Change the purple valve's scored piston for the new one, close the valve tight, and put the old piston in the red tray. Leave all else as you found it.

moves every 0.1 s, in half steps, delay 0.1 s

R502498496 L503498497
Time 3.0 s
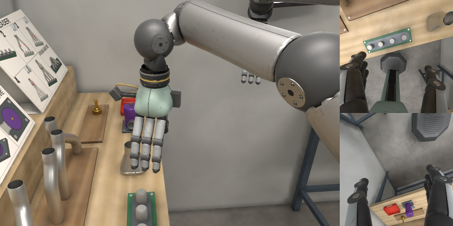C527 R572592502501600500476500403126t500425645i523574647m500574647r477574647e637524463 L492595392500600500525500597126t500576645i523426647m500426647r477426647e546533338

R503494497 L503494497
R502482499e496484501 L502484496e498486504
R502466499e495466504 L502468496e496468501
R502452496e496456501 L502452496e499458506
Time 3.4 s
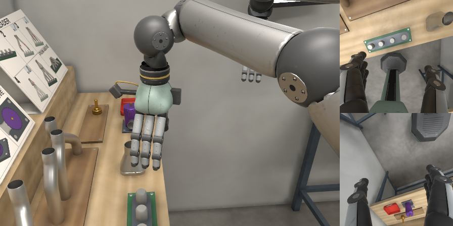C527 R572588502501600500475500403126t500425645i523574647m500574647r477574647e636520463 L492591393500600500525500597126t500576645i523426647m500426647r477426647e546529338

R503444495e492454496 L503446497e509460514
R503446497e492454496 L503448497e507460512
R502454499e493458501 L503456497e502462506
R500456497e494460502 L502458496e501462504
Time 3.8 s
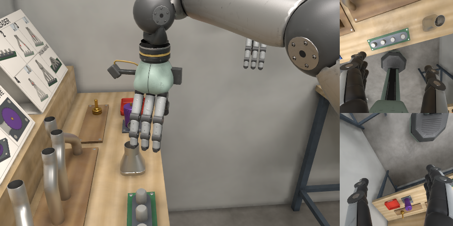C527 R572578502501600500475500403126t500425645i523574647m500574647r477574647e636512462 L492581393500600500525500597126t500576645i523426647m500426647r477426647e547522339

R500458497e496460501 L502458496e500462503
R502458496e497460503 L502458496e498462504
R502462496e498462504 L502464496e496464501
R500472497e500466510 L502472496e488466495
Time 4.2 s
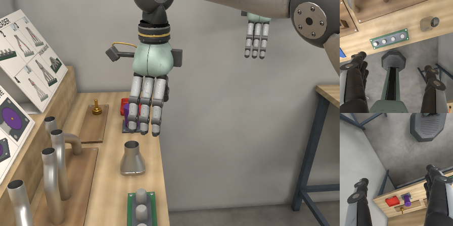C527 R572569502501600500475500403126t500425645i523574647m500574647r477574647e636503462 L492572393500600500525500597126t500576645i523426647m500426647r477426647e547513339

R502488499
hold
hold
L503496497
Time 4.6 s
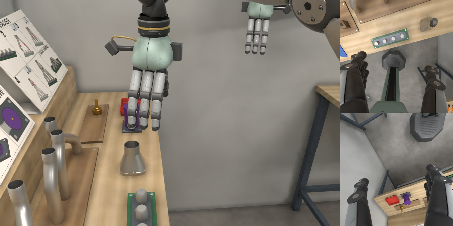C527 R572567502501600500476500403126t500425645i523574647m500574647r477574647e636498463 L492570393500600500525500597126t500576645i523426647m500426647r477426647e545508338

R503496495
R502498493
R500504484e502498496
R496514473e506496492
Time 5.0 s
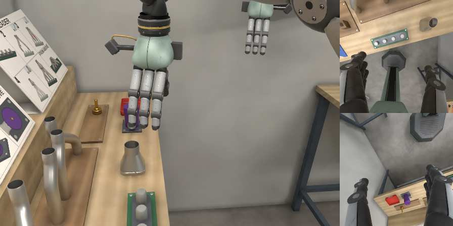C527 R572568501501600500475500403126t500425645i523574647m500574647r477574647e637498463 L492570393500600500525500597126t500576645i523426647m500426647r477426647e546508338

R493524460503500500500e514504501
R491532448e517514514
R487540438
R485544432498500501500
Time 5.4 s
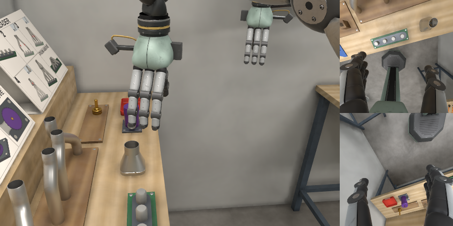C527 R569575490501600502475502403126t500425645i523574647m500574647r477574647e641501465 L492570392500600500525500597126t500576645i523426647m500426647r477426647e546508338

R484546433
R485546432
R485546429
R485544432
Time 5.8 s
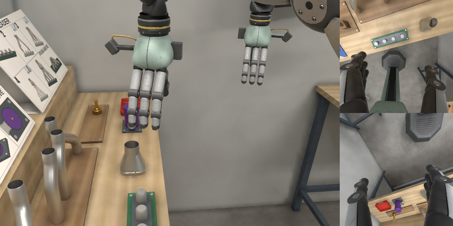C527 R566584478501600501475501403126t500425645i523574647m500574647r477574647e641504469 L492570393500600500525500597126t500576645i523426647m500426647r477426647e546508338

R488544432
R489544434e475518526
R487540438e468516524
R487536443
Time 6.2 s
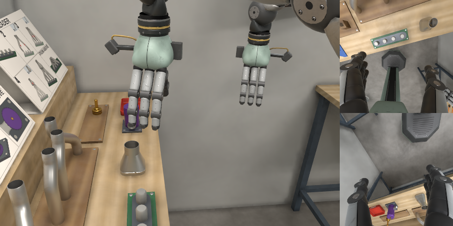C527 R562596462501600501475502403126t500425645i523574647m500574647r477574647e635508475 L492570392500600500525500597126t500576645i523426647m500426647r477426647e546508338

R492528455
R496518470
R499508483
hold
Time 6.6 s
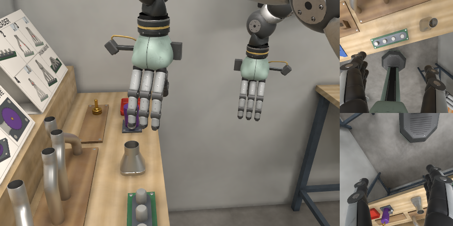C527 R561600456501600501475501403126t500425645i523574647m500574647r477574647e632508476 L492570392500600500525500597126t500576645i523426647m500426647r477426647e546508338

hold
hold
hold
hold
R503496495
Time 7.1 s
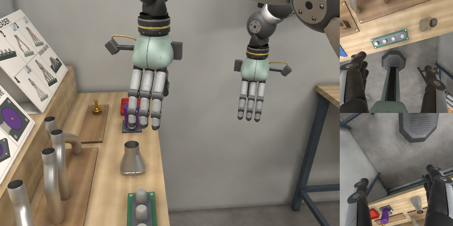C527 R561600455500600501475501403126t500425645i523574647m500574647r477574647e631509476 L492570393500600500525500597126t500576645i523426647m500426647r477426647e546508338

hold
R502496496
hold
hold
hold
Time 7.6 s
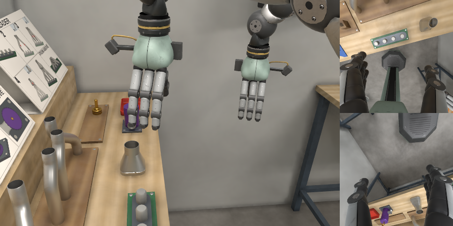C527 R561600455500600501475501403126t500425645i523574647m500574647r477574647e632508476 L492570392500600500525500597126t500576645i523426647m500426647r477426647e546508338

B501498501
B506494503
B512488506
B518481509
B524474512
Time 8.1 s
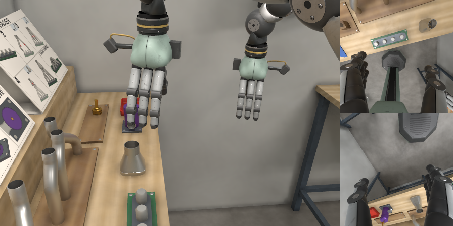C527 R559600457500600501476501403126t500425645i523574647m500574647r477574647e629508479 L490570394500600500524500597126t500576645i523426647m500426647r477426647e544508341

B530468515
B535463518
B538460519
R503498497 B541457521
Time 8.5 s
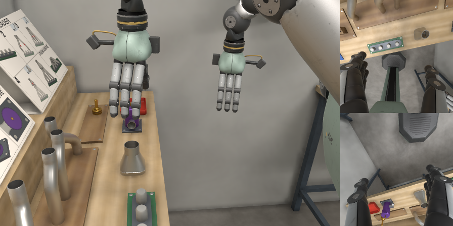C527 R544600470500600501481501402126t500425645i523574647m500574647r477574647e614508495 L479570404500600500520500598126t500576645i523426647m500426647r477426647e536509354

B544455523
B546452524
B547451524
B548449524
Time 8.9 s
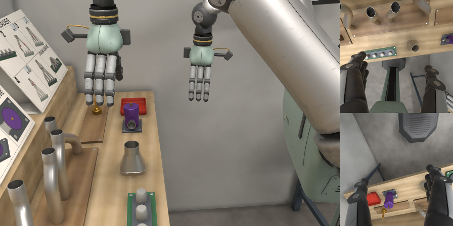C527 R523600488500600501487501401126t500425645i523574647m500574647r477574647e591508518 L462570418500600500513500599126t500576645i523426647m500426647r477426647e522508371

B548450524
B545453523
B543456522
B540459520
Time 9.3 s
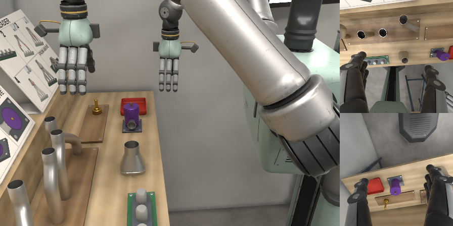C527 R495600509500600501495501400126t500425645i523574647m500574647r477574647e557508546 L440570434500600499505501600126t500576645i523426647m500426647r477426647e502508393

B535463518
B531467516
B527472514
B520478511
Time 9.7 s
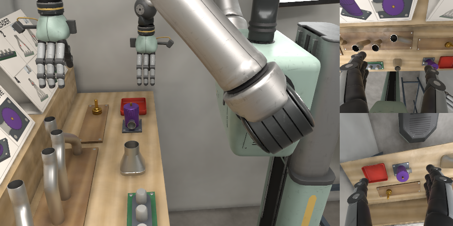C527 R478600519500600501500501400126t500425645i523574647m500574647r477574647e542508557 L427570441500600500500500600126t500576645i523426647m500426647r477426647e493508401

B514484508
B508491504
hold
hold
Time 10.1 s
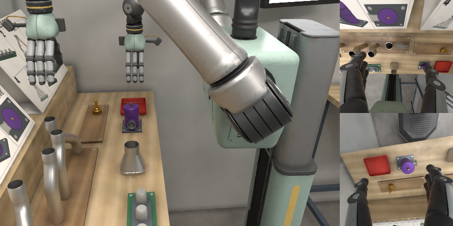C527 R469600524500600501503501400126t500425645i523574647m500574647r477574647e532508563 L420570445500600500497500600126t500576645i523426647m500426647r477426647e487508407

hold
hold
hold
hold
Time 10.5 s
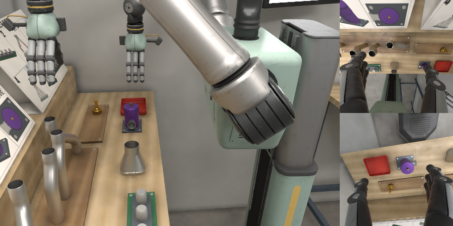C527 R470600523500600501503501400126t500425645i523574647m500574647r477574647e532508563 L421570445500600500498500600126t500576645i523426647m500426647r477426647e487508407

hold
hold
R503500495500506500500t500501500i500499500m500499500r500499500 L505498496
R501504494500514500500t500504500i500496500m500496500r500496500
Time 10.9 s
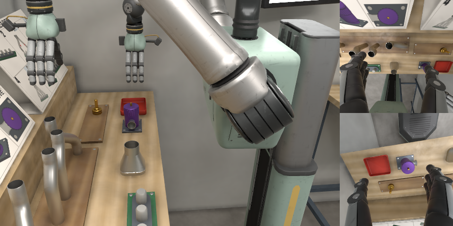C527 R470600524500600501503501400126t500425645i523574647m500574647r477574647e532508563 L420570445500600500498500600126t500576645i523426647m500426647r477426647e487508407

R499508493500520500500t500508500i500492500m500492500r500492500
R501510492500526500500t500510500i500490500m500490500r500490500
R501512489500532500500t500510500i500490500m500490500r500490500
R500512487500536500500t500505500i500501500m500501500r500501500
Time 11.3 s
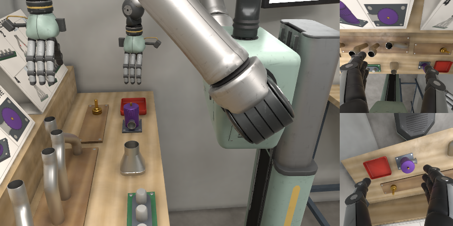C527 R469602523501600501488501401116t500432646i523566647m500566647r477566647e530509564 L420570445500600500498500600126t500576645i523426647m500426647r477426647e487508408

R498512488500536500500t500506502i500498501m500498501r500498501
R497512490501536502500t500495499i500500499m500500499r500500499
R498512488500536503500t500499499i500497499m500497499r500497499
R500512487498536501500t500502498i500497499m500497499r500497499
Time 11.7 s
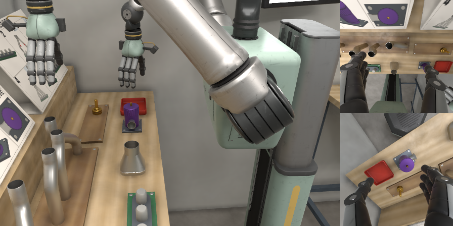C527 R468606520501600501458501409108t500436646i523561647m500561647r477561647e526510563 L420570445500600500498500600126t500576645i523426647m500426647r477426647e487508407

R501514489500536500500t500505499i500497500m500497500r500497500
R500514490500536500500t500503500i500498500m500498500r500498500
R498512488500536500500t500514502i500491501m500491501r500491501
R498514488500536500500t500499500i500499500m500499500r500499500
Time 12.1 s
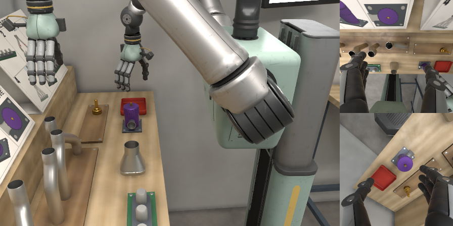C527 R468608518501600500438501422102t500439645i523559647m500559647r477559647e523510563 L420570445500600500498500600126t500576645i523426647m500426647r477426647e487508407

R498514488500536500500t500502500i500498500m500498500r500498500
R500512487498536501500t500496499i500503500m500503500r500503500
R500512487498536501500
R498514488500534500500i500502500m500502500r500502500
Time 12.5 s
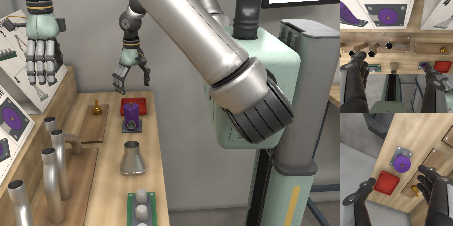C527 R467612516501600500416500445097t500441645i523556647m500556647r477556647e519511563 L420570445500600500498500600126t500576645i523426647m500426647r477426647e487508407

R498514488501534502500
R499514486501536502500
R497512487500536500500
R498512488500536500500
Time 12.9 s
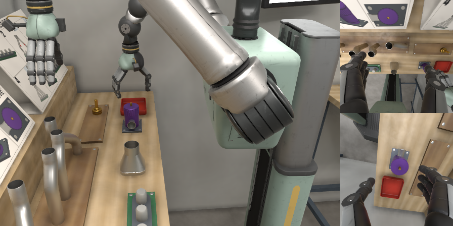C527 R466616513500600500405501470099t500441645i523558647m500558647r477558647e515511561 L420570445500600500498500600126t500576645i523426647m500426647r477426647e487508408

R498510491500532500500e479518507
R501510492500528500500e477528516
R499508493498524501500
R502506493500518500500
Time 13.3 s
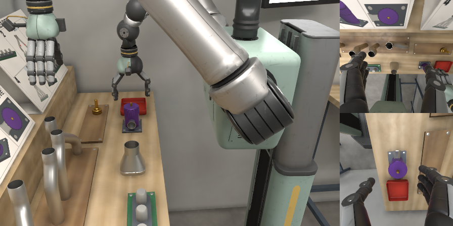C527 R465618512501600500400501490099t500441645i523558647m500558647r477558647e512515563 L420570445500600500498500600126t500576645i523426647m500426647r477426647e487508408

hold
R502498496
hold
hold
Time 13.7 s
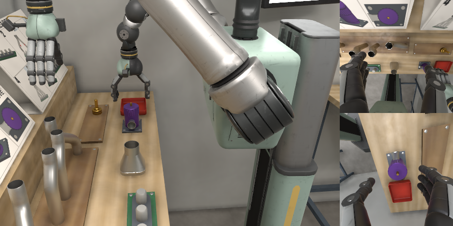C527 R465619511501600500400501498099t500441645i523558647m500558647r477558647e510515562 L420570445500600500498500600126t500576645i523426647m500426647r477426647e487508407

hold
hold
R503504497500500503500t500505500i500497500m500497500r500497500
R502512496t500506500i500494500m500494500r500494500
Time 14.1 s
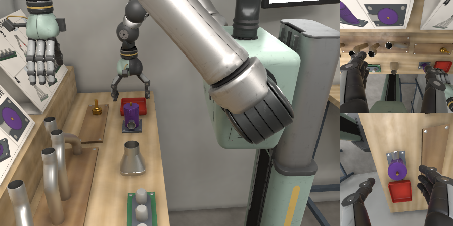C527 R465619511501600500400501498099t500441645i523558647m500558647r477558647e510515563 L420570445500600500498500600126t500576645i523426647m500426647r477426647e487508408

R500520497i500491500m500491500r500491500
R500526500i500496500m500496500r500496500 L503500497
R497530500i500496500m500496500r500496500
R497532500i500496500m500497500r500497500
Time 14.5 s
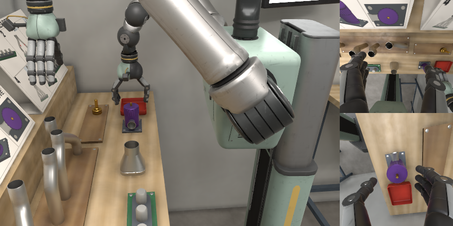C527 R464624511500600500400500498087t500446645i523551647m500551647r477551647e507517563 L420570445500600500498500600126t500576645i523426647m500426647r477426647e487508407

R500532500t500503500
R502528499t500504500i500498500m500498500r500498500
R502522499t500503500i500501500m500501500r500501500
R502514499500502500500t500508500i500496500m500496500r500496500
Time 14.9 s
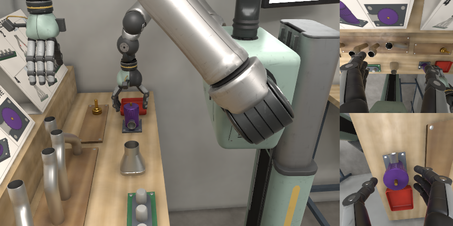C527 R464631511500600500400500498082t500448645i523547647m500548647r477548647e503520562 L420570445500600500498500600126t500576645i523426647m500426647r477426647e487508407

Rt500501500i500499500m500499500r500499500
Rt500502500
Ri500501500
hold
Ri500499500m500499500r500499500
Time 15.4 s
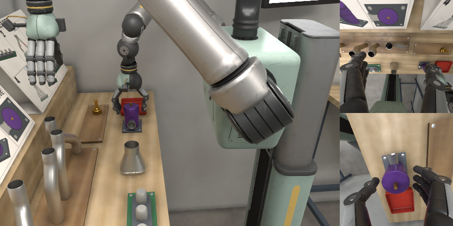C527 R464633511500600500400500499078t500451645i523546647m500547647r477547647e502520562 L420570445500600500498500600126t500576645i523426647m500426647r477426647e487508407

Rt500504500i500495500m500495500r500495500
Rt500505500
Ri500495500m500495500r500495500
Ri500495500m500495500r500495500
Rt500504500i500495500m500495500r500495500
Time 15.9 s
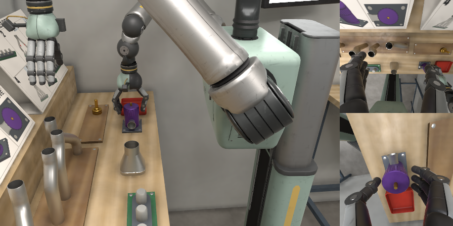C527 R464633511500600500400500499069t500455645i523541647m500542647r477542647e502520562 L420570445500600500498500600126t500576645i523426647m500426647r477426647e487508407

Rt500504500i500495500m500495500r500495500
Rt500504500i500495500m500495500r500495500
Rt500505500i500495500m500495500r500495500
Rt500505500i500495500m500495500r500495500
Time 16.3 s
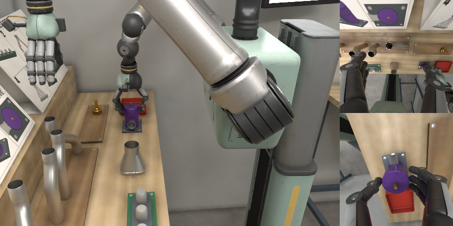C527 R464633511500600500400500499060t500459645i523536647m500536647r477536647e502520562 L420570445500600500498500600126t500576645i523426647m500426647r477426647e487508407

Rt500505500i500495500m500495500r500495500
Rt500505500i500495500m500499500r500495500
Rt500500499i500494500r500495500
Ri500494500r500494500
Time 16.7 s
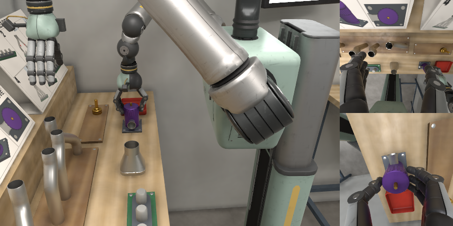C527 R464633511500600500400500499055t500462645i523529647m500534647r477530647e502520562 L420570445500600500498500600126t500576645i523426647m500426647r477426647e487508407

Rt500499500i500494500r500494500
Ri500498500r500494500
Ri500500499r500494499
Rr500494500
Rt500512498i500492498m500493499r500494498
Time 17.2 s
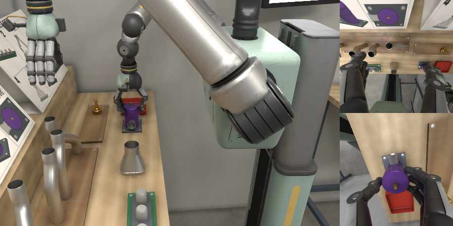C527 R464633511500600500400500499056t500461645i523527647m500534647r477524647e502520562 L420570445500600500498500600126t500576645i523426647m500426647r477426647e487508407

Rt500525494i500486496m500487497r500489496
Rt500534489i500481495m500482496r500484494
Rr500484494
Ri500482495m500481495r500482494
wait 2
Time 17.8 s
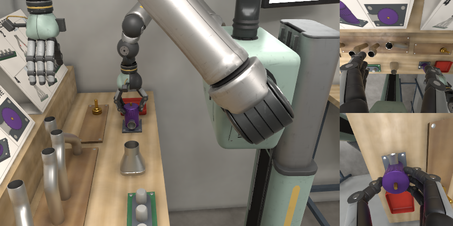C527 R464633511500600500400500499051t500464644i523524646m500532646r477522646e502520562 L420570445500600500498500600126t500576645i523426647m500426647r477426647e487508407

R503498497500492500500
R503498497500486500500
R503496497500480500500
R503496497500472500500
R503498497500466500500
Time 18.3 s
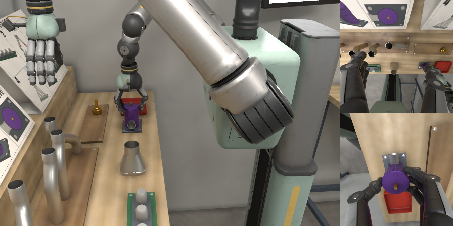C527 R464633511500600499401500488051t500464644i523524646m500532646r477522646e503520562 L420570445500600500498500600126t500576645i523426647m500426647r477426647e487508407

R503496497500462500500
R503496497502462499500
R503498497502462499500
R503498497500462500500
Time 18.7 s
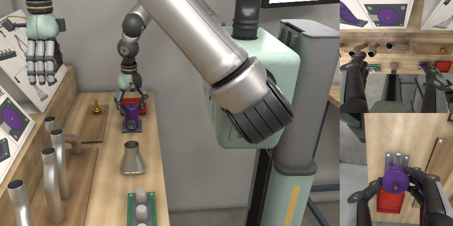C527 R464633511500600500406500466051t500464644i523524646m500532646r477522646e503520562 L420570445500600500498500600126t500576645i523426647m500426647r477426647e487508407

R503496497501464502500
R503498497501464502500
R503498497500464500500
R503496497500464500500
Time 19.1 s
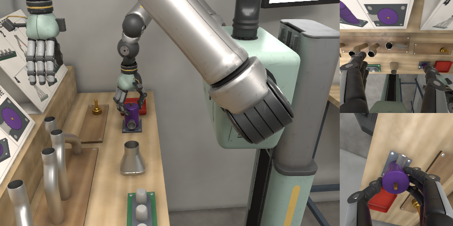C527 R464633511500600500419500441051t500464644i523523646m500532646r477522646e503519561 L420570445500600500498500600126t500576645i523426647m500426647r477426647e487508407

R503496497502464499500
R502496499502464499500
R502496499500464500500
R502496499501464502500
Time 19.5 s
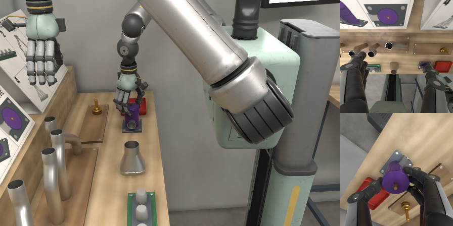C527 R464633511501600500441500419051t500464644i523523646m500532646r477522646e503518561 L420570445500600500498500600126t500576645i523426647m500426647r477426647e487508407

R502496499501464502500e497502500
R502496499501464502500
R502496499500464500500
R502496499502466499500e494508505
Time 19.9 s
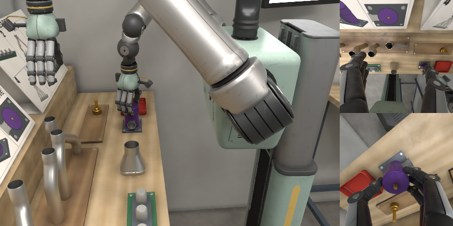C527 R464633511500600500462500408051t500464644i523523646m500532646r477522646e503518561 L420570445500600500498500600126t500576645i523426647m500426647r477426647e487508407

R503496500503466500500e495518512
R503496500501464502500
R503496500500464500500
R503496500500468500500
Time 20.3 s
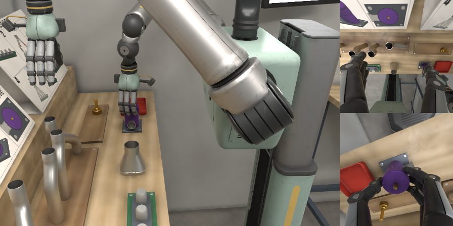C527 R464633511500600500488500401051t500464644i523524646m500532646r477522646e503521563 L420570445500600500498500600126t500576645i523426647m500426647r477426647e487509408

R503496500501472502500
R503496500501476502500
R503496500503482500500
hold
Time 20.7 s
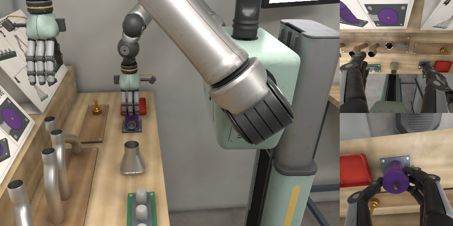C527 R464633511500600500511500401051t500464644i523524646m500532646r477522646e503520562 L420570445500600500498500600126t500576645i523426647m500426647r477426647e487508408

hold
R501496502500488500500
R501496502500476500500
R501496502501462502500
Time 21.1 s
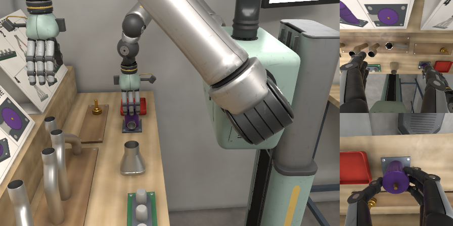C527 R464633511500600500520500402051t500464644i523524646m500532646r477523646e503520562 L420570445500600500498500600126t500576645i523426647m500426647r477426647e487508408

R501496502501450502500
R500496500501438502500
R500494500501432502500
R500494500501432502500e497498497
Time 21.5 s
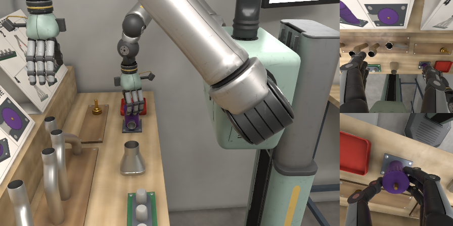C527 R464633511500600500551500414051t500464644i523524646m500532646r477523646e503519562 L420570445500600500498500600126t500576645i523426647m500426647r477426647e487509408

R500494500501432502500
R498494501501432502500
R497494500501432502500
R499494498503430503500e497506503
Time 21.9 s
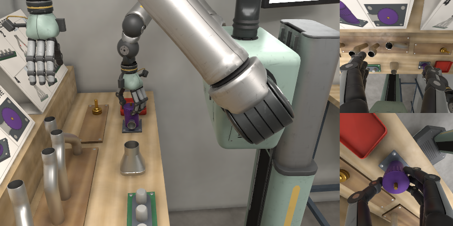C527 R464633512500600500590500457051t500464644i523524646m500533646r477523647e503518561 L420570445500600500498500600126t500576645i523426647m500426647r477426647e487508408

R499494498501428502500e495518512
R497494500500430503500
R499494498500430503500
R499492498501430502500
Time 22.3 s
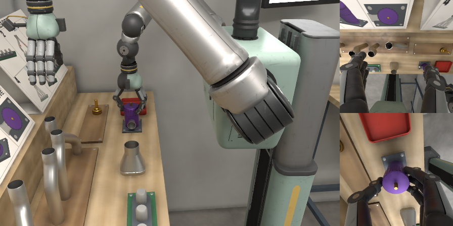C527 R464633512500600500600500502051t500464644i523524646m500533646r477523647e502520562 L420570445500600500498500600126t500576645i523426647m500426647r477426647e487508408

R499492498501432502500
R499492498500432503500
R499492498500430503500
R499492498500430503500
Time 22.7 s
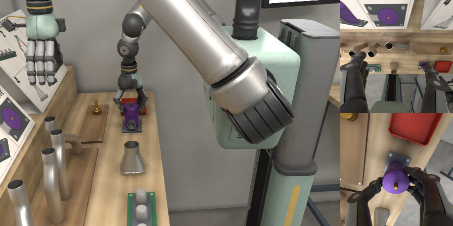C527 R464633512500600500585500552051t500464644i523524646m500533646r477523647e503519561 L420570445500600500498500600126t500576645i523426647m500426647r477426647e487508407

R499492496500428503500
R499492496500430503500e501500502
R499492496498432501500e501504504
R499492496498430501500e501516514
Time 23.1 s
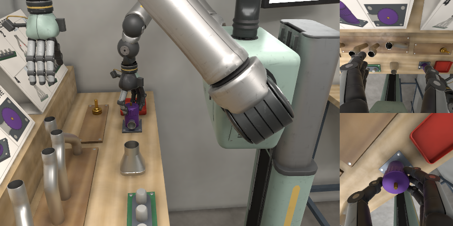C527 R464632512499600500548500588051t500464644i523524646m500532646r477523647e503518560 L420570445500600500498500600126t500576645i523426647m500426647r477426647e487508407

R499492496498430501500e501518514
R499490496498430501500e502506506
R499490496498430501500e502498499
R501490494500430503500e503496497
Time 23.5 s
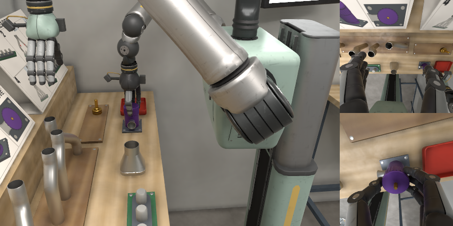C527 R464632512500600499490500599051t500464644i523524646m500532646r477523647e503520562 L420570445500600500498500600126t500576645i523426647m500426647r477426647e487508407

R501490494498432501500e503496497
R501490494500432500500e503494497
R501490494500430500500
R502490496500434500500
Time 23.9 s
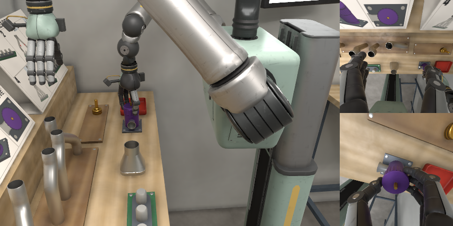C527 R464632512499600500442500581051t500464644i523524646m500532646r477523647e503519561 L420570445500600500498500600126t500576645i523426647m500426647r477426647e487508407

R502490496500442500500
R502490496500456500500
R502490496498468501500
R502490496498484501500
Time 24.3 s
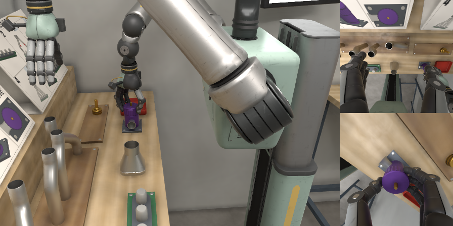C527 R464632512500600500417500555051t500464644i523524646m500532646r477523647e503518560 L420570445500600500498500600126t500576645i523426647m500426647r477426647e487508407

hold
hold
Rt500525493i500487497m500486497r500486496
Rt500509499i500496499m500495499r500495499
Rt500499500i500501500m500501500r500501500
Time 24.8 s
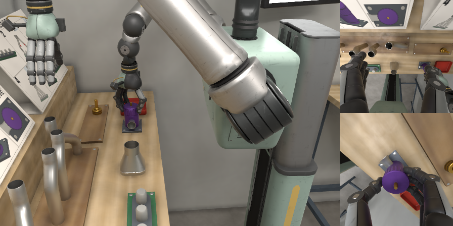C527 R464632511499600499413500549051t500464644i523524647m500533647r477523647e503518561 L420570445500600500498500600126t500576645i523426647m500426647r477426647e487508407

hold
Rt500499500
Ri500501500m500501500r500500499
Rt500498500i500503500m500503500r500502500
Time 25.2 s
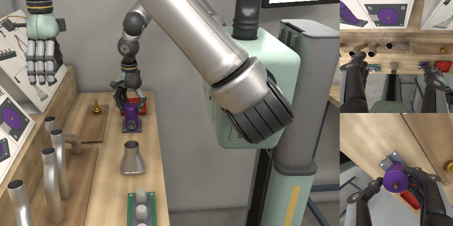C527 R464631511499600499413500549056t500462645i523526647m500535647r477526647e504517561 L420570445500600500497500600126t500576645i523426647m500426647r477426647e487508407

Rt500493500i500509500m500507500r500508500
Rt500489500i500515500m500509500r500516499
Rt500489500i500517500m500510500r500519499
Rt500493500m500506500r500513500
Rt500498500m500502500r500506500
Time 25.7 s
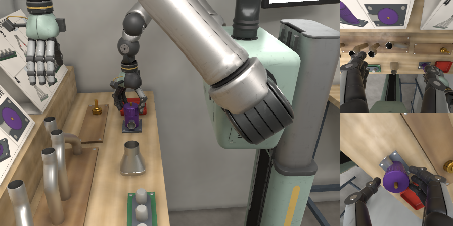C527 R464631511499600499413500549072t500453645i523538647m500543647r477539647e504517561 L420570445500600500498500600126t500576645i523426647m500426647r477426647e487508408

Rt500501500
Rt500502500
Rt500502500
Rt500502500
hold
R502498499500502500500
R502498499500516500500
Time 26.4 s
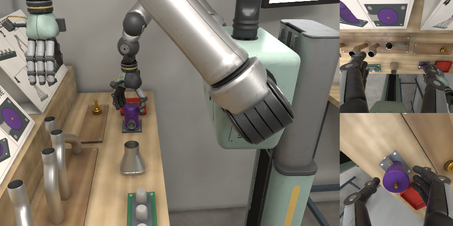C527 R464631511499600499413500549075t500453645i523545647m500546647r477545647e504517561 L420570445500600500498500600126t500576645i523426647m500426647r477426647e487508408

R503498497500536500500
R503498497500558500500
R503498497500578500500
R502498499500594500500e494512508
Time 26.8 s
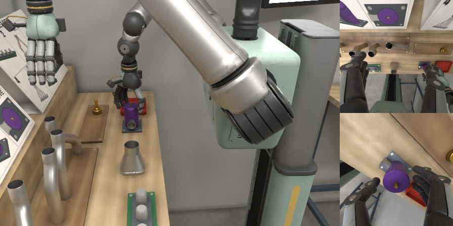C527 R464631511499600499428500570075t500453645i523545647m500546647r477545647e504518561 L420570445500600500498500600126t500576645i523426647m500426647r477426647e487508408

R502498499500602500500
R502498499500606500500
R503498497500606500500
R502498496498606501500
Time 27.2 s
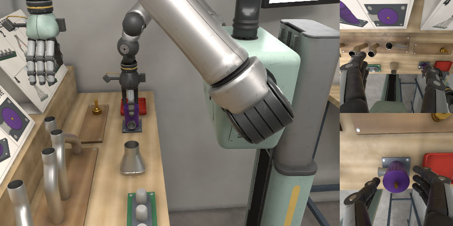C527 R464631512499600500495500600075t500453645i523545647m500546647r477545647e503520562 L420570445500600500497500600126t500576645i523426647m500426647r477426647e487508407

R502498496498604501500
R502498499500606500500e495512507
R502500499499606498500
R502500499500606500500
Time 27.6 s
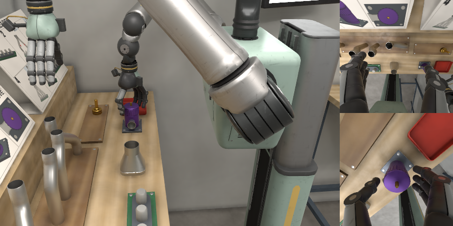C527 R464631512499600500568501573075t500453645i523545647m500546647r477545647e503521563 L420570445500600500498500600126t500576645i523426647m500426647r477426647e487508407

R503498497500606500500
R503498497500604500500
R503498497500606500500
R502498499500606500500e495512507
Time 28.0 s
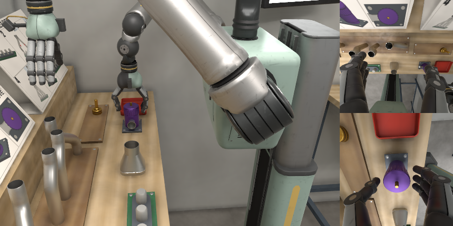C527 R464632512499600501600501492075t500453645i523545647m500546647r477545647e502522564 L420570445500600500498500600126t500576645i523426647m500426647r477426647e487508408

R502500499500606500500
R502500499500606500500
R503498497498606501500
R503498497498604501500
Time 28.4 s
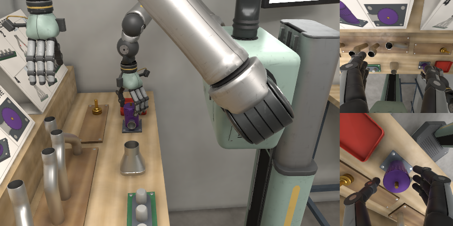C527 R464632512499600501571501429075t500453645i523545647m500546647r477545647e502524565 L420570445500600500498500600126t500576645i523426647m500426647r477426647e487508408

R503498497500606500500
R502498499499606498500e494512505
R502500499499604498500
R503500500500606500500
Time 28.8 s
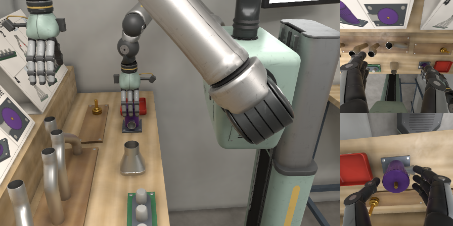C527 R464632511500600500489500401075t500453645i523545647m500546647r477545647e502526566 L420570445500600500497500600126t500576645i523426647m500426647r477426647e487508407

R503498497500604500500
R503498497500606500500e497508503
R503498497500604500500
R502498499500598500500
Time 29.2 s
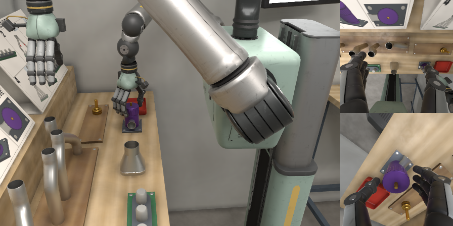C527 R464632511500600500422500438075t500453645i523545647m500546647r477545647e502527567 L420570445500600500498500600126t500576645i523426647m500426647r477426647e487508407

R502498499500588500500
R503498497500568500500
R503498497500548500500e497510505
R503498497500524500500
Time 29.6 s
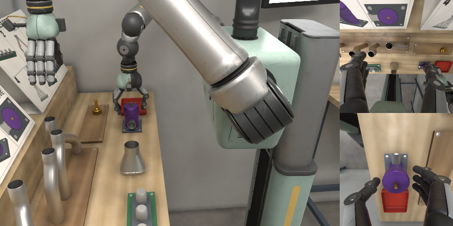C527 R464632511500600500401500488075t500453645i523545647m500546647r477545647e501527567 L420570445500600500498500600126t500576645i523426647m500426647r477426647e487508407

R502498499
R502498499501502502500
hold
hold
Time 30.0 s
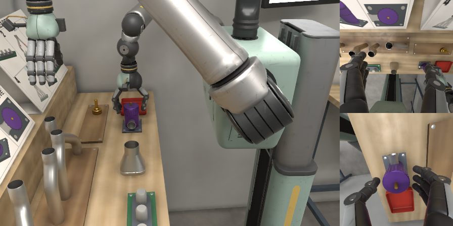C527 R464632511500600500400500500075t500453645i523545647m500546647r477545647e501528567 L420570445500600500498500600126t500576645i523426647m500426647r477426647e487508407

Rt500502500i500499500m500499500r500498500
Rt500505500i500496500m500495500r500495500
hold
Rt500505500i500496500m500495500r500495500
Rt500505500i500495500m500495500r500495500
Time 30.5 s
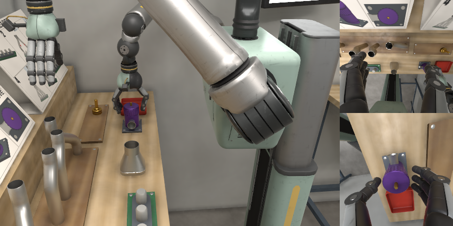C527 R464632511500600500400500499068t500457645i523542647m500542647r477541647e501528567 L420570445500600500498500600126t500576645i523426647m500426647r477426647e487508407

Rt500505500i500495500m500495500r500495500
Rt500505500i500495500m500495500r500495500
Rt500505500i500495500m500495500r500495500
Rt500505500i500495500m500495500r500495500
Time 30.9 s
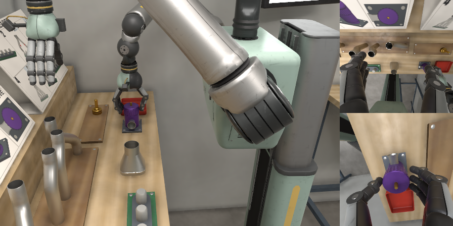C527 R464632511500600500400500499057t500462645i523537647m500536647r477536647e501528567 L420570445500600500498500600126t500576645i523426647m500426647r477426647e487508407

Rt500500499i500494500m500495500r500495500
Rt500499500i500494500m500500499r500495500
Ri500494500r500495500
Ri500494500r500495500
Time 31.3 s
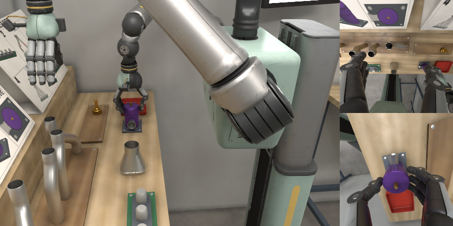C527 R464632511500600500400500499056t500462645i523530647m500535647r477530647e501528567 L420570445500600500498500600126t500576645i523426647m500426647r477426647e487508407

Ri500494499r500495500
Ri500494500r500495500
Ri500499500m500500501r500495500
Rt500507499i500497499m500497500r500497499
Rt500520496i500490497m500491499r500491497
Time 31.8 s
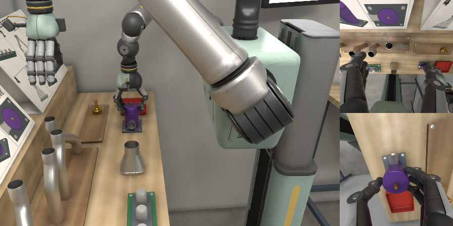C527 R464632511500600500400500499057t500461645i523525647m500535646r477525647e501528567 L420570445500600500498500600126t500576645i523426647m500426647r477426647e487508407

Rt500531491i500484495m500485497r500485495
Rt500532489i500483494m500484496r500483494
Rt500532489i500481494m500482496r500481494
Rm500481496
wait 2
R502498499500488500500
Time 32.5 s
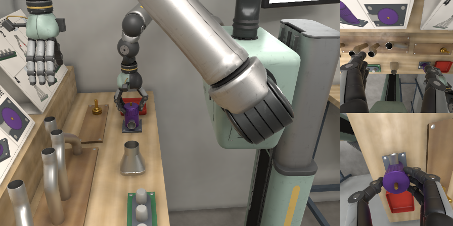C527 R464632511500600500400500499051t500465644i523523646m500533646r477524646e501528567 L420570445500600500498500600126t500576645i523426647m500426647r477426647e487508407

R502498499500474500500
R502498499500458500500
R502496499500448500500
R502496499500438500500
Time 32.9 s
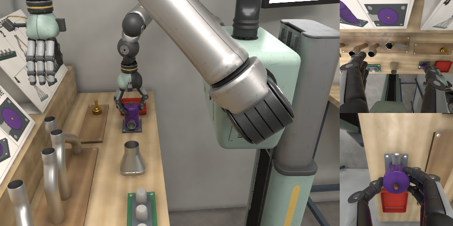C527 R464632511500600500404500471051t500465644i523523646m500533646r477524646e502528567 L420570445500600500498500600126t500576645i523426647m500426647r477426647e487508407

R502496499500432500500
R502496499500428500500
R502496499501428502500e499500498
R502496499501430502500
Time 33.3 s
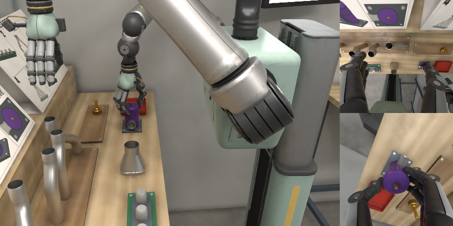C527 R464632511500600500432500426051t500465644i523523646m500533646r477524646e502527567 L420570445500600500498500600126t500576645i523426647m500426647r477426647e487508407

R502496499502430499500
R502496499502428499500
R502496499500430500500
R502496499501428502500
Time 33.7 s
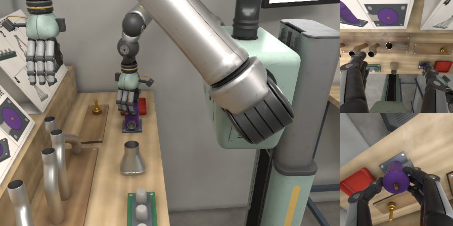C527 R464632511500600500473500404051t500465644i523523646m500533646r477524646e502526566 L420570445500600500498500600126t500576645i523426647m500426647r477426647e487508407

R502496499501430502500e497498497
R500496500503430500500
R499496498502430499500
R500496497500430500500
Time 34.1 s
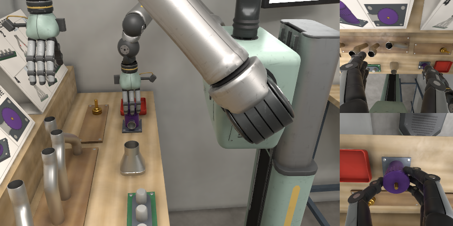C527 R465632512500600500526500403051t500465644i523523646m500533646r477524646e502525566 L420570445500600500498500600126t500576645i523426647m500426647r477426647e487508407

R500496497501430502500
R500496497501428502500e499498498
R500496497501428502500
R500496497501430502500
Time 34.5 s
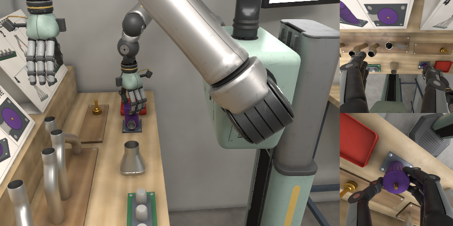C527 R464632512500600500572500430051t500465644i523523646m500533646r477524646e502524565 L420570445500600500498500600126t500576645i523426647m500426647r477426647e487508407

R500496497501430502500
R500494497501430502500
R500494497501428502500
R500494497501428502500e499500498
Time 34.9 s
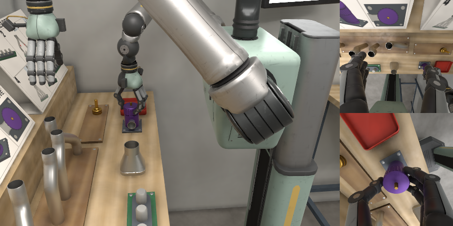C527 R464632512500600500599501483051t500465644i523523646m500533646r477524646e503523564 L420570445500600500498500600126t500576645i523426647m500426647r477426647e487508408

R500494497501428502500
R500494497500430503500
R500494497500428503500
R500494497501428502500
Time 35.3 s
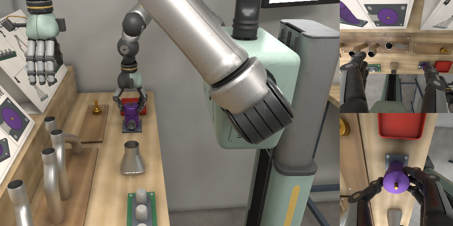C527 R464632512499600500593501537051t500465644i523523646m500533646r477524646e503522564 L420570445500600500498500600126t500576645i523426647m500426647r477426647e487508408

R500494497501430502500
R500494497500428500500
R500494497498430501500
R500494497500430503500
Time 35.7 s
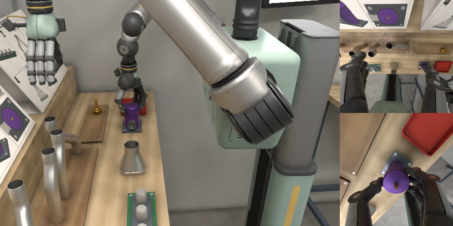C527 R464632512500600500566500575051t500465644i523523646m500534646r477524646e503521563 L420570445500600500498500600126t500576645i523426647m500426647r477426647e487508408

R502494496500430503500e500500500
R502494496500430500500
R502494496500428500500
R502494496498428501500
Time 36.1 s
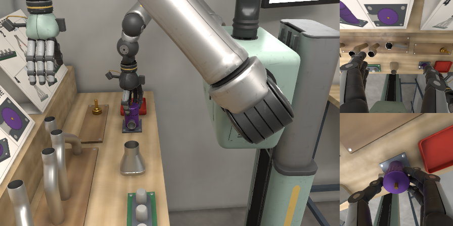C527 R464632512500600500519500598051t500465644i523523646m500533646r477524646e502520562 L420570445500600500497500600126t500576645i523426647m500426647r477426647e487508407

R502494499498430501500
R502494499500428500500
R502492496500430500500e500500500
R502492496500428500500
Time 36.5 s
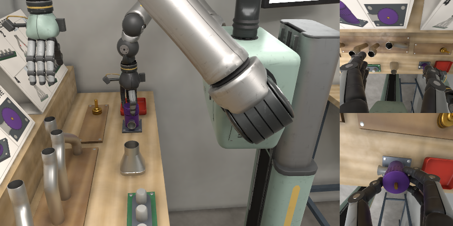C527 R464632511500600500466500594051t500465644i523523646m500533646r477524646e503519561 L420570445500600500497500600126t500576645i523426647m500426647r477426647e487508407

R502492499498430501500
R502492499498434501500
R502494496500442500500
R500494497500456500500
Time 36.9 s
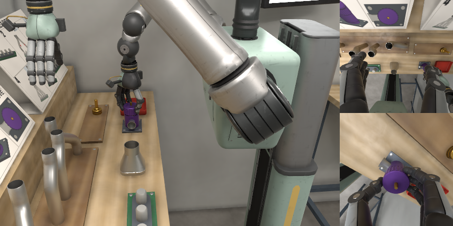C527 R464632511500600499421500562051t500465644i523523646m500533646r477524646e503518561 L420570445500600500498500600126t500576645i523426647m500426647r477426647e487508407

R500492497500468500500
R500492497500484500500i500483495
hold
hold
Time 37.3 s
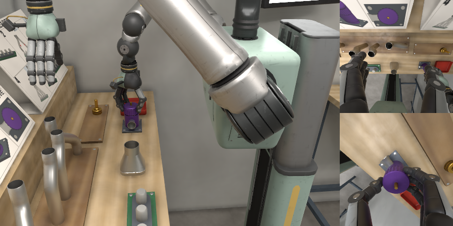C527 R464632511500600500413500549051t500465644i523523647m500533646r477524646e503517560 L420570445500600500498500600126t500576645i523426647m500426647r477426647e487508407

Rt500525493i500487496m500486497r500486496
Rt500509499i500496499m500495500r500495499
Rt500499500i500501500m500501500r500501500
R503494497500500500500
Ri500501500m500501500r500501500
R503496497t500500499i500501500m500501500r500501500
Rt500498500i500503500m500503500r500502500
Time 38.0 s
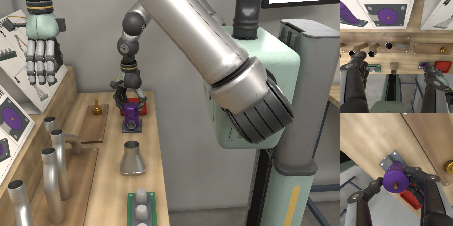C527 R464631511500600499413500549055t500462645i523525647m500535647r477526647e504517560 L420570445500600500498500600126t500576645i523426647m500426647r477426647e487508407

Rt500494500i500509500m500507500r500509500
Rt500489500i500515500m500509500r500517499
Rt500489500i500517499m500510500r500518499
Rt500493500r500511500
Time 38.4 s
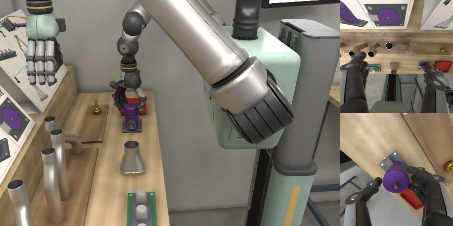C527 R464631511500600499413500549069t500456645i523535647m500542647r477537647e504517560 L420570445500600500498500600126t500576645i523426647m500426647r477426647e487508407

Rt500498500m500503500r500505500
Rt500501500i500503500m500499500
Rt500502500
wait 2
R502498499500518500500
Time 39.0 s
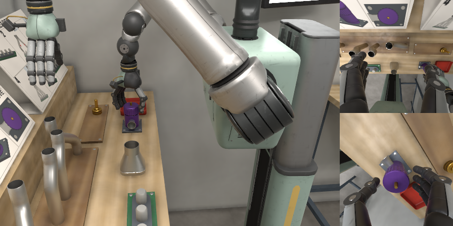C527 R464631511500600499413500549075t500453645i523545646m500545647r477545647e504517560 L420570445500600500498500600126t500576645i523426647m500426647r477426647e487508407

R502498499500538500500
R503498497500560500500
R503498497500578500500
R503498497500592500500e496512508
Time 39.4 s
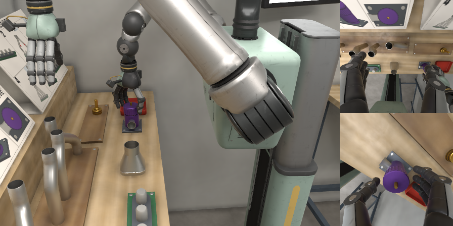C527 R464631511500600499434501576075t500453645i523545646m500545647r477545647e503518561 L420570445500600500498500600126t500576645i523426647m500426647r477426647e487508407

R502498499500602500500
R502498499500606500500
R502498499500606500500
R503500497500606500500
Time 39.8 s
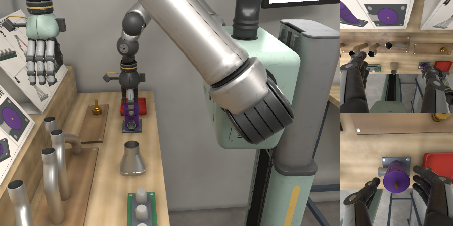C527 R463631511500600499495501600075t500453645i523545646m500545647r477545647e503519562 L420570445500600500498500600126t500576645i523426647m500426647r477426647e487508408

R503498497500606500500
R503498497500606500500e496512508
R502498499500606500500
R502500499500606500500
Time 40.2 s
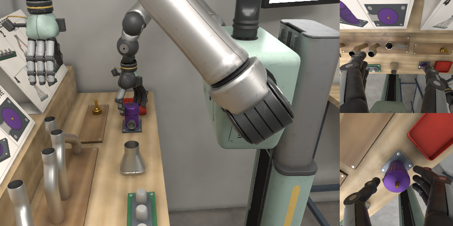C527 R464631512499600500575501567075t500453645i523545646m500545647r477545647e503522564 L420570445500600500498500600126t500576645i523426647m500426647r477426647e487508408

R502498499501608502500
R503498497500606500500
R503498497500604500500e495512507
R502498499500604500500
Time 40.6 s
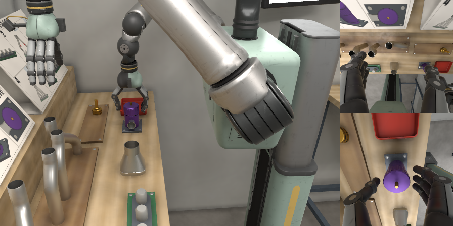C527 R464631512499600500600501502075t500453645i523545646m500545647r477545647e503522564 L420570445500600500498500600126t500576645i523426647m500426647r477426647e487508408

R502498499500606500500
R502498499500604500500
R503498497500606500500
R503498497500608500500
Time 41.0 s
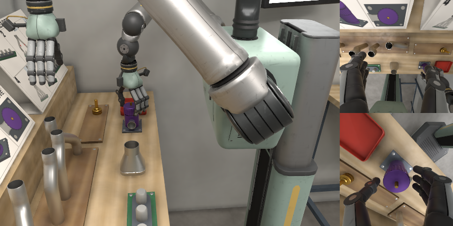C527 R464631512500600501572501430075t500453645i523545646m500545647r477545647e503524565 L420570445500600500498500600126t500576645i523426647m500426647r477426647e487508408

R503498497498606501500e498512507
R502498499498606501500
R503498500500606500500
R502500499500604500500
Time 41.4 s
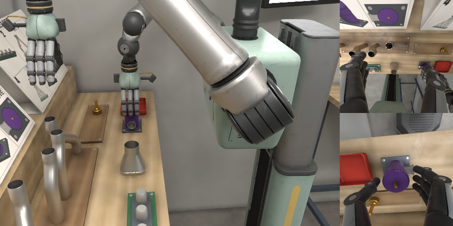C527 R464631512500600500489500401075t500453645i523545646m500545647r477545647e502526566 L420570445500600500497500600126t500576645i523426647m500426647r477426647e487508407

R500500497500606500500e494512505
R502498499500608500500
R502498499500604500500
R503498497498596501500
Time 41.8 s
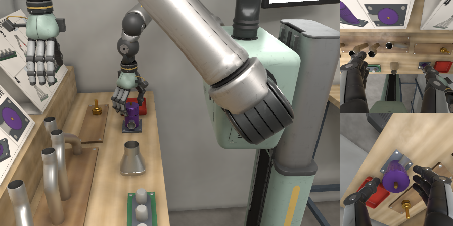C527 R464631511500600500427500431075t500453645i523545646m500545647r477545647e502527567 L420570445500600500498500600126t500576645i523426647m500426647r477426647e487508407

R503498497498586501500
R503498497500566500500
R503498497500548500500
R503498497500526500500
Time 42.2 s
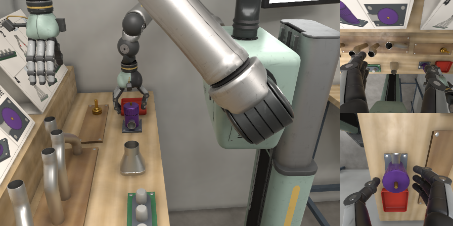C527 R464631511500600500401500488075t500453645i523545646m500545647r477545647e502527567 L420570445500600500498500600126t500576645i523426647m500426647r477426647e487508408

R502498499
hold
hold
Rt500502500i500498500m500498500r500498500
Rt500505500i500495500m500495500r500495500
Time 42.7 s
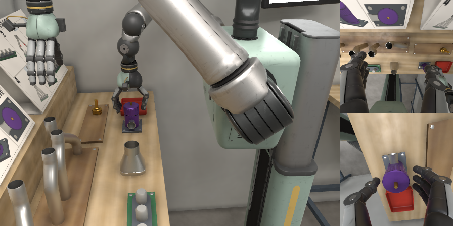C527 R464631511500600500400500499075t500453645i523545646m500545647r477545647e502527567 L420570445500600500498500600126t500576645i523426647m500426647r477426647e487508408

Ri500495500
Rt500505500i500495500m500495500r500495500
Rt500505500i500495500m500495500r500495500
Rt500505500i500495500m500495500r500495500
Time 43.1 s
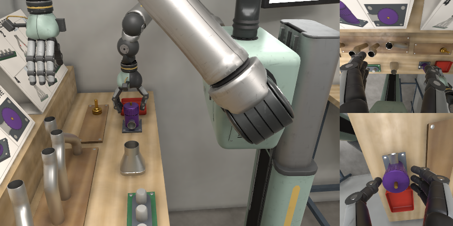C527 R464631511500600500400500499065t500458645i523540647m500540647r477540647e502527567 L420570445500600500498500600126t500576645i523426647m500426647r477426647e487508408

Rt500505500i500495500m500495500r500495500
Rt500505500i500495500m500495500r500495500
Rt500505500i500495500m500495500r500495500
Rt500499500i500495500m500495500r500495500
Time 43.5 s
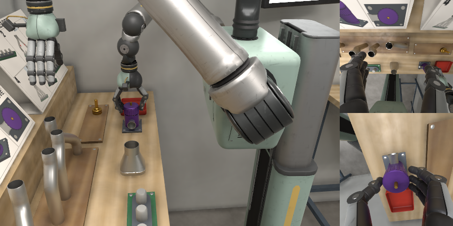C527 R464631511500600500400500499055t500462645i523534647m500535647r477534647e502527567 L420570445500600500498500600126t500576645i523426647m500426647r477426647e487508408

Rt500499500i500495500m500500499r500495500
Ri500495500r500495500
Ri500495500r500495500
Ri500495500r500495500
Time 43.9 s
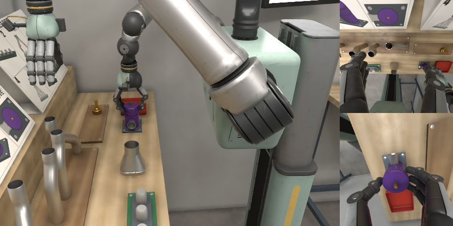C527 R464631511500600500400500499056t500461645i523528647m500535646r477528647e502527567 L420570445500600500498500600126t500576645i523426647m500426647r477426647e487508408

Ri500495500m500500501r500495500
Ri500499500r500495500
Rr500498500
Rt500512498i500494498m500494499r500495498
Rt500525494i500487496m500488497r500489496
Rt500533489i500482494m500483496r500483494
Ri500483495
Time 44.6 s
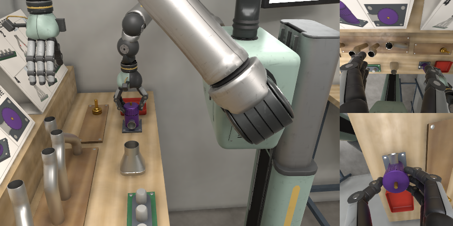C527 R464632511500600500400500499051t500465644i523524646m500533646r477524646e502527567 L420570445500600500498500600126t500576645i523426647m500426647r477426647e487508408

Rt500532489i500482495m500482496r500482494
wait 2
R502498499500488500500r500482495
R502498499500476500500e497506503
R502498499500462500500
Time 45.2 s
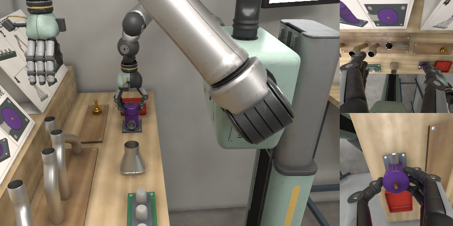C527 R464632511500600500400500490051t500465644i523524646m500533646r477524646e502528567 L420570445500600500498500600126t500576645i523426647m500426647r477426647e487508408

R502498499500450500500
R502498499502440499500
R502496499502434499500
R502496499500432500500
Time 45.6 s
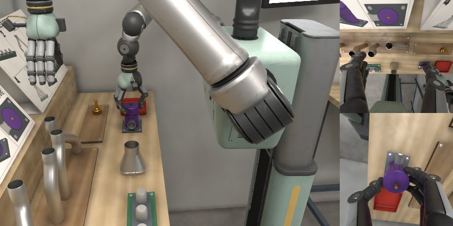C527 R464631511500600500414500449051t500465644i523524646m500533646r477523646e502527567 L420570445500600500498500600126t500576645i523426647m500426647r477426647e487508407

R502496499500432500500e499500498
R502496499500430500500
R502496499503432500500
R502496499503432500500
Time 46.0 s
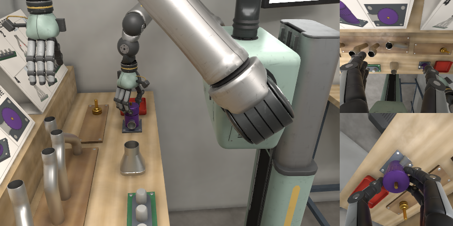C527 R464631511500600499445500417051t500465644i523524646m500533646r477524646e502527567 L420570445500600500498500600126t500576645i523426647m500426647r477426647e487508407

R502496499500432500500
R502496499500430500500e499500498
R502496499503430500500
R502496499503432500500
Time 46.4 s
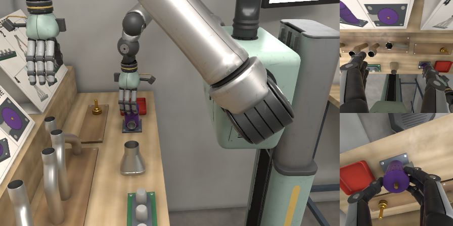C527 R464631511500600500493500400051t500465644i523524646m500533646r477524647e503526567 L420570445500600500498500600126t500576645i523426647m500426647r477426647e487508407

R502494499501432502500
R502494499501432502500
R502494499503432500500
R502494499503432500500e495498494
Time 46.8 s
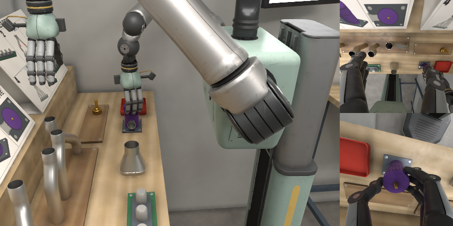C527 R464631512500600500543500410051t500465644i523524646m500533646r477524647e503525566 L420570445500600500498500600126t500576645i523426647m500426647r477426647e487508407

R502494499501432502500
R502494499501430502500
R500492497501430502500
R500492497501432502500
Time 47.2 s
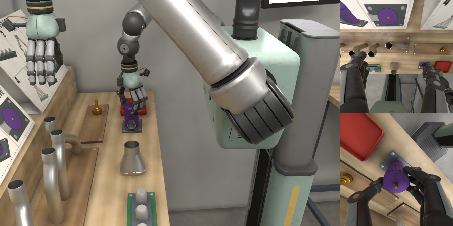C527 R464631512500600500586500449051t500465644i523524646m500533646r477524647e503524565 L420570445500600500498500600126t500576645i523426647m500426647r477426647e487508408

R500492497501434502500
R500492497501436502500
R500492497501444502500
R500492497501456502500e497500500
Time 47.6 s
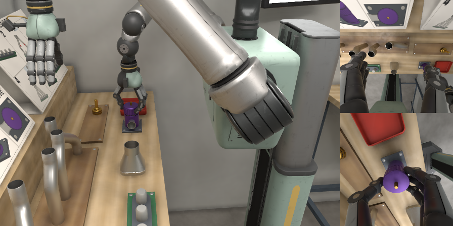C527 R464631512500600500599500488051t500465644i523524646m500533646r477524647e503523564 L420570445500600500498500600126t500576645i523426647m500426647r477426647e487508408

R500492497501468502500
R500492497500482503500
hold
hold
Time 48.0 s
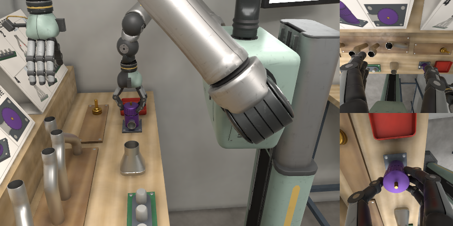C527 R464631512500600500600500509051t500465644i523524646m500533646r477524647e503523564 L420570445500600500498500600126t500576645i523426647m500426647r477426647e487508407

R500492497501490502500
R500492497501476502500
R500492497500460503500
R500492497500448503500
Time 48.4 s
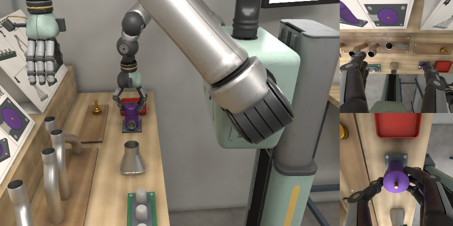C527 R464631512500600500597500526051t500465644i523524646m500533646r477524647e503522564 L420570445500600500498500600126t500576645i523426647m500426647r477426647e487508407

R500492497500438503500
R500490497500432503500
R500490497500428503500
R500490497500428503500
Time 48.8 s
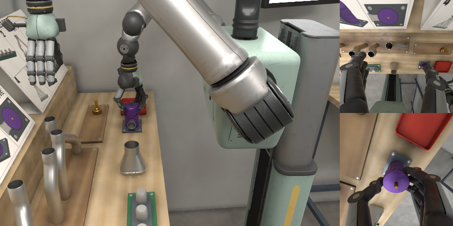C527 R464631512499600500572501569051t500465644i523524646m500533646r477524647e503521563 L420570445500600500498500600126t500576645i523426647m500426647r477426647e487508407

R500490497500430503500e503500500
R500490497500430500500e501500502
R500490497500428500500
R500490497500428503500
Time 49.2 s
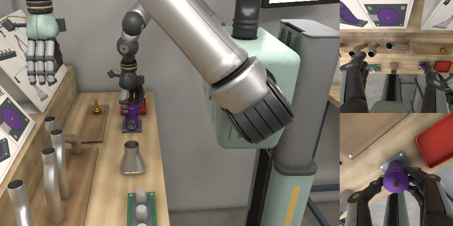C527 R464631512500600500526500596051t500465644i523524646m500533646r477524647e503520562 L420570445500600500498500600126t500576645i523426647m500426647r477426647e487508407

R500490497500428503500
R500490497498428501500r500481494
R500490497498430501500
R500490497498428501500
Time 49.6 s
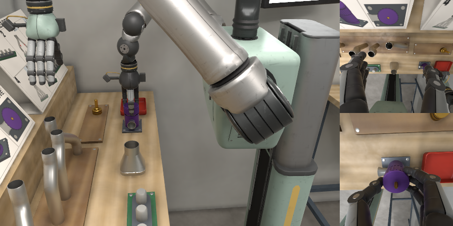C527 R464631512499600500479500598051t500465644i523524646m500533646r477524647e503519562 L420570445500600500498500600126t500576645i523426647m500426647r477426647e487508407

R500490497500430500500
R500490497500428500500e503498500
R502490496500434500500e503500503
R502490496498442501500
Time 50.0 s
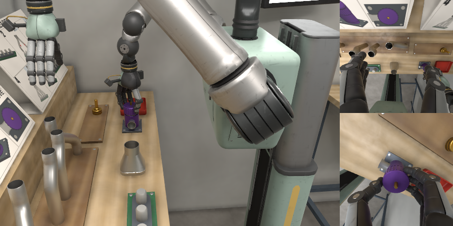C527 R464631511500600500428500570051t500465644i523524646m500533646r477523647e504518561 L420570445500600500498500600126t500576645i523426647m500426647r477426647e487508407

R500490497500454500500
R502490499500468500500
R502490499500484500500
hold
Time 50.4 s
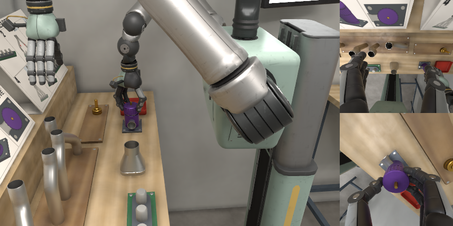C527 R464631511499600500413500549051t500465644i523524646m500533646r477523647e504518561 L420570445500600500498500600126t500576645i523426647m500426647r477426647e487508407

hold
Rt500517497i500491498m500491499r500490498
Rt500501500i500499500m500500501r500500501
Rt500499500i500501500m500501500r500501500
hold
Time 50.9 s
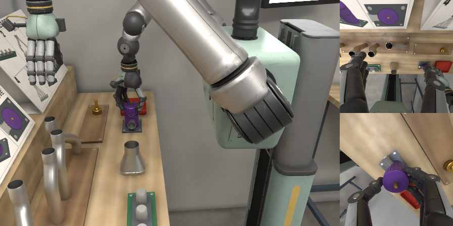C527 R464631511499600500413500549054t500463645i523525647m500534647r477524648e504517561 L420570445500600500498500600126t500576645i523426647m500426647r477426647e487508407

Rt500500499i500501499m500501499r500501499
R503498497i500501500m500501500
Rt500497500i500505500m500505500r500505500
Rt500492500i500514500m500508500r500513499
Rt500488500i500517500m500511500r500519499
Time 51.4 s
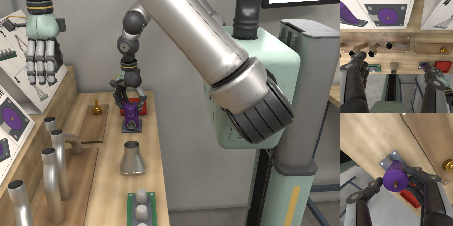C527 R464630511499600499413500550057t500461644i523527647m500536647r477527647e504517561 L420570445500600500498500600126t500576645i523426647m500426647r477426647e487508407

Ri500515500m500509500
Rt500495500m500505500r500509500
Rt500500501m500501500
Rm500499500
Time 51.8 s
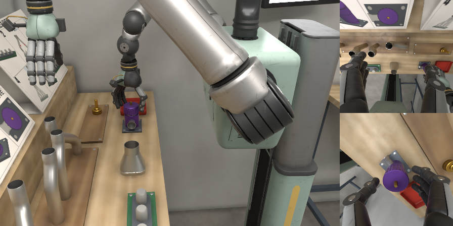C527 R464630511500600499413500550078t500451644i523544647m500546647r477544646e504517561 L420570445500600500498500600126t500576645i523426647m500426647r477426647e487508407

Rt500502500
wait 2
R503498497500516500500
R503498497500538500500
R503500497500560500500
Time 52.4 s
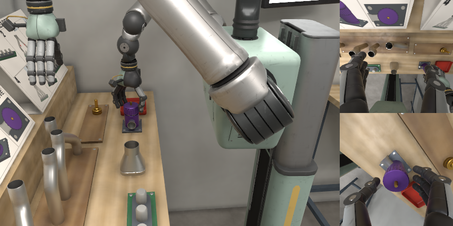C527 R464630511500600499418500557075t500453645i523545647m500545647r477545647e504517561 L420570445500600500498500600126t500576645i523426647m500426647r477426647e487508407

R502500499500578500500
R502498499500592500500
R502498499498600501500
R503500497498604501500e496514511
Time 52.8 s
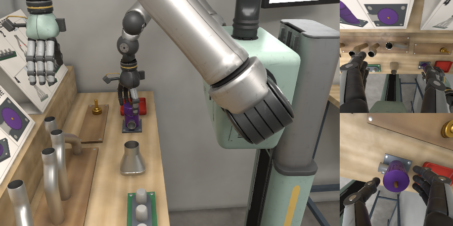C527 R463630511499600499466500594075t500453645i523545647m500545647r477545647e504518561 L420570445500600500498500600126t500576645i523426647m500426647r477426647e487508407

R503500497500606500500
R502498499500604500500
R500498497500606500500
R503500497500606500500
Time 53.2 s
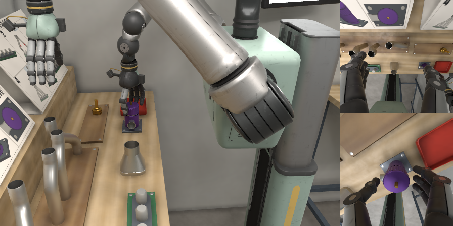C527 R464630512499600500543501590075t500453645i523545647m500545647r477545647e503520563 L420570445500600500497500600126t500576645i523426647m500426647r477426647e487508407

R502500499500606500500e495514507
R502500499500608500500
R502498499498604501500
R503498497498604501500
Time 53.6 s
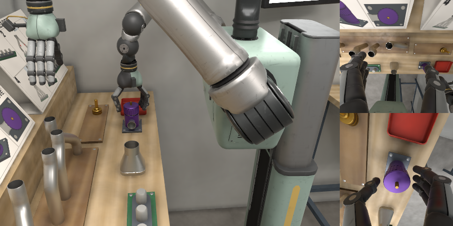C527 R464631512499600500595501532075t500453645i523545647m500545647r477545647e503522564 L420570445500600500498500600126t500576645i523426647m500426647r477426647e487508408

R503498497500608500500
R503500497500608500500
R502500499500606500500e494512505
R502500499499606498500
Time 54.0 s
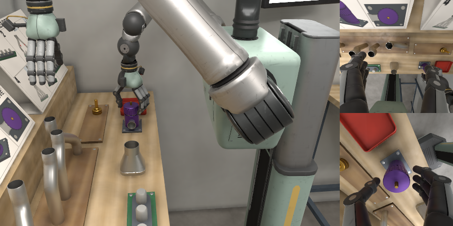C527 R464631512499600501583501445075t500453645i523545647m500545647r477545647e503524565 L420570445500600500498500600126t500576645i523426647m500426647r477426647e487508408

R502500499499604498500
R503498497500604500500
R502498496500606500500
R502500496500606500500e494512505
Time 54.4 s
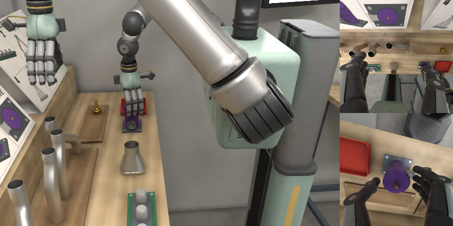C527 R464631512500600500529501404075t500453645i523545647m500545647r477545647e502525565 L420570445500600500498500600126t500576645i523426647m500426647r477426647e487508408

R502500499500606500500
R503500500500604500500
R503498497500604500500
R503498497500604500500
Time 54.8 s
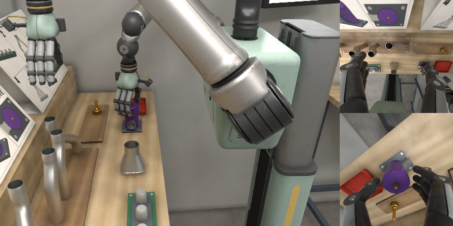C527 R464632511500600500451500413075t500453645i523545647m500545647r477545647e502526566 L420570445500600500498500600126t500576645i523426647m500426647r477426647e487509408

R503498497500602500500e497510505
R502498499498596501500
R503500500500586500500
R503500497500566500500
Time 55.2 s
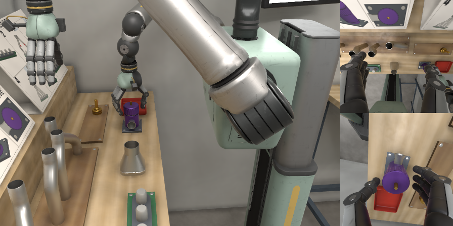C527 R464632511500600499405500469075t500453645i523545647m500545647r477545647e502528567 L420570445500600500498500600126t500576645i523426647m500426647r477426647e487508408

R503498497500548500500
R502498499500526500500
R502498499
hold
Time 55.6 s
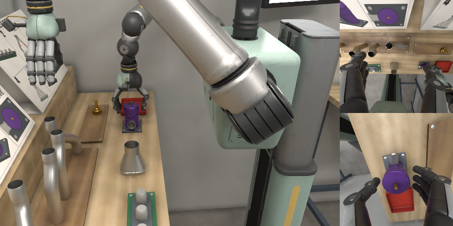C527 R464632511500600499400500499075t500453645i523545647m500545647r477545647e502528567 L420570445500600500498500600126t500576645i523426647m500426647r477426647e487508408

hold
Rt500504500i500497500m500497500r500496500
Rt500505500i500495500m500495500r500495500
Rt500505500m500495500r500495500
Rt500505500i500495500m500495500r500495500
Rt500505500i500495500m500495500r500495500
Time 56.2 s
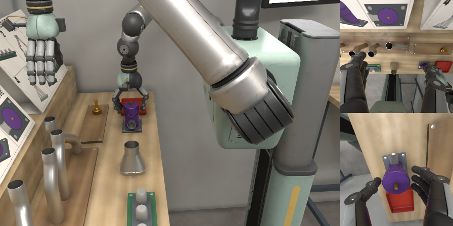C527 R464632511500600499400500499067t500457645i523541647m500541647r477541647e502528567 L420570445500600500498500600126t500576645i523426647m500426647r477426647e487508408

Rt500505500i500495500m500495500r500495500
Rt500505500i500495500m500495500r500495500
Rt500505500i500495500m500495500r500495500
Rt500505500i500495500m500495500r500495500
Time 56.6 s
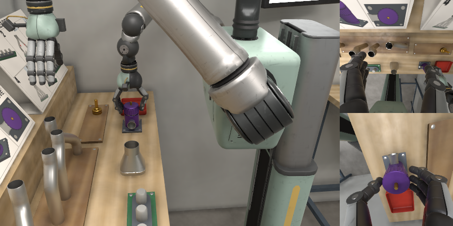C527 R464632511500600499400500499057t500462645i523536647m500536647r477536647e502528567 L420570445500600500498500600126t500576645i523426647m500426647r477426647e487508408

Rt500499500i500495500m500499500r500495500
Rt500499500i500495500r500495500
Ri500495500r500495500
Ri500495500r500495500
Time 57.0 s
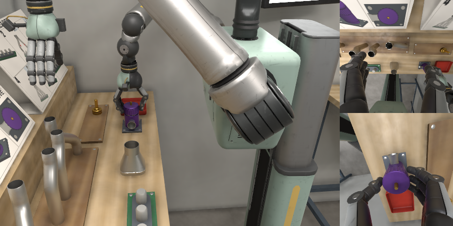C527 R464632511500600499400500499056t500462645i523530647m500535647r477530647e502528567 L420570445500600500498500600126t500576645i523426647m500426647r477426647e487508408

Ri500495500r500495500
Ri500495500r500495500
Ri500499500r500495500
Rt500507499i500497499m500496499r500497499
Rt500520496i500491497m500490498r500492497
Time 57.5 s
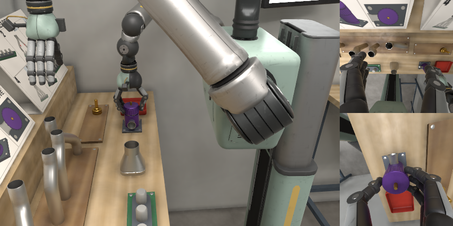C527 R464632511500600499400500499052t500464645i523525647m500534646r477524646e502528567 L420570445500600500498500600126t500576645i523426647m500426647r477426647e487508408

Rt500531491i500484495m500484497r500486495
Rt500532490i500483495m500483497r500484495
Rt500532489i500482495m500481496r500482495
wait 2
R502498499500486500500
R502498499500470500500
R502496499500454500500
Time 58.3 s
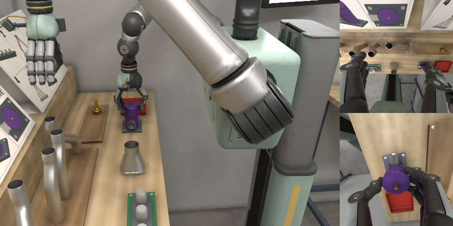C527 R464632511500600499400500492051t500465644i523524646m500533646r477524646e502528567 L420570445500600500498500600126t500576645i523426647m500426647r477426647e487508408

R503496497501440502500e497502500
R503496497501428502500
R502496499500420500500
R502496499500418500500
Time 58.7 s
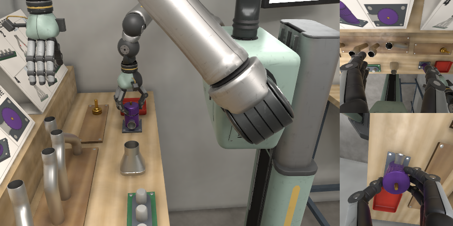C527 R464632511500600500415500447051t500465644i523524647m500533646r477524647e502527567 L420570445500600500498500600126t500576645i523426647m500426647r477426647e487508407

R502494499502418499500
R502494499503418500500
R502494499501416502500e499498498
R502494499500418500500
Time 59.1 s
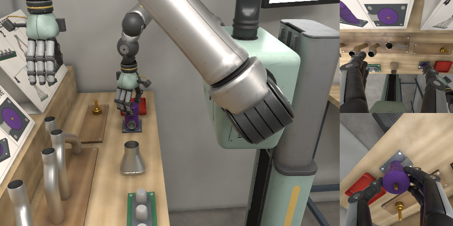C527 R464632511500600500455500410051t500465644i523524647m500533646r477524647e502526566 L420570445500600500497500600126t500576645i523426647m500426647r477426647e487508407

R502494499500418500500
R500494497501416502500
R500494497501418502500
R502496499503418500500e496498495
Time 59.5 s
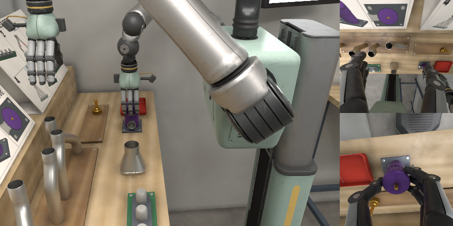C527 R464631512500600500516500401051t500465644i523524647m500533646r477524647e503525566 L420570445500600500497500600126t500576645i523426647m500426647r477426647e487508407

R502498499503416500500
R502498499500418500500
R502498499500418500500
R502496499500418500500
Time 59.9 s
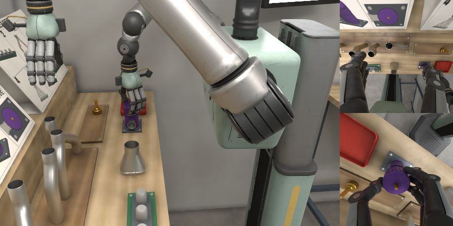C527 R464631512499600500576501435051t500465644i523524647m500534646r477524647e503524565 L420570445500600500498500600126t500576645i523426647m500426647r477426647e487508407

R502496499501416502500
R502498499501418502500
R500498497501416502500e497500497
R500496497500418500500
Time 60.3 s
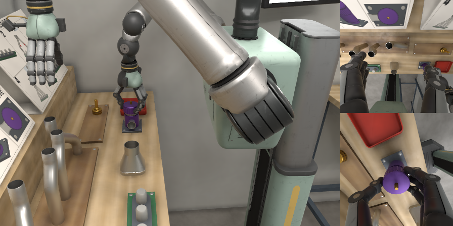C527 R464631512499600500599501485051t500465644i523524647m500534646r477524647e503523564 L420570445500600500498500600126t500576645i523426647m500426647r477426647e487508407

R502496499500418500500
R502496499501418502500
R503496497501416502500
R503496497500418500500
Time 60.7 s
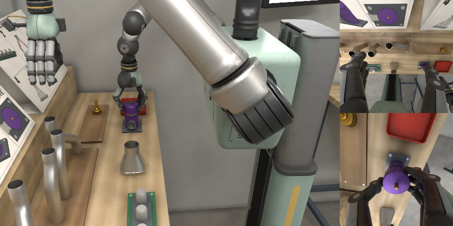C527 R464631512499600500589501546051t500465644i523524647m500534646r477524647e503522564 L420570445500600500498500600126t500576645i523426647m500426647r477426647e487509408

R500498497500418500500e496498498
R502498499501418502500
R502498499501418502500
R500496497500418500500
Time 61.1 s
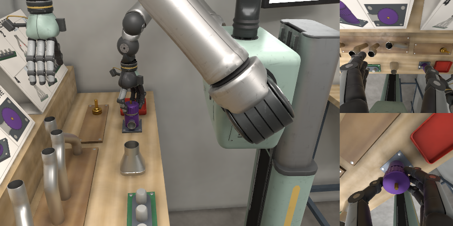C527 R464631512499600499546501589051t500465644i523524647m500534646r477524647e504520563 L420570445500600500497500600126t500576645i523426647m500426647r477426647e487508407

R502496496500418500500
R503496497501418502500e499498496
R503498497501416502500
R502498499500418500500
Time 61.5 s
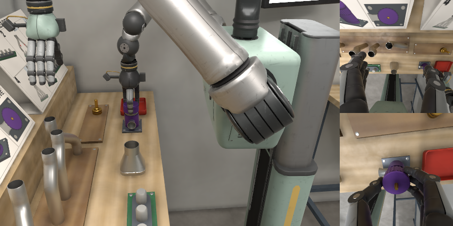C527 R464630511499600499485501599051t500465644i523524647m500533646r477524647e504519562 L420570445500600500497500600126t500576645i523426647m500426647r477426647e487508407

R502498499500418500500
R503498497500424500500
R503496497500432500500
R502498499501448502500e496500498
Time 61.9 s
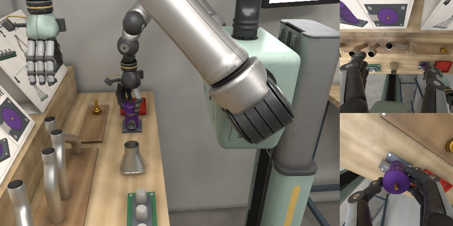C527 R464630511500600499427501568051t500465644i523524647m500533646r477524647e504517561 L420570445500600500498500600126t500576645i523426647m500426647r477426647e487508407

R503498500501464502500
R504498499502480499500
hold
R500498497500500500500
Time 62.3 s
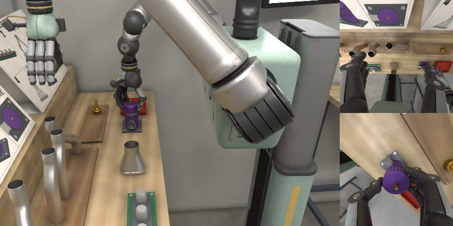C527 R464630511500600499413500549051t500465644i523524647m500533646r477524647e504517561 L420570445500600500497500600126t500576645i523426647m500426647r477426647e487508407

hold
hold
R504494499
R503488497
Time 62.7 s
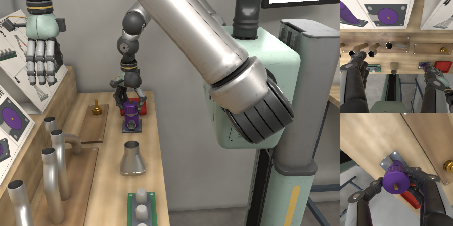C527 R464631511500600499413500549051t500465644i523524647m500533646r477524647e504517561 L420570445500600500498500600126t500576645i523426647m500426647r477426647e487508407

R503482497
R502480496i500484495r500481493
R502478496
R502476499
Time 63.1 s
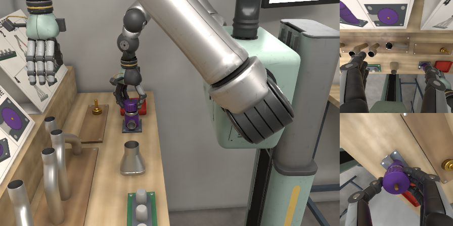C527 R464628511500600499413500549050t500465644i523523646m500533646r477524647e506516561 L420570445500600500498500600126t500576645i523426647m500426647r477426647e487508407

R502474499
R502474499
R502474499
R502474499
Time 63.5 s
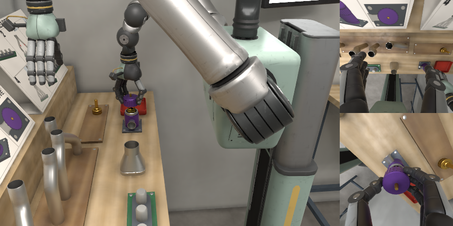C527 R464623511500600499413500549050t500465644i523523646m500533646r477524647e509514561 L420570445500600500498500600126t500576645i523426647m500426647r477426647e487508407

R502474499
R503476497
R503476497
R503478497
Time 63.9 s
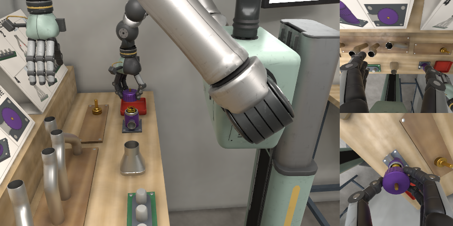C527 R464617511500600499413500549050t500465644i523523646m500533646r477524647e513512561 L420570445500600500498500600126t500576645i523426647m500426647r477426647e487508407

R503482497
R502486499
R502492499
hold
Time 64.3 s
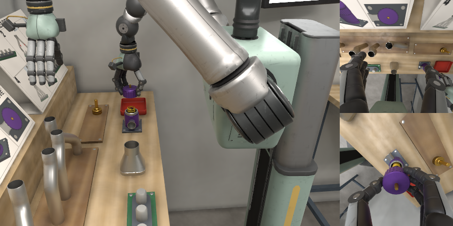C527 R464614511500600499413500549050t500465644i523523646m500533646r477524647e514511561 L420570445500600500498500600126t500576645i523426647m500426647r477426647e487508407

hold
hold
R499500496500506500500
R496500495500514500500
R492502494500520500500
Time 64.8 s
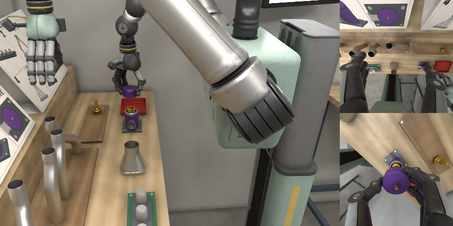C527 R464614511500600499415500552050t500465644i523523646m500533646r477524647e514511560 L420570445500600500498500600126t500576645i523426647m500426647r477426647e487508407

R488504492500526500500
R485504491500532500500e476508493
R485506491501536502500
R484508490501536502500e473512496
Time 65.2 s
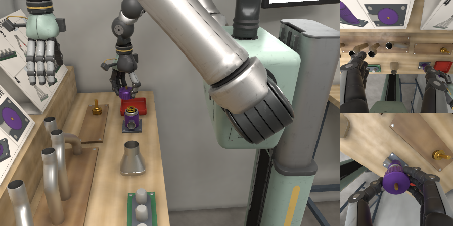C527 R460615510500600499428501569050t500465644i523523646m500533646r477524647e510512559 L420570445500600500498500600126t500576645i523426647m500426647r477426647e487508407

R483506488498536501500e468522503
R484506490498538501500e471522503
R484508493500538500500e474512493
R484508490500536500500e475508489
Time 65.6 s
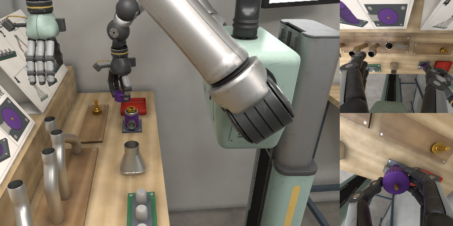C527 R455618508499600499453500589050t500465644i523523646m500533646r477524647e504515559 L420570445500600500498500600126t500576645i523426647m500426647r477426647e487508407

R483506488500536500500
R484506490500536500500
R484508490500538500500
R484506490498536501500e473522499
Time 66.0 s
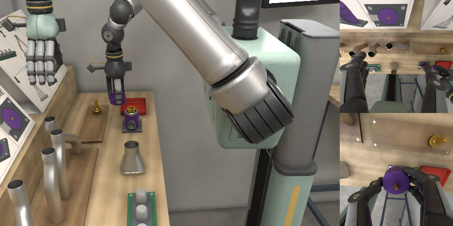C527 R451620506500600499480501598050t500465644i523523646m500533646r477524647e499516556 L420570445500600500498500600126t500576645i523426647m500426647r477426647e487508407

R484506490500536503500e471528503
R484506490501538502500e475520495
R485506489500538500500
R485506489500536500500
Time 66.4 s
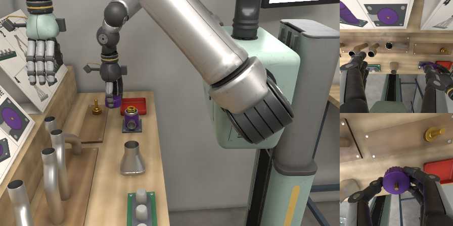C527 R448622505499600500505501600050t500465644i523523646m500533646r477524647e495520557 L420570445500600500498500600126t500576645i523426647m500426647r477426647e487508407

R485506489500536500500
R483506488500536500500
R484506490500536500500
R484506490498538501500
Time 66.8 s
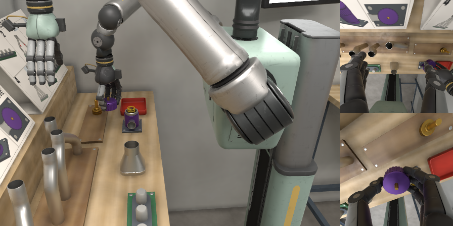C527 R444623503499600500532501595050t500465644i523523646m500533646r477524647e491521554 L420570445500600500498500600126t500576645i523426647m500426647r477426647e487508408

R484506490498536501500
R485506491501536502500
R484506490501538502500
R484506490500536500500e477516491
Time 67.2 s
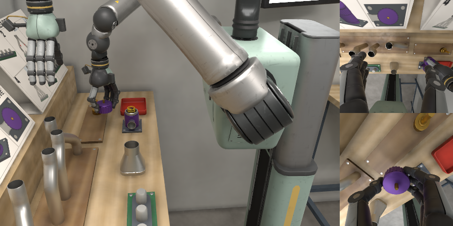C527 R440625501499600500557501582050t500465644i523523646m500533646r477524647e488522552 L420570445500600500498500600126t500576645i523426647m500426647r477426647e487508408

R484506490500536500500
R485508489500536500500
R485508489500536500500
R485506489498538501500
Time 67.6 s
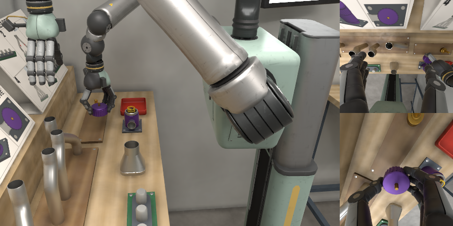C527 R435628499499600500580501560050t500465644i523523646m500533646r477524647e483525549 L420570445500600500497500600126t500576645i523426647m500426647r477426647e487508407

R484506490498536501500
R484508490500536500500
R483512488500538500500
R485516489500536500500
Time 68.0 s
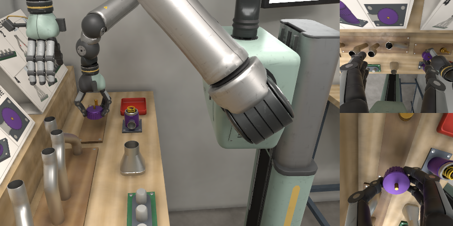C527 R432629497499600500592501539050t500465644i523523646m500533646r477524647e481527547 L420570445500600500498500600126t500576645i523426647m500426647r477426647e487508407

R484520490501536502500
R487530490501532502500e477528491
R489540493498526501500
R495542497500516500500
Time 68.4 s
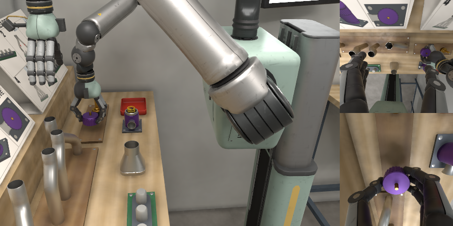C527 R429636495499600500599501514050t500465644i523523646m500533646r477524647e476531545 L420570445500600500498500600126t500576645i523426647m500426647r477426647e487508407

R499538498500508500500
R503530497
R504522499
R503512497
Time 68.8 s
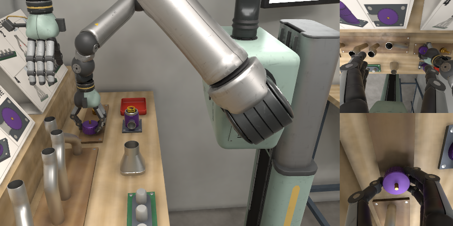C527 R428644495499600500600501508050t500465644i523523646m500533646r477524647e473536544 L420570445500600500498500600126t500576645i523426647m500426647r477426647e487508407

R502506499501502502500
R500504500
R503504500500500500500
hold
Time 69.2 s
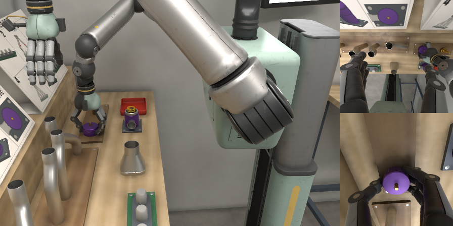C527 R428646496499600500600501508050t500465644i523523646m500533646r477524646e472537544 L420570445500600500498500600126t500576645i523426647m500426647r477426647e487508407

hold
R502502499t500524493i500489497m500486497r500485495
Rt500508498i500496499m500495499r500495498
Rt500499500i500501500m500501500r500500501
Rr500501500
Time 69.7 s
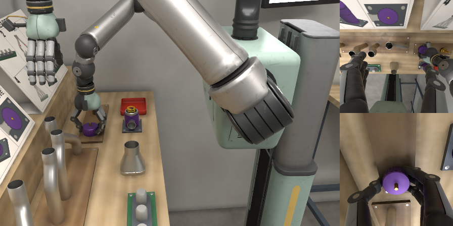C527 R428646496499600500600501508053t500464644i523524646m500534646r477525646e472537543 L420570445500600500498500600126t500576645i523426647m500426647r477426647e487508407

Ri500501500m500501500
Rt500501500i500501500m500501500r500501500
Rt500498500i500503500m500503500r500503500
Rt500493500i500509500m500507500r500509500
Rt500488500i500518499m500510500r500517499
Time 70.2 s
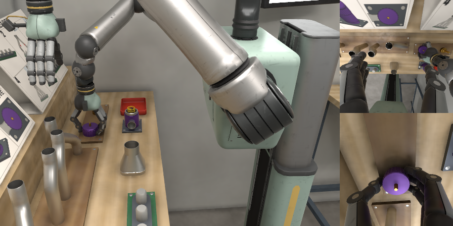C527 R428646496499600500600501508057t500462644i523526647m500536646r477528647e472537544 L420570445500600500498500600126t500576645i523426647m500426647r477426647e487508407

Rt500488500i500519499m500511500r500517499
Rt500493500i500513500m500506500r500511500
Rt500498500i500506500m500502500
Rt500501500m500499500
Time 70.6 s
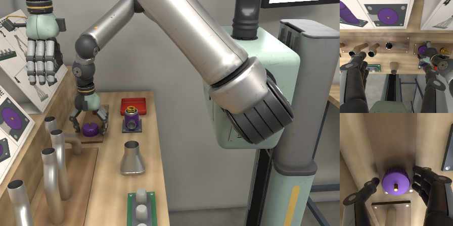C527 R428646496499600500600501508078t500451645i523545646m500546646r477544646e472537544 L420570445500600500498500600126t500576645i523426647m500426647r477426647e487508407

R503496497t500502500
hold
R502494499
Ri500499500
R502496499
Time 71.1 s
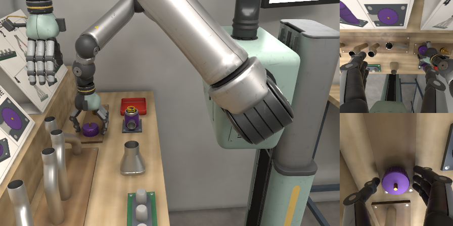C527 R428646496499600500600501508075t500453645i523546646m500546646r477545647e472537544 L420570445500600500498500600126t500576645i523426647m500426647r477426647e487508407

R502496499
hold
R503496497
hold
hold
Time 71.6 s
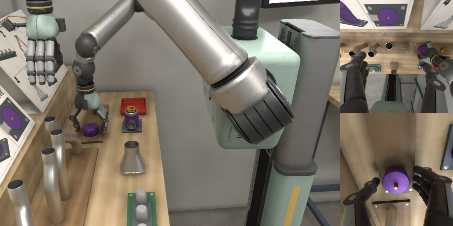C527 R428645495499600500600501508075t500453645i523545646m500546646r477545647e473537544 L420570445500600500498500600126t500576645i523426647m500426647r477426647e487508407

hold
R502486499
R503474500
R502460499
R503452497e508484501
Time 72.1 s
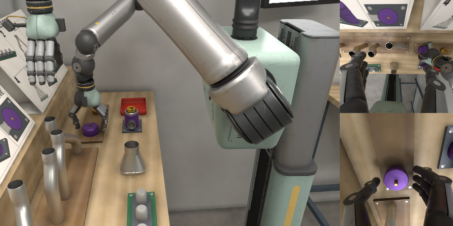C527 R428642496499600500600501508075t500453645i523545646m500546646r477545647e474535544 L420570445500600500498500600126t500576645i523426647m500426647r477426647e487508407

R503442497e513480503
R507438499
R515436503
R528442508
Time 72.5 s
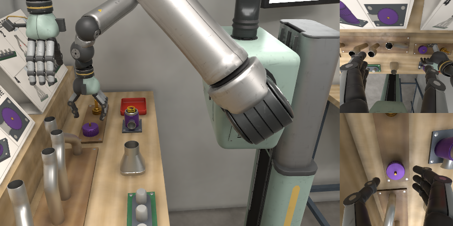C527 R429628496498600500600502508075t500453645i523545646m500546646r477545647e479528546 L420570445500600500498500600126t500576645i523426647m500426647r477426647e487508407

R541454515
R551468520
R558484523e532502539
R560492526
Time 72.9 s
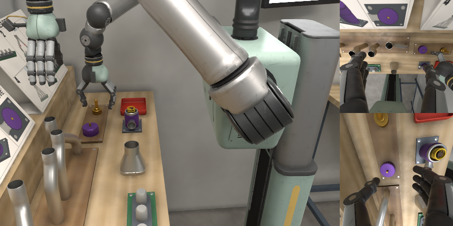C527 R439621500498600500600502508075t500453645i523545646m500546646r477545647e487525553 L420570445500600500498500600126t500576645i523426647m500426647r477426647e487508407

R560496526
R560496526
R562496524e543494530
R560496523e543492527
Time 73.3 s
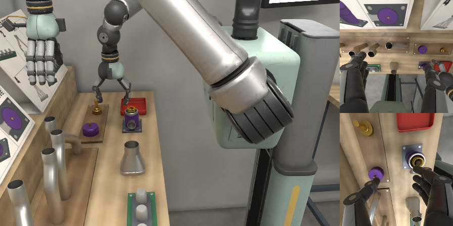C527 R450620506498600500600502508075t500453645i523545646m500546646r477545647e494526560 L420570445500600500498500600126t500576645i523426647m500426647r477426647e487508407

R555498519
R548500517
R537498516
R527498511e520498509
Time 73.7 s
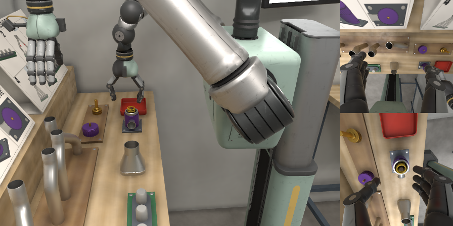C527 R461620511498600500600502508075t500453645i523545646m500546646r477545647e503526567 L420570445500600500497500600126t500576645i523426647m500426647r477426647e487508407

R515498503
hold
hold
R502498499
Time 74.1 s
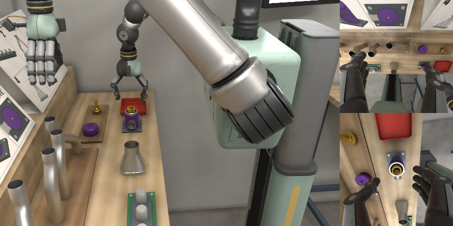C527 R464620512499600500600501508075t500453645i523545646m500546646r477545647e506526569 L420570445500600500498500600126t500576645i523426647m500426647r477426647e487508407

hold
hold
Rt500499501i500503501m500501501r500503500
Rt500492503i500515501m500508502r500513500
Rt500482503i500539495m500518502r500535496
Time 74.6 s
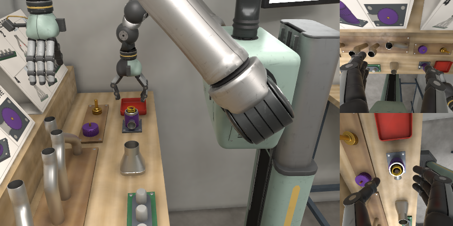C527 R464620512499600500600501508075t500453645i523545646m500546647r477546647e506526569 L420570445500600500498500600126t500576645i523426647m500426647r477426647e487508407

Rt500475500i500550485m500524500r500546488
Rt500482499i500536486m500520498r500538486
Ri500520488r500524487
Rt500493498i500510492r500512491
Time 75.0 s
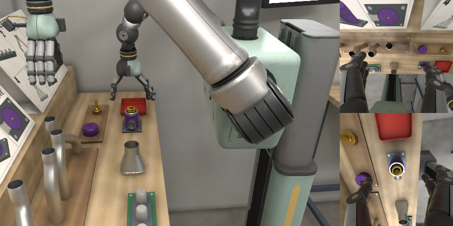C527 R464620512499600500600501508123t500430647i523595636m500571647r477593636e506526569 L420570445500600500498500600126t500576645i523426647m500426647r477426647e487508407

Rr500507494
hold
Rt500503499m500497500
R503500497t500507500m500493500
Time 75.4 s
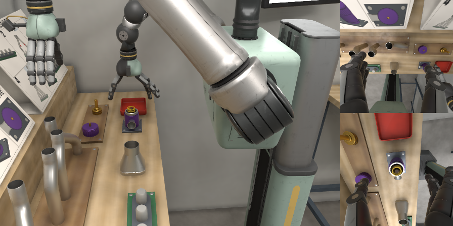C527 R464620512499600500600501508126t500425645i523602630m500573647r477602630e506526569 L420570445500600500498500600126t500576645i523426647m500426647r477426647e487508407

R503502497500498500500t500510500m500490500
R504504499t500511500m500490500
R504504499t500509500m500490500
R504506499t500507500m500489500
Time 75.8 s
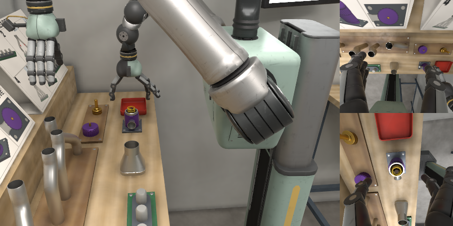C527 R464621512499600500600501509111t500435645i523602629m500563647r477602629e506526569 L420570445500600500498500600126t500576645i523426647m500426647r477426647e487508407

R503506497t500506500m500489500
R503506497t500506500m500489500
R500506497t500507500m500489500
R500506497t500507499m500489499
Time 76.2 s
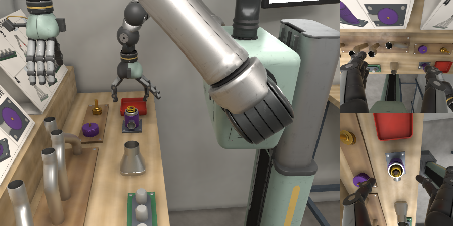C527 R464623512499600500600501509088t500444646i523602629m500549647r477602629e505527569 L420570445500600500498500600126t500576645i523426647m500426647r477426647e487508407

R500506497t500508499m500489499
R502506499t500508499m500489500
R503506500t500509500m500489501
R503506497t500509500m500495500
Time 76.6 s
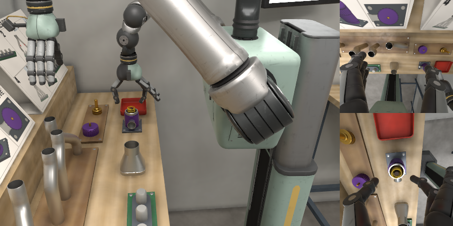C527 R464624512499600500600501509069t500451645i523602629m500537646r477602629e505527569 L420570445500600500498500600126t500576645i523426647m500426647r477426647e487508407

R503508497t500509500m500496500
R503508497t500509500
R502506499t500510500
R502506499t500503500i500499500m500493499r500500501
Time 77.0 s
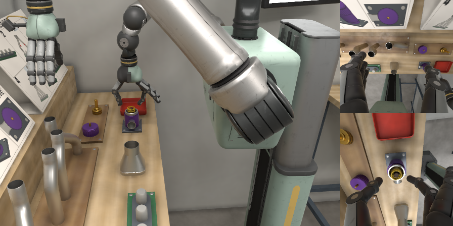C527 R464626512499600500600501509052t500461645i523602629m500531647r477602629e504528569 L420570445500600500498500600126t500576645i523426647m500426647r477426647e487508407

R503506497t500513498i500496504m500478494r500498502
R503506497t500502500i500501500m500501500r500500501
R502506499t500504500m500501501
R503506500t500499501m500512503r500501499
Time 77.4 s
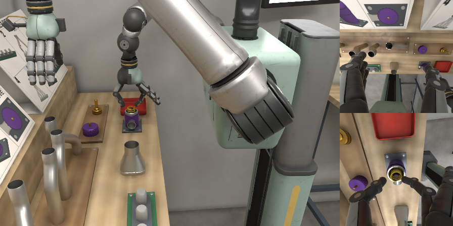C527 R464628512499600500600501509031t500469644i523601631m500518644r477602630e503529569 L420570445500600500498500600126t500576645i523426647m500426647r477426647e487508407

R503508500
R502508499
R500506497
R503506497
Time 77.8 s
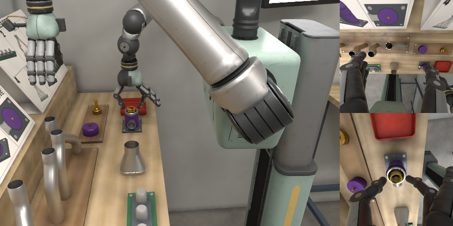C527 R464630512499600500600501509044t500468645i523602629m500530647r477602629e502529569 L420570445500600500498500600126t500576645i523426647m500426647r477426647e487508407

hold
R503502497
R502502499
hold
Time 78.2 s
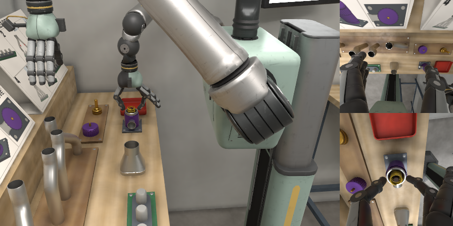C527 R464631512499600500600501509044t500468645i523603629m500530647r477603629e502530569 L420570445500600500498500600126t500576645i523426647m500426647r477426647e487508407

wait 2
Rt500504500m500496500
Rt500506500m500495500
Rm500495500
Rt500506500m500495500
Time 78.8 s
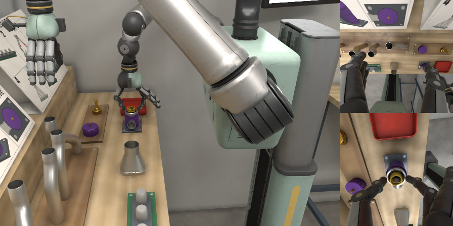C527 R464632512499600500600501509037t500472645i523603629m500526647r477603629e502530569 L420570445500600500498500600126t500576645i523426647m500426647r477426647e487508407

Rt500506500m500495500
Rt500506500m500499500
Rt500506500
Rt500503500
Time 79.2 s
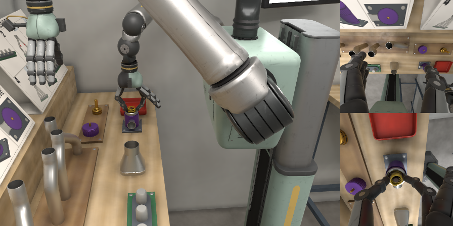C527 R464631512499600500600501509030t500477645i523603629m500525647r477603629e502530569 L420570445500600500498500600126t500576645i523426647m500426647r477426647e487508407

Rt500504499i500499501m500492498r500499501
Rt500505498i500495504m500489497r500496504
Ri500494505r500494505
R503500497i500494505r500494505
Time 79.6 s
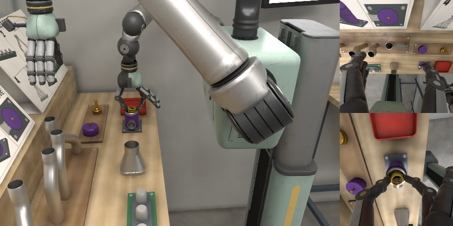C527 R464631512499600500600501509029t500478645i523601630m500525647r477602630e502530569 L420570445500600500498500600126t500576645i523426647m500426647r477426647e487508407

Rt500506498i500494505m500491498
Ri500494505m500490497r500495504
Rt500507498m500489497r500494504
Rt500508497i500497502m500487496r500494504
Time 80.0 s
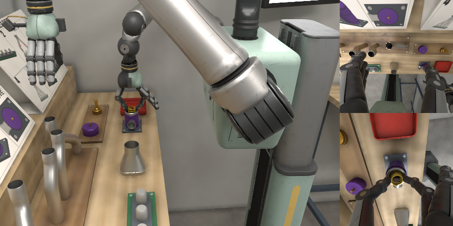C527 R464631512499600500600501509025t500480645i523594637m500522646r477595636e502530569 L420570445500600500498500600126t500576645i523426647m500426647r477426647e487508407

R503500497t500509497i500499500m500486496r500495503
Rt500510497i500499500m500485496r500494504
R503500497i500501499m500484495r500493504
Ri500502499r500493504
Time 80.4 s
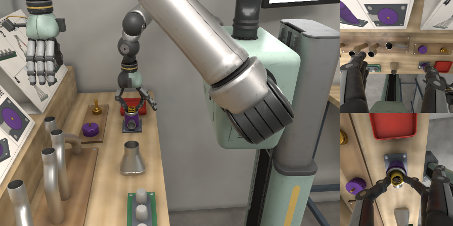C527 R464631512499600500600501509024t500480645i523588641m500521646r477589640e502530569 L420570445500600500498500600126t500576645i523426647m500426647r477426647e487508407

hold
Ri500502498r500496502
hold
Rr500497501
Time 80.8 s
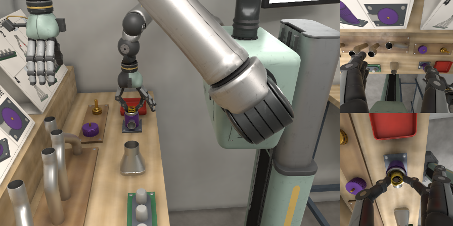C527 R464631512499600500600501509024t500480645i523588641m500521646r477582643e502530569 L420570445500600500498500600126t500576645i523426647m500426647r477426647e487508407

hold
Rr500497501
R503496497
R502492499
R502486499
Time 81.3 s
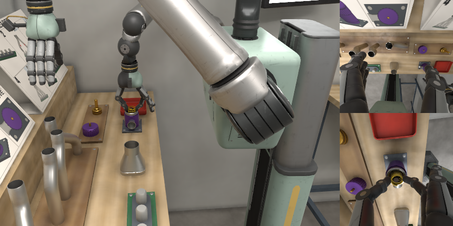C527 R464631512499600500600501509024t500480645i523584643m500521646r477578645e502530569 L420570445500600500498500600126t500576645i523426647m500426647r477426647e487508407

R503482497
R503480497
R502480499
R502480499
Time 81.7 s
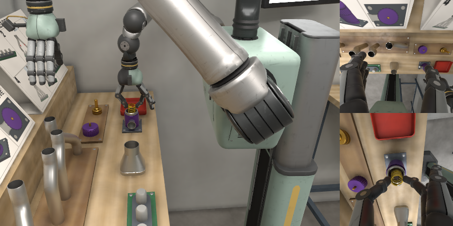C527 R464628512499600500600501509024t500480645i523584643m500521646r477578645e503528569 L420570445500600500498500600126t500576645i523426647m500426647r477426647e487508407

R500482497
R503480497
R503480497
R502482499
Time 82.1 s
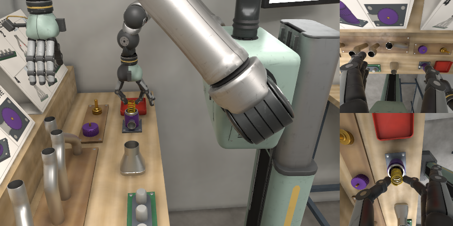C527 R464624512499600500600501509024t500480645i523584643m500521646r477578645e506527569 L420570445500600500498500600126t500576645i523426647m500426647r477426647e487508407

R502482499e500500500
R503480497
R503480497
R503480497502500499500
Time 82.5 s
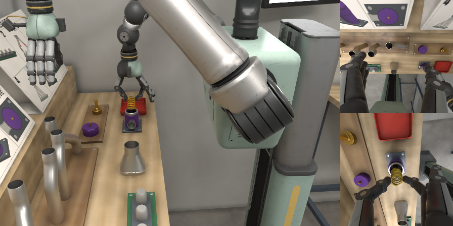C527 R464621512499600500600501509024t500480645i523584643m500521646r477578645e506526569 L420570445500600500497500600126t500576645i523426647m500426647r477426647e487508407

R502480499e507480489
R502482499e512478490
R502486499e509484492
R503490497
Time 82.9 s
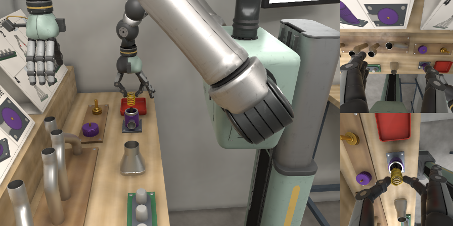C527 R464616512499600501600501509024t500480645i523584643m500521646r477578645e509522567 L420570445500600500498500600126t500576645i523426647m500426647r477426647e487509408

R502492499
R502496499
hold
hold
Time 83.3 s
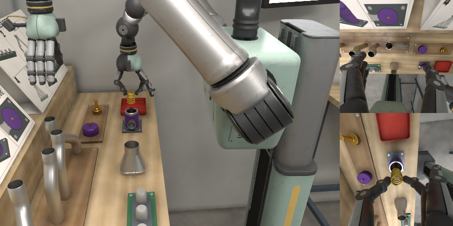C527 R464615512499600501600501509024t500480645i523584643m500521646r477578645e509521567 L420570445500600500498500600126t500576645i523426647m500426647r477426647e487509408

R493498498
R484500500
R476500499
R466502500
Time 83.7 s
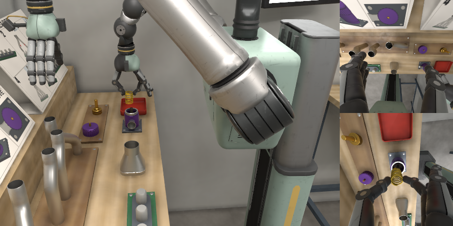C527 R462616512500600501600500508024t500480645i523584643m500521646r477578645e508521566 L420570445500600500498500600126t500576645i523426647m500426647r477426647e487509408

R459502500
R456504500
R456502500
R454502501
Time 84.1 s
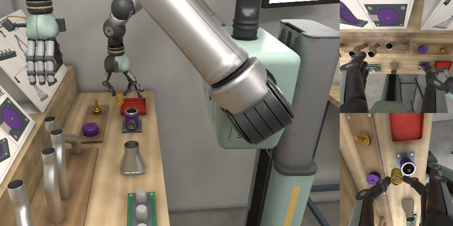C527 R452617513500600501600500509024t500480645i523584643m500521646r477578645e503520562 L420570445500600500498500600126t500576645i523426647m500426647r477426647e487509408

R456502500
R456502500
R456502500
R454502501
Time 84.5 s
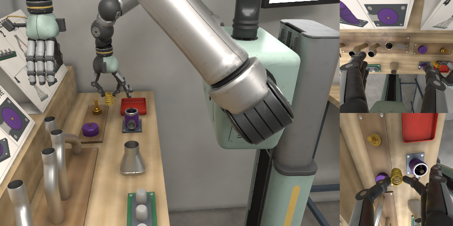C527 R442618513500600501600500509024t500480645i523584643m500521646r477578645e498519558 L420570445500600500498500600126t500576645i523426647m500426647r477426647e487508408

R456504503e470508483
R454506504e469514484
R457512504e467522488
R459518503e464530491
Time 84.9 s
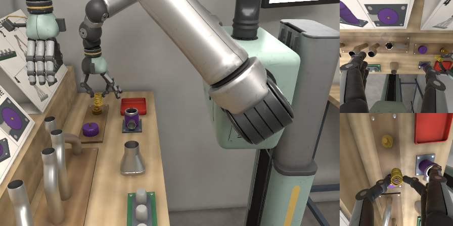C527 R431619514500600500600500509024t500480645i523584643m500521646r477578645e491521554 L420570445500600500497500600126t500576645i523426647m500426647r477426647e487508407

R468526503
R477536501
R487540497
R496542498
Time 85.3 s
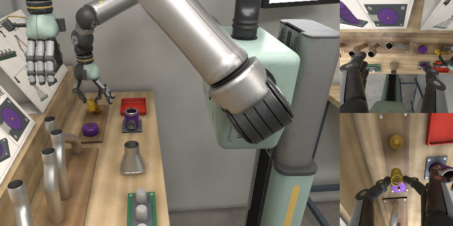C527 R424626515500600501600500509024t500480645i523584643m500521646r477578645e485526552 L420570445500600500498500600126t500576645i523426647m500426647r477426647e487508407

R500540497
R502534496
R503526497
R503518497
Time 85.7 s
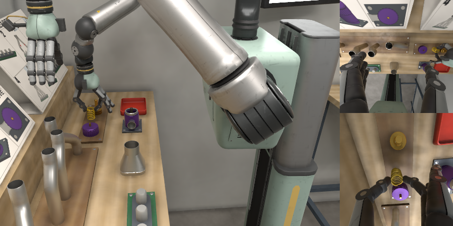C527 R424636515500600501600500509024t500480645i523584643m500521646r477578645e481530551 L420570445500600500498500600126t500576645i523426647m500426647r477426647e487508407

R503512497
R503510497
R502506499
R502502499
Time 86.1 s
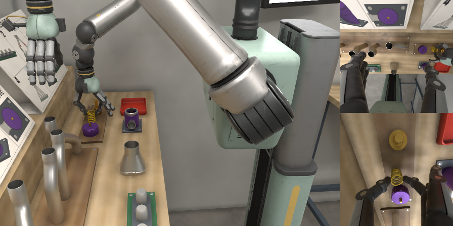C527 R424638515500600501600500509024t500480645i523584643m500521646r477578645e481531551 L420570445500600500498500600126t500576645i523426647m500426647r477426647e487508407

hold
hold
Rt500508497i500504498m500488496
Rt500503499i500501499m500496499
R503498497t500499500i500499500m500501500
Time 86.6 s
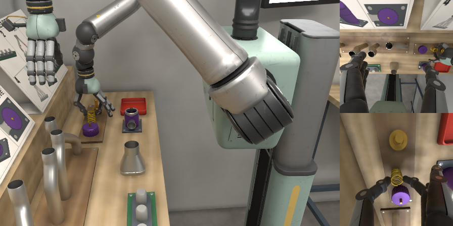C527 R424639515499600501600501509024t500480645i523585643m500521646r477578645e480532551 L420570445500600500498500600126t500576645i523426647m500426647r477426647e487508407

Ri500499501
Rt500499500
Rt500499500m500501500
Rt500495500i500502499m500503500r500505498
Rt500491500i500508495m500507500r500511494
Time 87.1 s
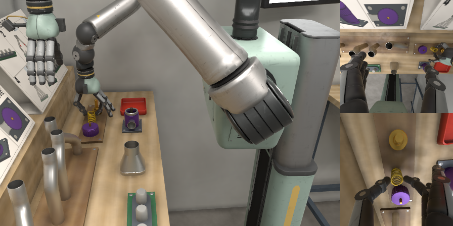C527 R424639515499600501600501509028t500478645i523584643m500524647r477578645e480532551 L420570445500600500498500600126t500576645i523426647m500426647r477426647e487508407

Ri500512491r500516491
Ri500509494m500503500r500516490
Ri500511491r500514491
Rr500509493
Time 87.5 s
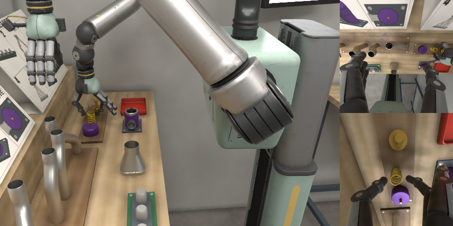C527 R424639515499600501600501509042t500470645i523593637m500529647r477595636e480532551 L420570445500600500498500600126t500576645i523426647m500426647r477426647e487508407

Ri500506495r500506495
Ri500504496
hold
hold
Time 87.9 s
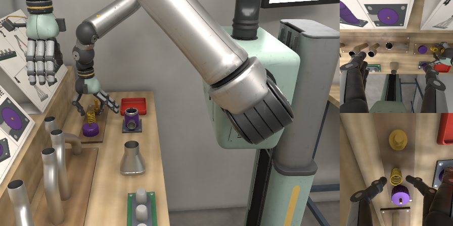C527 R424639515499600501600501509042t500469645i523601630m500529647r477602630e480532551 L420570445500600500498500600126t500576645i523426647m500426647r477426647e487508407

R504490499
R504480499
R503472497
R503466497
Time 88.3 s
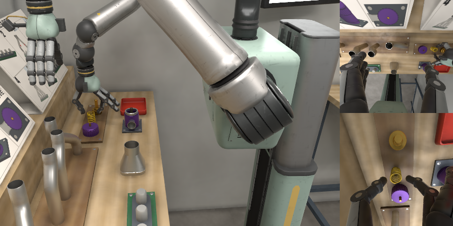C527 R424636515499600501600501509042t500469645i523602629m500529647r477602630e481531551 L420570445500600500498500600126t500576645i523426647m500426647r477426647e487508407

R503458497e508488501
R504456499
R503472500
hold
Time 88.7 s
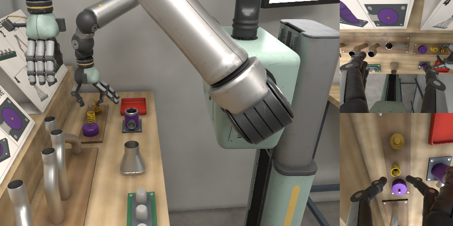C527 R425628515499600500600501509042t500469645i523602629m500529647r477602630e484527552 L420570445500600500498500600126t500576645i523426647m500426647r477426647e487508407

hold
hold
R512480498t500502500m500498500
R522464498t500505500m500494500
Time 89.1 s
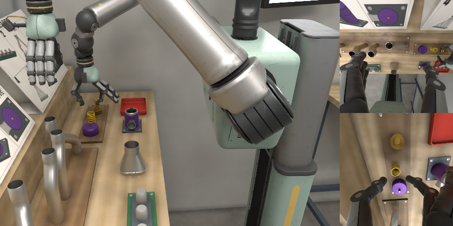C527 R425628515500600501600500509042t500469645i523602629m500529647r477602630e484527552 L420570445500600500498500600126t500576645i523426647m500426647r477426647e487508407

R530466496t500509500m500491500
R540480495t500510500m500495500
R545490494t500505500m500495500
R547496495t500505500m500495500
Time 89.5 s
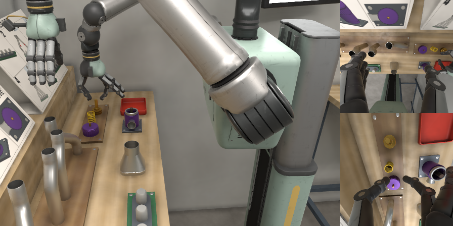C527 R433622514499600501600501508026t500478645i523602629m500522647r477602630e490524555 L420570445500600500498500600126t500576645i523426647m500426647r477426647e487508407

R547498495t500503499i500499501m500494498r500499500
R547498495t500501500i500501500m500499500r500501500e519508523
R547496495t500502499m500497499
R546496496t500505499i500497503m500492498r500498502
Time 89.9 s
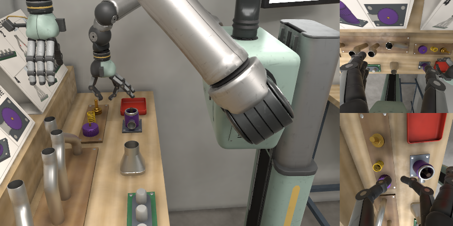C527 R443622514499600501600501508020t500480645i523603629m500518646r477602629e495525561 L420570445500600500498500600126t500576645i523426647m500426647r477426647e487508408

R545498494t500501500i500499501m500499500r500501500
R546500493t500504499i500498502m500494498r500498502
R546498493t500498501i500501499m500504502r500501499
R546498493
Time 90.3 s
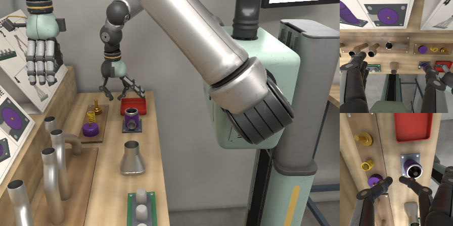C527 R452622513499600501600501509012t500483644i523602630m500513645r477601630e500525564 L420570445500600500498500600126t500576645i523426647m500426647r477426647e487508408

R547498495t500498501
R546502496i500502498r500501499
R541512497
R535522495m500501500e500520516
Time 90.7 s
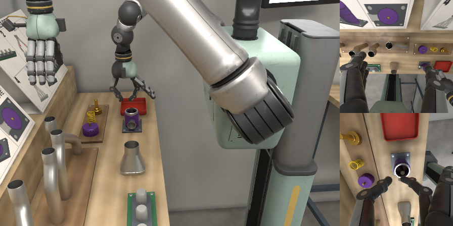C527 R461622512499600501600501508018t500481645i523600631m500517647r477602629e503525567 L420570445500600500498500600126t500576645i523426647m500426647r477426647e487508408

R520528496e490522510
R510534497e487516506
R504528499
R503518500500500500500
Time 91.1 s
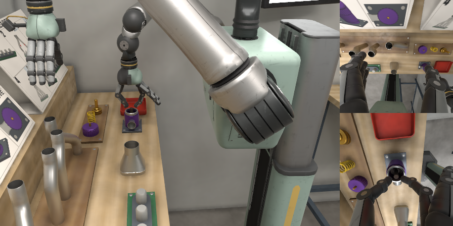C527 R464629512499600501600501508019t500481645i523601631m500517647r477602629e502529569 L420570445500600500498500600126t500576645i523426647m500426647r477426647e487508407

R503508497
hold
hold
hold
R500500497t500502500i500502498m500497499
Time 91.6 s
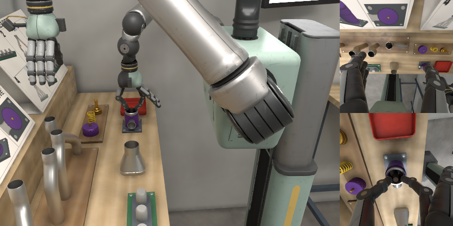C527 R464631512499600500600501508019t500481645i523601631m500517647r477602629e502530569 L420570445500600500498500600126t500576645i523426647m500426647r477426647e487508407

R499502498t500505498i500501499m500492497r500498502
R500504500t500502499i500502498m500497499r500500501
R502504499t500500501i500503497m500501501
Rt500499501
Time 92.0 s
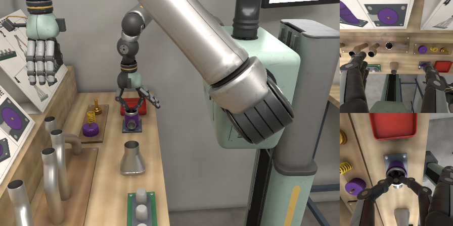C527 R464632512499600500600501508012t500484644i523600632m500513645r477603629e501531569 L420570445500600500498500600126t500576645i523426647m500426647r477426647e487508407

Ri500504496m500502501
Rt500498501r500502498
hold
Rt500500501i500503498m500498500r500502498
Rt500504501m500495500
Rt500504500m500495500
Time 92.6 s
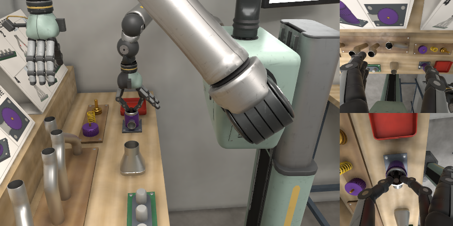C527 R464632512499600500600501508013t500484645i523601631m500515647r477601631e501531569 L420570445500600500498500600126t500576645i523426647m500426647r477426647e487508407

Rt500501500m500494500
Rt500504498m500494497r500502498
Rt500509496i500495504m500486493r500499500
Rt500515493i500494505m500479489r500496503
Rt500515493i500494505m500478489r500494505
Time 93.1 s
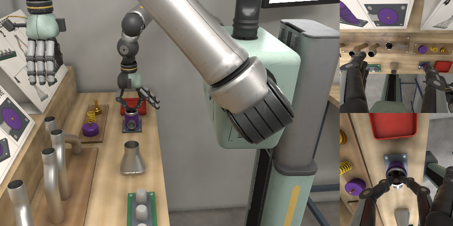C527 R464632512499600500600501508008t500486645i523600631m500512646r477598633e501531569 L420570445500600500498500600126t500576645i523426647m500426647r477426647e487508407

Ri500494505r500495504
Ri500494505r500497502
Ri500493505r500497502
Ri500493504
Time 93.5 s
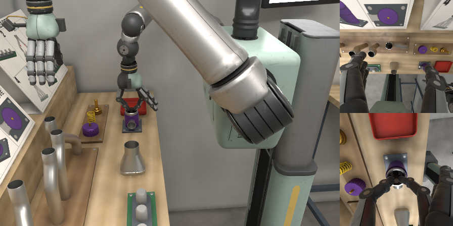C527 R464632512499600500600500508007t500487644i523594637m500512646r477591639e501531569 L420570445500600500498500600126t500576645i523426647m500426647r477426647e487508407

Ri500495503r500497502
Ri500494503r500497502
R502494499i500493504
R503492497
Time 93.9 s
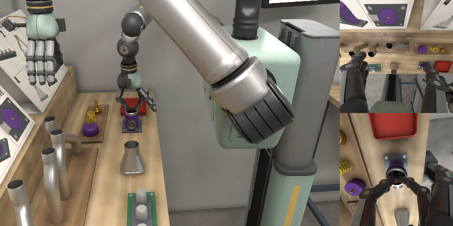C527 R464632512500600500600500508007t500487644i523586641m500512646r477588641e501531569 L420570445500600500498500600126t500576645i523426647m500426647r477426647e487508407

R503488497i500495503
R502484499
R500482497
R500482497
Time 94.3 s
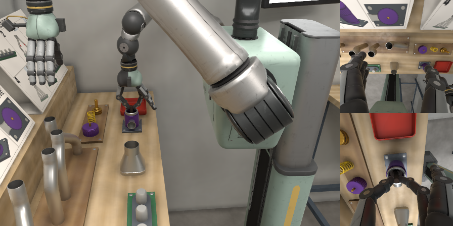C527 R464630512499600500600501508007t500487644i523580645m500512646r477587641e502530569 L420570445500600500498500600126t500576645i523426647m500426647r477426647e487508407

R502480499
R502480499
R502480499
R502482499
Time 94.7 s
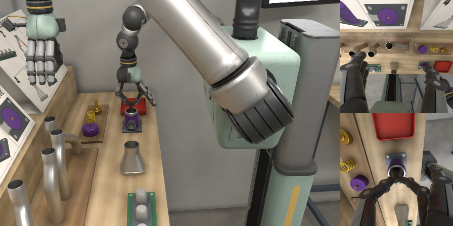C527 R464626512499600500600501508007t500487644i523580645m500512646r477587641e504528569 L420570445500600500498500600126t500576645i523426647m500426647r477426647e487508407

R500482497
R502482496
R503480497
R503480497
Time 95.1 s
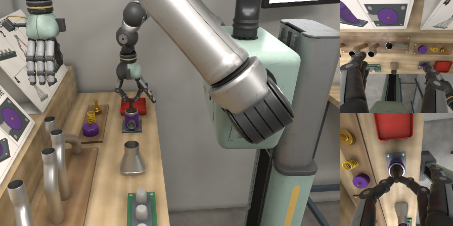C527 R464622512500600500600500508007t500487644i523580645m500512646r477587641e505527568 L420570445500600500498500600126t500576645i523426647m500426647r477426647e487508407

R503480497
R502480499
R500480497e509482492
R500480497e510478490
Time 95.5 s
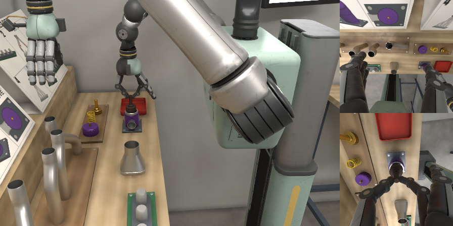C527 R464618512499600500600501509007t500487644i523580645m500512646r477587641e507524568 L420570445500600500498500600126t500576645i523426647m500426647r477426647e487508407

R503482497e508484494
R503484497
R502488499
R502492499
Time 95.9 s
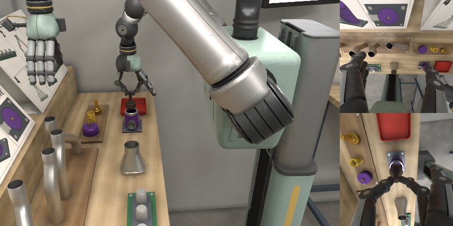C527 R464615512499600500600501508007t500487644i523580645m500512646r477587641e509521567 L420570445500600500497500600126t500576645i523426647m500426647r477426647e487508407

R502494499
hold
hold
hold
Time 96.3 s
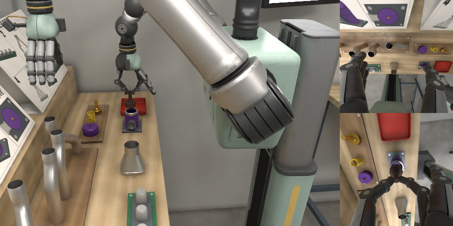C527 R464615512499600500600501508007t500487644i523580645m500512646r477587641e509521567 L420570445500600500498500600126t500576645i523426647m500426647r477426647e487508407

R502500506
R501500514
R499498524e515502509
R500496531e522494505
R499498537e523498509
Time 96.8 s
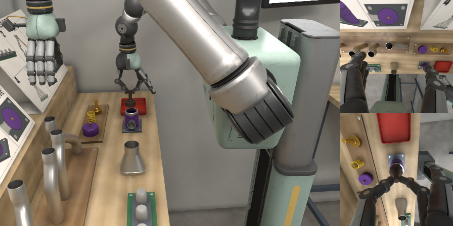C527 R463615515500600500600500508007t500487644i523580645m500512646r477587641e511522568 L420570445500600500498500600126t500576645i523426647m500426647r477426647e487508407

R499498540e523500512
R499498543e525498508
R499498543e525500508
R500498544e524500507
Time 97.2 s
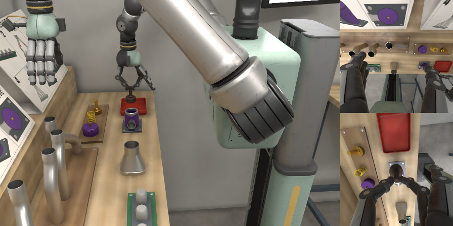C527 R463615524499600500600501508007t500487644i523580645m500512646r477587641e517522571 L420570445500600500497500600126t500576645i523426647m500426647r477426647e487508407

R500498544e522494505
R502500543e519498505
R500502541e518496503
R499506543e516492500
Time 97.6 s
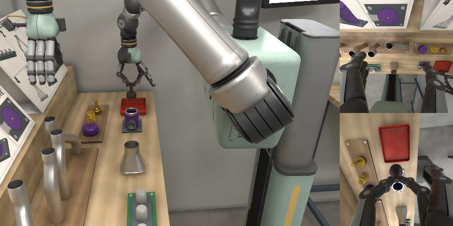C527 R462615534499600500600501508007t500487644i523580645m500512646r477587641e523522573 L420570445500600500497500600126t500576645i523426647m500426647r477426647e487508407

R499508543e511498501
R499516537e504510507
R500524531
R499532524
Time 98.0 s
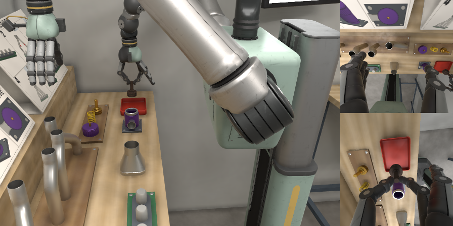C527 R462618543500600500600501508007t500487644i523580645m500512646r477587641e526523574 L420570445500600500498500600126t500576645i523426647m500426647r477426647e487508407

R501538514
R502540506
R503540500
R502536499
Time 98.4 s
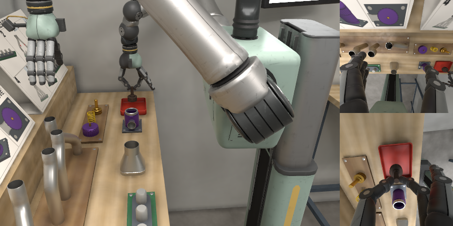C527 R461626548500600500600500509007t500487644i523580645m500512646r477587641e524527576 L420570445500600500498500600126t500576645i523426647m500426647r477426647e487508407

R502532499
R502524499
R502518499
R502512496
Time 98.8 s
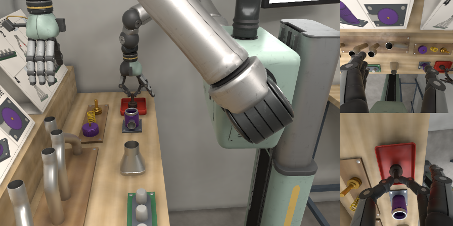C527 R461635548500600500600500508007t500487644i523580645m500512646r477587641e521530577 L420570445500600500498500600126t500576645i523426647m500426647r477426647e487508407

R502506496
R503504497
R503502497
R503502497
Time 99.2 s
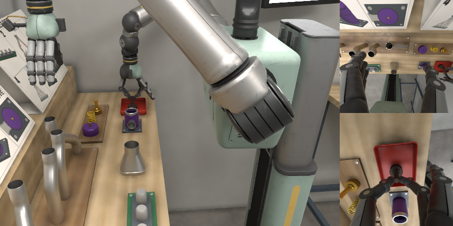C527 R461636547499600500600501508007t500487644i523580645m500512646r477587641e521531577 L420570445500600500498500600126t500576645i523426647m500426647r477426647e487508407

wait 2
Rt500507497m500489495
Rt500499500m500499500
Rm500501500
hold
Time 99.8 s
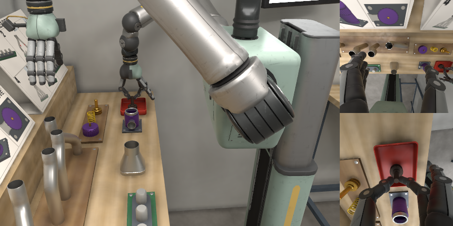C527 R461636547499600500600501508009t500486644i523580645m500512646r477587641e520531577 L420570445500600500498500600126t500576645i523426647m500426647r477426647e487508407

Rt500499500m500501500
hold
Rt500495500i500501499m500505500r500501499
Rt500492500i500512493m500507500r500508494
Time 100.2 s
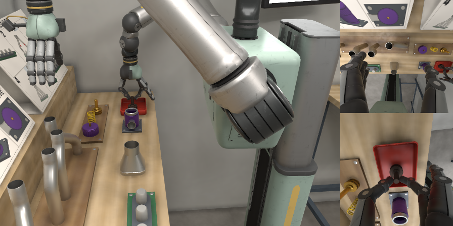C527 R461637547499600500600501508013t500484645i523580645m500515646r477587641e520531577 L420570445500600500498500600126t500576645i523426647m500426647r477426647e487508407

Rt500493500i500517489m500506500r500509494
Rt500496500i500517489m500503500r500511492
Rt500499500i500512491r500509493
Ri500508494
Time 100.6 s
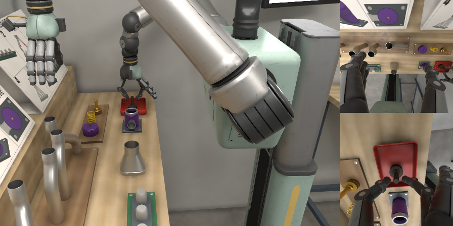C527 R461637547499600500600501508025t500478645i523596635m500520647r477597634e520531577 L420570445500600500498500600126t500576645i523426647m500426647r477426647e487508407

Rr500504496
Rr500502498
Ri500501499r500502498
Ri500501499r500504497
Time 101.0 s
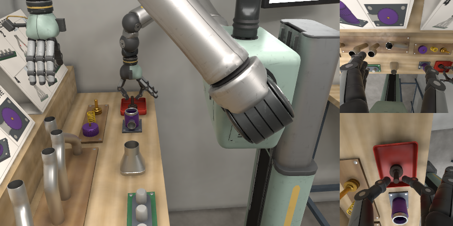C527 R461637547499600500600501508025t500478645i523602630m500520647r477600632e520531577 L420570445500600500498500600126t500576645i523426647m500426647r477426647e487508407

hold
R502494499r500502498
R502488499
R503478500
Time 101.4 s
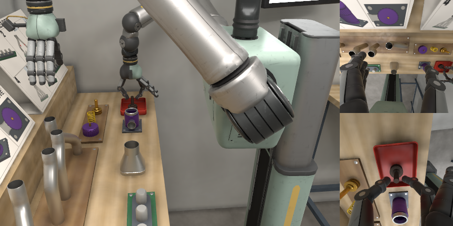C527 R461636547499600500600501508025t500478645i523603629m500520647r477603629e520531577 L420570445500600500498500600126t500576645i523426647m500426647r477426647e487508407

R504470499
R503464497
R497462497
R489464493
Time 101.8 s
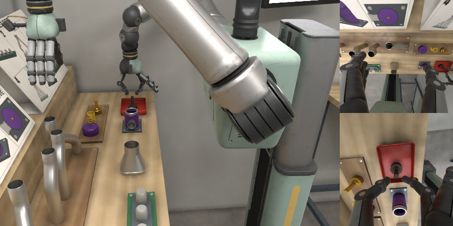C527 R461630547499600500600501508025t500478645i523603629m500520647r477603629e523529577 L420570445500600500498500600126t500576645i523426647m500426647r477426647e487508407

R477472488
R469482487
R464492485
R464498485
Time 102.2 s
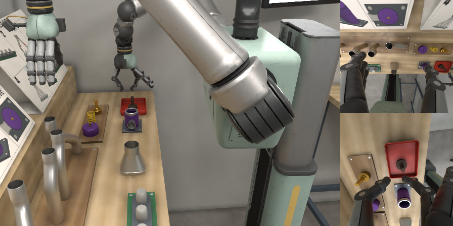C527 R454625545500600501600500508025t500478645i523603629m500520647r477603629e518523572 L420570445500600500498500600126t500576645i523426647m500426647r477426647e487508407

R464498485
R467496486
R466496484
R464496485
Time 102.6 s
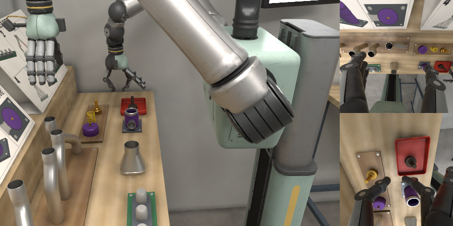C527 R447625543500600500600500508025t500478645i523603629m500520647r477603629e512522568 L420570445500600500498500600126t500576645i523426647m500426647r477426647e487508407

R463498487
R463498487
R463498487
R464498485
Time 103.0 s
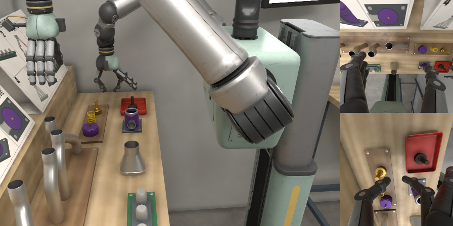C527 R438625540500600500600500508025t500478645i523603629m500520647r477603629e504520563 L420570445500600500498500600126t500576645i523426647m500426647r477426647e487508407

R466498487
R464498485e466510481
R464502485e464520488
R471512487e465524492
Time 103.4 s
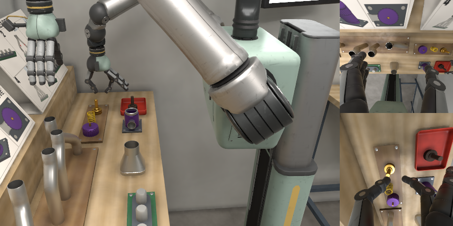C527 R430625537500600500600500509025t500478645i523603629m500520647r477603629e497520559 L420570445500600500498500600126t500576645i523426647m500426647r477426647e487508407

R478524489
R486530493
R495530497
R502526499
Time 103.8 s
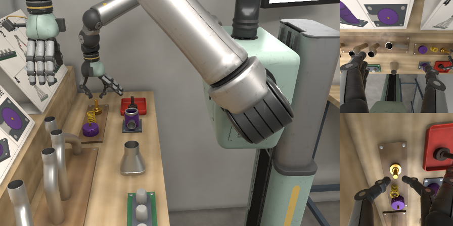C527 R425632536500600500600500508025t500478645i523603629m500520647r477603629e490525557 L420570445500600500498500600126t500576645i523426647m500426647r477426647e487508407

R503520497
R503512497
hold
hold
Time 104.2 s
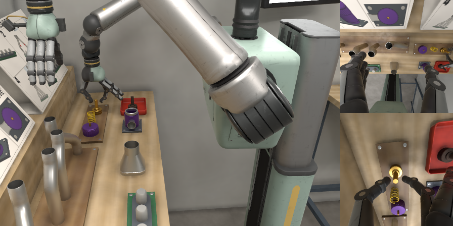C527 R425635536499600500600500508025t500478645i523603629m500520647r477603629e489527557 L420570445500600500498500600126t500576645i523426647m500426647r477426647e487508407

hold
R502496499t500503500m500497500
Rt500501500m500498500
R500494497t500506498i500497502m500491497r500497502
Rt500502500i500499500m500498500r500499500
R500496497t500502500m500497500
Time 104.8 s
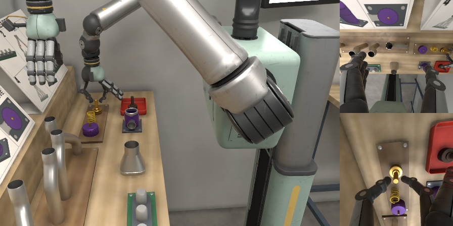C527 R425635536499600500600501508020t500480644i523602630m500517646r477602630e489527557 L420570445500600500498500600126t500576645i523426647m500426647r477426647e487508407

Rt500506498i500498502m500491497r500498502
R502498499t500501501i500502499m500501501r500502499
Rt500503499i500501500m500495498r500501500
Rt500499501i500502499m500505502r500502499
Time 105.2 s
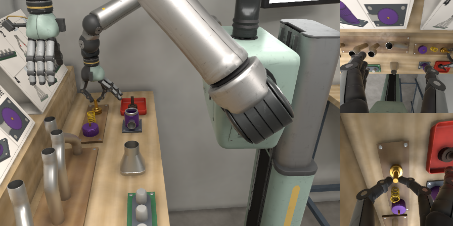C527 R425635535499600500600501508012t500483644i523602630m500513645r477602630e489527557 L420570445500600500498500600126t500576645i523426647m500426647r477426647e487508407

Rm500501501
Rt500501500m500498500
Rt500507497i500498502m500488495r500497502
Rt500513495i500495504m500480491r500495504
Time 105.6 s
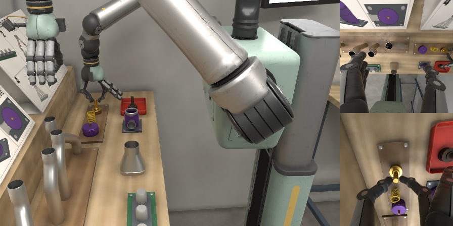C527 R425635536499600500600501508013t500483644i523601630m500514646r477602630e489527557 L420570445500600500498500600126t500576645i523426647m500426647r477426647e487508407

Rt500514495i500492506m500481491r500493506
Ri500493506r500494504
Ri500493505r500496503
Ri500493504r500497502
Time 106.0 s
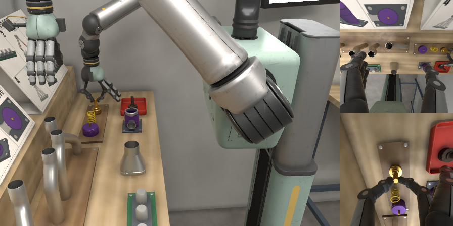C527 R425635536499600500600501508007t500485644i523594636m500510645r477592638e489527557 L420570445500600500498500600126t500576645i523426647m500426647r477426647e487508407

Ri500493504r500495503
Ri500493504r500497502
Ri500493504r500497502
Ri500493504r500496502
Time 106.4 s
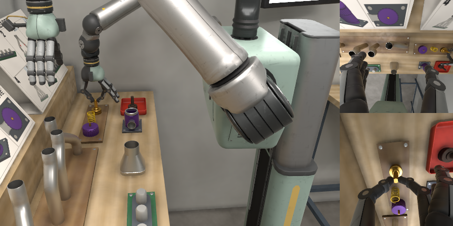C527 R425635536499600500600501508007t500486644i523586641m500510645r477588640e489527557 L420570445500600500498500600126t500576645i523426647m500426647r477426647e487508407

R503490497r500498501
R503484497r500498501
R503478497r500497501
R503472497
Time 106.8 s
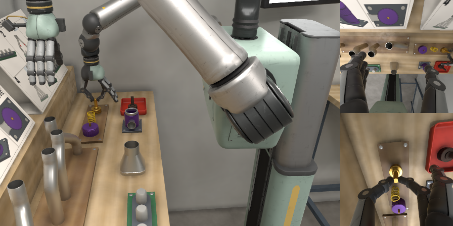C527 R425633535499600500600501508007t500486644i523580645m500510645r477585642e490526557 L420570445500600500498500600126t500576645i523426647m500426647r477426647e487508407

R502466499
R502464499r500496502
R503464497e505500503
R504464499e505508509
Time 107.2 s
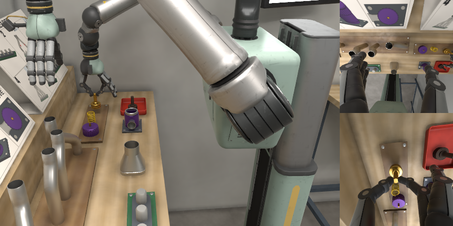C527 R425627535499600500600501508007t500486644i523580645m500510645r477582643e492523556 L420570445500600500498500600126t500576645i523426647m500426647r477426647e487508407

R506464498e505500506
R507464496
R514466491
R518468488
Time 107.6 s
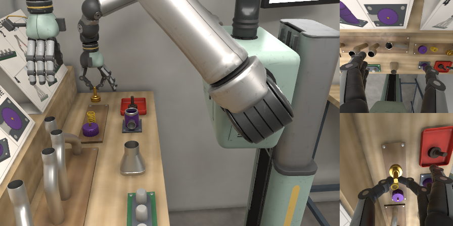C527 R426619535499600500600501508007t500486644i523580645m500510645r477579645e495522558 L420570445500600500498500600126t500576645i523426647m500426647r477426647e487508407

R523474487
R526480484
R527486483
R530492483
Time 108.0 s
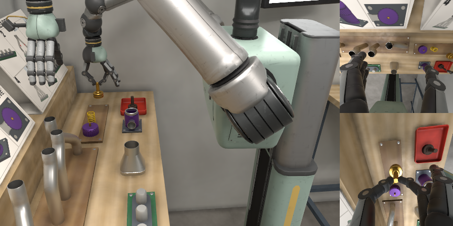C527 R430614533499600500600501509007t500486644i523580645m500510645r477579645e498520559 L420570445500600500497500600126t500576645i523426647m500426647r477426647e487508407

R532496482
R532496479
R533496478
R533496478
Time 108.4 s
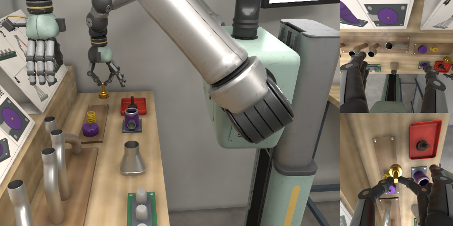C527 R436613529499600500600501508007t500486644i523580645m500510645r477579645e501519561 L420570445500600500498500600126t500576645i523426647m500426647r477426647e487508407

R533496478
R533498480
R532498482
R529498481
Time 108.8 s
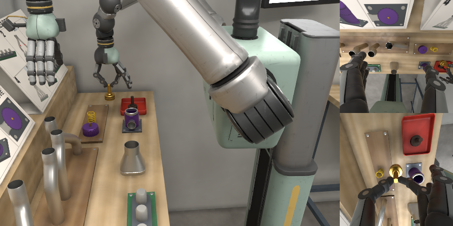C527 R444613524499600500600501508007t500486644i523580645m500510645r477579645e505519563 L420570445500600500498500600126t500576645i523426647m500426647r477426647e487508407

R529498481
R530498483
R532498482
R533498480
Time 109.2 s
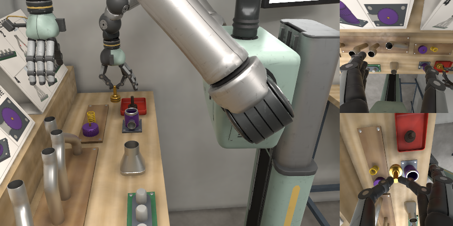C527 R450613521499600500600501508007t500486644i523580645m500510645r477579645e507519564 L420570445500600500498500600126t500576645i523426647m500426647r477426647e487508407

R533498480
R532498479
R530498480
R530498480
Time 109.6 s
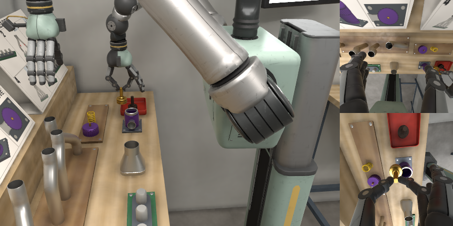C527 R457614517499600501600501508007t500486644i523580645m500510645r477579645e509519565 L420570445500600500498500600126t500576645i523426647m500426647r477426647e487508407

R532500479
R530502480
R526506484
R521510488
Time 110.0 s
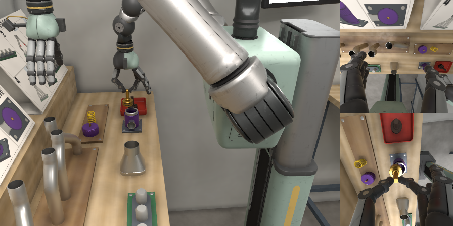C527 R462614513499600500600501509007t500486644i523580645m500510645r477579645e510518566 L420570445500600500498500600126t500576645i523426647m500426647r477426647e487508407

R512512493
R505510496
R503506497
hold
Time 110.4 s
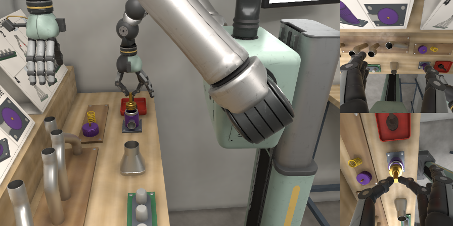C527 R464617512499600500600501508007t500486644i523580645m500510645r477579645e510519566 L420570445500600500498500600126t500576645i523426647m500426647r477426647e487508407

hold
hold
R502500499
R502502499
R504502499
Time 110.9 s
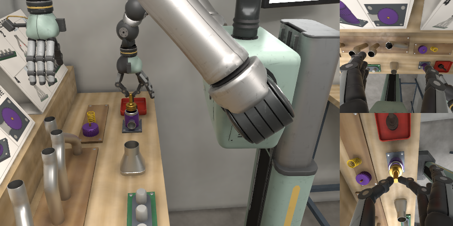C527 R464618512499600500600501508007t500486644i523580645m500510645r477579645e509519566 L420570445500600500498500600126t500576645i523426647m500426647r477426647e487508407

R504502499
R502504499
R500506497
R502506496
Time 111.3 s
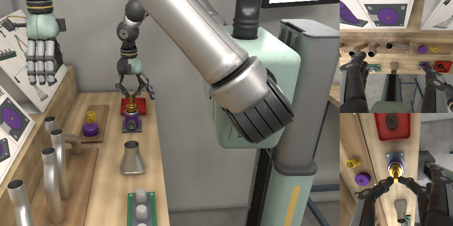C527 R465619512499600500600501508007t500486644i523580645m500510645r477579645e509520566 L420570445500600500498500600126t500576645i523426647m500426647r477426647e487508407

R503506497
R504504499
R504504499
R503504497
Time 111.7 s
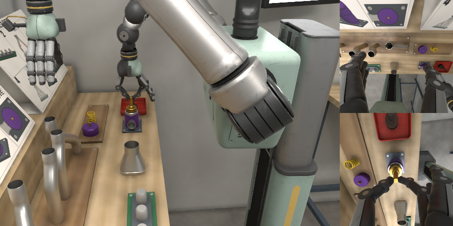C527 R465620512499600500600501508007t500486644i523580645m500510645r477579645e508520566 L420570445500600500498500600126t500576645i523426647m500426647r477426647e487508407

hold
hold
hold
R503500497
R502502499
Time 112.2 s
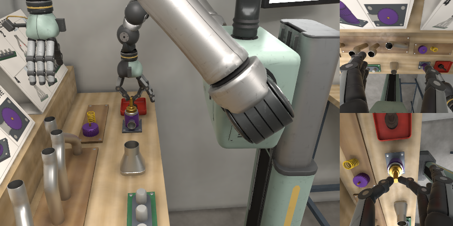C527 R465621512499600500600501508007t500486644i523580645m500510645r477579645e508521566 L420570445500600500498500600126t500576645i523426647m500426647r477426647e487508407

R500504497
R500506497
R500508497
R502510499
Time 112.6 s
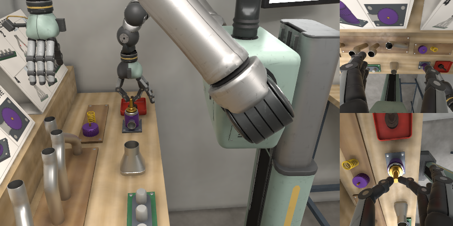C527 R465623512499600500600501508007t500486644i523580645m500510645r477579645e507521566 L420570445500600500498500600126t500576645i523426647m500426647r477426647e487508407

R502510499
R502510499
R502510499
R502510499
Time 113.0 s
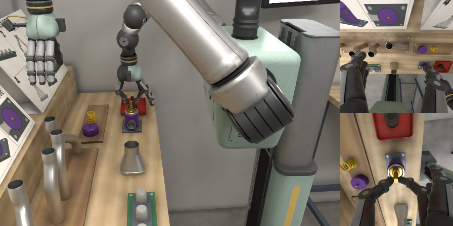C527 R464625512499600500600500508007t500486644i523580645m500510645r477579645e506522566 L420570445500600500498500600126t500576645i523426647m500426647r477426647e487508407

R502510499
R502510499
R503510497
R503510497
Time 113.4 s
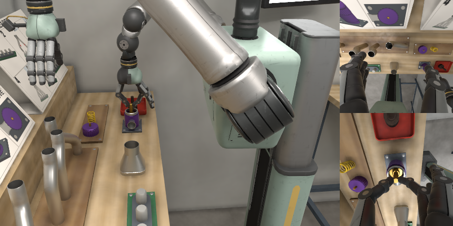C527 R464628512500600500600500508007t500486644i523580645m500510645r477579645e504523565 L420570445500600500498500600126t500576645i523426647m500426647r477426647e487508407

R503510497
R503510497
R503510497
R502508499
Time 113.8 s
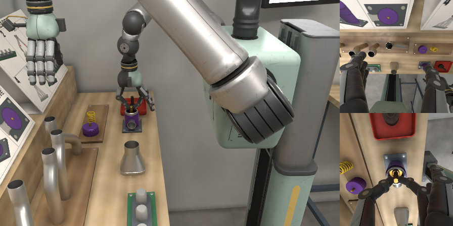C527 R464631512500600500600500508007t500486644i523580645m500510645r477579645e503524565 L420570445500600500498500600126t500576645i523426647m500426647r477426647e487508407

R502504499
R502502499
Rt500513494m500483492r500499500
hold
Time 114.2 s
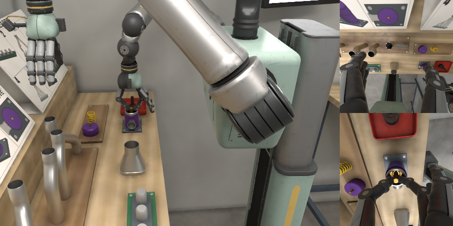C527 R464632512499600500600501508007t500486644i523580645m500510645r477578645e502524565 L420570445500600500498500600126t500576645i523426647m500426647r477426647e487508407

hold
Rt500506498m500491497
Rt500499500m500499500r500501500
Rm500501500
Rt500499500
Rt500499500
Rm500501500
R502498499t500498500
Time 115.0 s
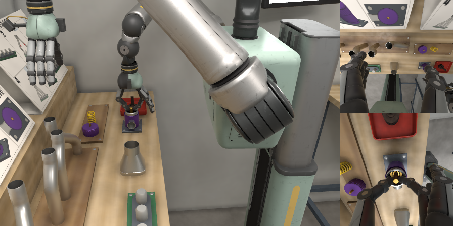C527 R464632512499600500600501508012t500484644i523580645m500513646r477579645e502524565 L420570445500600500498500600126t500576645i523426647m500426647r477426647e487508407

Rt500498500
R502496499
Rt500498500
Rt500498500
hold
Rt500498501
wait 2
R502492499t500494501i500503499m500504500r500503499
R502484499t500488501i500513493m500509500r500513493
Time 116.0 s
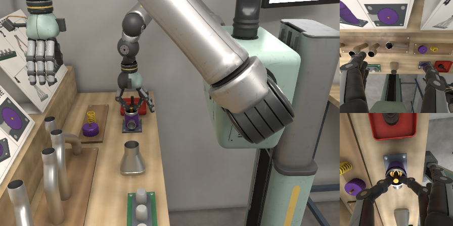C527 R464632512499600500600501508013t500483644i523580645m500514646r477579645e502524565 L420570445500600500498500600126t500576645i523426647m500426647r477426647e487508407

R502474499t500485501i500513492m500513501r500517489
R502466499t500490501i500510493m500512501r500515490
R494462499t500495500i500510492r500511492
R484464500t500499500i500512490r500508494
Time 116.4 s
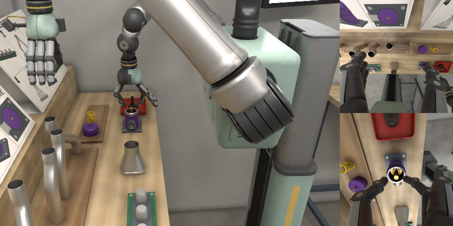C527 R464627512499600500600501508037t500470645i523590639m500525646r477594636e505522566 L420570445500600500498500600126t500576645i523426647m500426647r477426647e487508407

R473476499r500505496
R464486501i500507494
R460494502i500506495r500502498
R459496500
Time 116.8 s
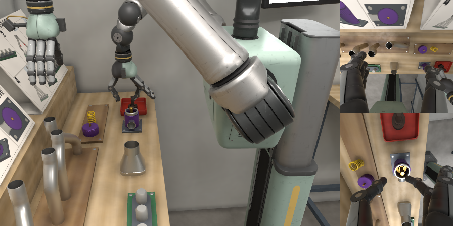C527 R458622513499600500600500509041t500469645i523598634m500528647r477601630e505520563 L420570445500600500498500600126t500576645i523426647m500426647r477426647e487508407

R459498500e474504485
R457498499r500502498
R459498500
R459496500
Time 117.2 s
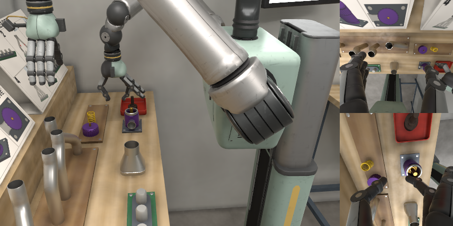C527 R447622513500600500600500508042t500469645i523602629m500528647r477601631e498519559 L420570445500600500498500600126t500576645i523426647m500426647r477426647e487508407

R460498502
R460498502e473514489
R460498502e469522494
R460500502e471516487
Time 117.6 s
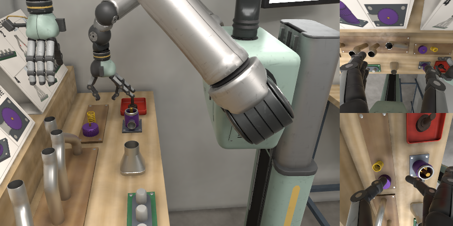C527 R439622514500600500600500508042t500469645i523603629m500528647r477601631e494520556 L420570445500600500498500600126t500576645i523426647m500426647r477426647e487508407

R460500502e473506480
R462500498
R465506498
R469514500
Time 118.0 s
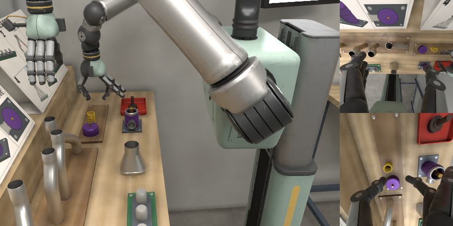C527 R430622515500600500600500509042t500469645i523603629m500528647r477601631e489522553 L420570445500600500498500600126t500576645i523426647m500426647r477426647e487508407

R477526498
R487532497
R497536500
R500540500
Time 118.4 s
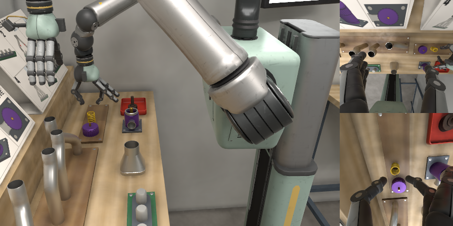C527 R425628515500600500600500508042t500469645i523603629m500528647r477601631e484525550 L420570445500600500498500600126t500576645i523426647m500426647r477426647e487508407

R502538499
R502532499
R503524497
R503518497
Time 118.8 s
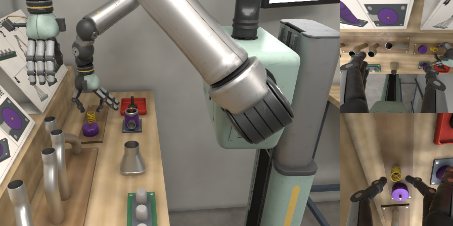C527 R424636515500600500600500508042t500469645i523603629m500528647r477601631e481528550 L420570445500600500498500600126t500576645i523426647m500426647r477426647e487508407

hold
hold
hold
hold
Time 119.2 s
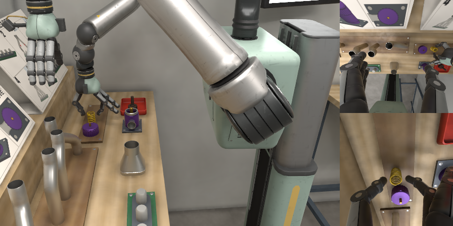C527 R424639515499600500600501508042t500469645i523603629m500528647r477601631e481530550 L420570445500600500498500600126t500576645i523426647m500426647r477426647e487508407

Rt500504500m500497500r500502498
Rt500505500m500495500
Rt500505500
Rt500505500m500495500
Rt500505500m500495500
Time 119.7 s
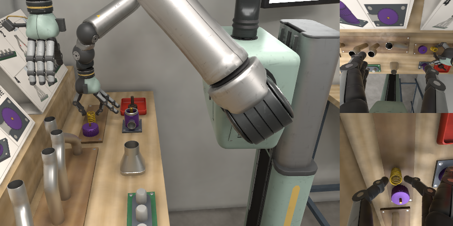C527 R424639515499600500600501508033t500474645i523603629m500524647r477600631e481530550 L420570445500600500498500600126t500576645i523426647m500426647r477426647e487508407

Rt500505500m500495500
Rt500505500m500495500
Rt500502499m500497499
Rt500505498i500498501m500491497r500501499
Rt500509497i500495504m500485495r500497502
Rt500511496i500494505m500484494r500494505
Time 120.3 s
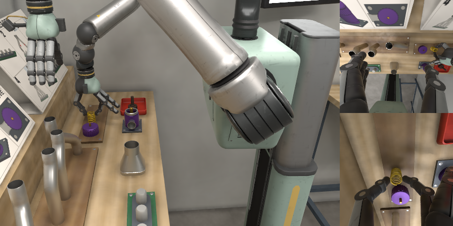C527 R424639515499600500600501508025t500478645i523601631m500520647r477600632e481530550 L420570445500600500498500600126t500576645i523426647m500426647r477426647e487508407

R502500499i500494505m500484494r500493505
Rt500511496i500494505r500495503
Rt500511497i500493505r500496502
Ri500493505r500494504
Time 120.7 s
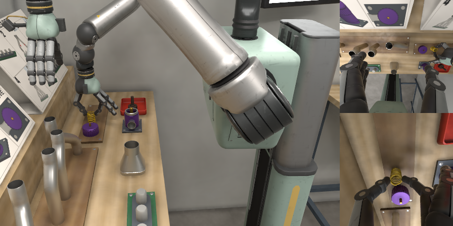C527 R424639515499600500600501508024t500478644i523594636m500519646r477591638e481530550 L420570445500600500498500600126t500576645i523426647m500426647r477426647e487508407

Ri500493504r500493504
Ri500494504r500493504
hold
Ri500495503r500496502
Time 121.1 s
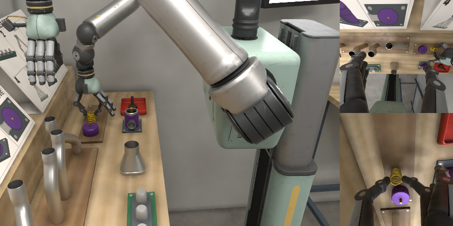C527 R424639515499600500600501508024t500478645i523586641m500519646r477584643e481530550 L420570445500600500498500600126t500576645i523426647m500426647r477426647e487508407

Ri500498501r500496502
R502500499
Ri500499500r500497501
hold
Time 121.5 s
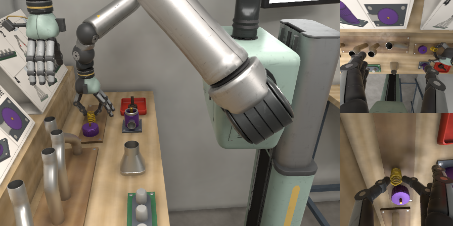C527 R424639515499600500600501508023t500478645i523583643m500519646r477579645e480530550 L420570445500600500498500600126t500576645i523426647m500426647r477426647e487508407

hold
R503492497i500497501r500499500
R503484497
R502474499i500496502
R502466499e507494502
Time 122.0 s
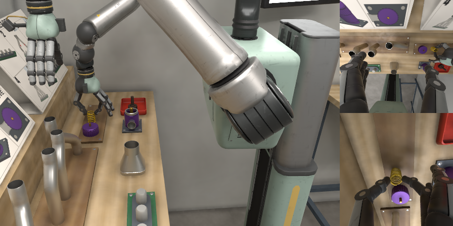C527 R424637515500600500600500508024t500478645i523580644m500519646r477577645e482528550 L420570445500600500498500600126t500576645i523426647m500426647r477426647e487508407

R503462497
R504460499
R503456497
R502456496
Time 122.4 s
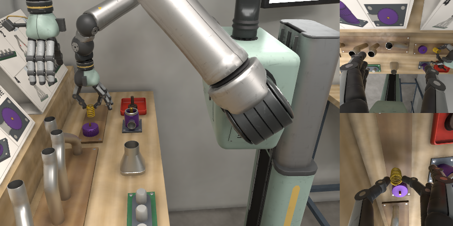C527 R424630515499600500600501508024t500478645i523578645m500519646r477577645e484526550 L420570445500600500498500600126t500576645i523426647m500426647r477426647e487508408

R503456497e506492501
R507458499e506502511
R514462499e509498511
R522464498
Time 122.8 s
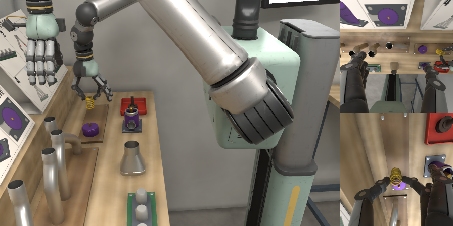C527 R425621515499600500600501508024t500478645i523578645m500519646r477577645e486524551 L420570445500600500497500600126t500576645i523426647m500426647r477426647e487508407

R529470497
R533478496
R539486497
R541494497
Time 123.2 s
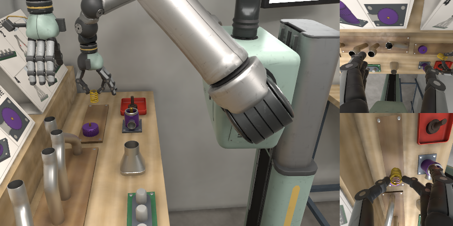C527 R430615514499600500600501509024t500478645i523578645m500519646r477577645e491522554 L420570445500600500497500600126t500576645i523426647m500426647r477426647e487508407

R543498496
R545498494
R545498494
R543498493
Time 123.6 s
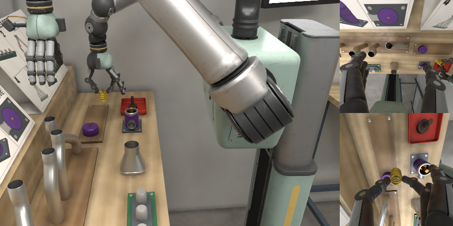C527 R439615514499600500600501508024t500478645i523578645m500519646r477577645e496521558 L420570445500600500498500600126t500576645i523426647m500426647r477426647e487508407

R543498493
R542496494
R545498494
R543500496
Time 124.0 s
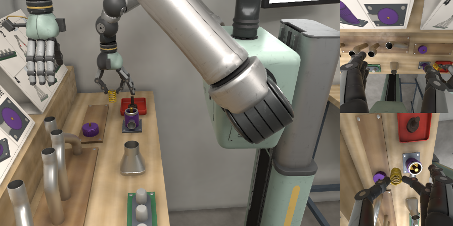C527 R448614513499600500600501508024t500478645i523578645m500519646r477577645e500522562 L420570445500600500498500600126t500576645i523426647m500426647r477426647e487508407

R543500496
R540500495
R540500495
R540502495
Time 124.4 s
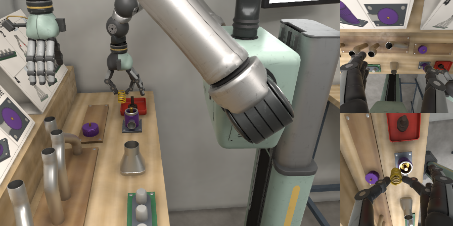C527 R457615512499600500600501508024t500478645i523578645m500519646r477577645e505522566 L420570445500600500498500600126t500576645i523426647m500426647r477426647e487508407

R536506494
R527512496
R515514496
R506514498
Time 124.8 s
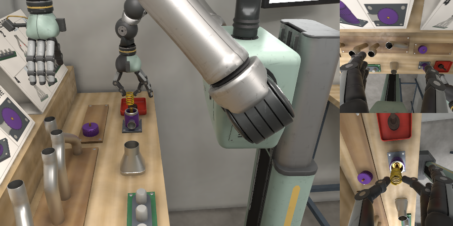C527 R464617512499600500600501509024t500478645i523578645m500519646r477577645e508524568 L420570445500600500498500600126t500576645i523426647m500426647r477426647e487508407

hold
hold
R503498497
hold
hold
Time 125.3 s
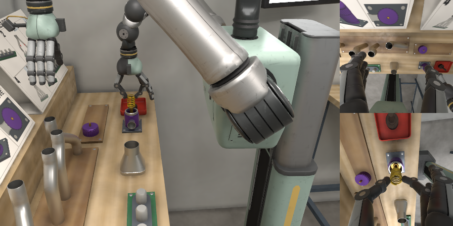C527 R465619512499600500600501508024t500478645i523578645m500519646r477577645e507524568 L420570445500600500498500600126t500576645i523426647m500426647r477426647e487508407

R502502499
R500504500
R500508500
R500512497
R502514496
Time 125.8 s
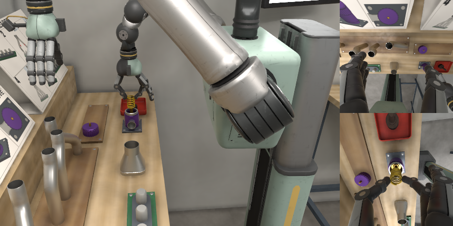C527 R464620512500600500600500508024t500478645i523578645m500519646r477577645e506525568 L420570445500600500498500600126t500576645i523426647m500426647r477426647e487508407

R503514497
R503516497
R502518499
R500518497
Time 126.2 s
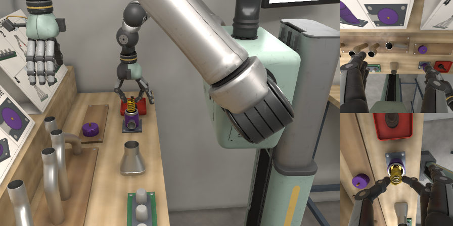C527 R464624512500600500600500508024t500478645i523578645m500519646r477577645e505526568 L420570445500600500498500600126t500576645i523426647m500426647r477426647e487508407

R500516497
R502514499
R503510500
R503508497
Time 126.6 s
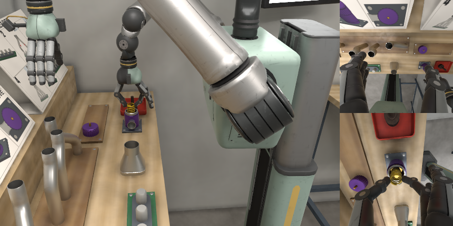C527 R464628512500600500600500508023t500478645i523578645m500519646r477577645e503527568 L420570445500600500498500600126t500576645i523426647m500426647r477426647e487508407

R503506497
R502504499
R502504499
R503504497
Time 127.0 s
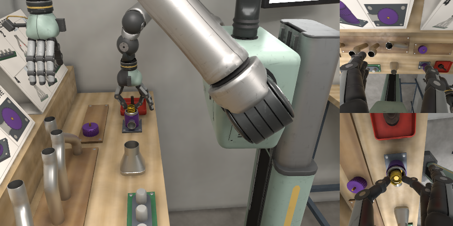C527 R464630512500600500600500508023t500478645i523578645m500519646r477577645e502528568 L420570445500600500498500600126t500576645i523426647m500426647r477426647e487508407

R503504497
R503504497
R502502499
R502500499
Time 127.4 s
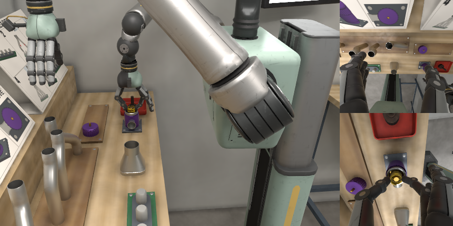C527 R464631512499600500600501508023t500478645i523578645m500519646r477577645e501528568 L420570445500600500498500600126t500576645i523426647m500426647r477426647e487508407

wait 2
Rt500506498m500492497
Rt500501500m500499500
Rt500499500m500501500
Rt500499500
Rt500499500
Rt500499500i500502499m500501500r500502499
Rt500495500i500503499m500505500r500503499
Rt500491500i500514493m500509500r500514493
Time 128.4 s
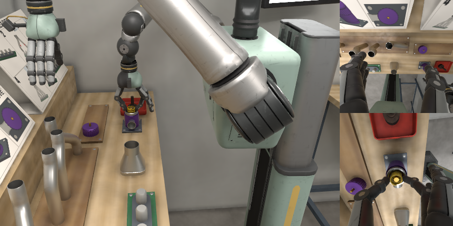C527 R464631512499600500600501508029t500475645i523579645m500522646r477578644e501528568 L420570445500600500498500600126t500576645i523426647m500426647r477426647e487508407

Rt500493500i500514492m500510500r500517491
Rt500496500i500512492m500509500r500516490
Rm500502500r500511492
Ri500513490m500499500r500505496
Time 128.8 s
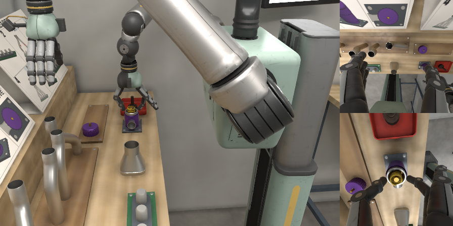C527 R464631512499600500600501508045t500469645i523590639m500531646r477596635e501529568 L420570445500600500498500600126t500576645i523426647m500426647r477426647e487508407

Rr500507494
Rm500498500r500504497
Rr500504497
hold
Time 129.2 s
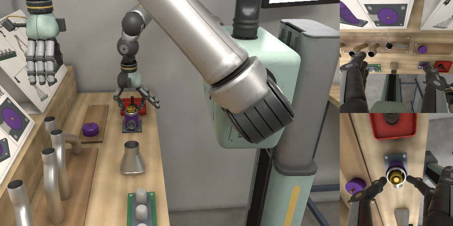C527 R464631512499600500600501508043t500469645i523601631m500529646r477602630e501529568 L420570445500600500498500600126t500576645i523426647m500426647r477426647e487508407

hold
R503490497t500496500m500503500
R502482499t500493500m500507500r500502498
R502470499t500490500m500510500e511498504
R499464496t500488500m500512500
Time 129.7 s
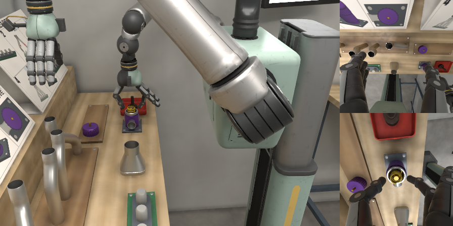C527 R464629512499600500600501508050t500465645i523601630m500533646r477601631e502528568 L420570445500600500498500600126t500576645i523426647m500426647r477426647e487508407

R487468490t500488500m500512500
R470476483t500487500m500512500
R459488479t500487500m500512500
R458498480t500487500m500512500
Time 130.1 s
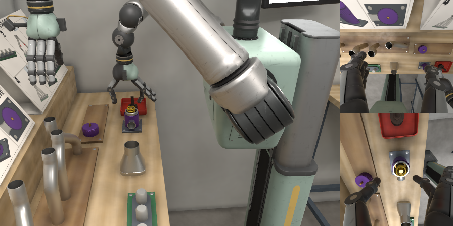C527 R460623510499600500600501508077t500452645i523601630m500547647r477601631e502525566 L420570445500600500498500600126t500576645i523426647m500426647r477426647e487508408

R459500482t500487500m500512500
R461500481t500487500m500512500
R462500479t500488500m500512500
R461500478t500488499m500511499
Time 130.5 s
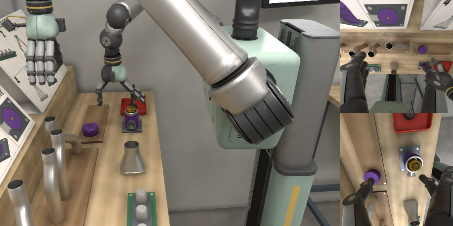C527 R450624506500600500600500508107t500438646i523601630m500562647r477601631e495523559 L420570445500600500498500600126t500576645i523426647m500426647r477426647e487509408

R461502478t500491500m500510499
R459504479t500495501m500507500
R462508479t500495499e466510474
R462510479t500497499
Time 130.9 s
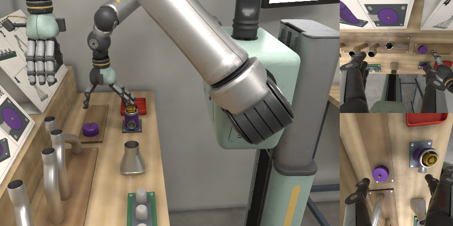C527 R441625502500600501600500509126t500427646i523601630m500574646r477601631e489522552 L420570445500600500498500600126t500576645i523426647m500426647r477426647e487508408

R463516481
R463518481
R469518481
R474516485t500499500e474520485
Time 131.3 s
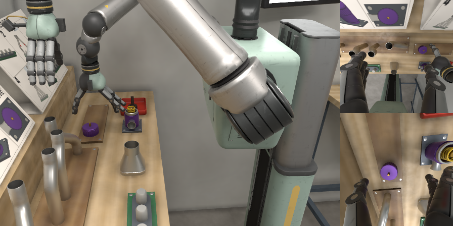C527 R432628498500600500600500508126t500425645i523601630m500575647r477601631e482524546 L420570445500600500497500600126t500576645i523426647m500426647r477426647e487508407

R480514488e477524491
R486510493e482522494
hold
R500498497
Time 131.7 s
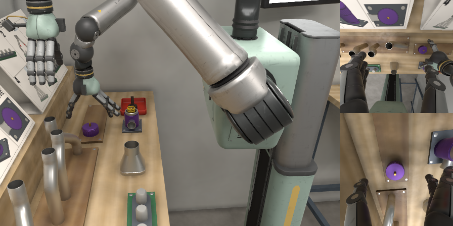C527 R428632496500600500600500508126t500424645i523601630m500574647r477601631e477528544 L420570445500600500498500600126t500576645i523426647m500426647r477426647e487508408

hold
hold
hold
Ri500498502r500498501
Ri500490507r500489508
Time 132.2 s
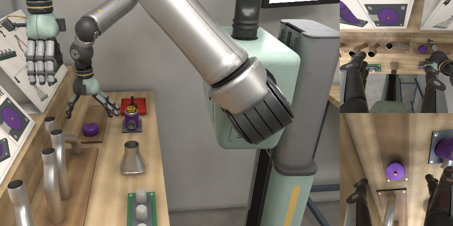C527 R428631496499600500600501508126t500424645i523601631m500574647r477600631e477528544 L420570445500600500498500600126t500576645i523426647m500426647r477426647e487508408

Ri500480513r500485511
R503498497i500481512r500482510
Ri500482509
Rr500494502
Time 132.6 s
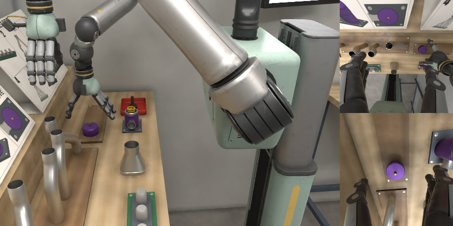C527 R428631496499600500600501508126t500424645i523583643m500574647r477580645e477528544 L420570445500600500498500600126t500576645i523426647m500426647r477426647e487508408

Rr500500499
Rr500503497
Rt500502500i500497500m500498500r500499498
R502502499t500505500i500494500m500494500r500496498
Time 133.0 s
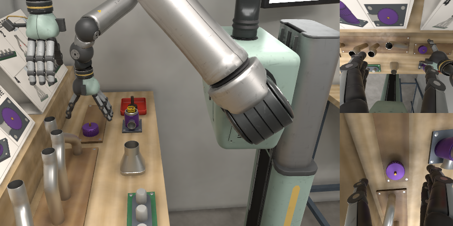C527 R428631496499600500600501508126t500424645i523574646m500574647r477573649e477528544 L420570445500600500498500600126t500576645i523426647m500426647r477426647e487508408

R502506499t500508500i500492500m500491500r500492498
R502508499t500510500i500491500m500490500r500492498
R502510499t500511500i500490500m500490500r500492499
R502514499t500509500i500489500m500490500r500491499
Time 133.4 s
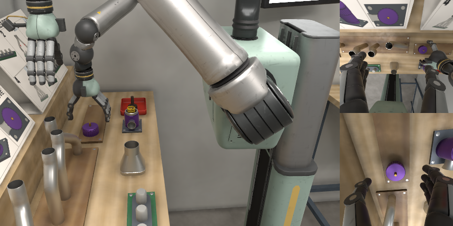C527 R428633496499600500600501508112t500434645i523564647m500563647r477563647e477529543 L420570445500600500498500600126t500576645i523426647m500426647r477426647e487508408

R502516499t500507500i500489500m500489500r500491500
R500514500t500506500i500489500m500489500r500490500
R500514500t500506500i500490500m500489500r500489500
R500516497t500507500i500495500m500496500r500496500e490518500
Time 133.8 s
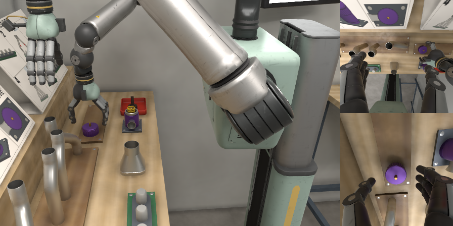C527 R428637496499600500600501508091t500442646i523551647m500551647r477552647e476531543 L420570445500600500498500600126t500576645i523426647m500426647r477426647e487508408

R502516496t500508500i500496500m500496500r500496500e488520502
R500516497t500509500r500497500e490516500
R500514497t500505500i500495500m500495500r500495500e490516498
R500514497t500498499i500499500m500500499r500499500
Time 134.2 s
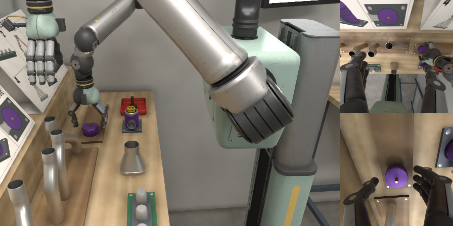C527 R427641496500600500600500509077t500451646i523545647m500545647r477546647e473535544 L420570445500600500497500600126t500576645i523426647m500426647r477426647e487508407

R502514499t500500499m500500499r500499500
R502514499t500501500i500499500m500499500r500499500
R502512499t500515500i500493500m500493500r500493500
R502508499t500502500i500501500m500500501r500500499
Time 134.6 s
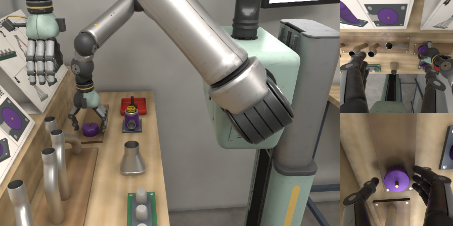C527 R427644496499600500600501508076t500451645i523544647m500544646r477545647e473536543 L420570445500600500498500600126t500576645i523426647m500426647r477426647e487508407

R504506499t500501500i500502500m500502500r500502500
hold
Rr500502500
R502498499
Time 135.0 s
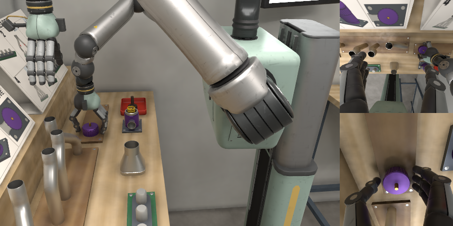C527 R427646496499600500600501508073t500454645i523545647m500545647r477545647e472537543 L420570445500600500498500600126t500576645i523426647m500426647r477426647e487508407

hold
Rt500501500i500498500m500498500r500498500
Rt500504500i500495500m500495500r500495500
hold
Rt500504500i500495500m500495500r500495500
Rt500504500i500495500m500495500r500495500
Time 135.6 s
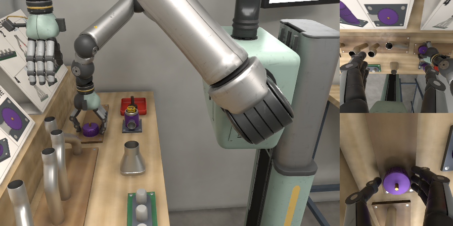C527 R427646496499600500600501508066t500457645i523540647m500540647r477541647e472537543 L420570445500600500498500600126t500576645i523426647m500426647r477426647e487508407

Rt500505500i500495500m500495500r500495500
Ri500495500m500495500r500495500
Rt500505500i500495500m500495500r500495500
Rt500505500i500495500m500495500r500495500
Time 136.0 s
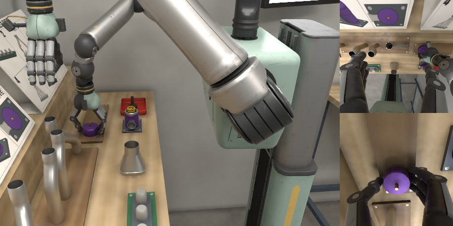C527 R427646496499600500600501508057t500461645i523535647m500536647r477536647e472537543 L420570445500600500498500600126t500576645i523426647m500426647r477426647e487508407

Rt500505500i500495500m500495500r500495500
Rt500500499i500495500m500500499r500495500
Ri500495500r500495500
Ri500495500r500495500
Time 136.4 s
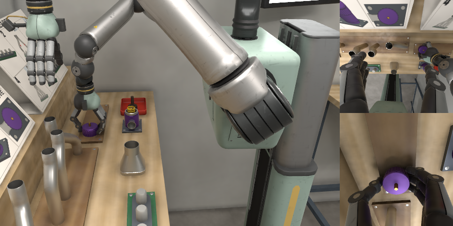C527 R427646496499600500600501508055t500462645i523529647m500535646r477529647e472537543 L420570445500600500498500600126t500576645i523426647m500426647r477426647e487508407

Ri500495500r500495500
Ri500495500m500500501r500495500
Ri500495500r500499500
Ri500495500
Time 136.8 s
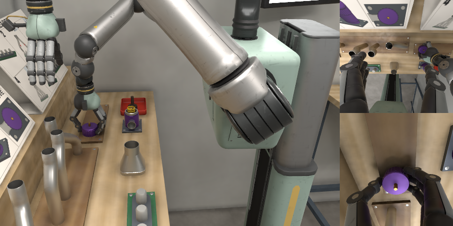C527 R427646496499600500600501508056t500462645i523524647m500535646r477526647e472537543 L420570445500600500498500600126t500576645i523426647m500426647r477426647e487508407

Ri500499500r500499500
Rt500513498i500495498m500493499r500492498
Rt500525494i500489496m500487497r500486496
Rt500533490i500484494m500483496r500482494
Rr500482494
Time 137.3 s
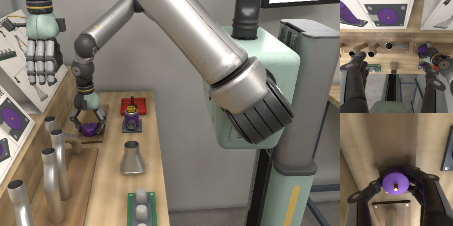C527 R427646496499600500600501508051t500464644i523521646m500533646r477525647e472537543 L420570445500600500498500600126t500576645i523426647m500426647r477426647e487508407

Rt500532490i500483495m500483496r500480494
hold
hold
R502490499500496500500
R502480499500490500500
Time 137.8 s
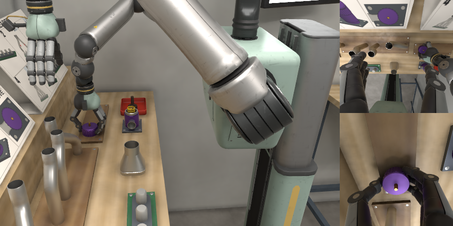C527 R427646496499600500600501508050t500465644i523521646m500533646r477525647e472537543 L420570445500600500498500600126t500576645i523426647m500426647r477426647e487508407

R503470497500482500500
R503462497500476500500
R503458497500474500500e508484501
R502456496500472500500e508486501
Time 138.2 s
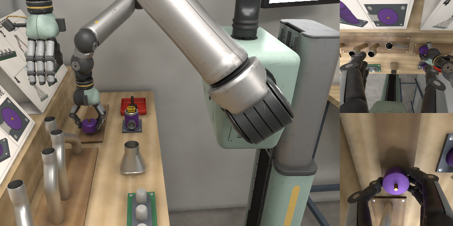C527 R427640496499600500598501521050t500465644i523521646m500533646r477525647e474533543 L420570445500600500498500600126t500576645i523426647m500426647r477426647e487508407

R502456496500470500500e509482498
R502454496500468500500e509480495
R503454497500466500500e512478495
R507456499500466500500e513478497
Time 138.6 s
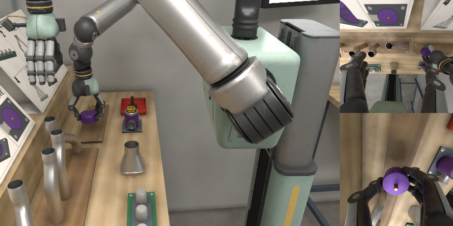C527 R427631495499600500590501543050t500465644i523521646m500533646r477525647e477529544 L420570445500600500498500600126t500576645i523426647m500426647r477426647e487508407

R511460501500464500500e514478499
R515466503500464500500e514480501
R518474506500464500500e514484504
R520480509500462500500e515488509
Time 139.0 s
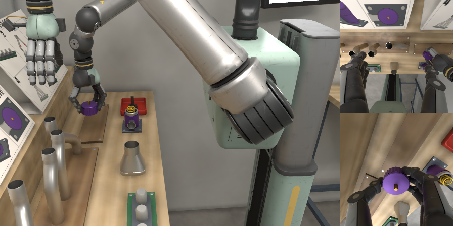C527 R429622496499600499574501568050t500465644i523521646m500533646r477525647e482523545 L420570445500600500498500600126t500576645i523426647m500426647r477426647e487508407

R523486509500462500500
R525488511501462502500
R529492510503462500500
R529494507500462500500
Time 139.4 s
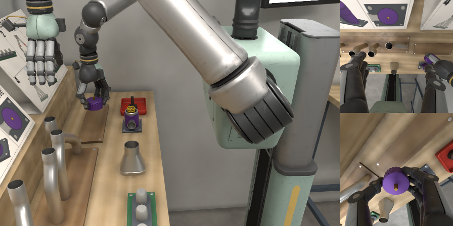C527 R433620498499600499554501584050t500465644i523521646m500533646r477525647e485521547 L420570445500600500498500600126t500576645i523426647m500426647r477426647e487508407

R528498508500462500500
R530498511500462500500
R530498511500464500500e515502519
R529498513500464500500e514504517
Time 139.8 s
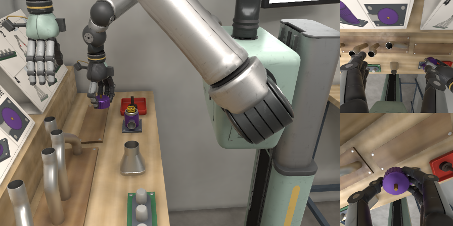C527 R440619501499600499524501597050t500465644i523521646m500533646r477525647e490520552 L420570445500600500498500600126t500576645i523426647m500426647r477426647e487508407

R527498511502462499500e514500514
R529498510502462499500
R528498508500464500500
R528498508500464500500
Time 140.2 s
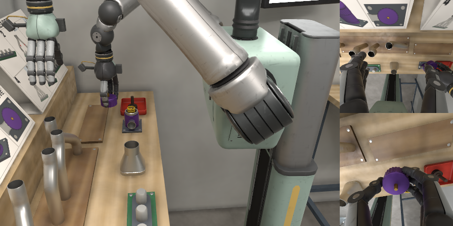C527 R445620503500600500499500600050t500465644i523521646m500533646r477525647e493519554 L420570445500600500498500600126t500576645i523426647m500426647r477426647e487508408

R530498509500462500500
R530496509500462500500
R529496510500462500500
R530498511500462500500
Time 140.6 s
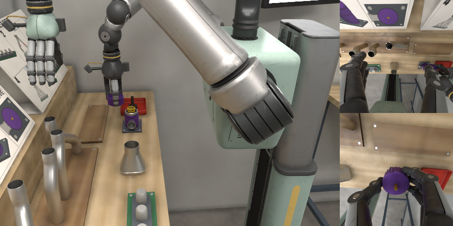C527 R451619506500600499471501596050t500465644i523521646m500533646r477525647e498519558 L420570445500600500498500600126t500576645i523426647m500426647r477426647e487508408

R532500510502464499500
R529498510502464499500e514508517
R529500510500462500500e515510519
R526500510500462500500e515508519
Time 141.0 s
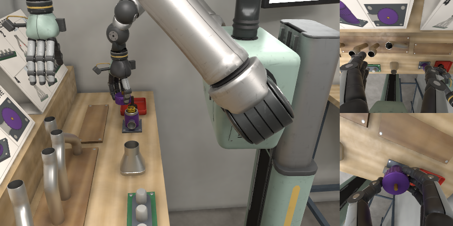C527 R458620509500600499442501582050t500465644i523521646m500533646r477525647e504520563 L420570445500600500498500600126t500576645i523426647m500426647r477426647e487508408

R525502508500462500500e513506513
R525508508500462500500
R518514506500466500500
R513518503500472500500
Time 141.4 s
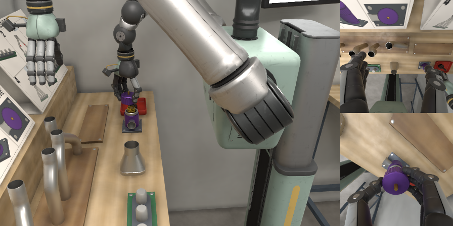C527 R462621511500600499424501564050t500465644i523521646m500533646r477525647e506521565 L420570445500600500498500600126t500576645i523426647m500426647r477426647e487509408

R507518499502478499500
R503516497500484500500
R502508499500492500500
R504500499
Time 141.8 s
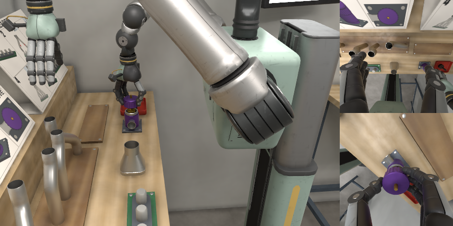C527 R464625511501600499413501549050t500465644i523521646m500533646r477525647e505522566 L420570445500600500498500600126t500576645i523426647m500426647r477426647e487509408

hold
hold
R500500497
R500502497
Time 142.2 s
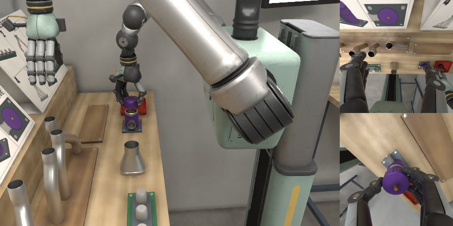C527 R464625511501600499413501549050t500465644i523521646m500533646r477525647e505522566 L420570445500600500498500600126t500576645i523426647m500426647r477426647e487508408

R502502496
R502502496
R500504497
R502506499
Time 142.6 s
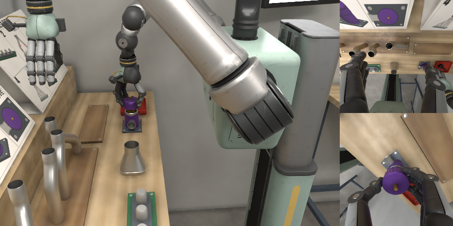C527 R464626511501600499413501549050t500465644i523521646m500533646r477525647e504523565 L420570445500600500498500600126t500576645i523426647m500426647r477426647e487509408

R502506499
R502506499
R502506499
R502506499
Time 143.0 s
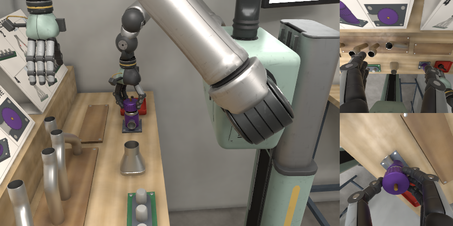C527 R463628511501600499413501549050t500465644i523521646m500533646r477525647e503523565 L420570445500600500498500600126t500576645i523426647m500426647r477426647e487509408

R502508499
R503508497
R503506497
R503504497
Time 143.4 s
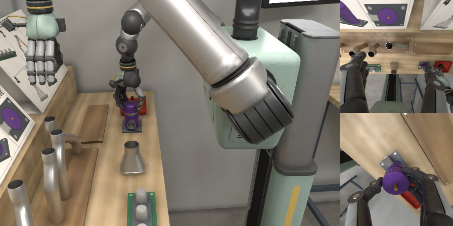C527 R463630511501600499413501549050t500465644i523521646m500533646r477525647e502524565 L420570445500600500498500600126t500576645i523426647m500426647r477426647e487509408

R502506496
R500506497
R502504499
R502504499
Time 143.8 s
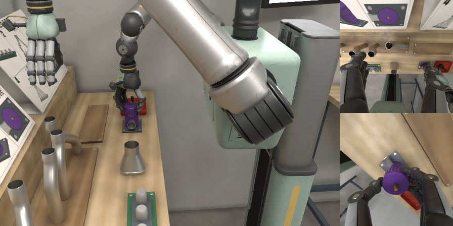C527 R463632511501600499413501549050t500465644i523521646m500533646r477525647e501524565 L420570445500600500498500600126t500576645i523426647m500426647r477426647e487508408

hold
R502504499500500500500
hold
hold
R502504499500512500500
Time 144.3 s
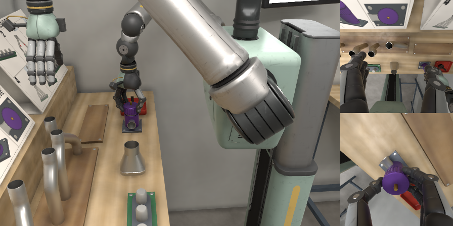C527 R463632511500600500413500549050t500465644i523521646m500533646r477525647e501524565 L420570445500600500498500600126t500576645i523426647m500426647r477426647e487509408

R502504499500526500500
R502504499500540500500
R502504499500552500500e494514508
R503504500500562500500
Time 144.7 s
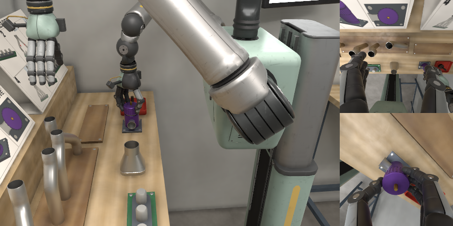C527 R463632511500600500426500567050t500465644i523521646m500533646r477525647e501524565 L420570445500600500498500600126t500576645i523426647m500426647r477426647e487509408

R503504500497570500500
R503504500499572498500
R502504499500572500500
R502504499500572500500
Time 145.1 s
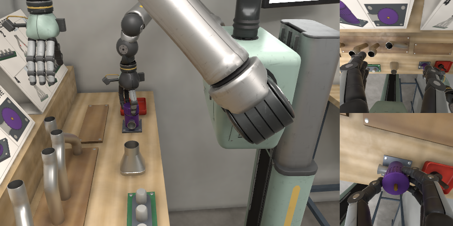C527 R463632512500600499475500597050t500465644i523521646m500533646r477525647e501526566 L420570445500600500497500600126t500576645i523426647m500426647r477426647e487508408

R502504499500572500500
R503504497500572500500
R503504497500572500500e496514508
R503504500498572501500
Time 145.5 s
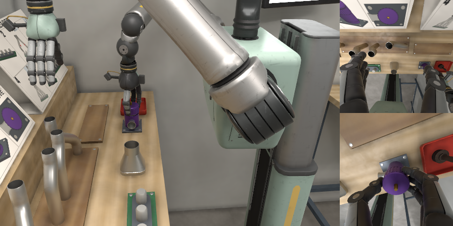C527 R463632512499600500527500596050t500465644i523521646m500533646r477525647e501527567 L420570445500600500498500600126t500576645i523426647m500426647r477426647e487509408

R503504500498574501500
R503504497500572500500
R503504497499572498500
R503504497500572500500
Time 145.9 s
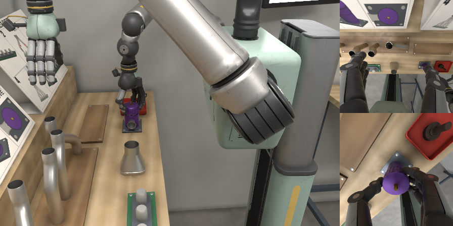C527 R464632512499600500573500568050t500465644i523521646m500533646r477525647e502528567 L420570445500600500498500600126t500576645i523426647m500426647r477426647e487509408

R503504497500572500500
R503504497500572500500e494512505
R502504496498572501500
R502504496498574501500
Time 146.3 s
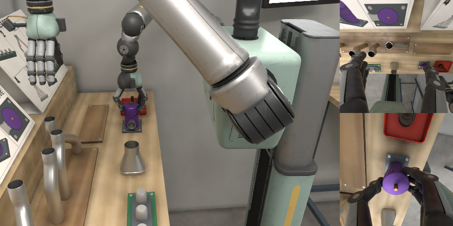C527 R464632512500600500598500521050t500465644i523521646m500533646r477525647e502529568 L420570445500600500497500600126t500576645i523426647m500426647r477426647e487508407

R502504496500574500500
R502504496500572500500
R502504496500572500500e494510502
R502504496500574500500
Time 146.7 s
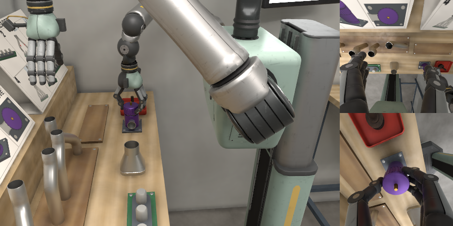C527 R465632512500600500597500474050t500465644i523521646m500533646r477525647e501529568 L420570445500600500498500600126t500576645i523426647m500426647r477426647e487508407

R502504496500572500500
R502504496501572502500
R502504496501572502500
R502504496500574500500e494512502
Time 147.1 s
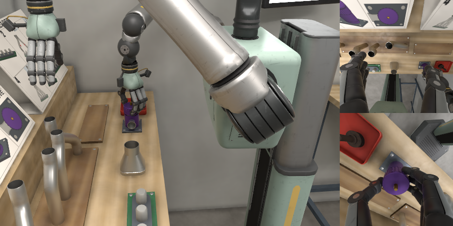C527 R465632512500600501570501428050t500465644i523521646m500533646r477525647e501530568 L420570445500600500498500600126t500576645i523426647m500426647r477426647e487508407

R502504496500572500500
R502506496500572500500
R502506496500572500500
R500506497500572500500
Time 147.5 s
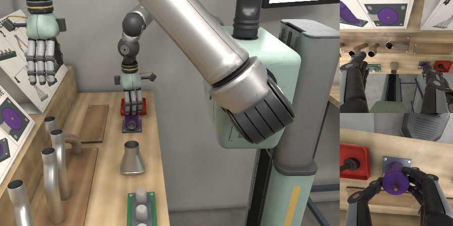C527 R465632511500600500516500401050t500465644i523521646m500533646r477525647e501531569 L420570445500600500498500600126t500576645i523426647m500426647r477426647e487508407

R499506496500572500500
R500506497500572500500e492510499
R500506497500574500500
R500506497500572500500
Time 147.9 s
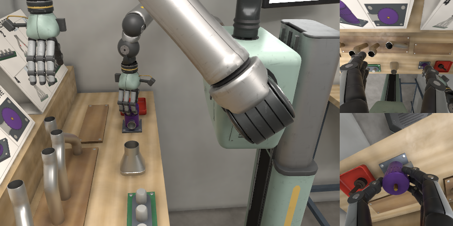C527 R465632511500600500471500404050t500465644i523521646m500533646r477525646e501532569 L420570445500600500498500600126t500576645i523426647m500426647r477426647e487508407

R500506497500572500500
R500506497500572500500e492510499
R500504497500574500500
R500504497500574500500
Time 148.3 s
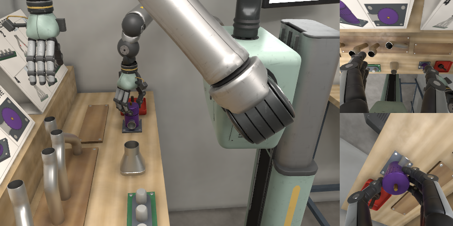C527 R464632511500600500421500438050t500465644i523520646m500532646r477525647e500533569 L420570445500600500498500600126t500576645i523426647m500426647r477426647e487508407

R500504497500572500500
R502506499500566500500
R502506499500558500500e496508501
R502506499499546498500
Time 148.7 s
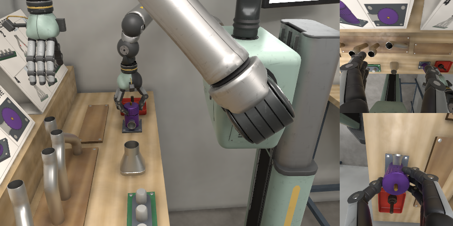C527 R464632511500600500402500482050t500465644i523520646m500533646r477525647e500533569 L420570445500600500497500600126t500576645i523426647m500426647r477426647e487508407

R502506499499534498500
R502506499500520500500
hold
hold
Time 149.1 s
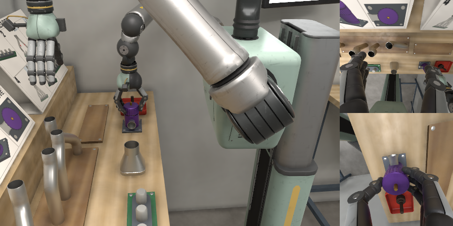C527 R464632511500600499400500499050t500465644i523520646m500533646r477525646e500533569 L420570445500600500498500600126t500576645i523426647m500426647r477426647e487508408

Rt500525493i500488496m500488498r500485496
Rt500509499i500496499m500496500r500495499
Rt500499500i500501500m500501500r500501500
hold
Ri500501500m500501500r500501500
Rt500500499i500501500m500501500
Rt500498500i500503500m500503500r500503500
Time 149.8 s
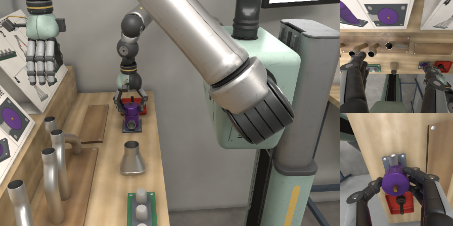C527 R464633511500600499400500499055t500462644i523522646m500534646r477527647e500533569 L420570445500600500498500600126t500576645i523426647m500426647r477426647e487508408

Rt500494500i500509500m500506500r500509500
Rt500489500i500518499m500509500r500518499
Rt500488501i500522500m500511501r500516500
Rt500493501i500515500m500508500
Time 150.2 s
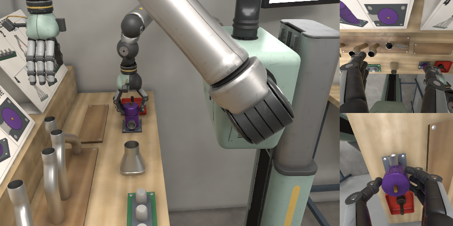C527 R464633511500600499400500499068t500455644i523534646m500541646r477538647e500533569 L420570445500600500498500600126t500576645i523426647m500426647r477426647e487508407

Rm500503500
Rt500501500r500501500
Rt500502500m500499500
Rt500503500
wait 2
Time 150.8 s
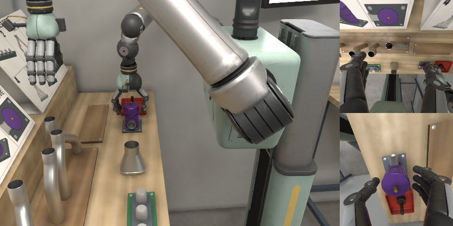C527 R464633511500600499400500499076t500452645i523545647m500546647r477545647e500533569 L420570445500600500498500600126t500576645i523426647m500426647r477426647e487508407

R503498497500482500500
R503498497500462500500
R502498499500440500500e496502498
R502498499500422500500
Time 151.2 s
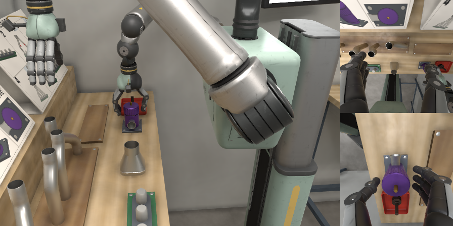C527 R464633511501600499404500472075t500453645i523545647m500546647r477545647e500533569 L420570445500600500498500600126t500576645i523426647m500426647r477426647e487508407

R502498499501408502500
R503498497501398502500e497498497
R503498497500396500500
R503498497500396500500
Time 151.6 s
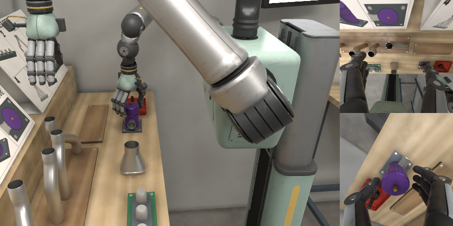C527 R464633511500600500440500420075t500453645i523545647m500546647r477545647e500533569 L420570445500600500497500600126t500576645i523426647m500426647r477426647e487508407

R502498499500394500500
R502498499500394500500e497498497
R502498499501396502500
R502498499501396502500
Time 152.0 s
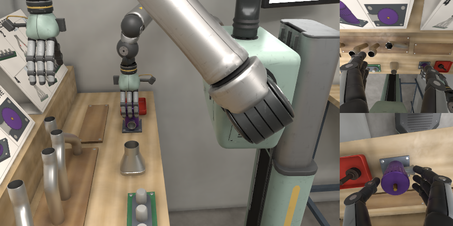C527 R464633511500600500515500401075t500453645i523545647m500546647r477545647e500531569 L420570445500600500498500600126t500576645i523426647m500426647r477426647e487508407

R502496499500394500500e500498497
R502496499500394500500
R503498500500396500500
R504498499500394500500e497496497
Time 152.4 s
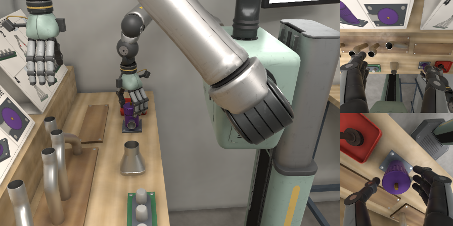C527 R464633512500600500581500442075t500453645i523545647m500546647r477545647e501530568 L420570445500600500498500600126t500576645i523426647m500426647r477426647e487509408

R503498497501396502500
R503498497501392502500
R502498499500396500500e499498498
R502498499500394500500
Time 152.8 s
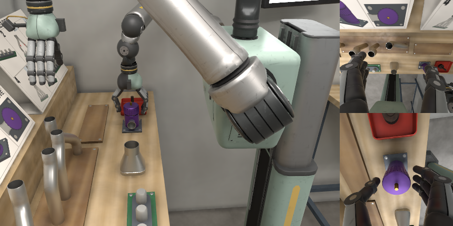C527 R464633512499600500596500527075t500453645i523545647m500546647r477545647e501529567 L420570445500600500498500600126t500576645i523426647m500426647r477426647e487508407

R502498499500392500500
R502498499500394500500e499500498
R503498497500396500500
R503498497500396500500
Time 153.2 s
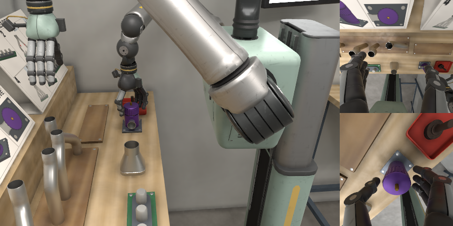C527 R464633512500600500547500588075t500453645i523545647m500546647r477545647e501528567 L420570445500600500498500600126t500576645i523426647m500426647r477426647e487508407

R503498497498396501500
R504498499500394500500
R503498500501394502500e499498498
R502498499500396500500
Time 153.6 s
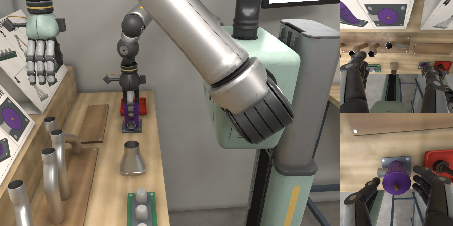C527 R464633511500600499470500595075t500453645i523545647m500546647r477545647e501526566 L420570445500600500498500600126t500576645i523426647m500426647r477426647e487508407

R502500499500404500500
R502498499500414500500
R503496497500432500500
R503496497500454500500e498502501
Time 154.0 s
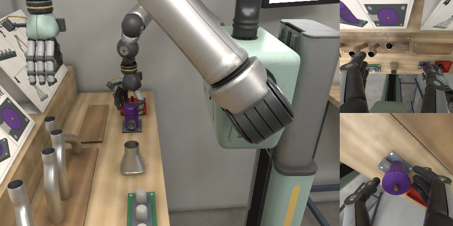C527 R464633511500600499419501558075t500453645i523545647m500546647r477545647e502525565 L420570445500600500498500600126t500576645i523426647m500426647r477426647e487508407

R502498499500474500500
hold
R502498499
hold
Ri500498500m500498500r500498500
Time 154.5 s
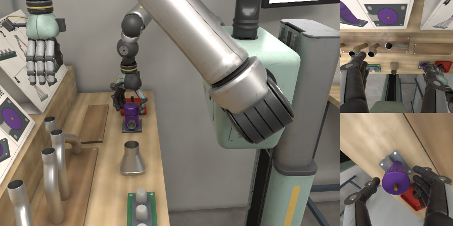C527 R464633511501600499413501549075t500453645i523545647m500546647r477545647e502525566 L420570445500600500498500600126t500576645i523426647m500426647r477426647e487508407

Rt500504500i500495500m500495500r500495500
hold
Rt500504500i500495500m500495500r500495500
Rt500504500i500495500m500495500r500495500
Rt500504500i500495500m500495500r500495500
Rt500505500i500495500m500495500r500495500
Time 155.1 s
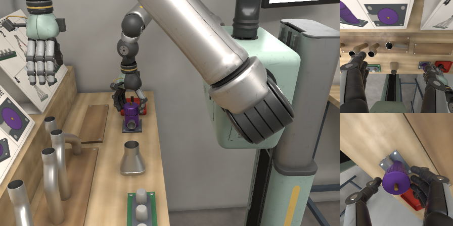C527 R464633511501600499413501549064t500457645i523538647m500539647r477538647e502525566 L420570445500600500498500600126t500576645i523426647m500426647r477426647e487508407

Rt500505500i500495500m500495500r500495500
Rt500505500i500495500m500495500r500495500
Rt500505500i500495500m500495500r500495500
Rt500505500i500495500m500500499r500495500
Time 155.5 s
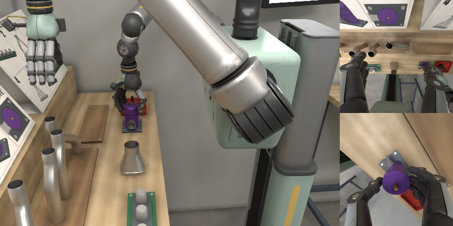C527 R464633511501600499413501549055t500462645i523534647m500535647r477533647e502525566 L420570445500600500498500600126t500576645i523426647m500426647r477426647e487508407

Rt500500499i500495500r500495500
Ri500495500r500495500
Rt500499500i500495500r500494500
Ri500499500r500494500
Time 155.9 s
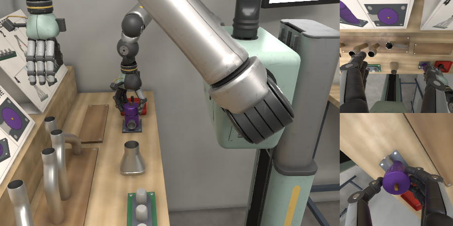C527 R464633511501600499413501549055t500463645i523528647m500536646r477527647e502525566 L420570445500600500498500600126t500576645i523426647m500426647r477426647e487508407

Rm500500501r500498500
Rt500513498i500494498m500495500r500495498
Rt500525493i500487496m500488498r500489496
Rt500533489i500482495m500483497r500483494
Rr500483494
Rt500532489i500482495m500482496r500481494
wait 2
R503496497500514500500
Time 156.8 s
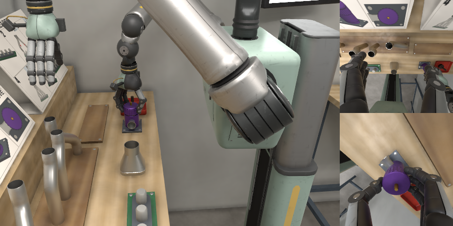C527 R464633511501600499413501549050t500466644i523525646m500533646r477524646e501525566 L420570445500600500498500600126t500576645i523426647m500426647r477426647e487508407

R503498497500530500500
R503498497500546500500
R503498497500560500500
R503498497500572500500
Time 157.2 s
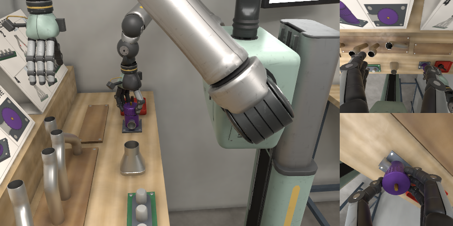C527 R464633511500600499434501575050t500466644i523525646m500534646r477524646e502525566 L420570445500600500498500600126t500576645i523426647m500426647r477426647e487508407

R503498497500578500500e495510504
R502498499500582500500
R502498499500584500500
R503498497500584500500
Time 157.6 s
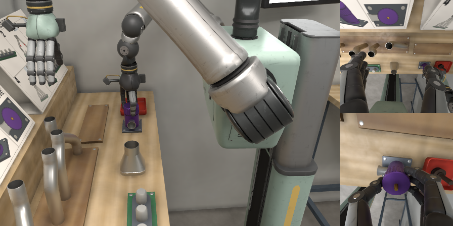C527 R464633512500600499481501598050t500465644i523525646m500533646r477524646e501527566 L420570445500600500498500600126t500576645i523426647m500426647r477426647e487508407

R503498497500582500500
R503498497500584500500e497510503
R503498497500584500500
R503498497500584500500
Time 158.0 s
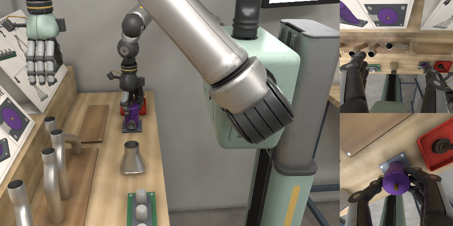C527 R464633512499600500549501587050t500465644i523525646m500533646r477524646e501528567 L420570445500600500498500600126t500576645i523426647m500426647r477426647e487508407

R503498497500582500500
R503498497500584500500
R502498499500582500500e495510504
R502498499500582500500
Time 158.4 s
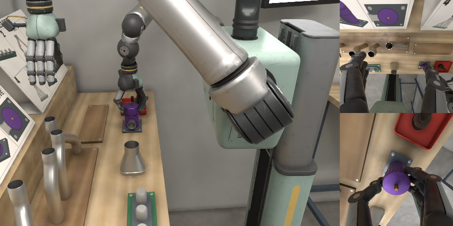C527 R464633512499600500591501542050t500465644i523525646m500533646r477524646e501529567 L420570445500600500498500600126t500576645i523426647m500426647r477426647e487508407

R503498497500582500500
R503498497500582500500
R502498499500582500500e498508504
R503498497500584500500
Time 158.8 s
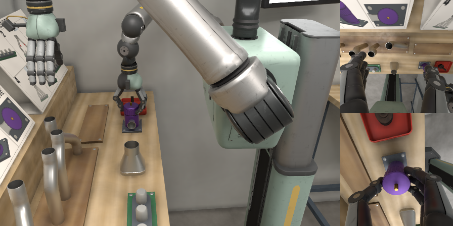C527 R464633512500600500599501489050t500465644i523525646m500533646r477524646e501529568 L420570445500600500498500600126t500576645i523426647m500426647r477426647e487508407

R503498497500582500500
R503498497500582500500
R503498497500582500500e498508504
R503498497500582500500
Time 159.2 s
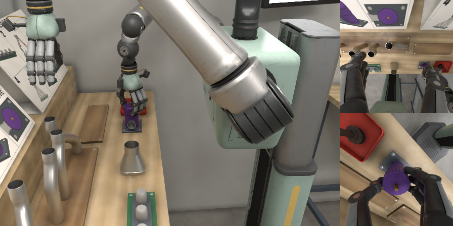C527 R464633512500600501568501427050t500465644i523525646m500533646r477524646e501531568 L420570445500600500498500600126t500576645i523426647m500426647r477426647e487508407

R503498500500582500500
R503498500500584500500
R503498497500582500500e497508503
R502498499500584500500
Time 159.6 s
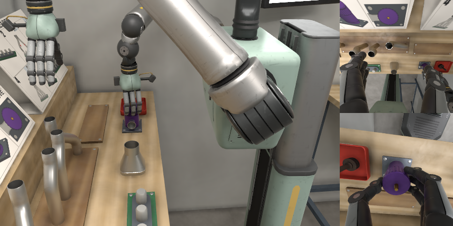C527 R464633512500600500521500402050t500466644i523525646m500533646r477524646e501531569 L420570445500600500498500600126t500576645i523426647m500426647r477426647e487508408

R502498499500584500500
R503498497500582500500
R502498499500582500500e497508503
R502498499500582500500
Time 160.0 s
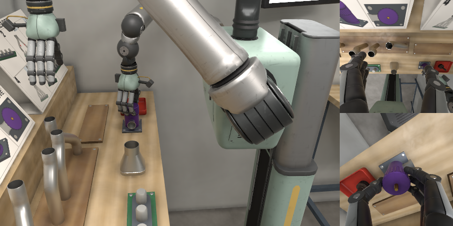C527 R464633511501600500459500409050t500466644i523525646m500533646r477524646e501532569 L420570445500600500498500600126t500576645i523426647m500426647r477426647e487508408

R502498499500582500500
R502498499500584500500
R504498499500582500500e497508503
R504500499500576500500
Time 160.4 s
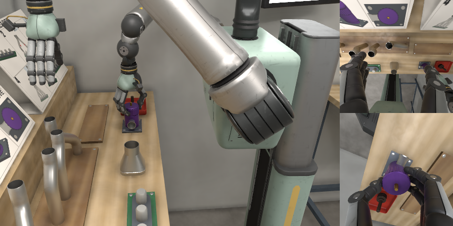C527 R464633511501600499410500456050t500466644i523525646m500533646r477524646e500533570 L420570445500600500498500600126t500576645i523426647m500426647r477426647e487508407

R504500499500566500500
R503498500500554500500
R502498499500538500500
R502498499500520500500
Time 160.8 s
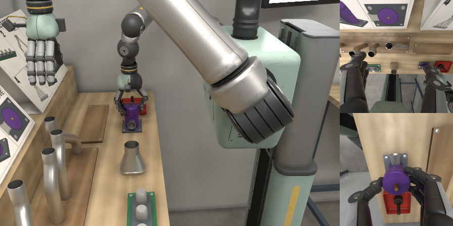C527 R464633511501600499400501496050t500466644i523525646m500533646r477524646e500534570 L420570445500600500497500600126t500576645i523426647m500426647r477426647e487508407

hold
Ri500483495m500482496r500482495
hold
Rt500524493i500487497m500486497r500487497
Rt500508498i500496499m500495499r500495499
Rt500499500i500501500m500501500r500500499
Rr500501500
Ri500501500m500501500
Rt500500499i500501500m500501500r500501500
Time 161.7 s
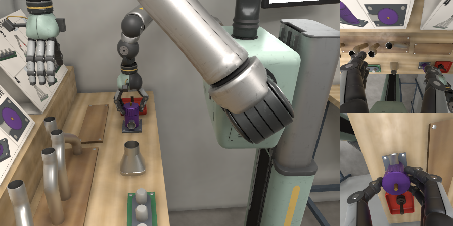C527 R464633511501600499400500498055t500463644i523527646m500536646r477526647e501533570 L420570445500600500498500600126t500576645i523426647m500426647r477426647e487508407

Rt500498500i500503500m500503500r500503500
Rt500494500i500509500m500507500r500510500
Rt500489500i500518499m500510500r500517499
Rt500489500i500516500m500510500r500516500
R503498497t500493500i500510500m500506500
Rt500498500m500502500
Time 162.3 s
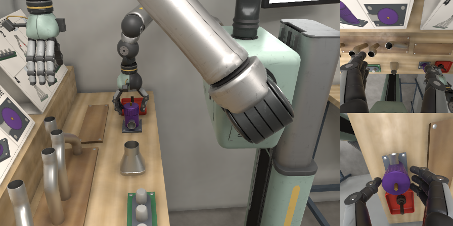C527 R464633511501600499400501498074t500453644i523543646m500545646r477542646e501534570 L420570445500600500498500600126t500576645i523426647m500426647r477426647e487508407

Rm500499500
hold
hold
R503498497501482502500
R503498497501462502500e496504498
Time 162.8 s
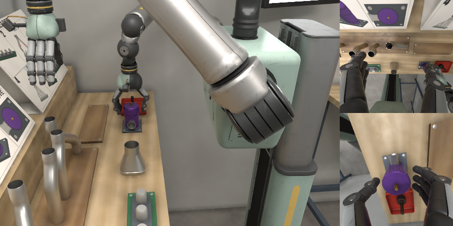C527 R464633511500600499400500496075t500452644i523545646m500546646r477545647e501534570 L420570445500600500498500600126t500576645i523426647m500426647r477426647e487508407

R502498499502442499500
R502500499502424499500
R502498499500408500500
R503496497500398500500e500500500
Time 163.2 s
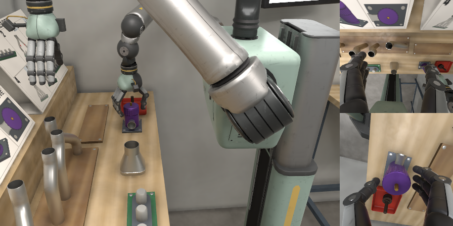C527 R464633511501600500414501449075t500452644i523545646m500545646r477545647e500533569 L420570445500600500498500600126t500576645i523426647m500426647r477426647e487508407

R503496497500396500500
R503498497500392500500
R500498497500394500500
R500498497500394500500e499498498
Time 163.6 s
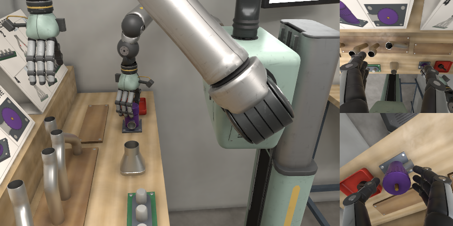C527 R465633512501600500475500403075t500452644i523545646m500545646r477545647e501532569 L420570445500600500498500600126t500576645i523426647m500426647r477426647e487508407

R502498499500392500500
R503498497500394500500
R503498497501394502500e496498498
R503498497501396502500
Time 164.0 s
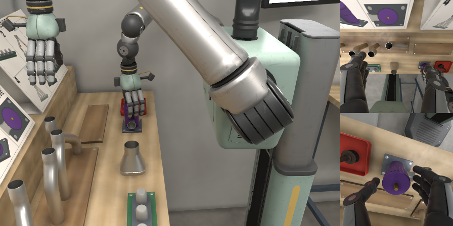C527 R464633512500600501560501420075t500452644i523545646m500545646r477545647e500531568 L420570445500600500498500600126t500576645i523426647m500426647r477426647e487508408

R503500497500394500500
R502498499500394500500
R502498499500394500500
R502498499500392500500e499498498
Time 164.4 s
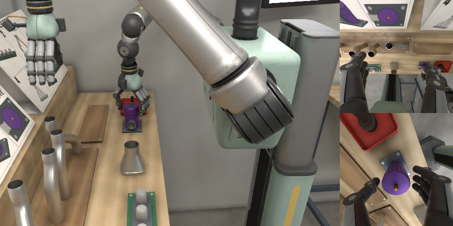C527 R464633512500600500598500478075t500452644i523545646m500545646r477545647e501530568 L420570445500600500498500600126t500576645i523426647m500426647r477426647e487508407

R502498499500394500500
R502498499500396500500
R502498499500394500500e499496498
R503498497498392501500
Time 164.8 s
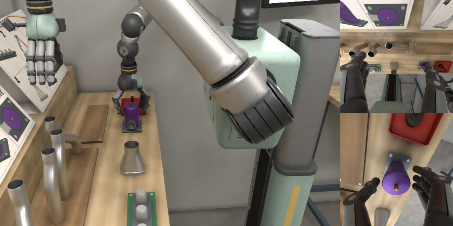C527 R464633512500600500584500554075t500452644i523545646m500545646r477545647e501528567 L420570445500600500498500600126t500576645i523426647m500426647r477426647e487508407

R503498497498392501500
R503498497501394502500
R503496497501394502500e496496493
R500496497500392500500
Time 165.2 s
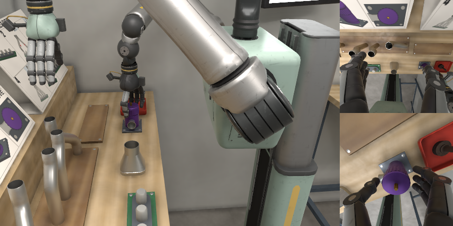C527 R464633511499600499509501600075t500452644i523545646m500545646r477545647e501527566 L420570445500600500498500600126t500576645i523426647m500426647r477426647e487508407

R502498499500394500500
R502498499500396500500e497498497
R503498497500402500500
R503498497500412500500
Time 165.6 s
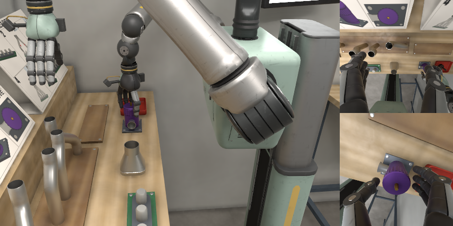C527 R464633511500600499436501577075t500452644i523545646m500545646r477545647e501526566 L420570445500600500498500600126t500576645i523426647m500426647r477426647e487508407

R503498500500434500500
R502498499500452500500
R502498499500476500500
hold
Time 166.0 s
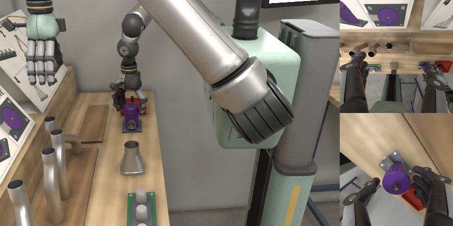C527 R464633511501600499413501549075t500452644i523545646m500545646r477545647e502525565 L420570445500600500498500600126t500576645i523426647m500426647r477426647e487508407

hold
Rt500503500i500498500m500498500r500498500
Rt500506500i500495500m500495500r500495500
Rm500495500
Rt500505500i500495500m500495500r500495500
Rt500505500i500495500m500495500r500495500
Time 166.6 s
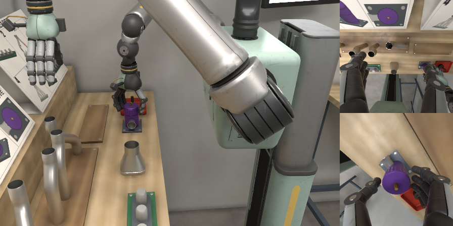C527 R464633511501600499413501549068t500456644i523541646m500542646r477541647e502525565 L420570445500600500498500600126t500576645i523426647m500426647r477426647e487508407

Rt500505500i500495500m500495500r500495500
Rt500505500i500495500m500495500r500495500
Rt500505500i500495500m500495500r500495500
Rt500505500i500495500m500495500r500495500
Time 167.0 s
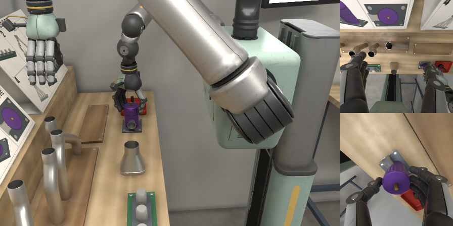C527 R464633511501600499413501549057t500462644i523535647m500536646r477535647e502525565 L420570445500600500498500600126t500576645i523426647m500426647r477426647e487508407

Rt500505500i500495500m500499500r500495500
Rt500499500i500495500m500501500r500495500
Ri500495500r500495500
Ri500495500r500495500
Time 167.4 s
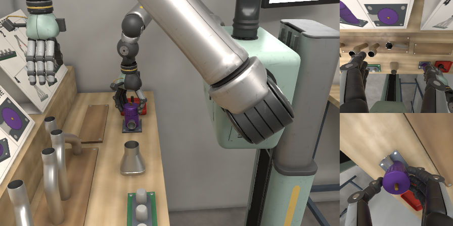C527 R464633511501600499413501549055t500463645i523530647m500536647r477530647e502525565 L420570445500600500498500600126t500576645i523426647m500426647r477426647e487508407

Ri500495500r500495500
Ri500501500r500495500
R503498497i500501500r500495500
Rt500507500i500496499m500497500r500497499
Rt500519496i500489497m500490498r500491497
Rt500530491i500483495m500484497r500485495
Rt500531489i500482495m500483496r500482494
Rt500532489i500482495m500482496r500481494
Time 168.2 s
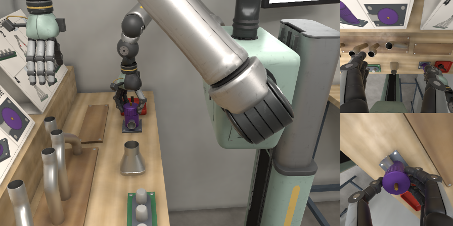C527 R464633511501600499413501549050t500466644i523526646m500534646r477524646e502525565 L420570445500600500498500600126t500576645i523426647m500426647r477426647e487508407

Ri500482495
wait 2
R502498499500512500500
R502498499500530500500
R503498497500548500500e498508504
R503498497500560500500
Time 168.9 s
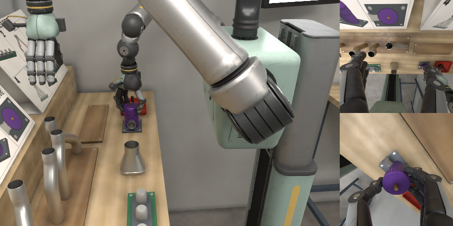C527 R464633511500600499419501558050t500466644i523525646m500534646r477524646e502525565 L420570445500600500498500600126t500576645i523426647m500426647r477426647e487508407

R502498499500572500500
R502498499500578500500
R502498499500580500500e495508504
R502498499500582500500
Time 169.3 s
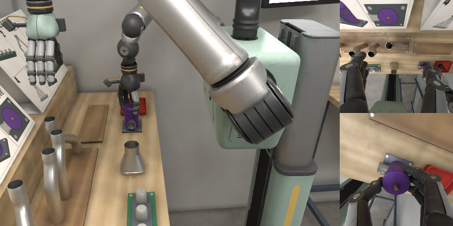C527 R464633511500600499458501591050t500466644i523525646m500534646r477524646e502526566 L420570445500600500498500600126t500576645i523426647m500426647r477426647e487509408

R502498499500584500500
R502498499500582500500e497508503
R502498499500584500500
R502498499500584500500
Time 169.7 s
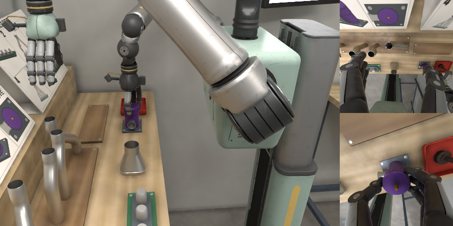C527 R464633512500600499519501598050t500466644i523525646m500534646r477524646e501527567 L420570445500600500497500600126t500576645i523426647m500426647r477426647e487508407

R502498499500582500500
R502498499500582500500e497508503
R502498499500582500500
R503498497500584500500
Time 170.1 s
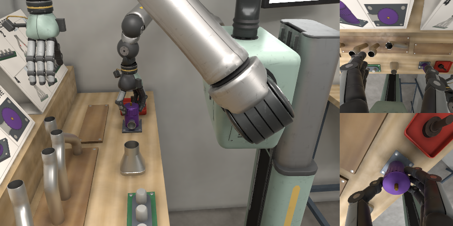C527 R464633512499600500573501569050t500466644i523525646m500534646r477524646e501528567 L420570445500600500498500600126t500576645i523426647m500426647r477426647e487508407

R503498497500584500500e496508501
R503498497500582500500
R503498497500580500500
R503498497500582500500
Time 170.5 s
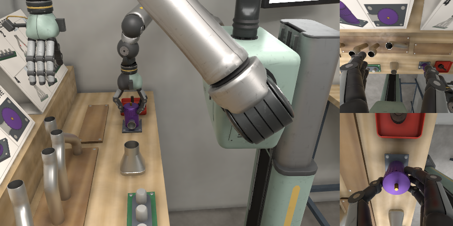C527 R464633512499600500599501512050t500466644i523525646m500534646r477524646e501530568 L420570445500600500498500600126t500576645i523426647m500426647r477426647e487508407

R503498497500582500500e497508503
R503498497500584500500
R503498497500582500500
R503498497500582500500
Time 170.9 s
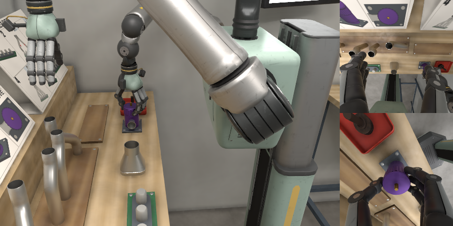C527 R464633512500600500584501445050t500466644i523525646m500534646r477524646e501530568 L420570445500600500498500600126t500576645i523426647m500426647r477426647e487508407

R504498499500584500500e498508504
R504498499500582500500
R503498497500582500500
R503498497500582500500
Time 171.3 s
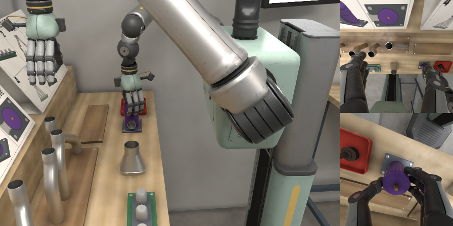C527 R464633512500600501536501407050t500466644i523525646m500534646r477524646e500531569 L420570445500600500498500600126t500576645i523426647m500426647r477426647e487508407

R503498497500584500500e498510504
R502498499500584500500
R502498499500580500500
R503498497500582500500
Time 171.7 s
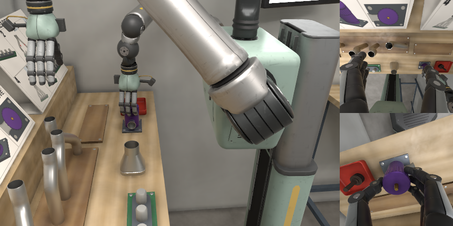C527 R464633512500600500482501402050t500466644i523525646m500534646r477524646e500532569 L420570445500600500498500600126t500576645i523426647m500426647r477426647e487509408

R503498497500584500500
R503498497500582500500e497510505
R503498497500582500500
R503498497500582500500
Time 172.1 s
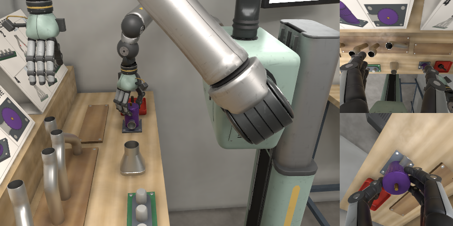C527 R464633511501600500423501436050t500466644i523525646m500534646r477524646e500533570 L420570445500600500498500600126t500576645i523426647m500426647r477426647e487508407

R503498497500578500500
R503498497500566500500
R503498497500552500500
R503498497500538500500
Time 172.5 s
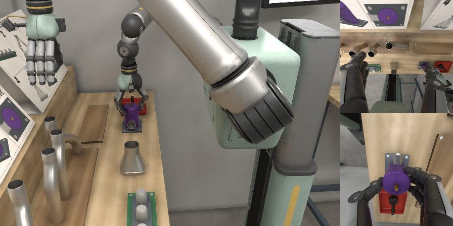C527 R464633511501600499402501481050t500466644i523525646m500534646r477524646e500533570 L420570445500600500498500600126t500576645i523426647m500426647r477426647e487508407

R503498497500520500500
hold
hold
Rt500524493i500487497m500487498r500486496
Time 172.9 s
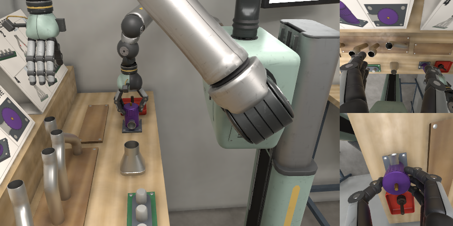C527 R464633511501600499400501498052t500465644i523526646m500534646r477525647e500533570 L420570445500600500498500600126t500576645i523426647m500426647r477426647e487508407

Rt500508498i500496499m500495499r500495499
Rt500499500i500501500m500501500r500501500
hold
Rm500501500
Rt500499500i500501500r500501500
Rt500497500i500502500m500502500r500502500
Rt500493500i500509500m500507500r500509500
Rt500490500i500517499m500511500r500518499
Rt500489501i500516500m500511501r500518500
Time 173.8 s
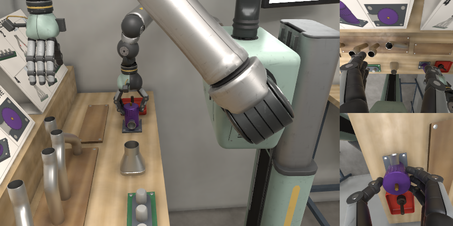C527 R464633511501600499400501498062t500460644i523532647m500540646r477531647e500533570 L420570445500600500498500600126t500576645i523426647m500426647r477426647e487508407

Rt500493501i500510500m500506500r500511500
Rt500497500m500501500
Rt500501500m500498500
Rt500501500
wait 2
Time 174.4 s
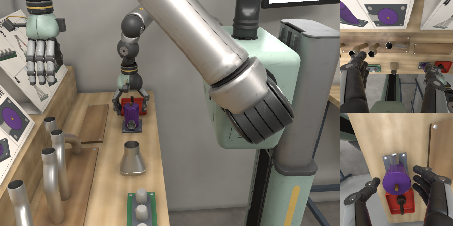C527 R464633511501600499400501498075t500453645i523545647m500546647r477545647e500533570 L420570445500600500498500600126t500576645i523426647m500426647r477426647e487508407

R502498499501484502500
R502498499501466502500e496508501
R502498499500446500500
R502498499500430500500
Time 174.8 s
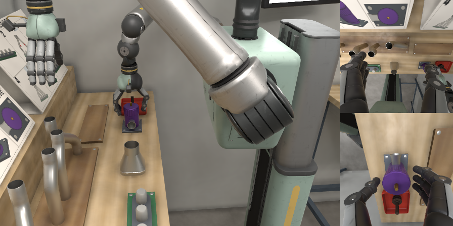C527 R464633511501600500403500475075t500453645i523545647m500546647r477545647e500534570 L420570445500600500498500600126t500576645i523426647m500426647r477426647e487508407

R503498497500416500500
R503496497500408500500
R502496499500404500500
R502498499500406500500e499500498
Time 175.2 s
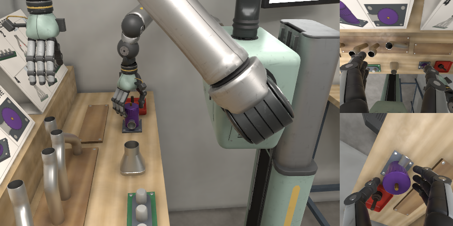C527 R464633511501600500441500419075t500453645i523545647m500546647r477545647e501532569 L420570445500600500498500600126t500576645i523426647m500426647r477426647e487508407

R502498499500406500500
R502498499501406502500
R502498499501406502500e497496497
R503498497500404500500
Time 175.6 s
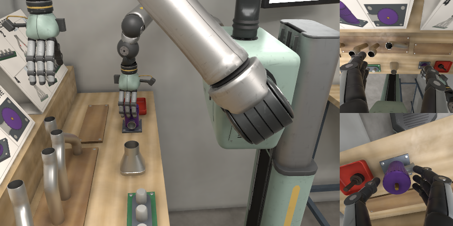C527 R464633512500600500500500400075t500453645i523545647m500546647r477545647e501532569 L420570445500600500498500600126t500576645i523426647m500426647r477426647e487509408

R503498497500406500500
R502498499500404500500e497498497
R503498497500404500500
R502498496500404500500
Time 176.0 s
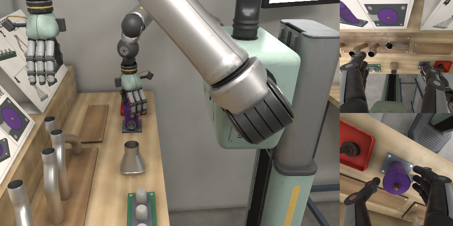C527 R464633512500600500572500431075t500453645i523545647m500546647r477545647e501531569 L420570445500600500498500600126t500576645i523426647m500426647r477426647e487508408

R502498496501406502500
R503496497501406502500e498500501
R502496499500412500500
R502498499500424500500
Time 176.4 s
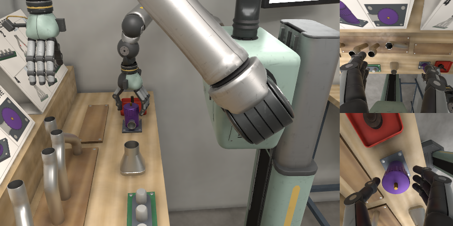C527 R464633512500600501599501486075t500453645i523545647m500546647r477545647e501530568 L420570445500600500497500600126t500576645i523426647m500426647r477426647e487508407

R502498499500440500500
R502498499500456500500
R502498499500476500500
hold
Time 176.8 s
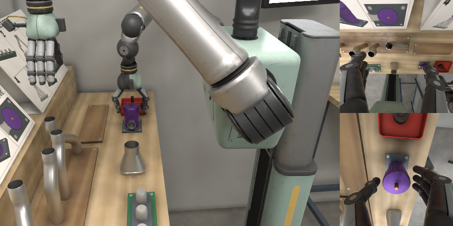C527 R464633512500600500596500528075t500453645i523545647m500546647r477545647e501529568 L420570445500600500498500600126t500576645i523426647m500426647r477426647e487508407

hold
Rt500501500i500498500m500499500r500498500
Rt500505500i500495500m500495500r500495500
hold
Ri500495500m500495500r500495500
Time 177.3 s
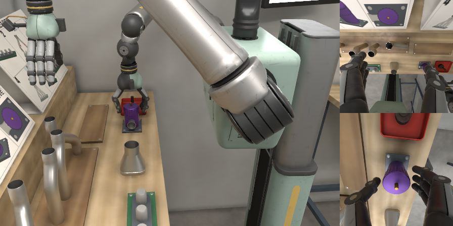C527 R464633512500600500596500528071t500455645i523542647m500543647r477543647e501529568 L420570445500600500498500600126t500576645i523426647m500426647r477426647e487508407

Rt500505500i500495500m500495500r500495500
Rt500505500i500495500m500495500r500495500
Rt500505500i500495500m500495500r500495500
Rt500505500i500495500m500495500r500495500
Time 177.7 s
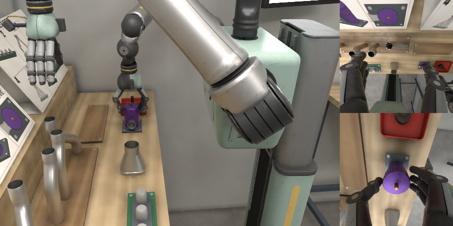C527 R464633512500600500596500528060t500460645i523537647m500538647r477537647e501529568 L420570445500600500498500600126t500576645i523426647m500426647r477426647e487508407

Rt500505500i500495500m500495500r500495500
Rt500505500i500495500m500495500r500495500
Rt500500499i500495500m500500499r500495500
Rt500499500i500495500r500495500
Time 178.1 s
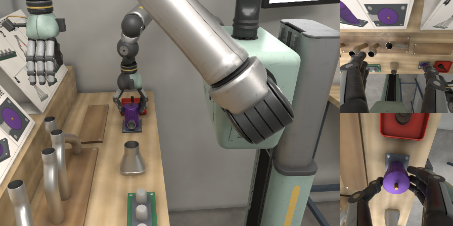C527 R464633512500600500596500528054t500463645i523531647m500535647r477532647e501529568 L420570445500600500498500600126t500576645i523426647m500426647r477426647e487508407

Ri500495500r500495500
Ri500495500r500495500
Ri500495500r500495500
Ri500495500r500499500
Rt500507499i500497499m500497500r500497499
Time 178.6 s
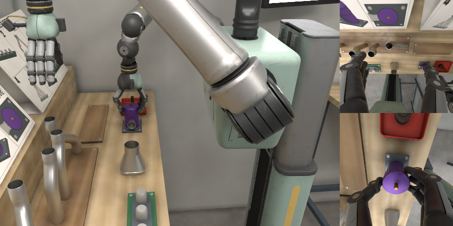C527 R464633512500600500596500528056t500462645i523525647m500535646r477526647e501529568 L420570445500600500498500600126t500576645i523426647m500426647r477426647e487508407

Rt500520495i500492497m500491499r500491497
Rt500531490i500486495m500485497r500484495
Rt500532489i500484495m500483497r500483495
Rt500532490i500482495m500482497r500482495
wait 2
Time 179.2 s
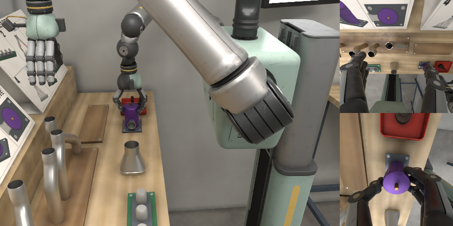C527 R464633512500600500596500528051t500465644i523524646m500534646r477525646e501529567 L420570445500600500498500600126t500576645i523426647m500426647r477426647e487508407

R503498497501510502500
R502498499501522502500
R502498499498536501500
R503498500498546501500
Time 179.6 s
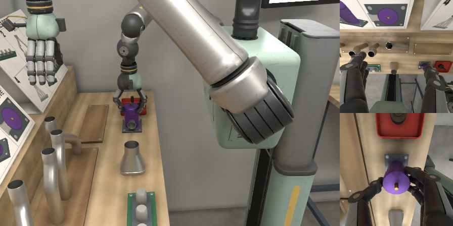C527 R464633512500600500599500517051t500465644i523524646m500534646r477524646e501529567 L420570445500600500498500600126t500576645i523426647m500426647r477426647e487508407

R502498499500552500500
R502498499501558502500e497508503
R502496499501562502500
R503498500500562500500
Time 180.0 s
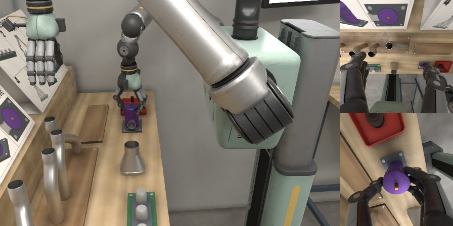C527 R464633512500600500597500476051t500465644i523524646m500534646r477524646e501530568 L420570445500600500498500600126t500576645i523426647m500426647r477426647e487508407

R502498499500560500500
R502498499501562502500
R502498499501562502500
R503498500500560500500e498508504
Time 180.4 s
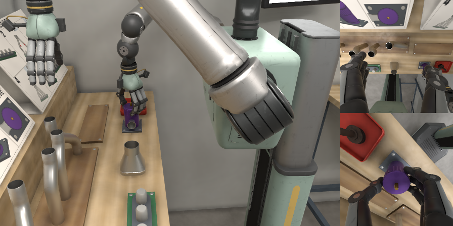C527 R464633512500600501572500431051t500465644i523524647m500534646r477524646e501530568 L420570445500600500498500600126t500576645i523426647m500426647r477426647e487509408

R503498500500556500500
R504498499501548502500
R504498499501538502500
R504498499500528500500
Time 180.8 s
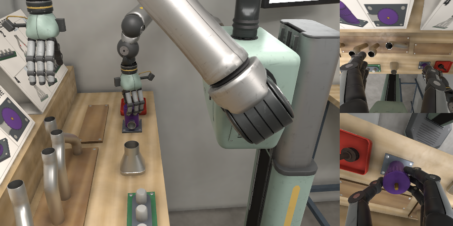C527 R464633512500600500545500411051t500465644i523524647m500534646r477525647e501531569 L420570445500600500497500600126t500576645i523426647m500426647r477426647e487508407

R503498497500516500500
hold
hold
R503498500503510500500
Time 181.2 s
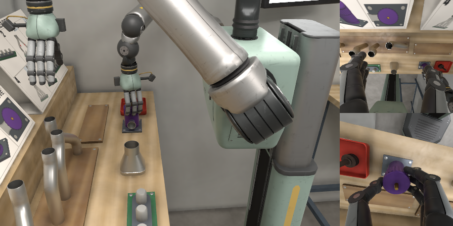C527 R464633512500600500537500407051t500465644i523524647m500534646r477524647e501531569 L420570445500600500498500600126t500576645i523426647m500426647r477426647e487508407

R503498500502518499500
R503498500500520500500
R503498500501520502500
R503498500501520502500m500481496
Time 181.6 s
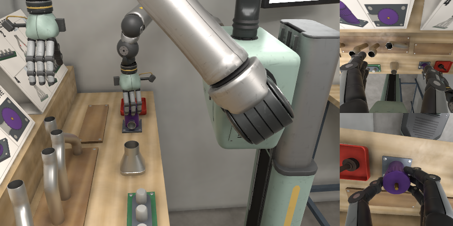C527 R464633512500600500527500404051t500466644i523524647m500534646r477525647e501531569 L420570445500600500497500600126t500576645i523426647m500426647r477426647e487508407

R502498499500520500500e496508501
R502498499500514500500
hold
hold
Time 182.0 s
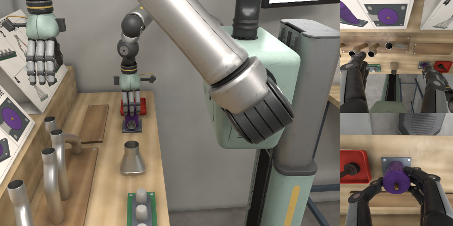C527 R464633512500600500518500402051t500465644i523524647m500534646r477524647e501532569 L420570445500600500498500600126t500576645i523426647m500426647r477426647e487508407

R502498499503512500500
R502498499503516500500
R502498499500518500500
R502498499500520500500
R502498499501520502500
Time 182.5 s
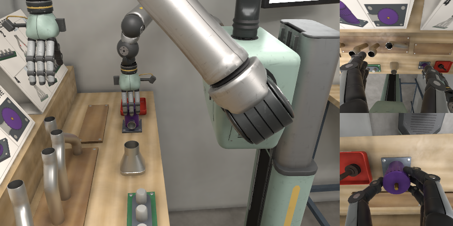C527 R465633512501600500513500401052t500465645i523523646m500534646r477525647e501532569 L420570445500600500498500600126t500576645i523426647m500426647r477426647e487508407

R499498498501516502500
R499498498500512500500i500487495m500481495r500481494
hold
hold
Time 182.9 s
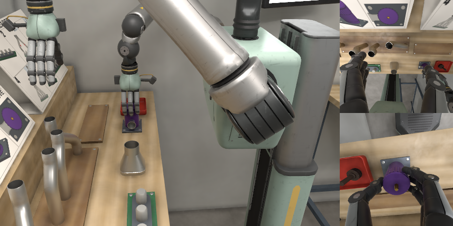C527 R465633512501600500504500400051t500465645i523521646m500534646r477526647e501532569 L420570445500600500498500600126t500576645i523426647m500426647r477426647e487508408

R497498500501504502500t500524493i500491497m500486497r500485496
Rt500508498i500497499m500495499r500495499
Rt500499500i500501500m500500501r500500501
Rm500501500r500501500
Rt500499500i500501500
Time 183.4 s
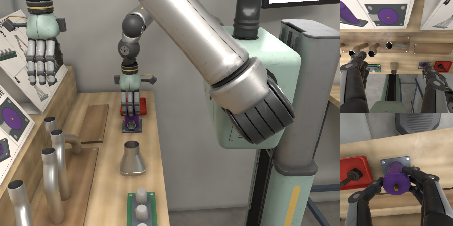C527 R465633512500600500504500400053t500464645i523522646m500535646r477527647e501532569 L420570445500600500498500600126t500576645i523426647m500426647r477426647e487508408

Rm500500499
Rt500497500i500502500m500502500r500502500
Rt500493500i500509500m500506500r500508499
Rt500489500i500518499m500510500r500516499
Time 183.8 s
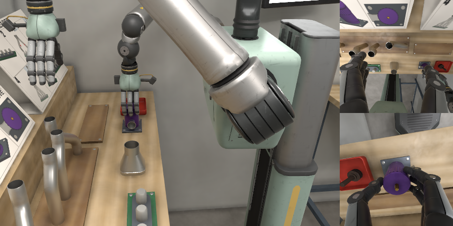C527 R465633512501600500503500400057t500462645i523525647m500537646r477529647e501532569 L420570445500600500498500600126t500576645i523426647m500426647r477426647e487509408

Rt500488500i500525498m500511500r500516499
Ri500519499r500511500
Rt500496500i500508500m500503500
Rt500499500i500500501
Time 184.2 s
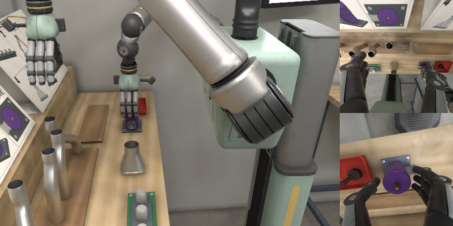C527 R464633512500600500503500400078t500452645i523546646m500548646r477544646e501532569 L420570445500600500498500600126t500576645i523426647m500426647r477426647e487508407

Rt500501500m500498500
hold
Rm500498500
Ri500499500
R503496497t500498500i500502500m500502500r500503500
R503490497t500495500i500505500m500505500r500506500
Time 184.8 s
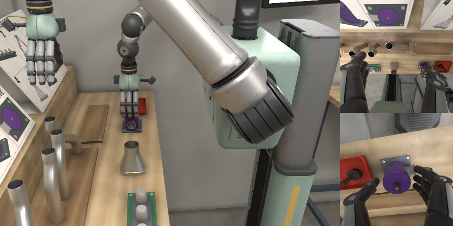C527 R464633512500600500503500400077t500452645i523547646m500547646r477546647e501532569 L420570445500600500498500600126t500576645i523426647m500426647r477426647e487508407

R502482496t500491500i500509500m500509500r500509500
R502472496t500489500i500511500m500511500r500511500
R503466497t500487500i500512500m500512500r500511500
R503460497t500488500i500512500m500511500r500512500
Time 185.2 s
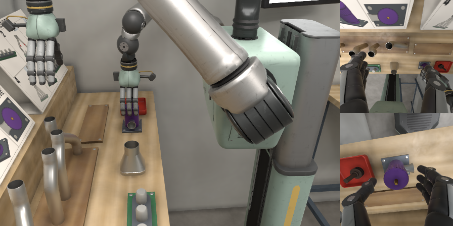C527 R464629511500600500503500400096t500443645i523556647m500556647r477556647e502530569 L420570445500600500498500600126t500576645i523426647m500426647r477426647e487508407

R504454499t500488500i500511500m500511500r500512500
R505454503t500487500i500511500m500511500r500512500
R505454506t500494501i500508500m500508500r500508500e527472496
R506456511t500495501m500505500e532464492
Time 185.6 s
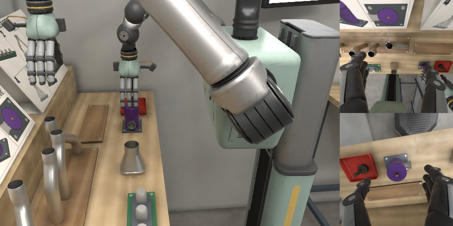C527 R465619512500600500503500400125t500428645i523571647m500571647r477572647e507527569 L420570445500600500497500600126t500576645i523426647m500426647r477426647e487508407

R507456515t500497500r500501500e536466494
R509458521e541472497
R512462524e543476498
R512462527e541476497
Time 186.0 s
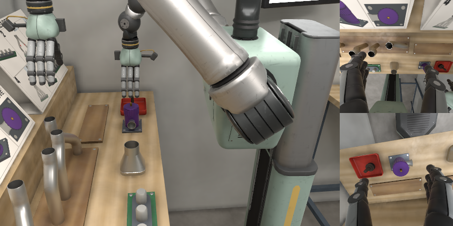C527 R466610516500600500503500400126t500425645i523574647m500574647r477574647e515520569 L420570445500600500498500600126t500576645i523426647m500426647r477426647e487508407

R510464525e539476494
R511466522e533482496
R511470520e529484494
R510478515e524484491
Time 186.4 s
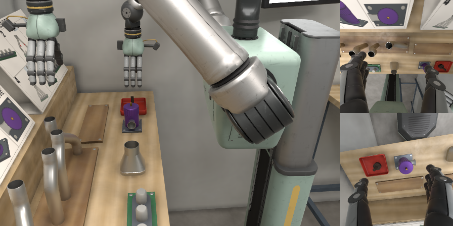C527 R468603522500600500503500400126t500424645i523574647m500574647r477574647e525516569 L420570445500600500498500600126t500576645i523426647m500426647r477426647e487508407

R506484511e516486492
R504492505e505490493
R503496500
hold
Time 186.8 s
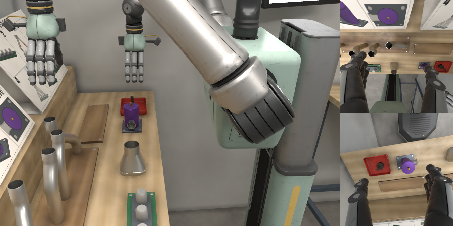C527 R469600524500600500503500400126t500424645i523574647m500574647r477574647e530513567 L420570445500600500497500600126t500576645i523426647m500426647r477426647e487508407

hold
hold
hold
hold
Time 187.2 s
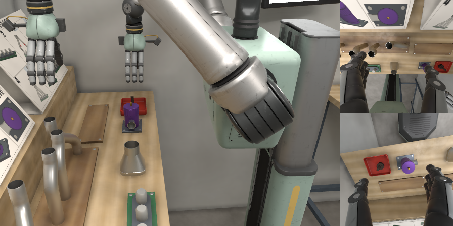C527 R469600524500600500503500400126t500424645i523574647m500574647r477574647e530513567 L420570445500600500498500600126t500576645i523426647m500426647r477426647e487508407

hold
hold
hold
hold
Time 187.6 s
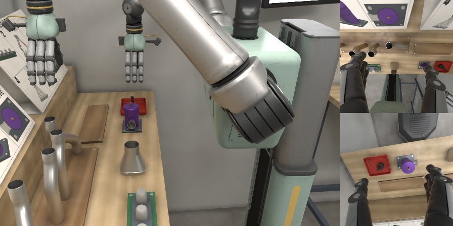C527 R469600524500600500503500400126t500424645i523574647m500574647r477574647e530513567 L420570445500600500498500600126t500576645i523426647m500426647r477426647e487508407

done
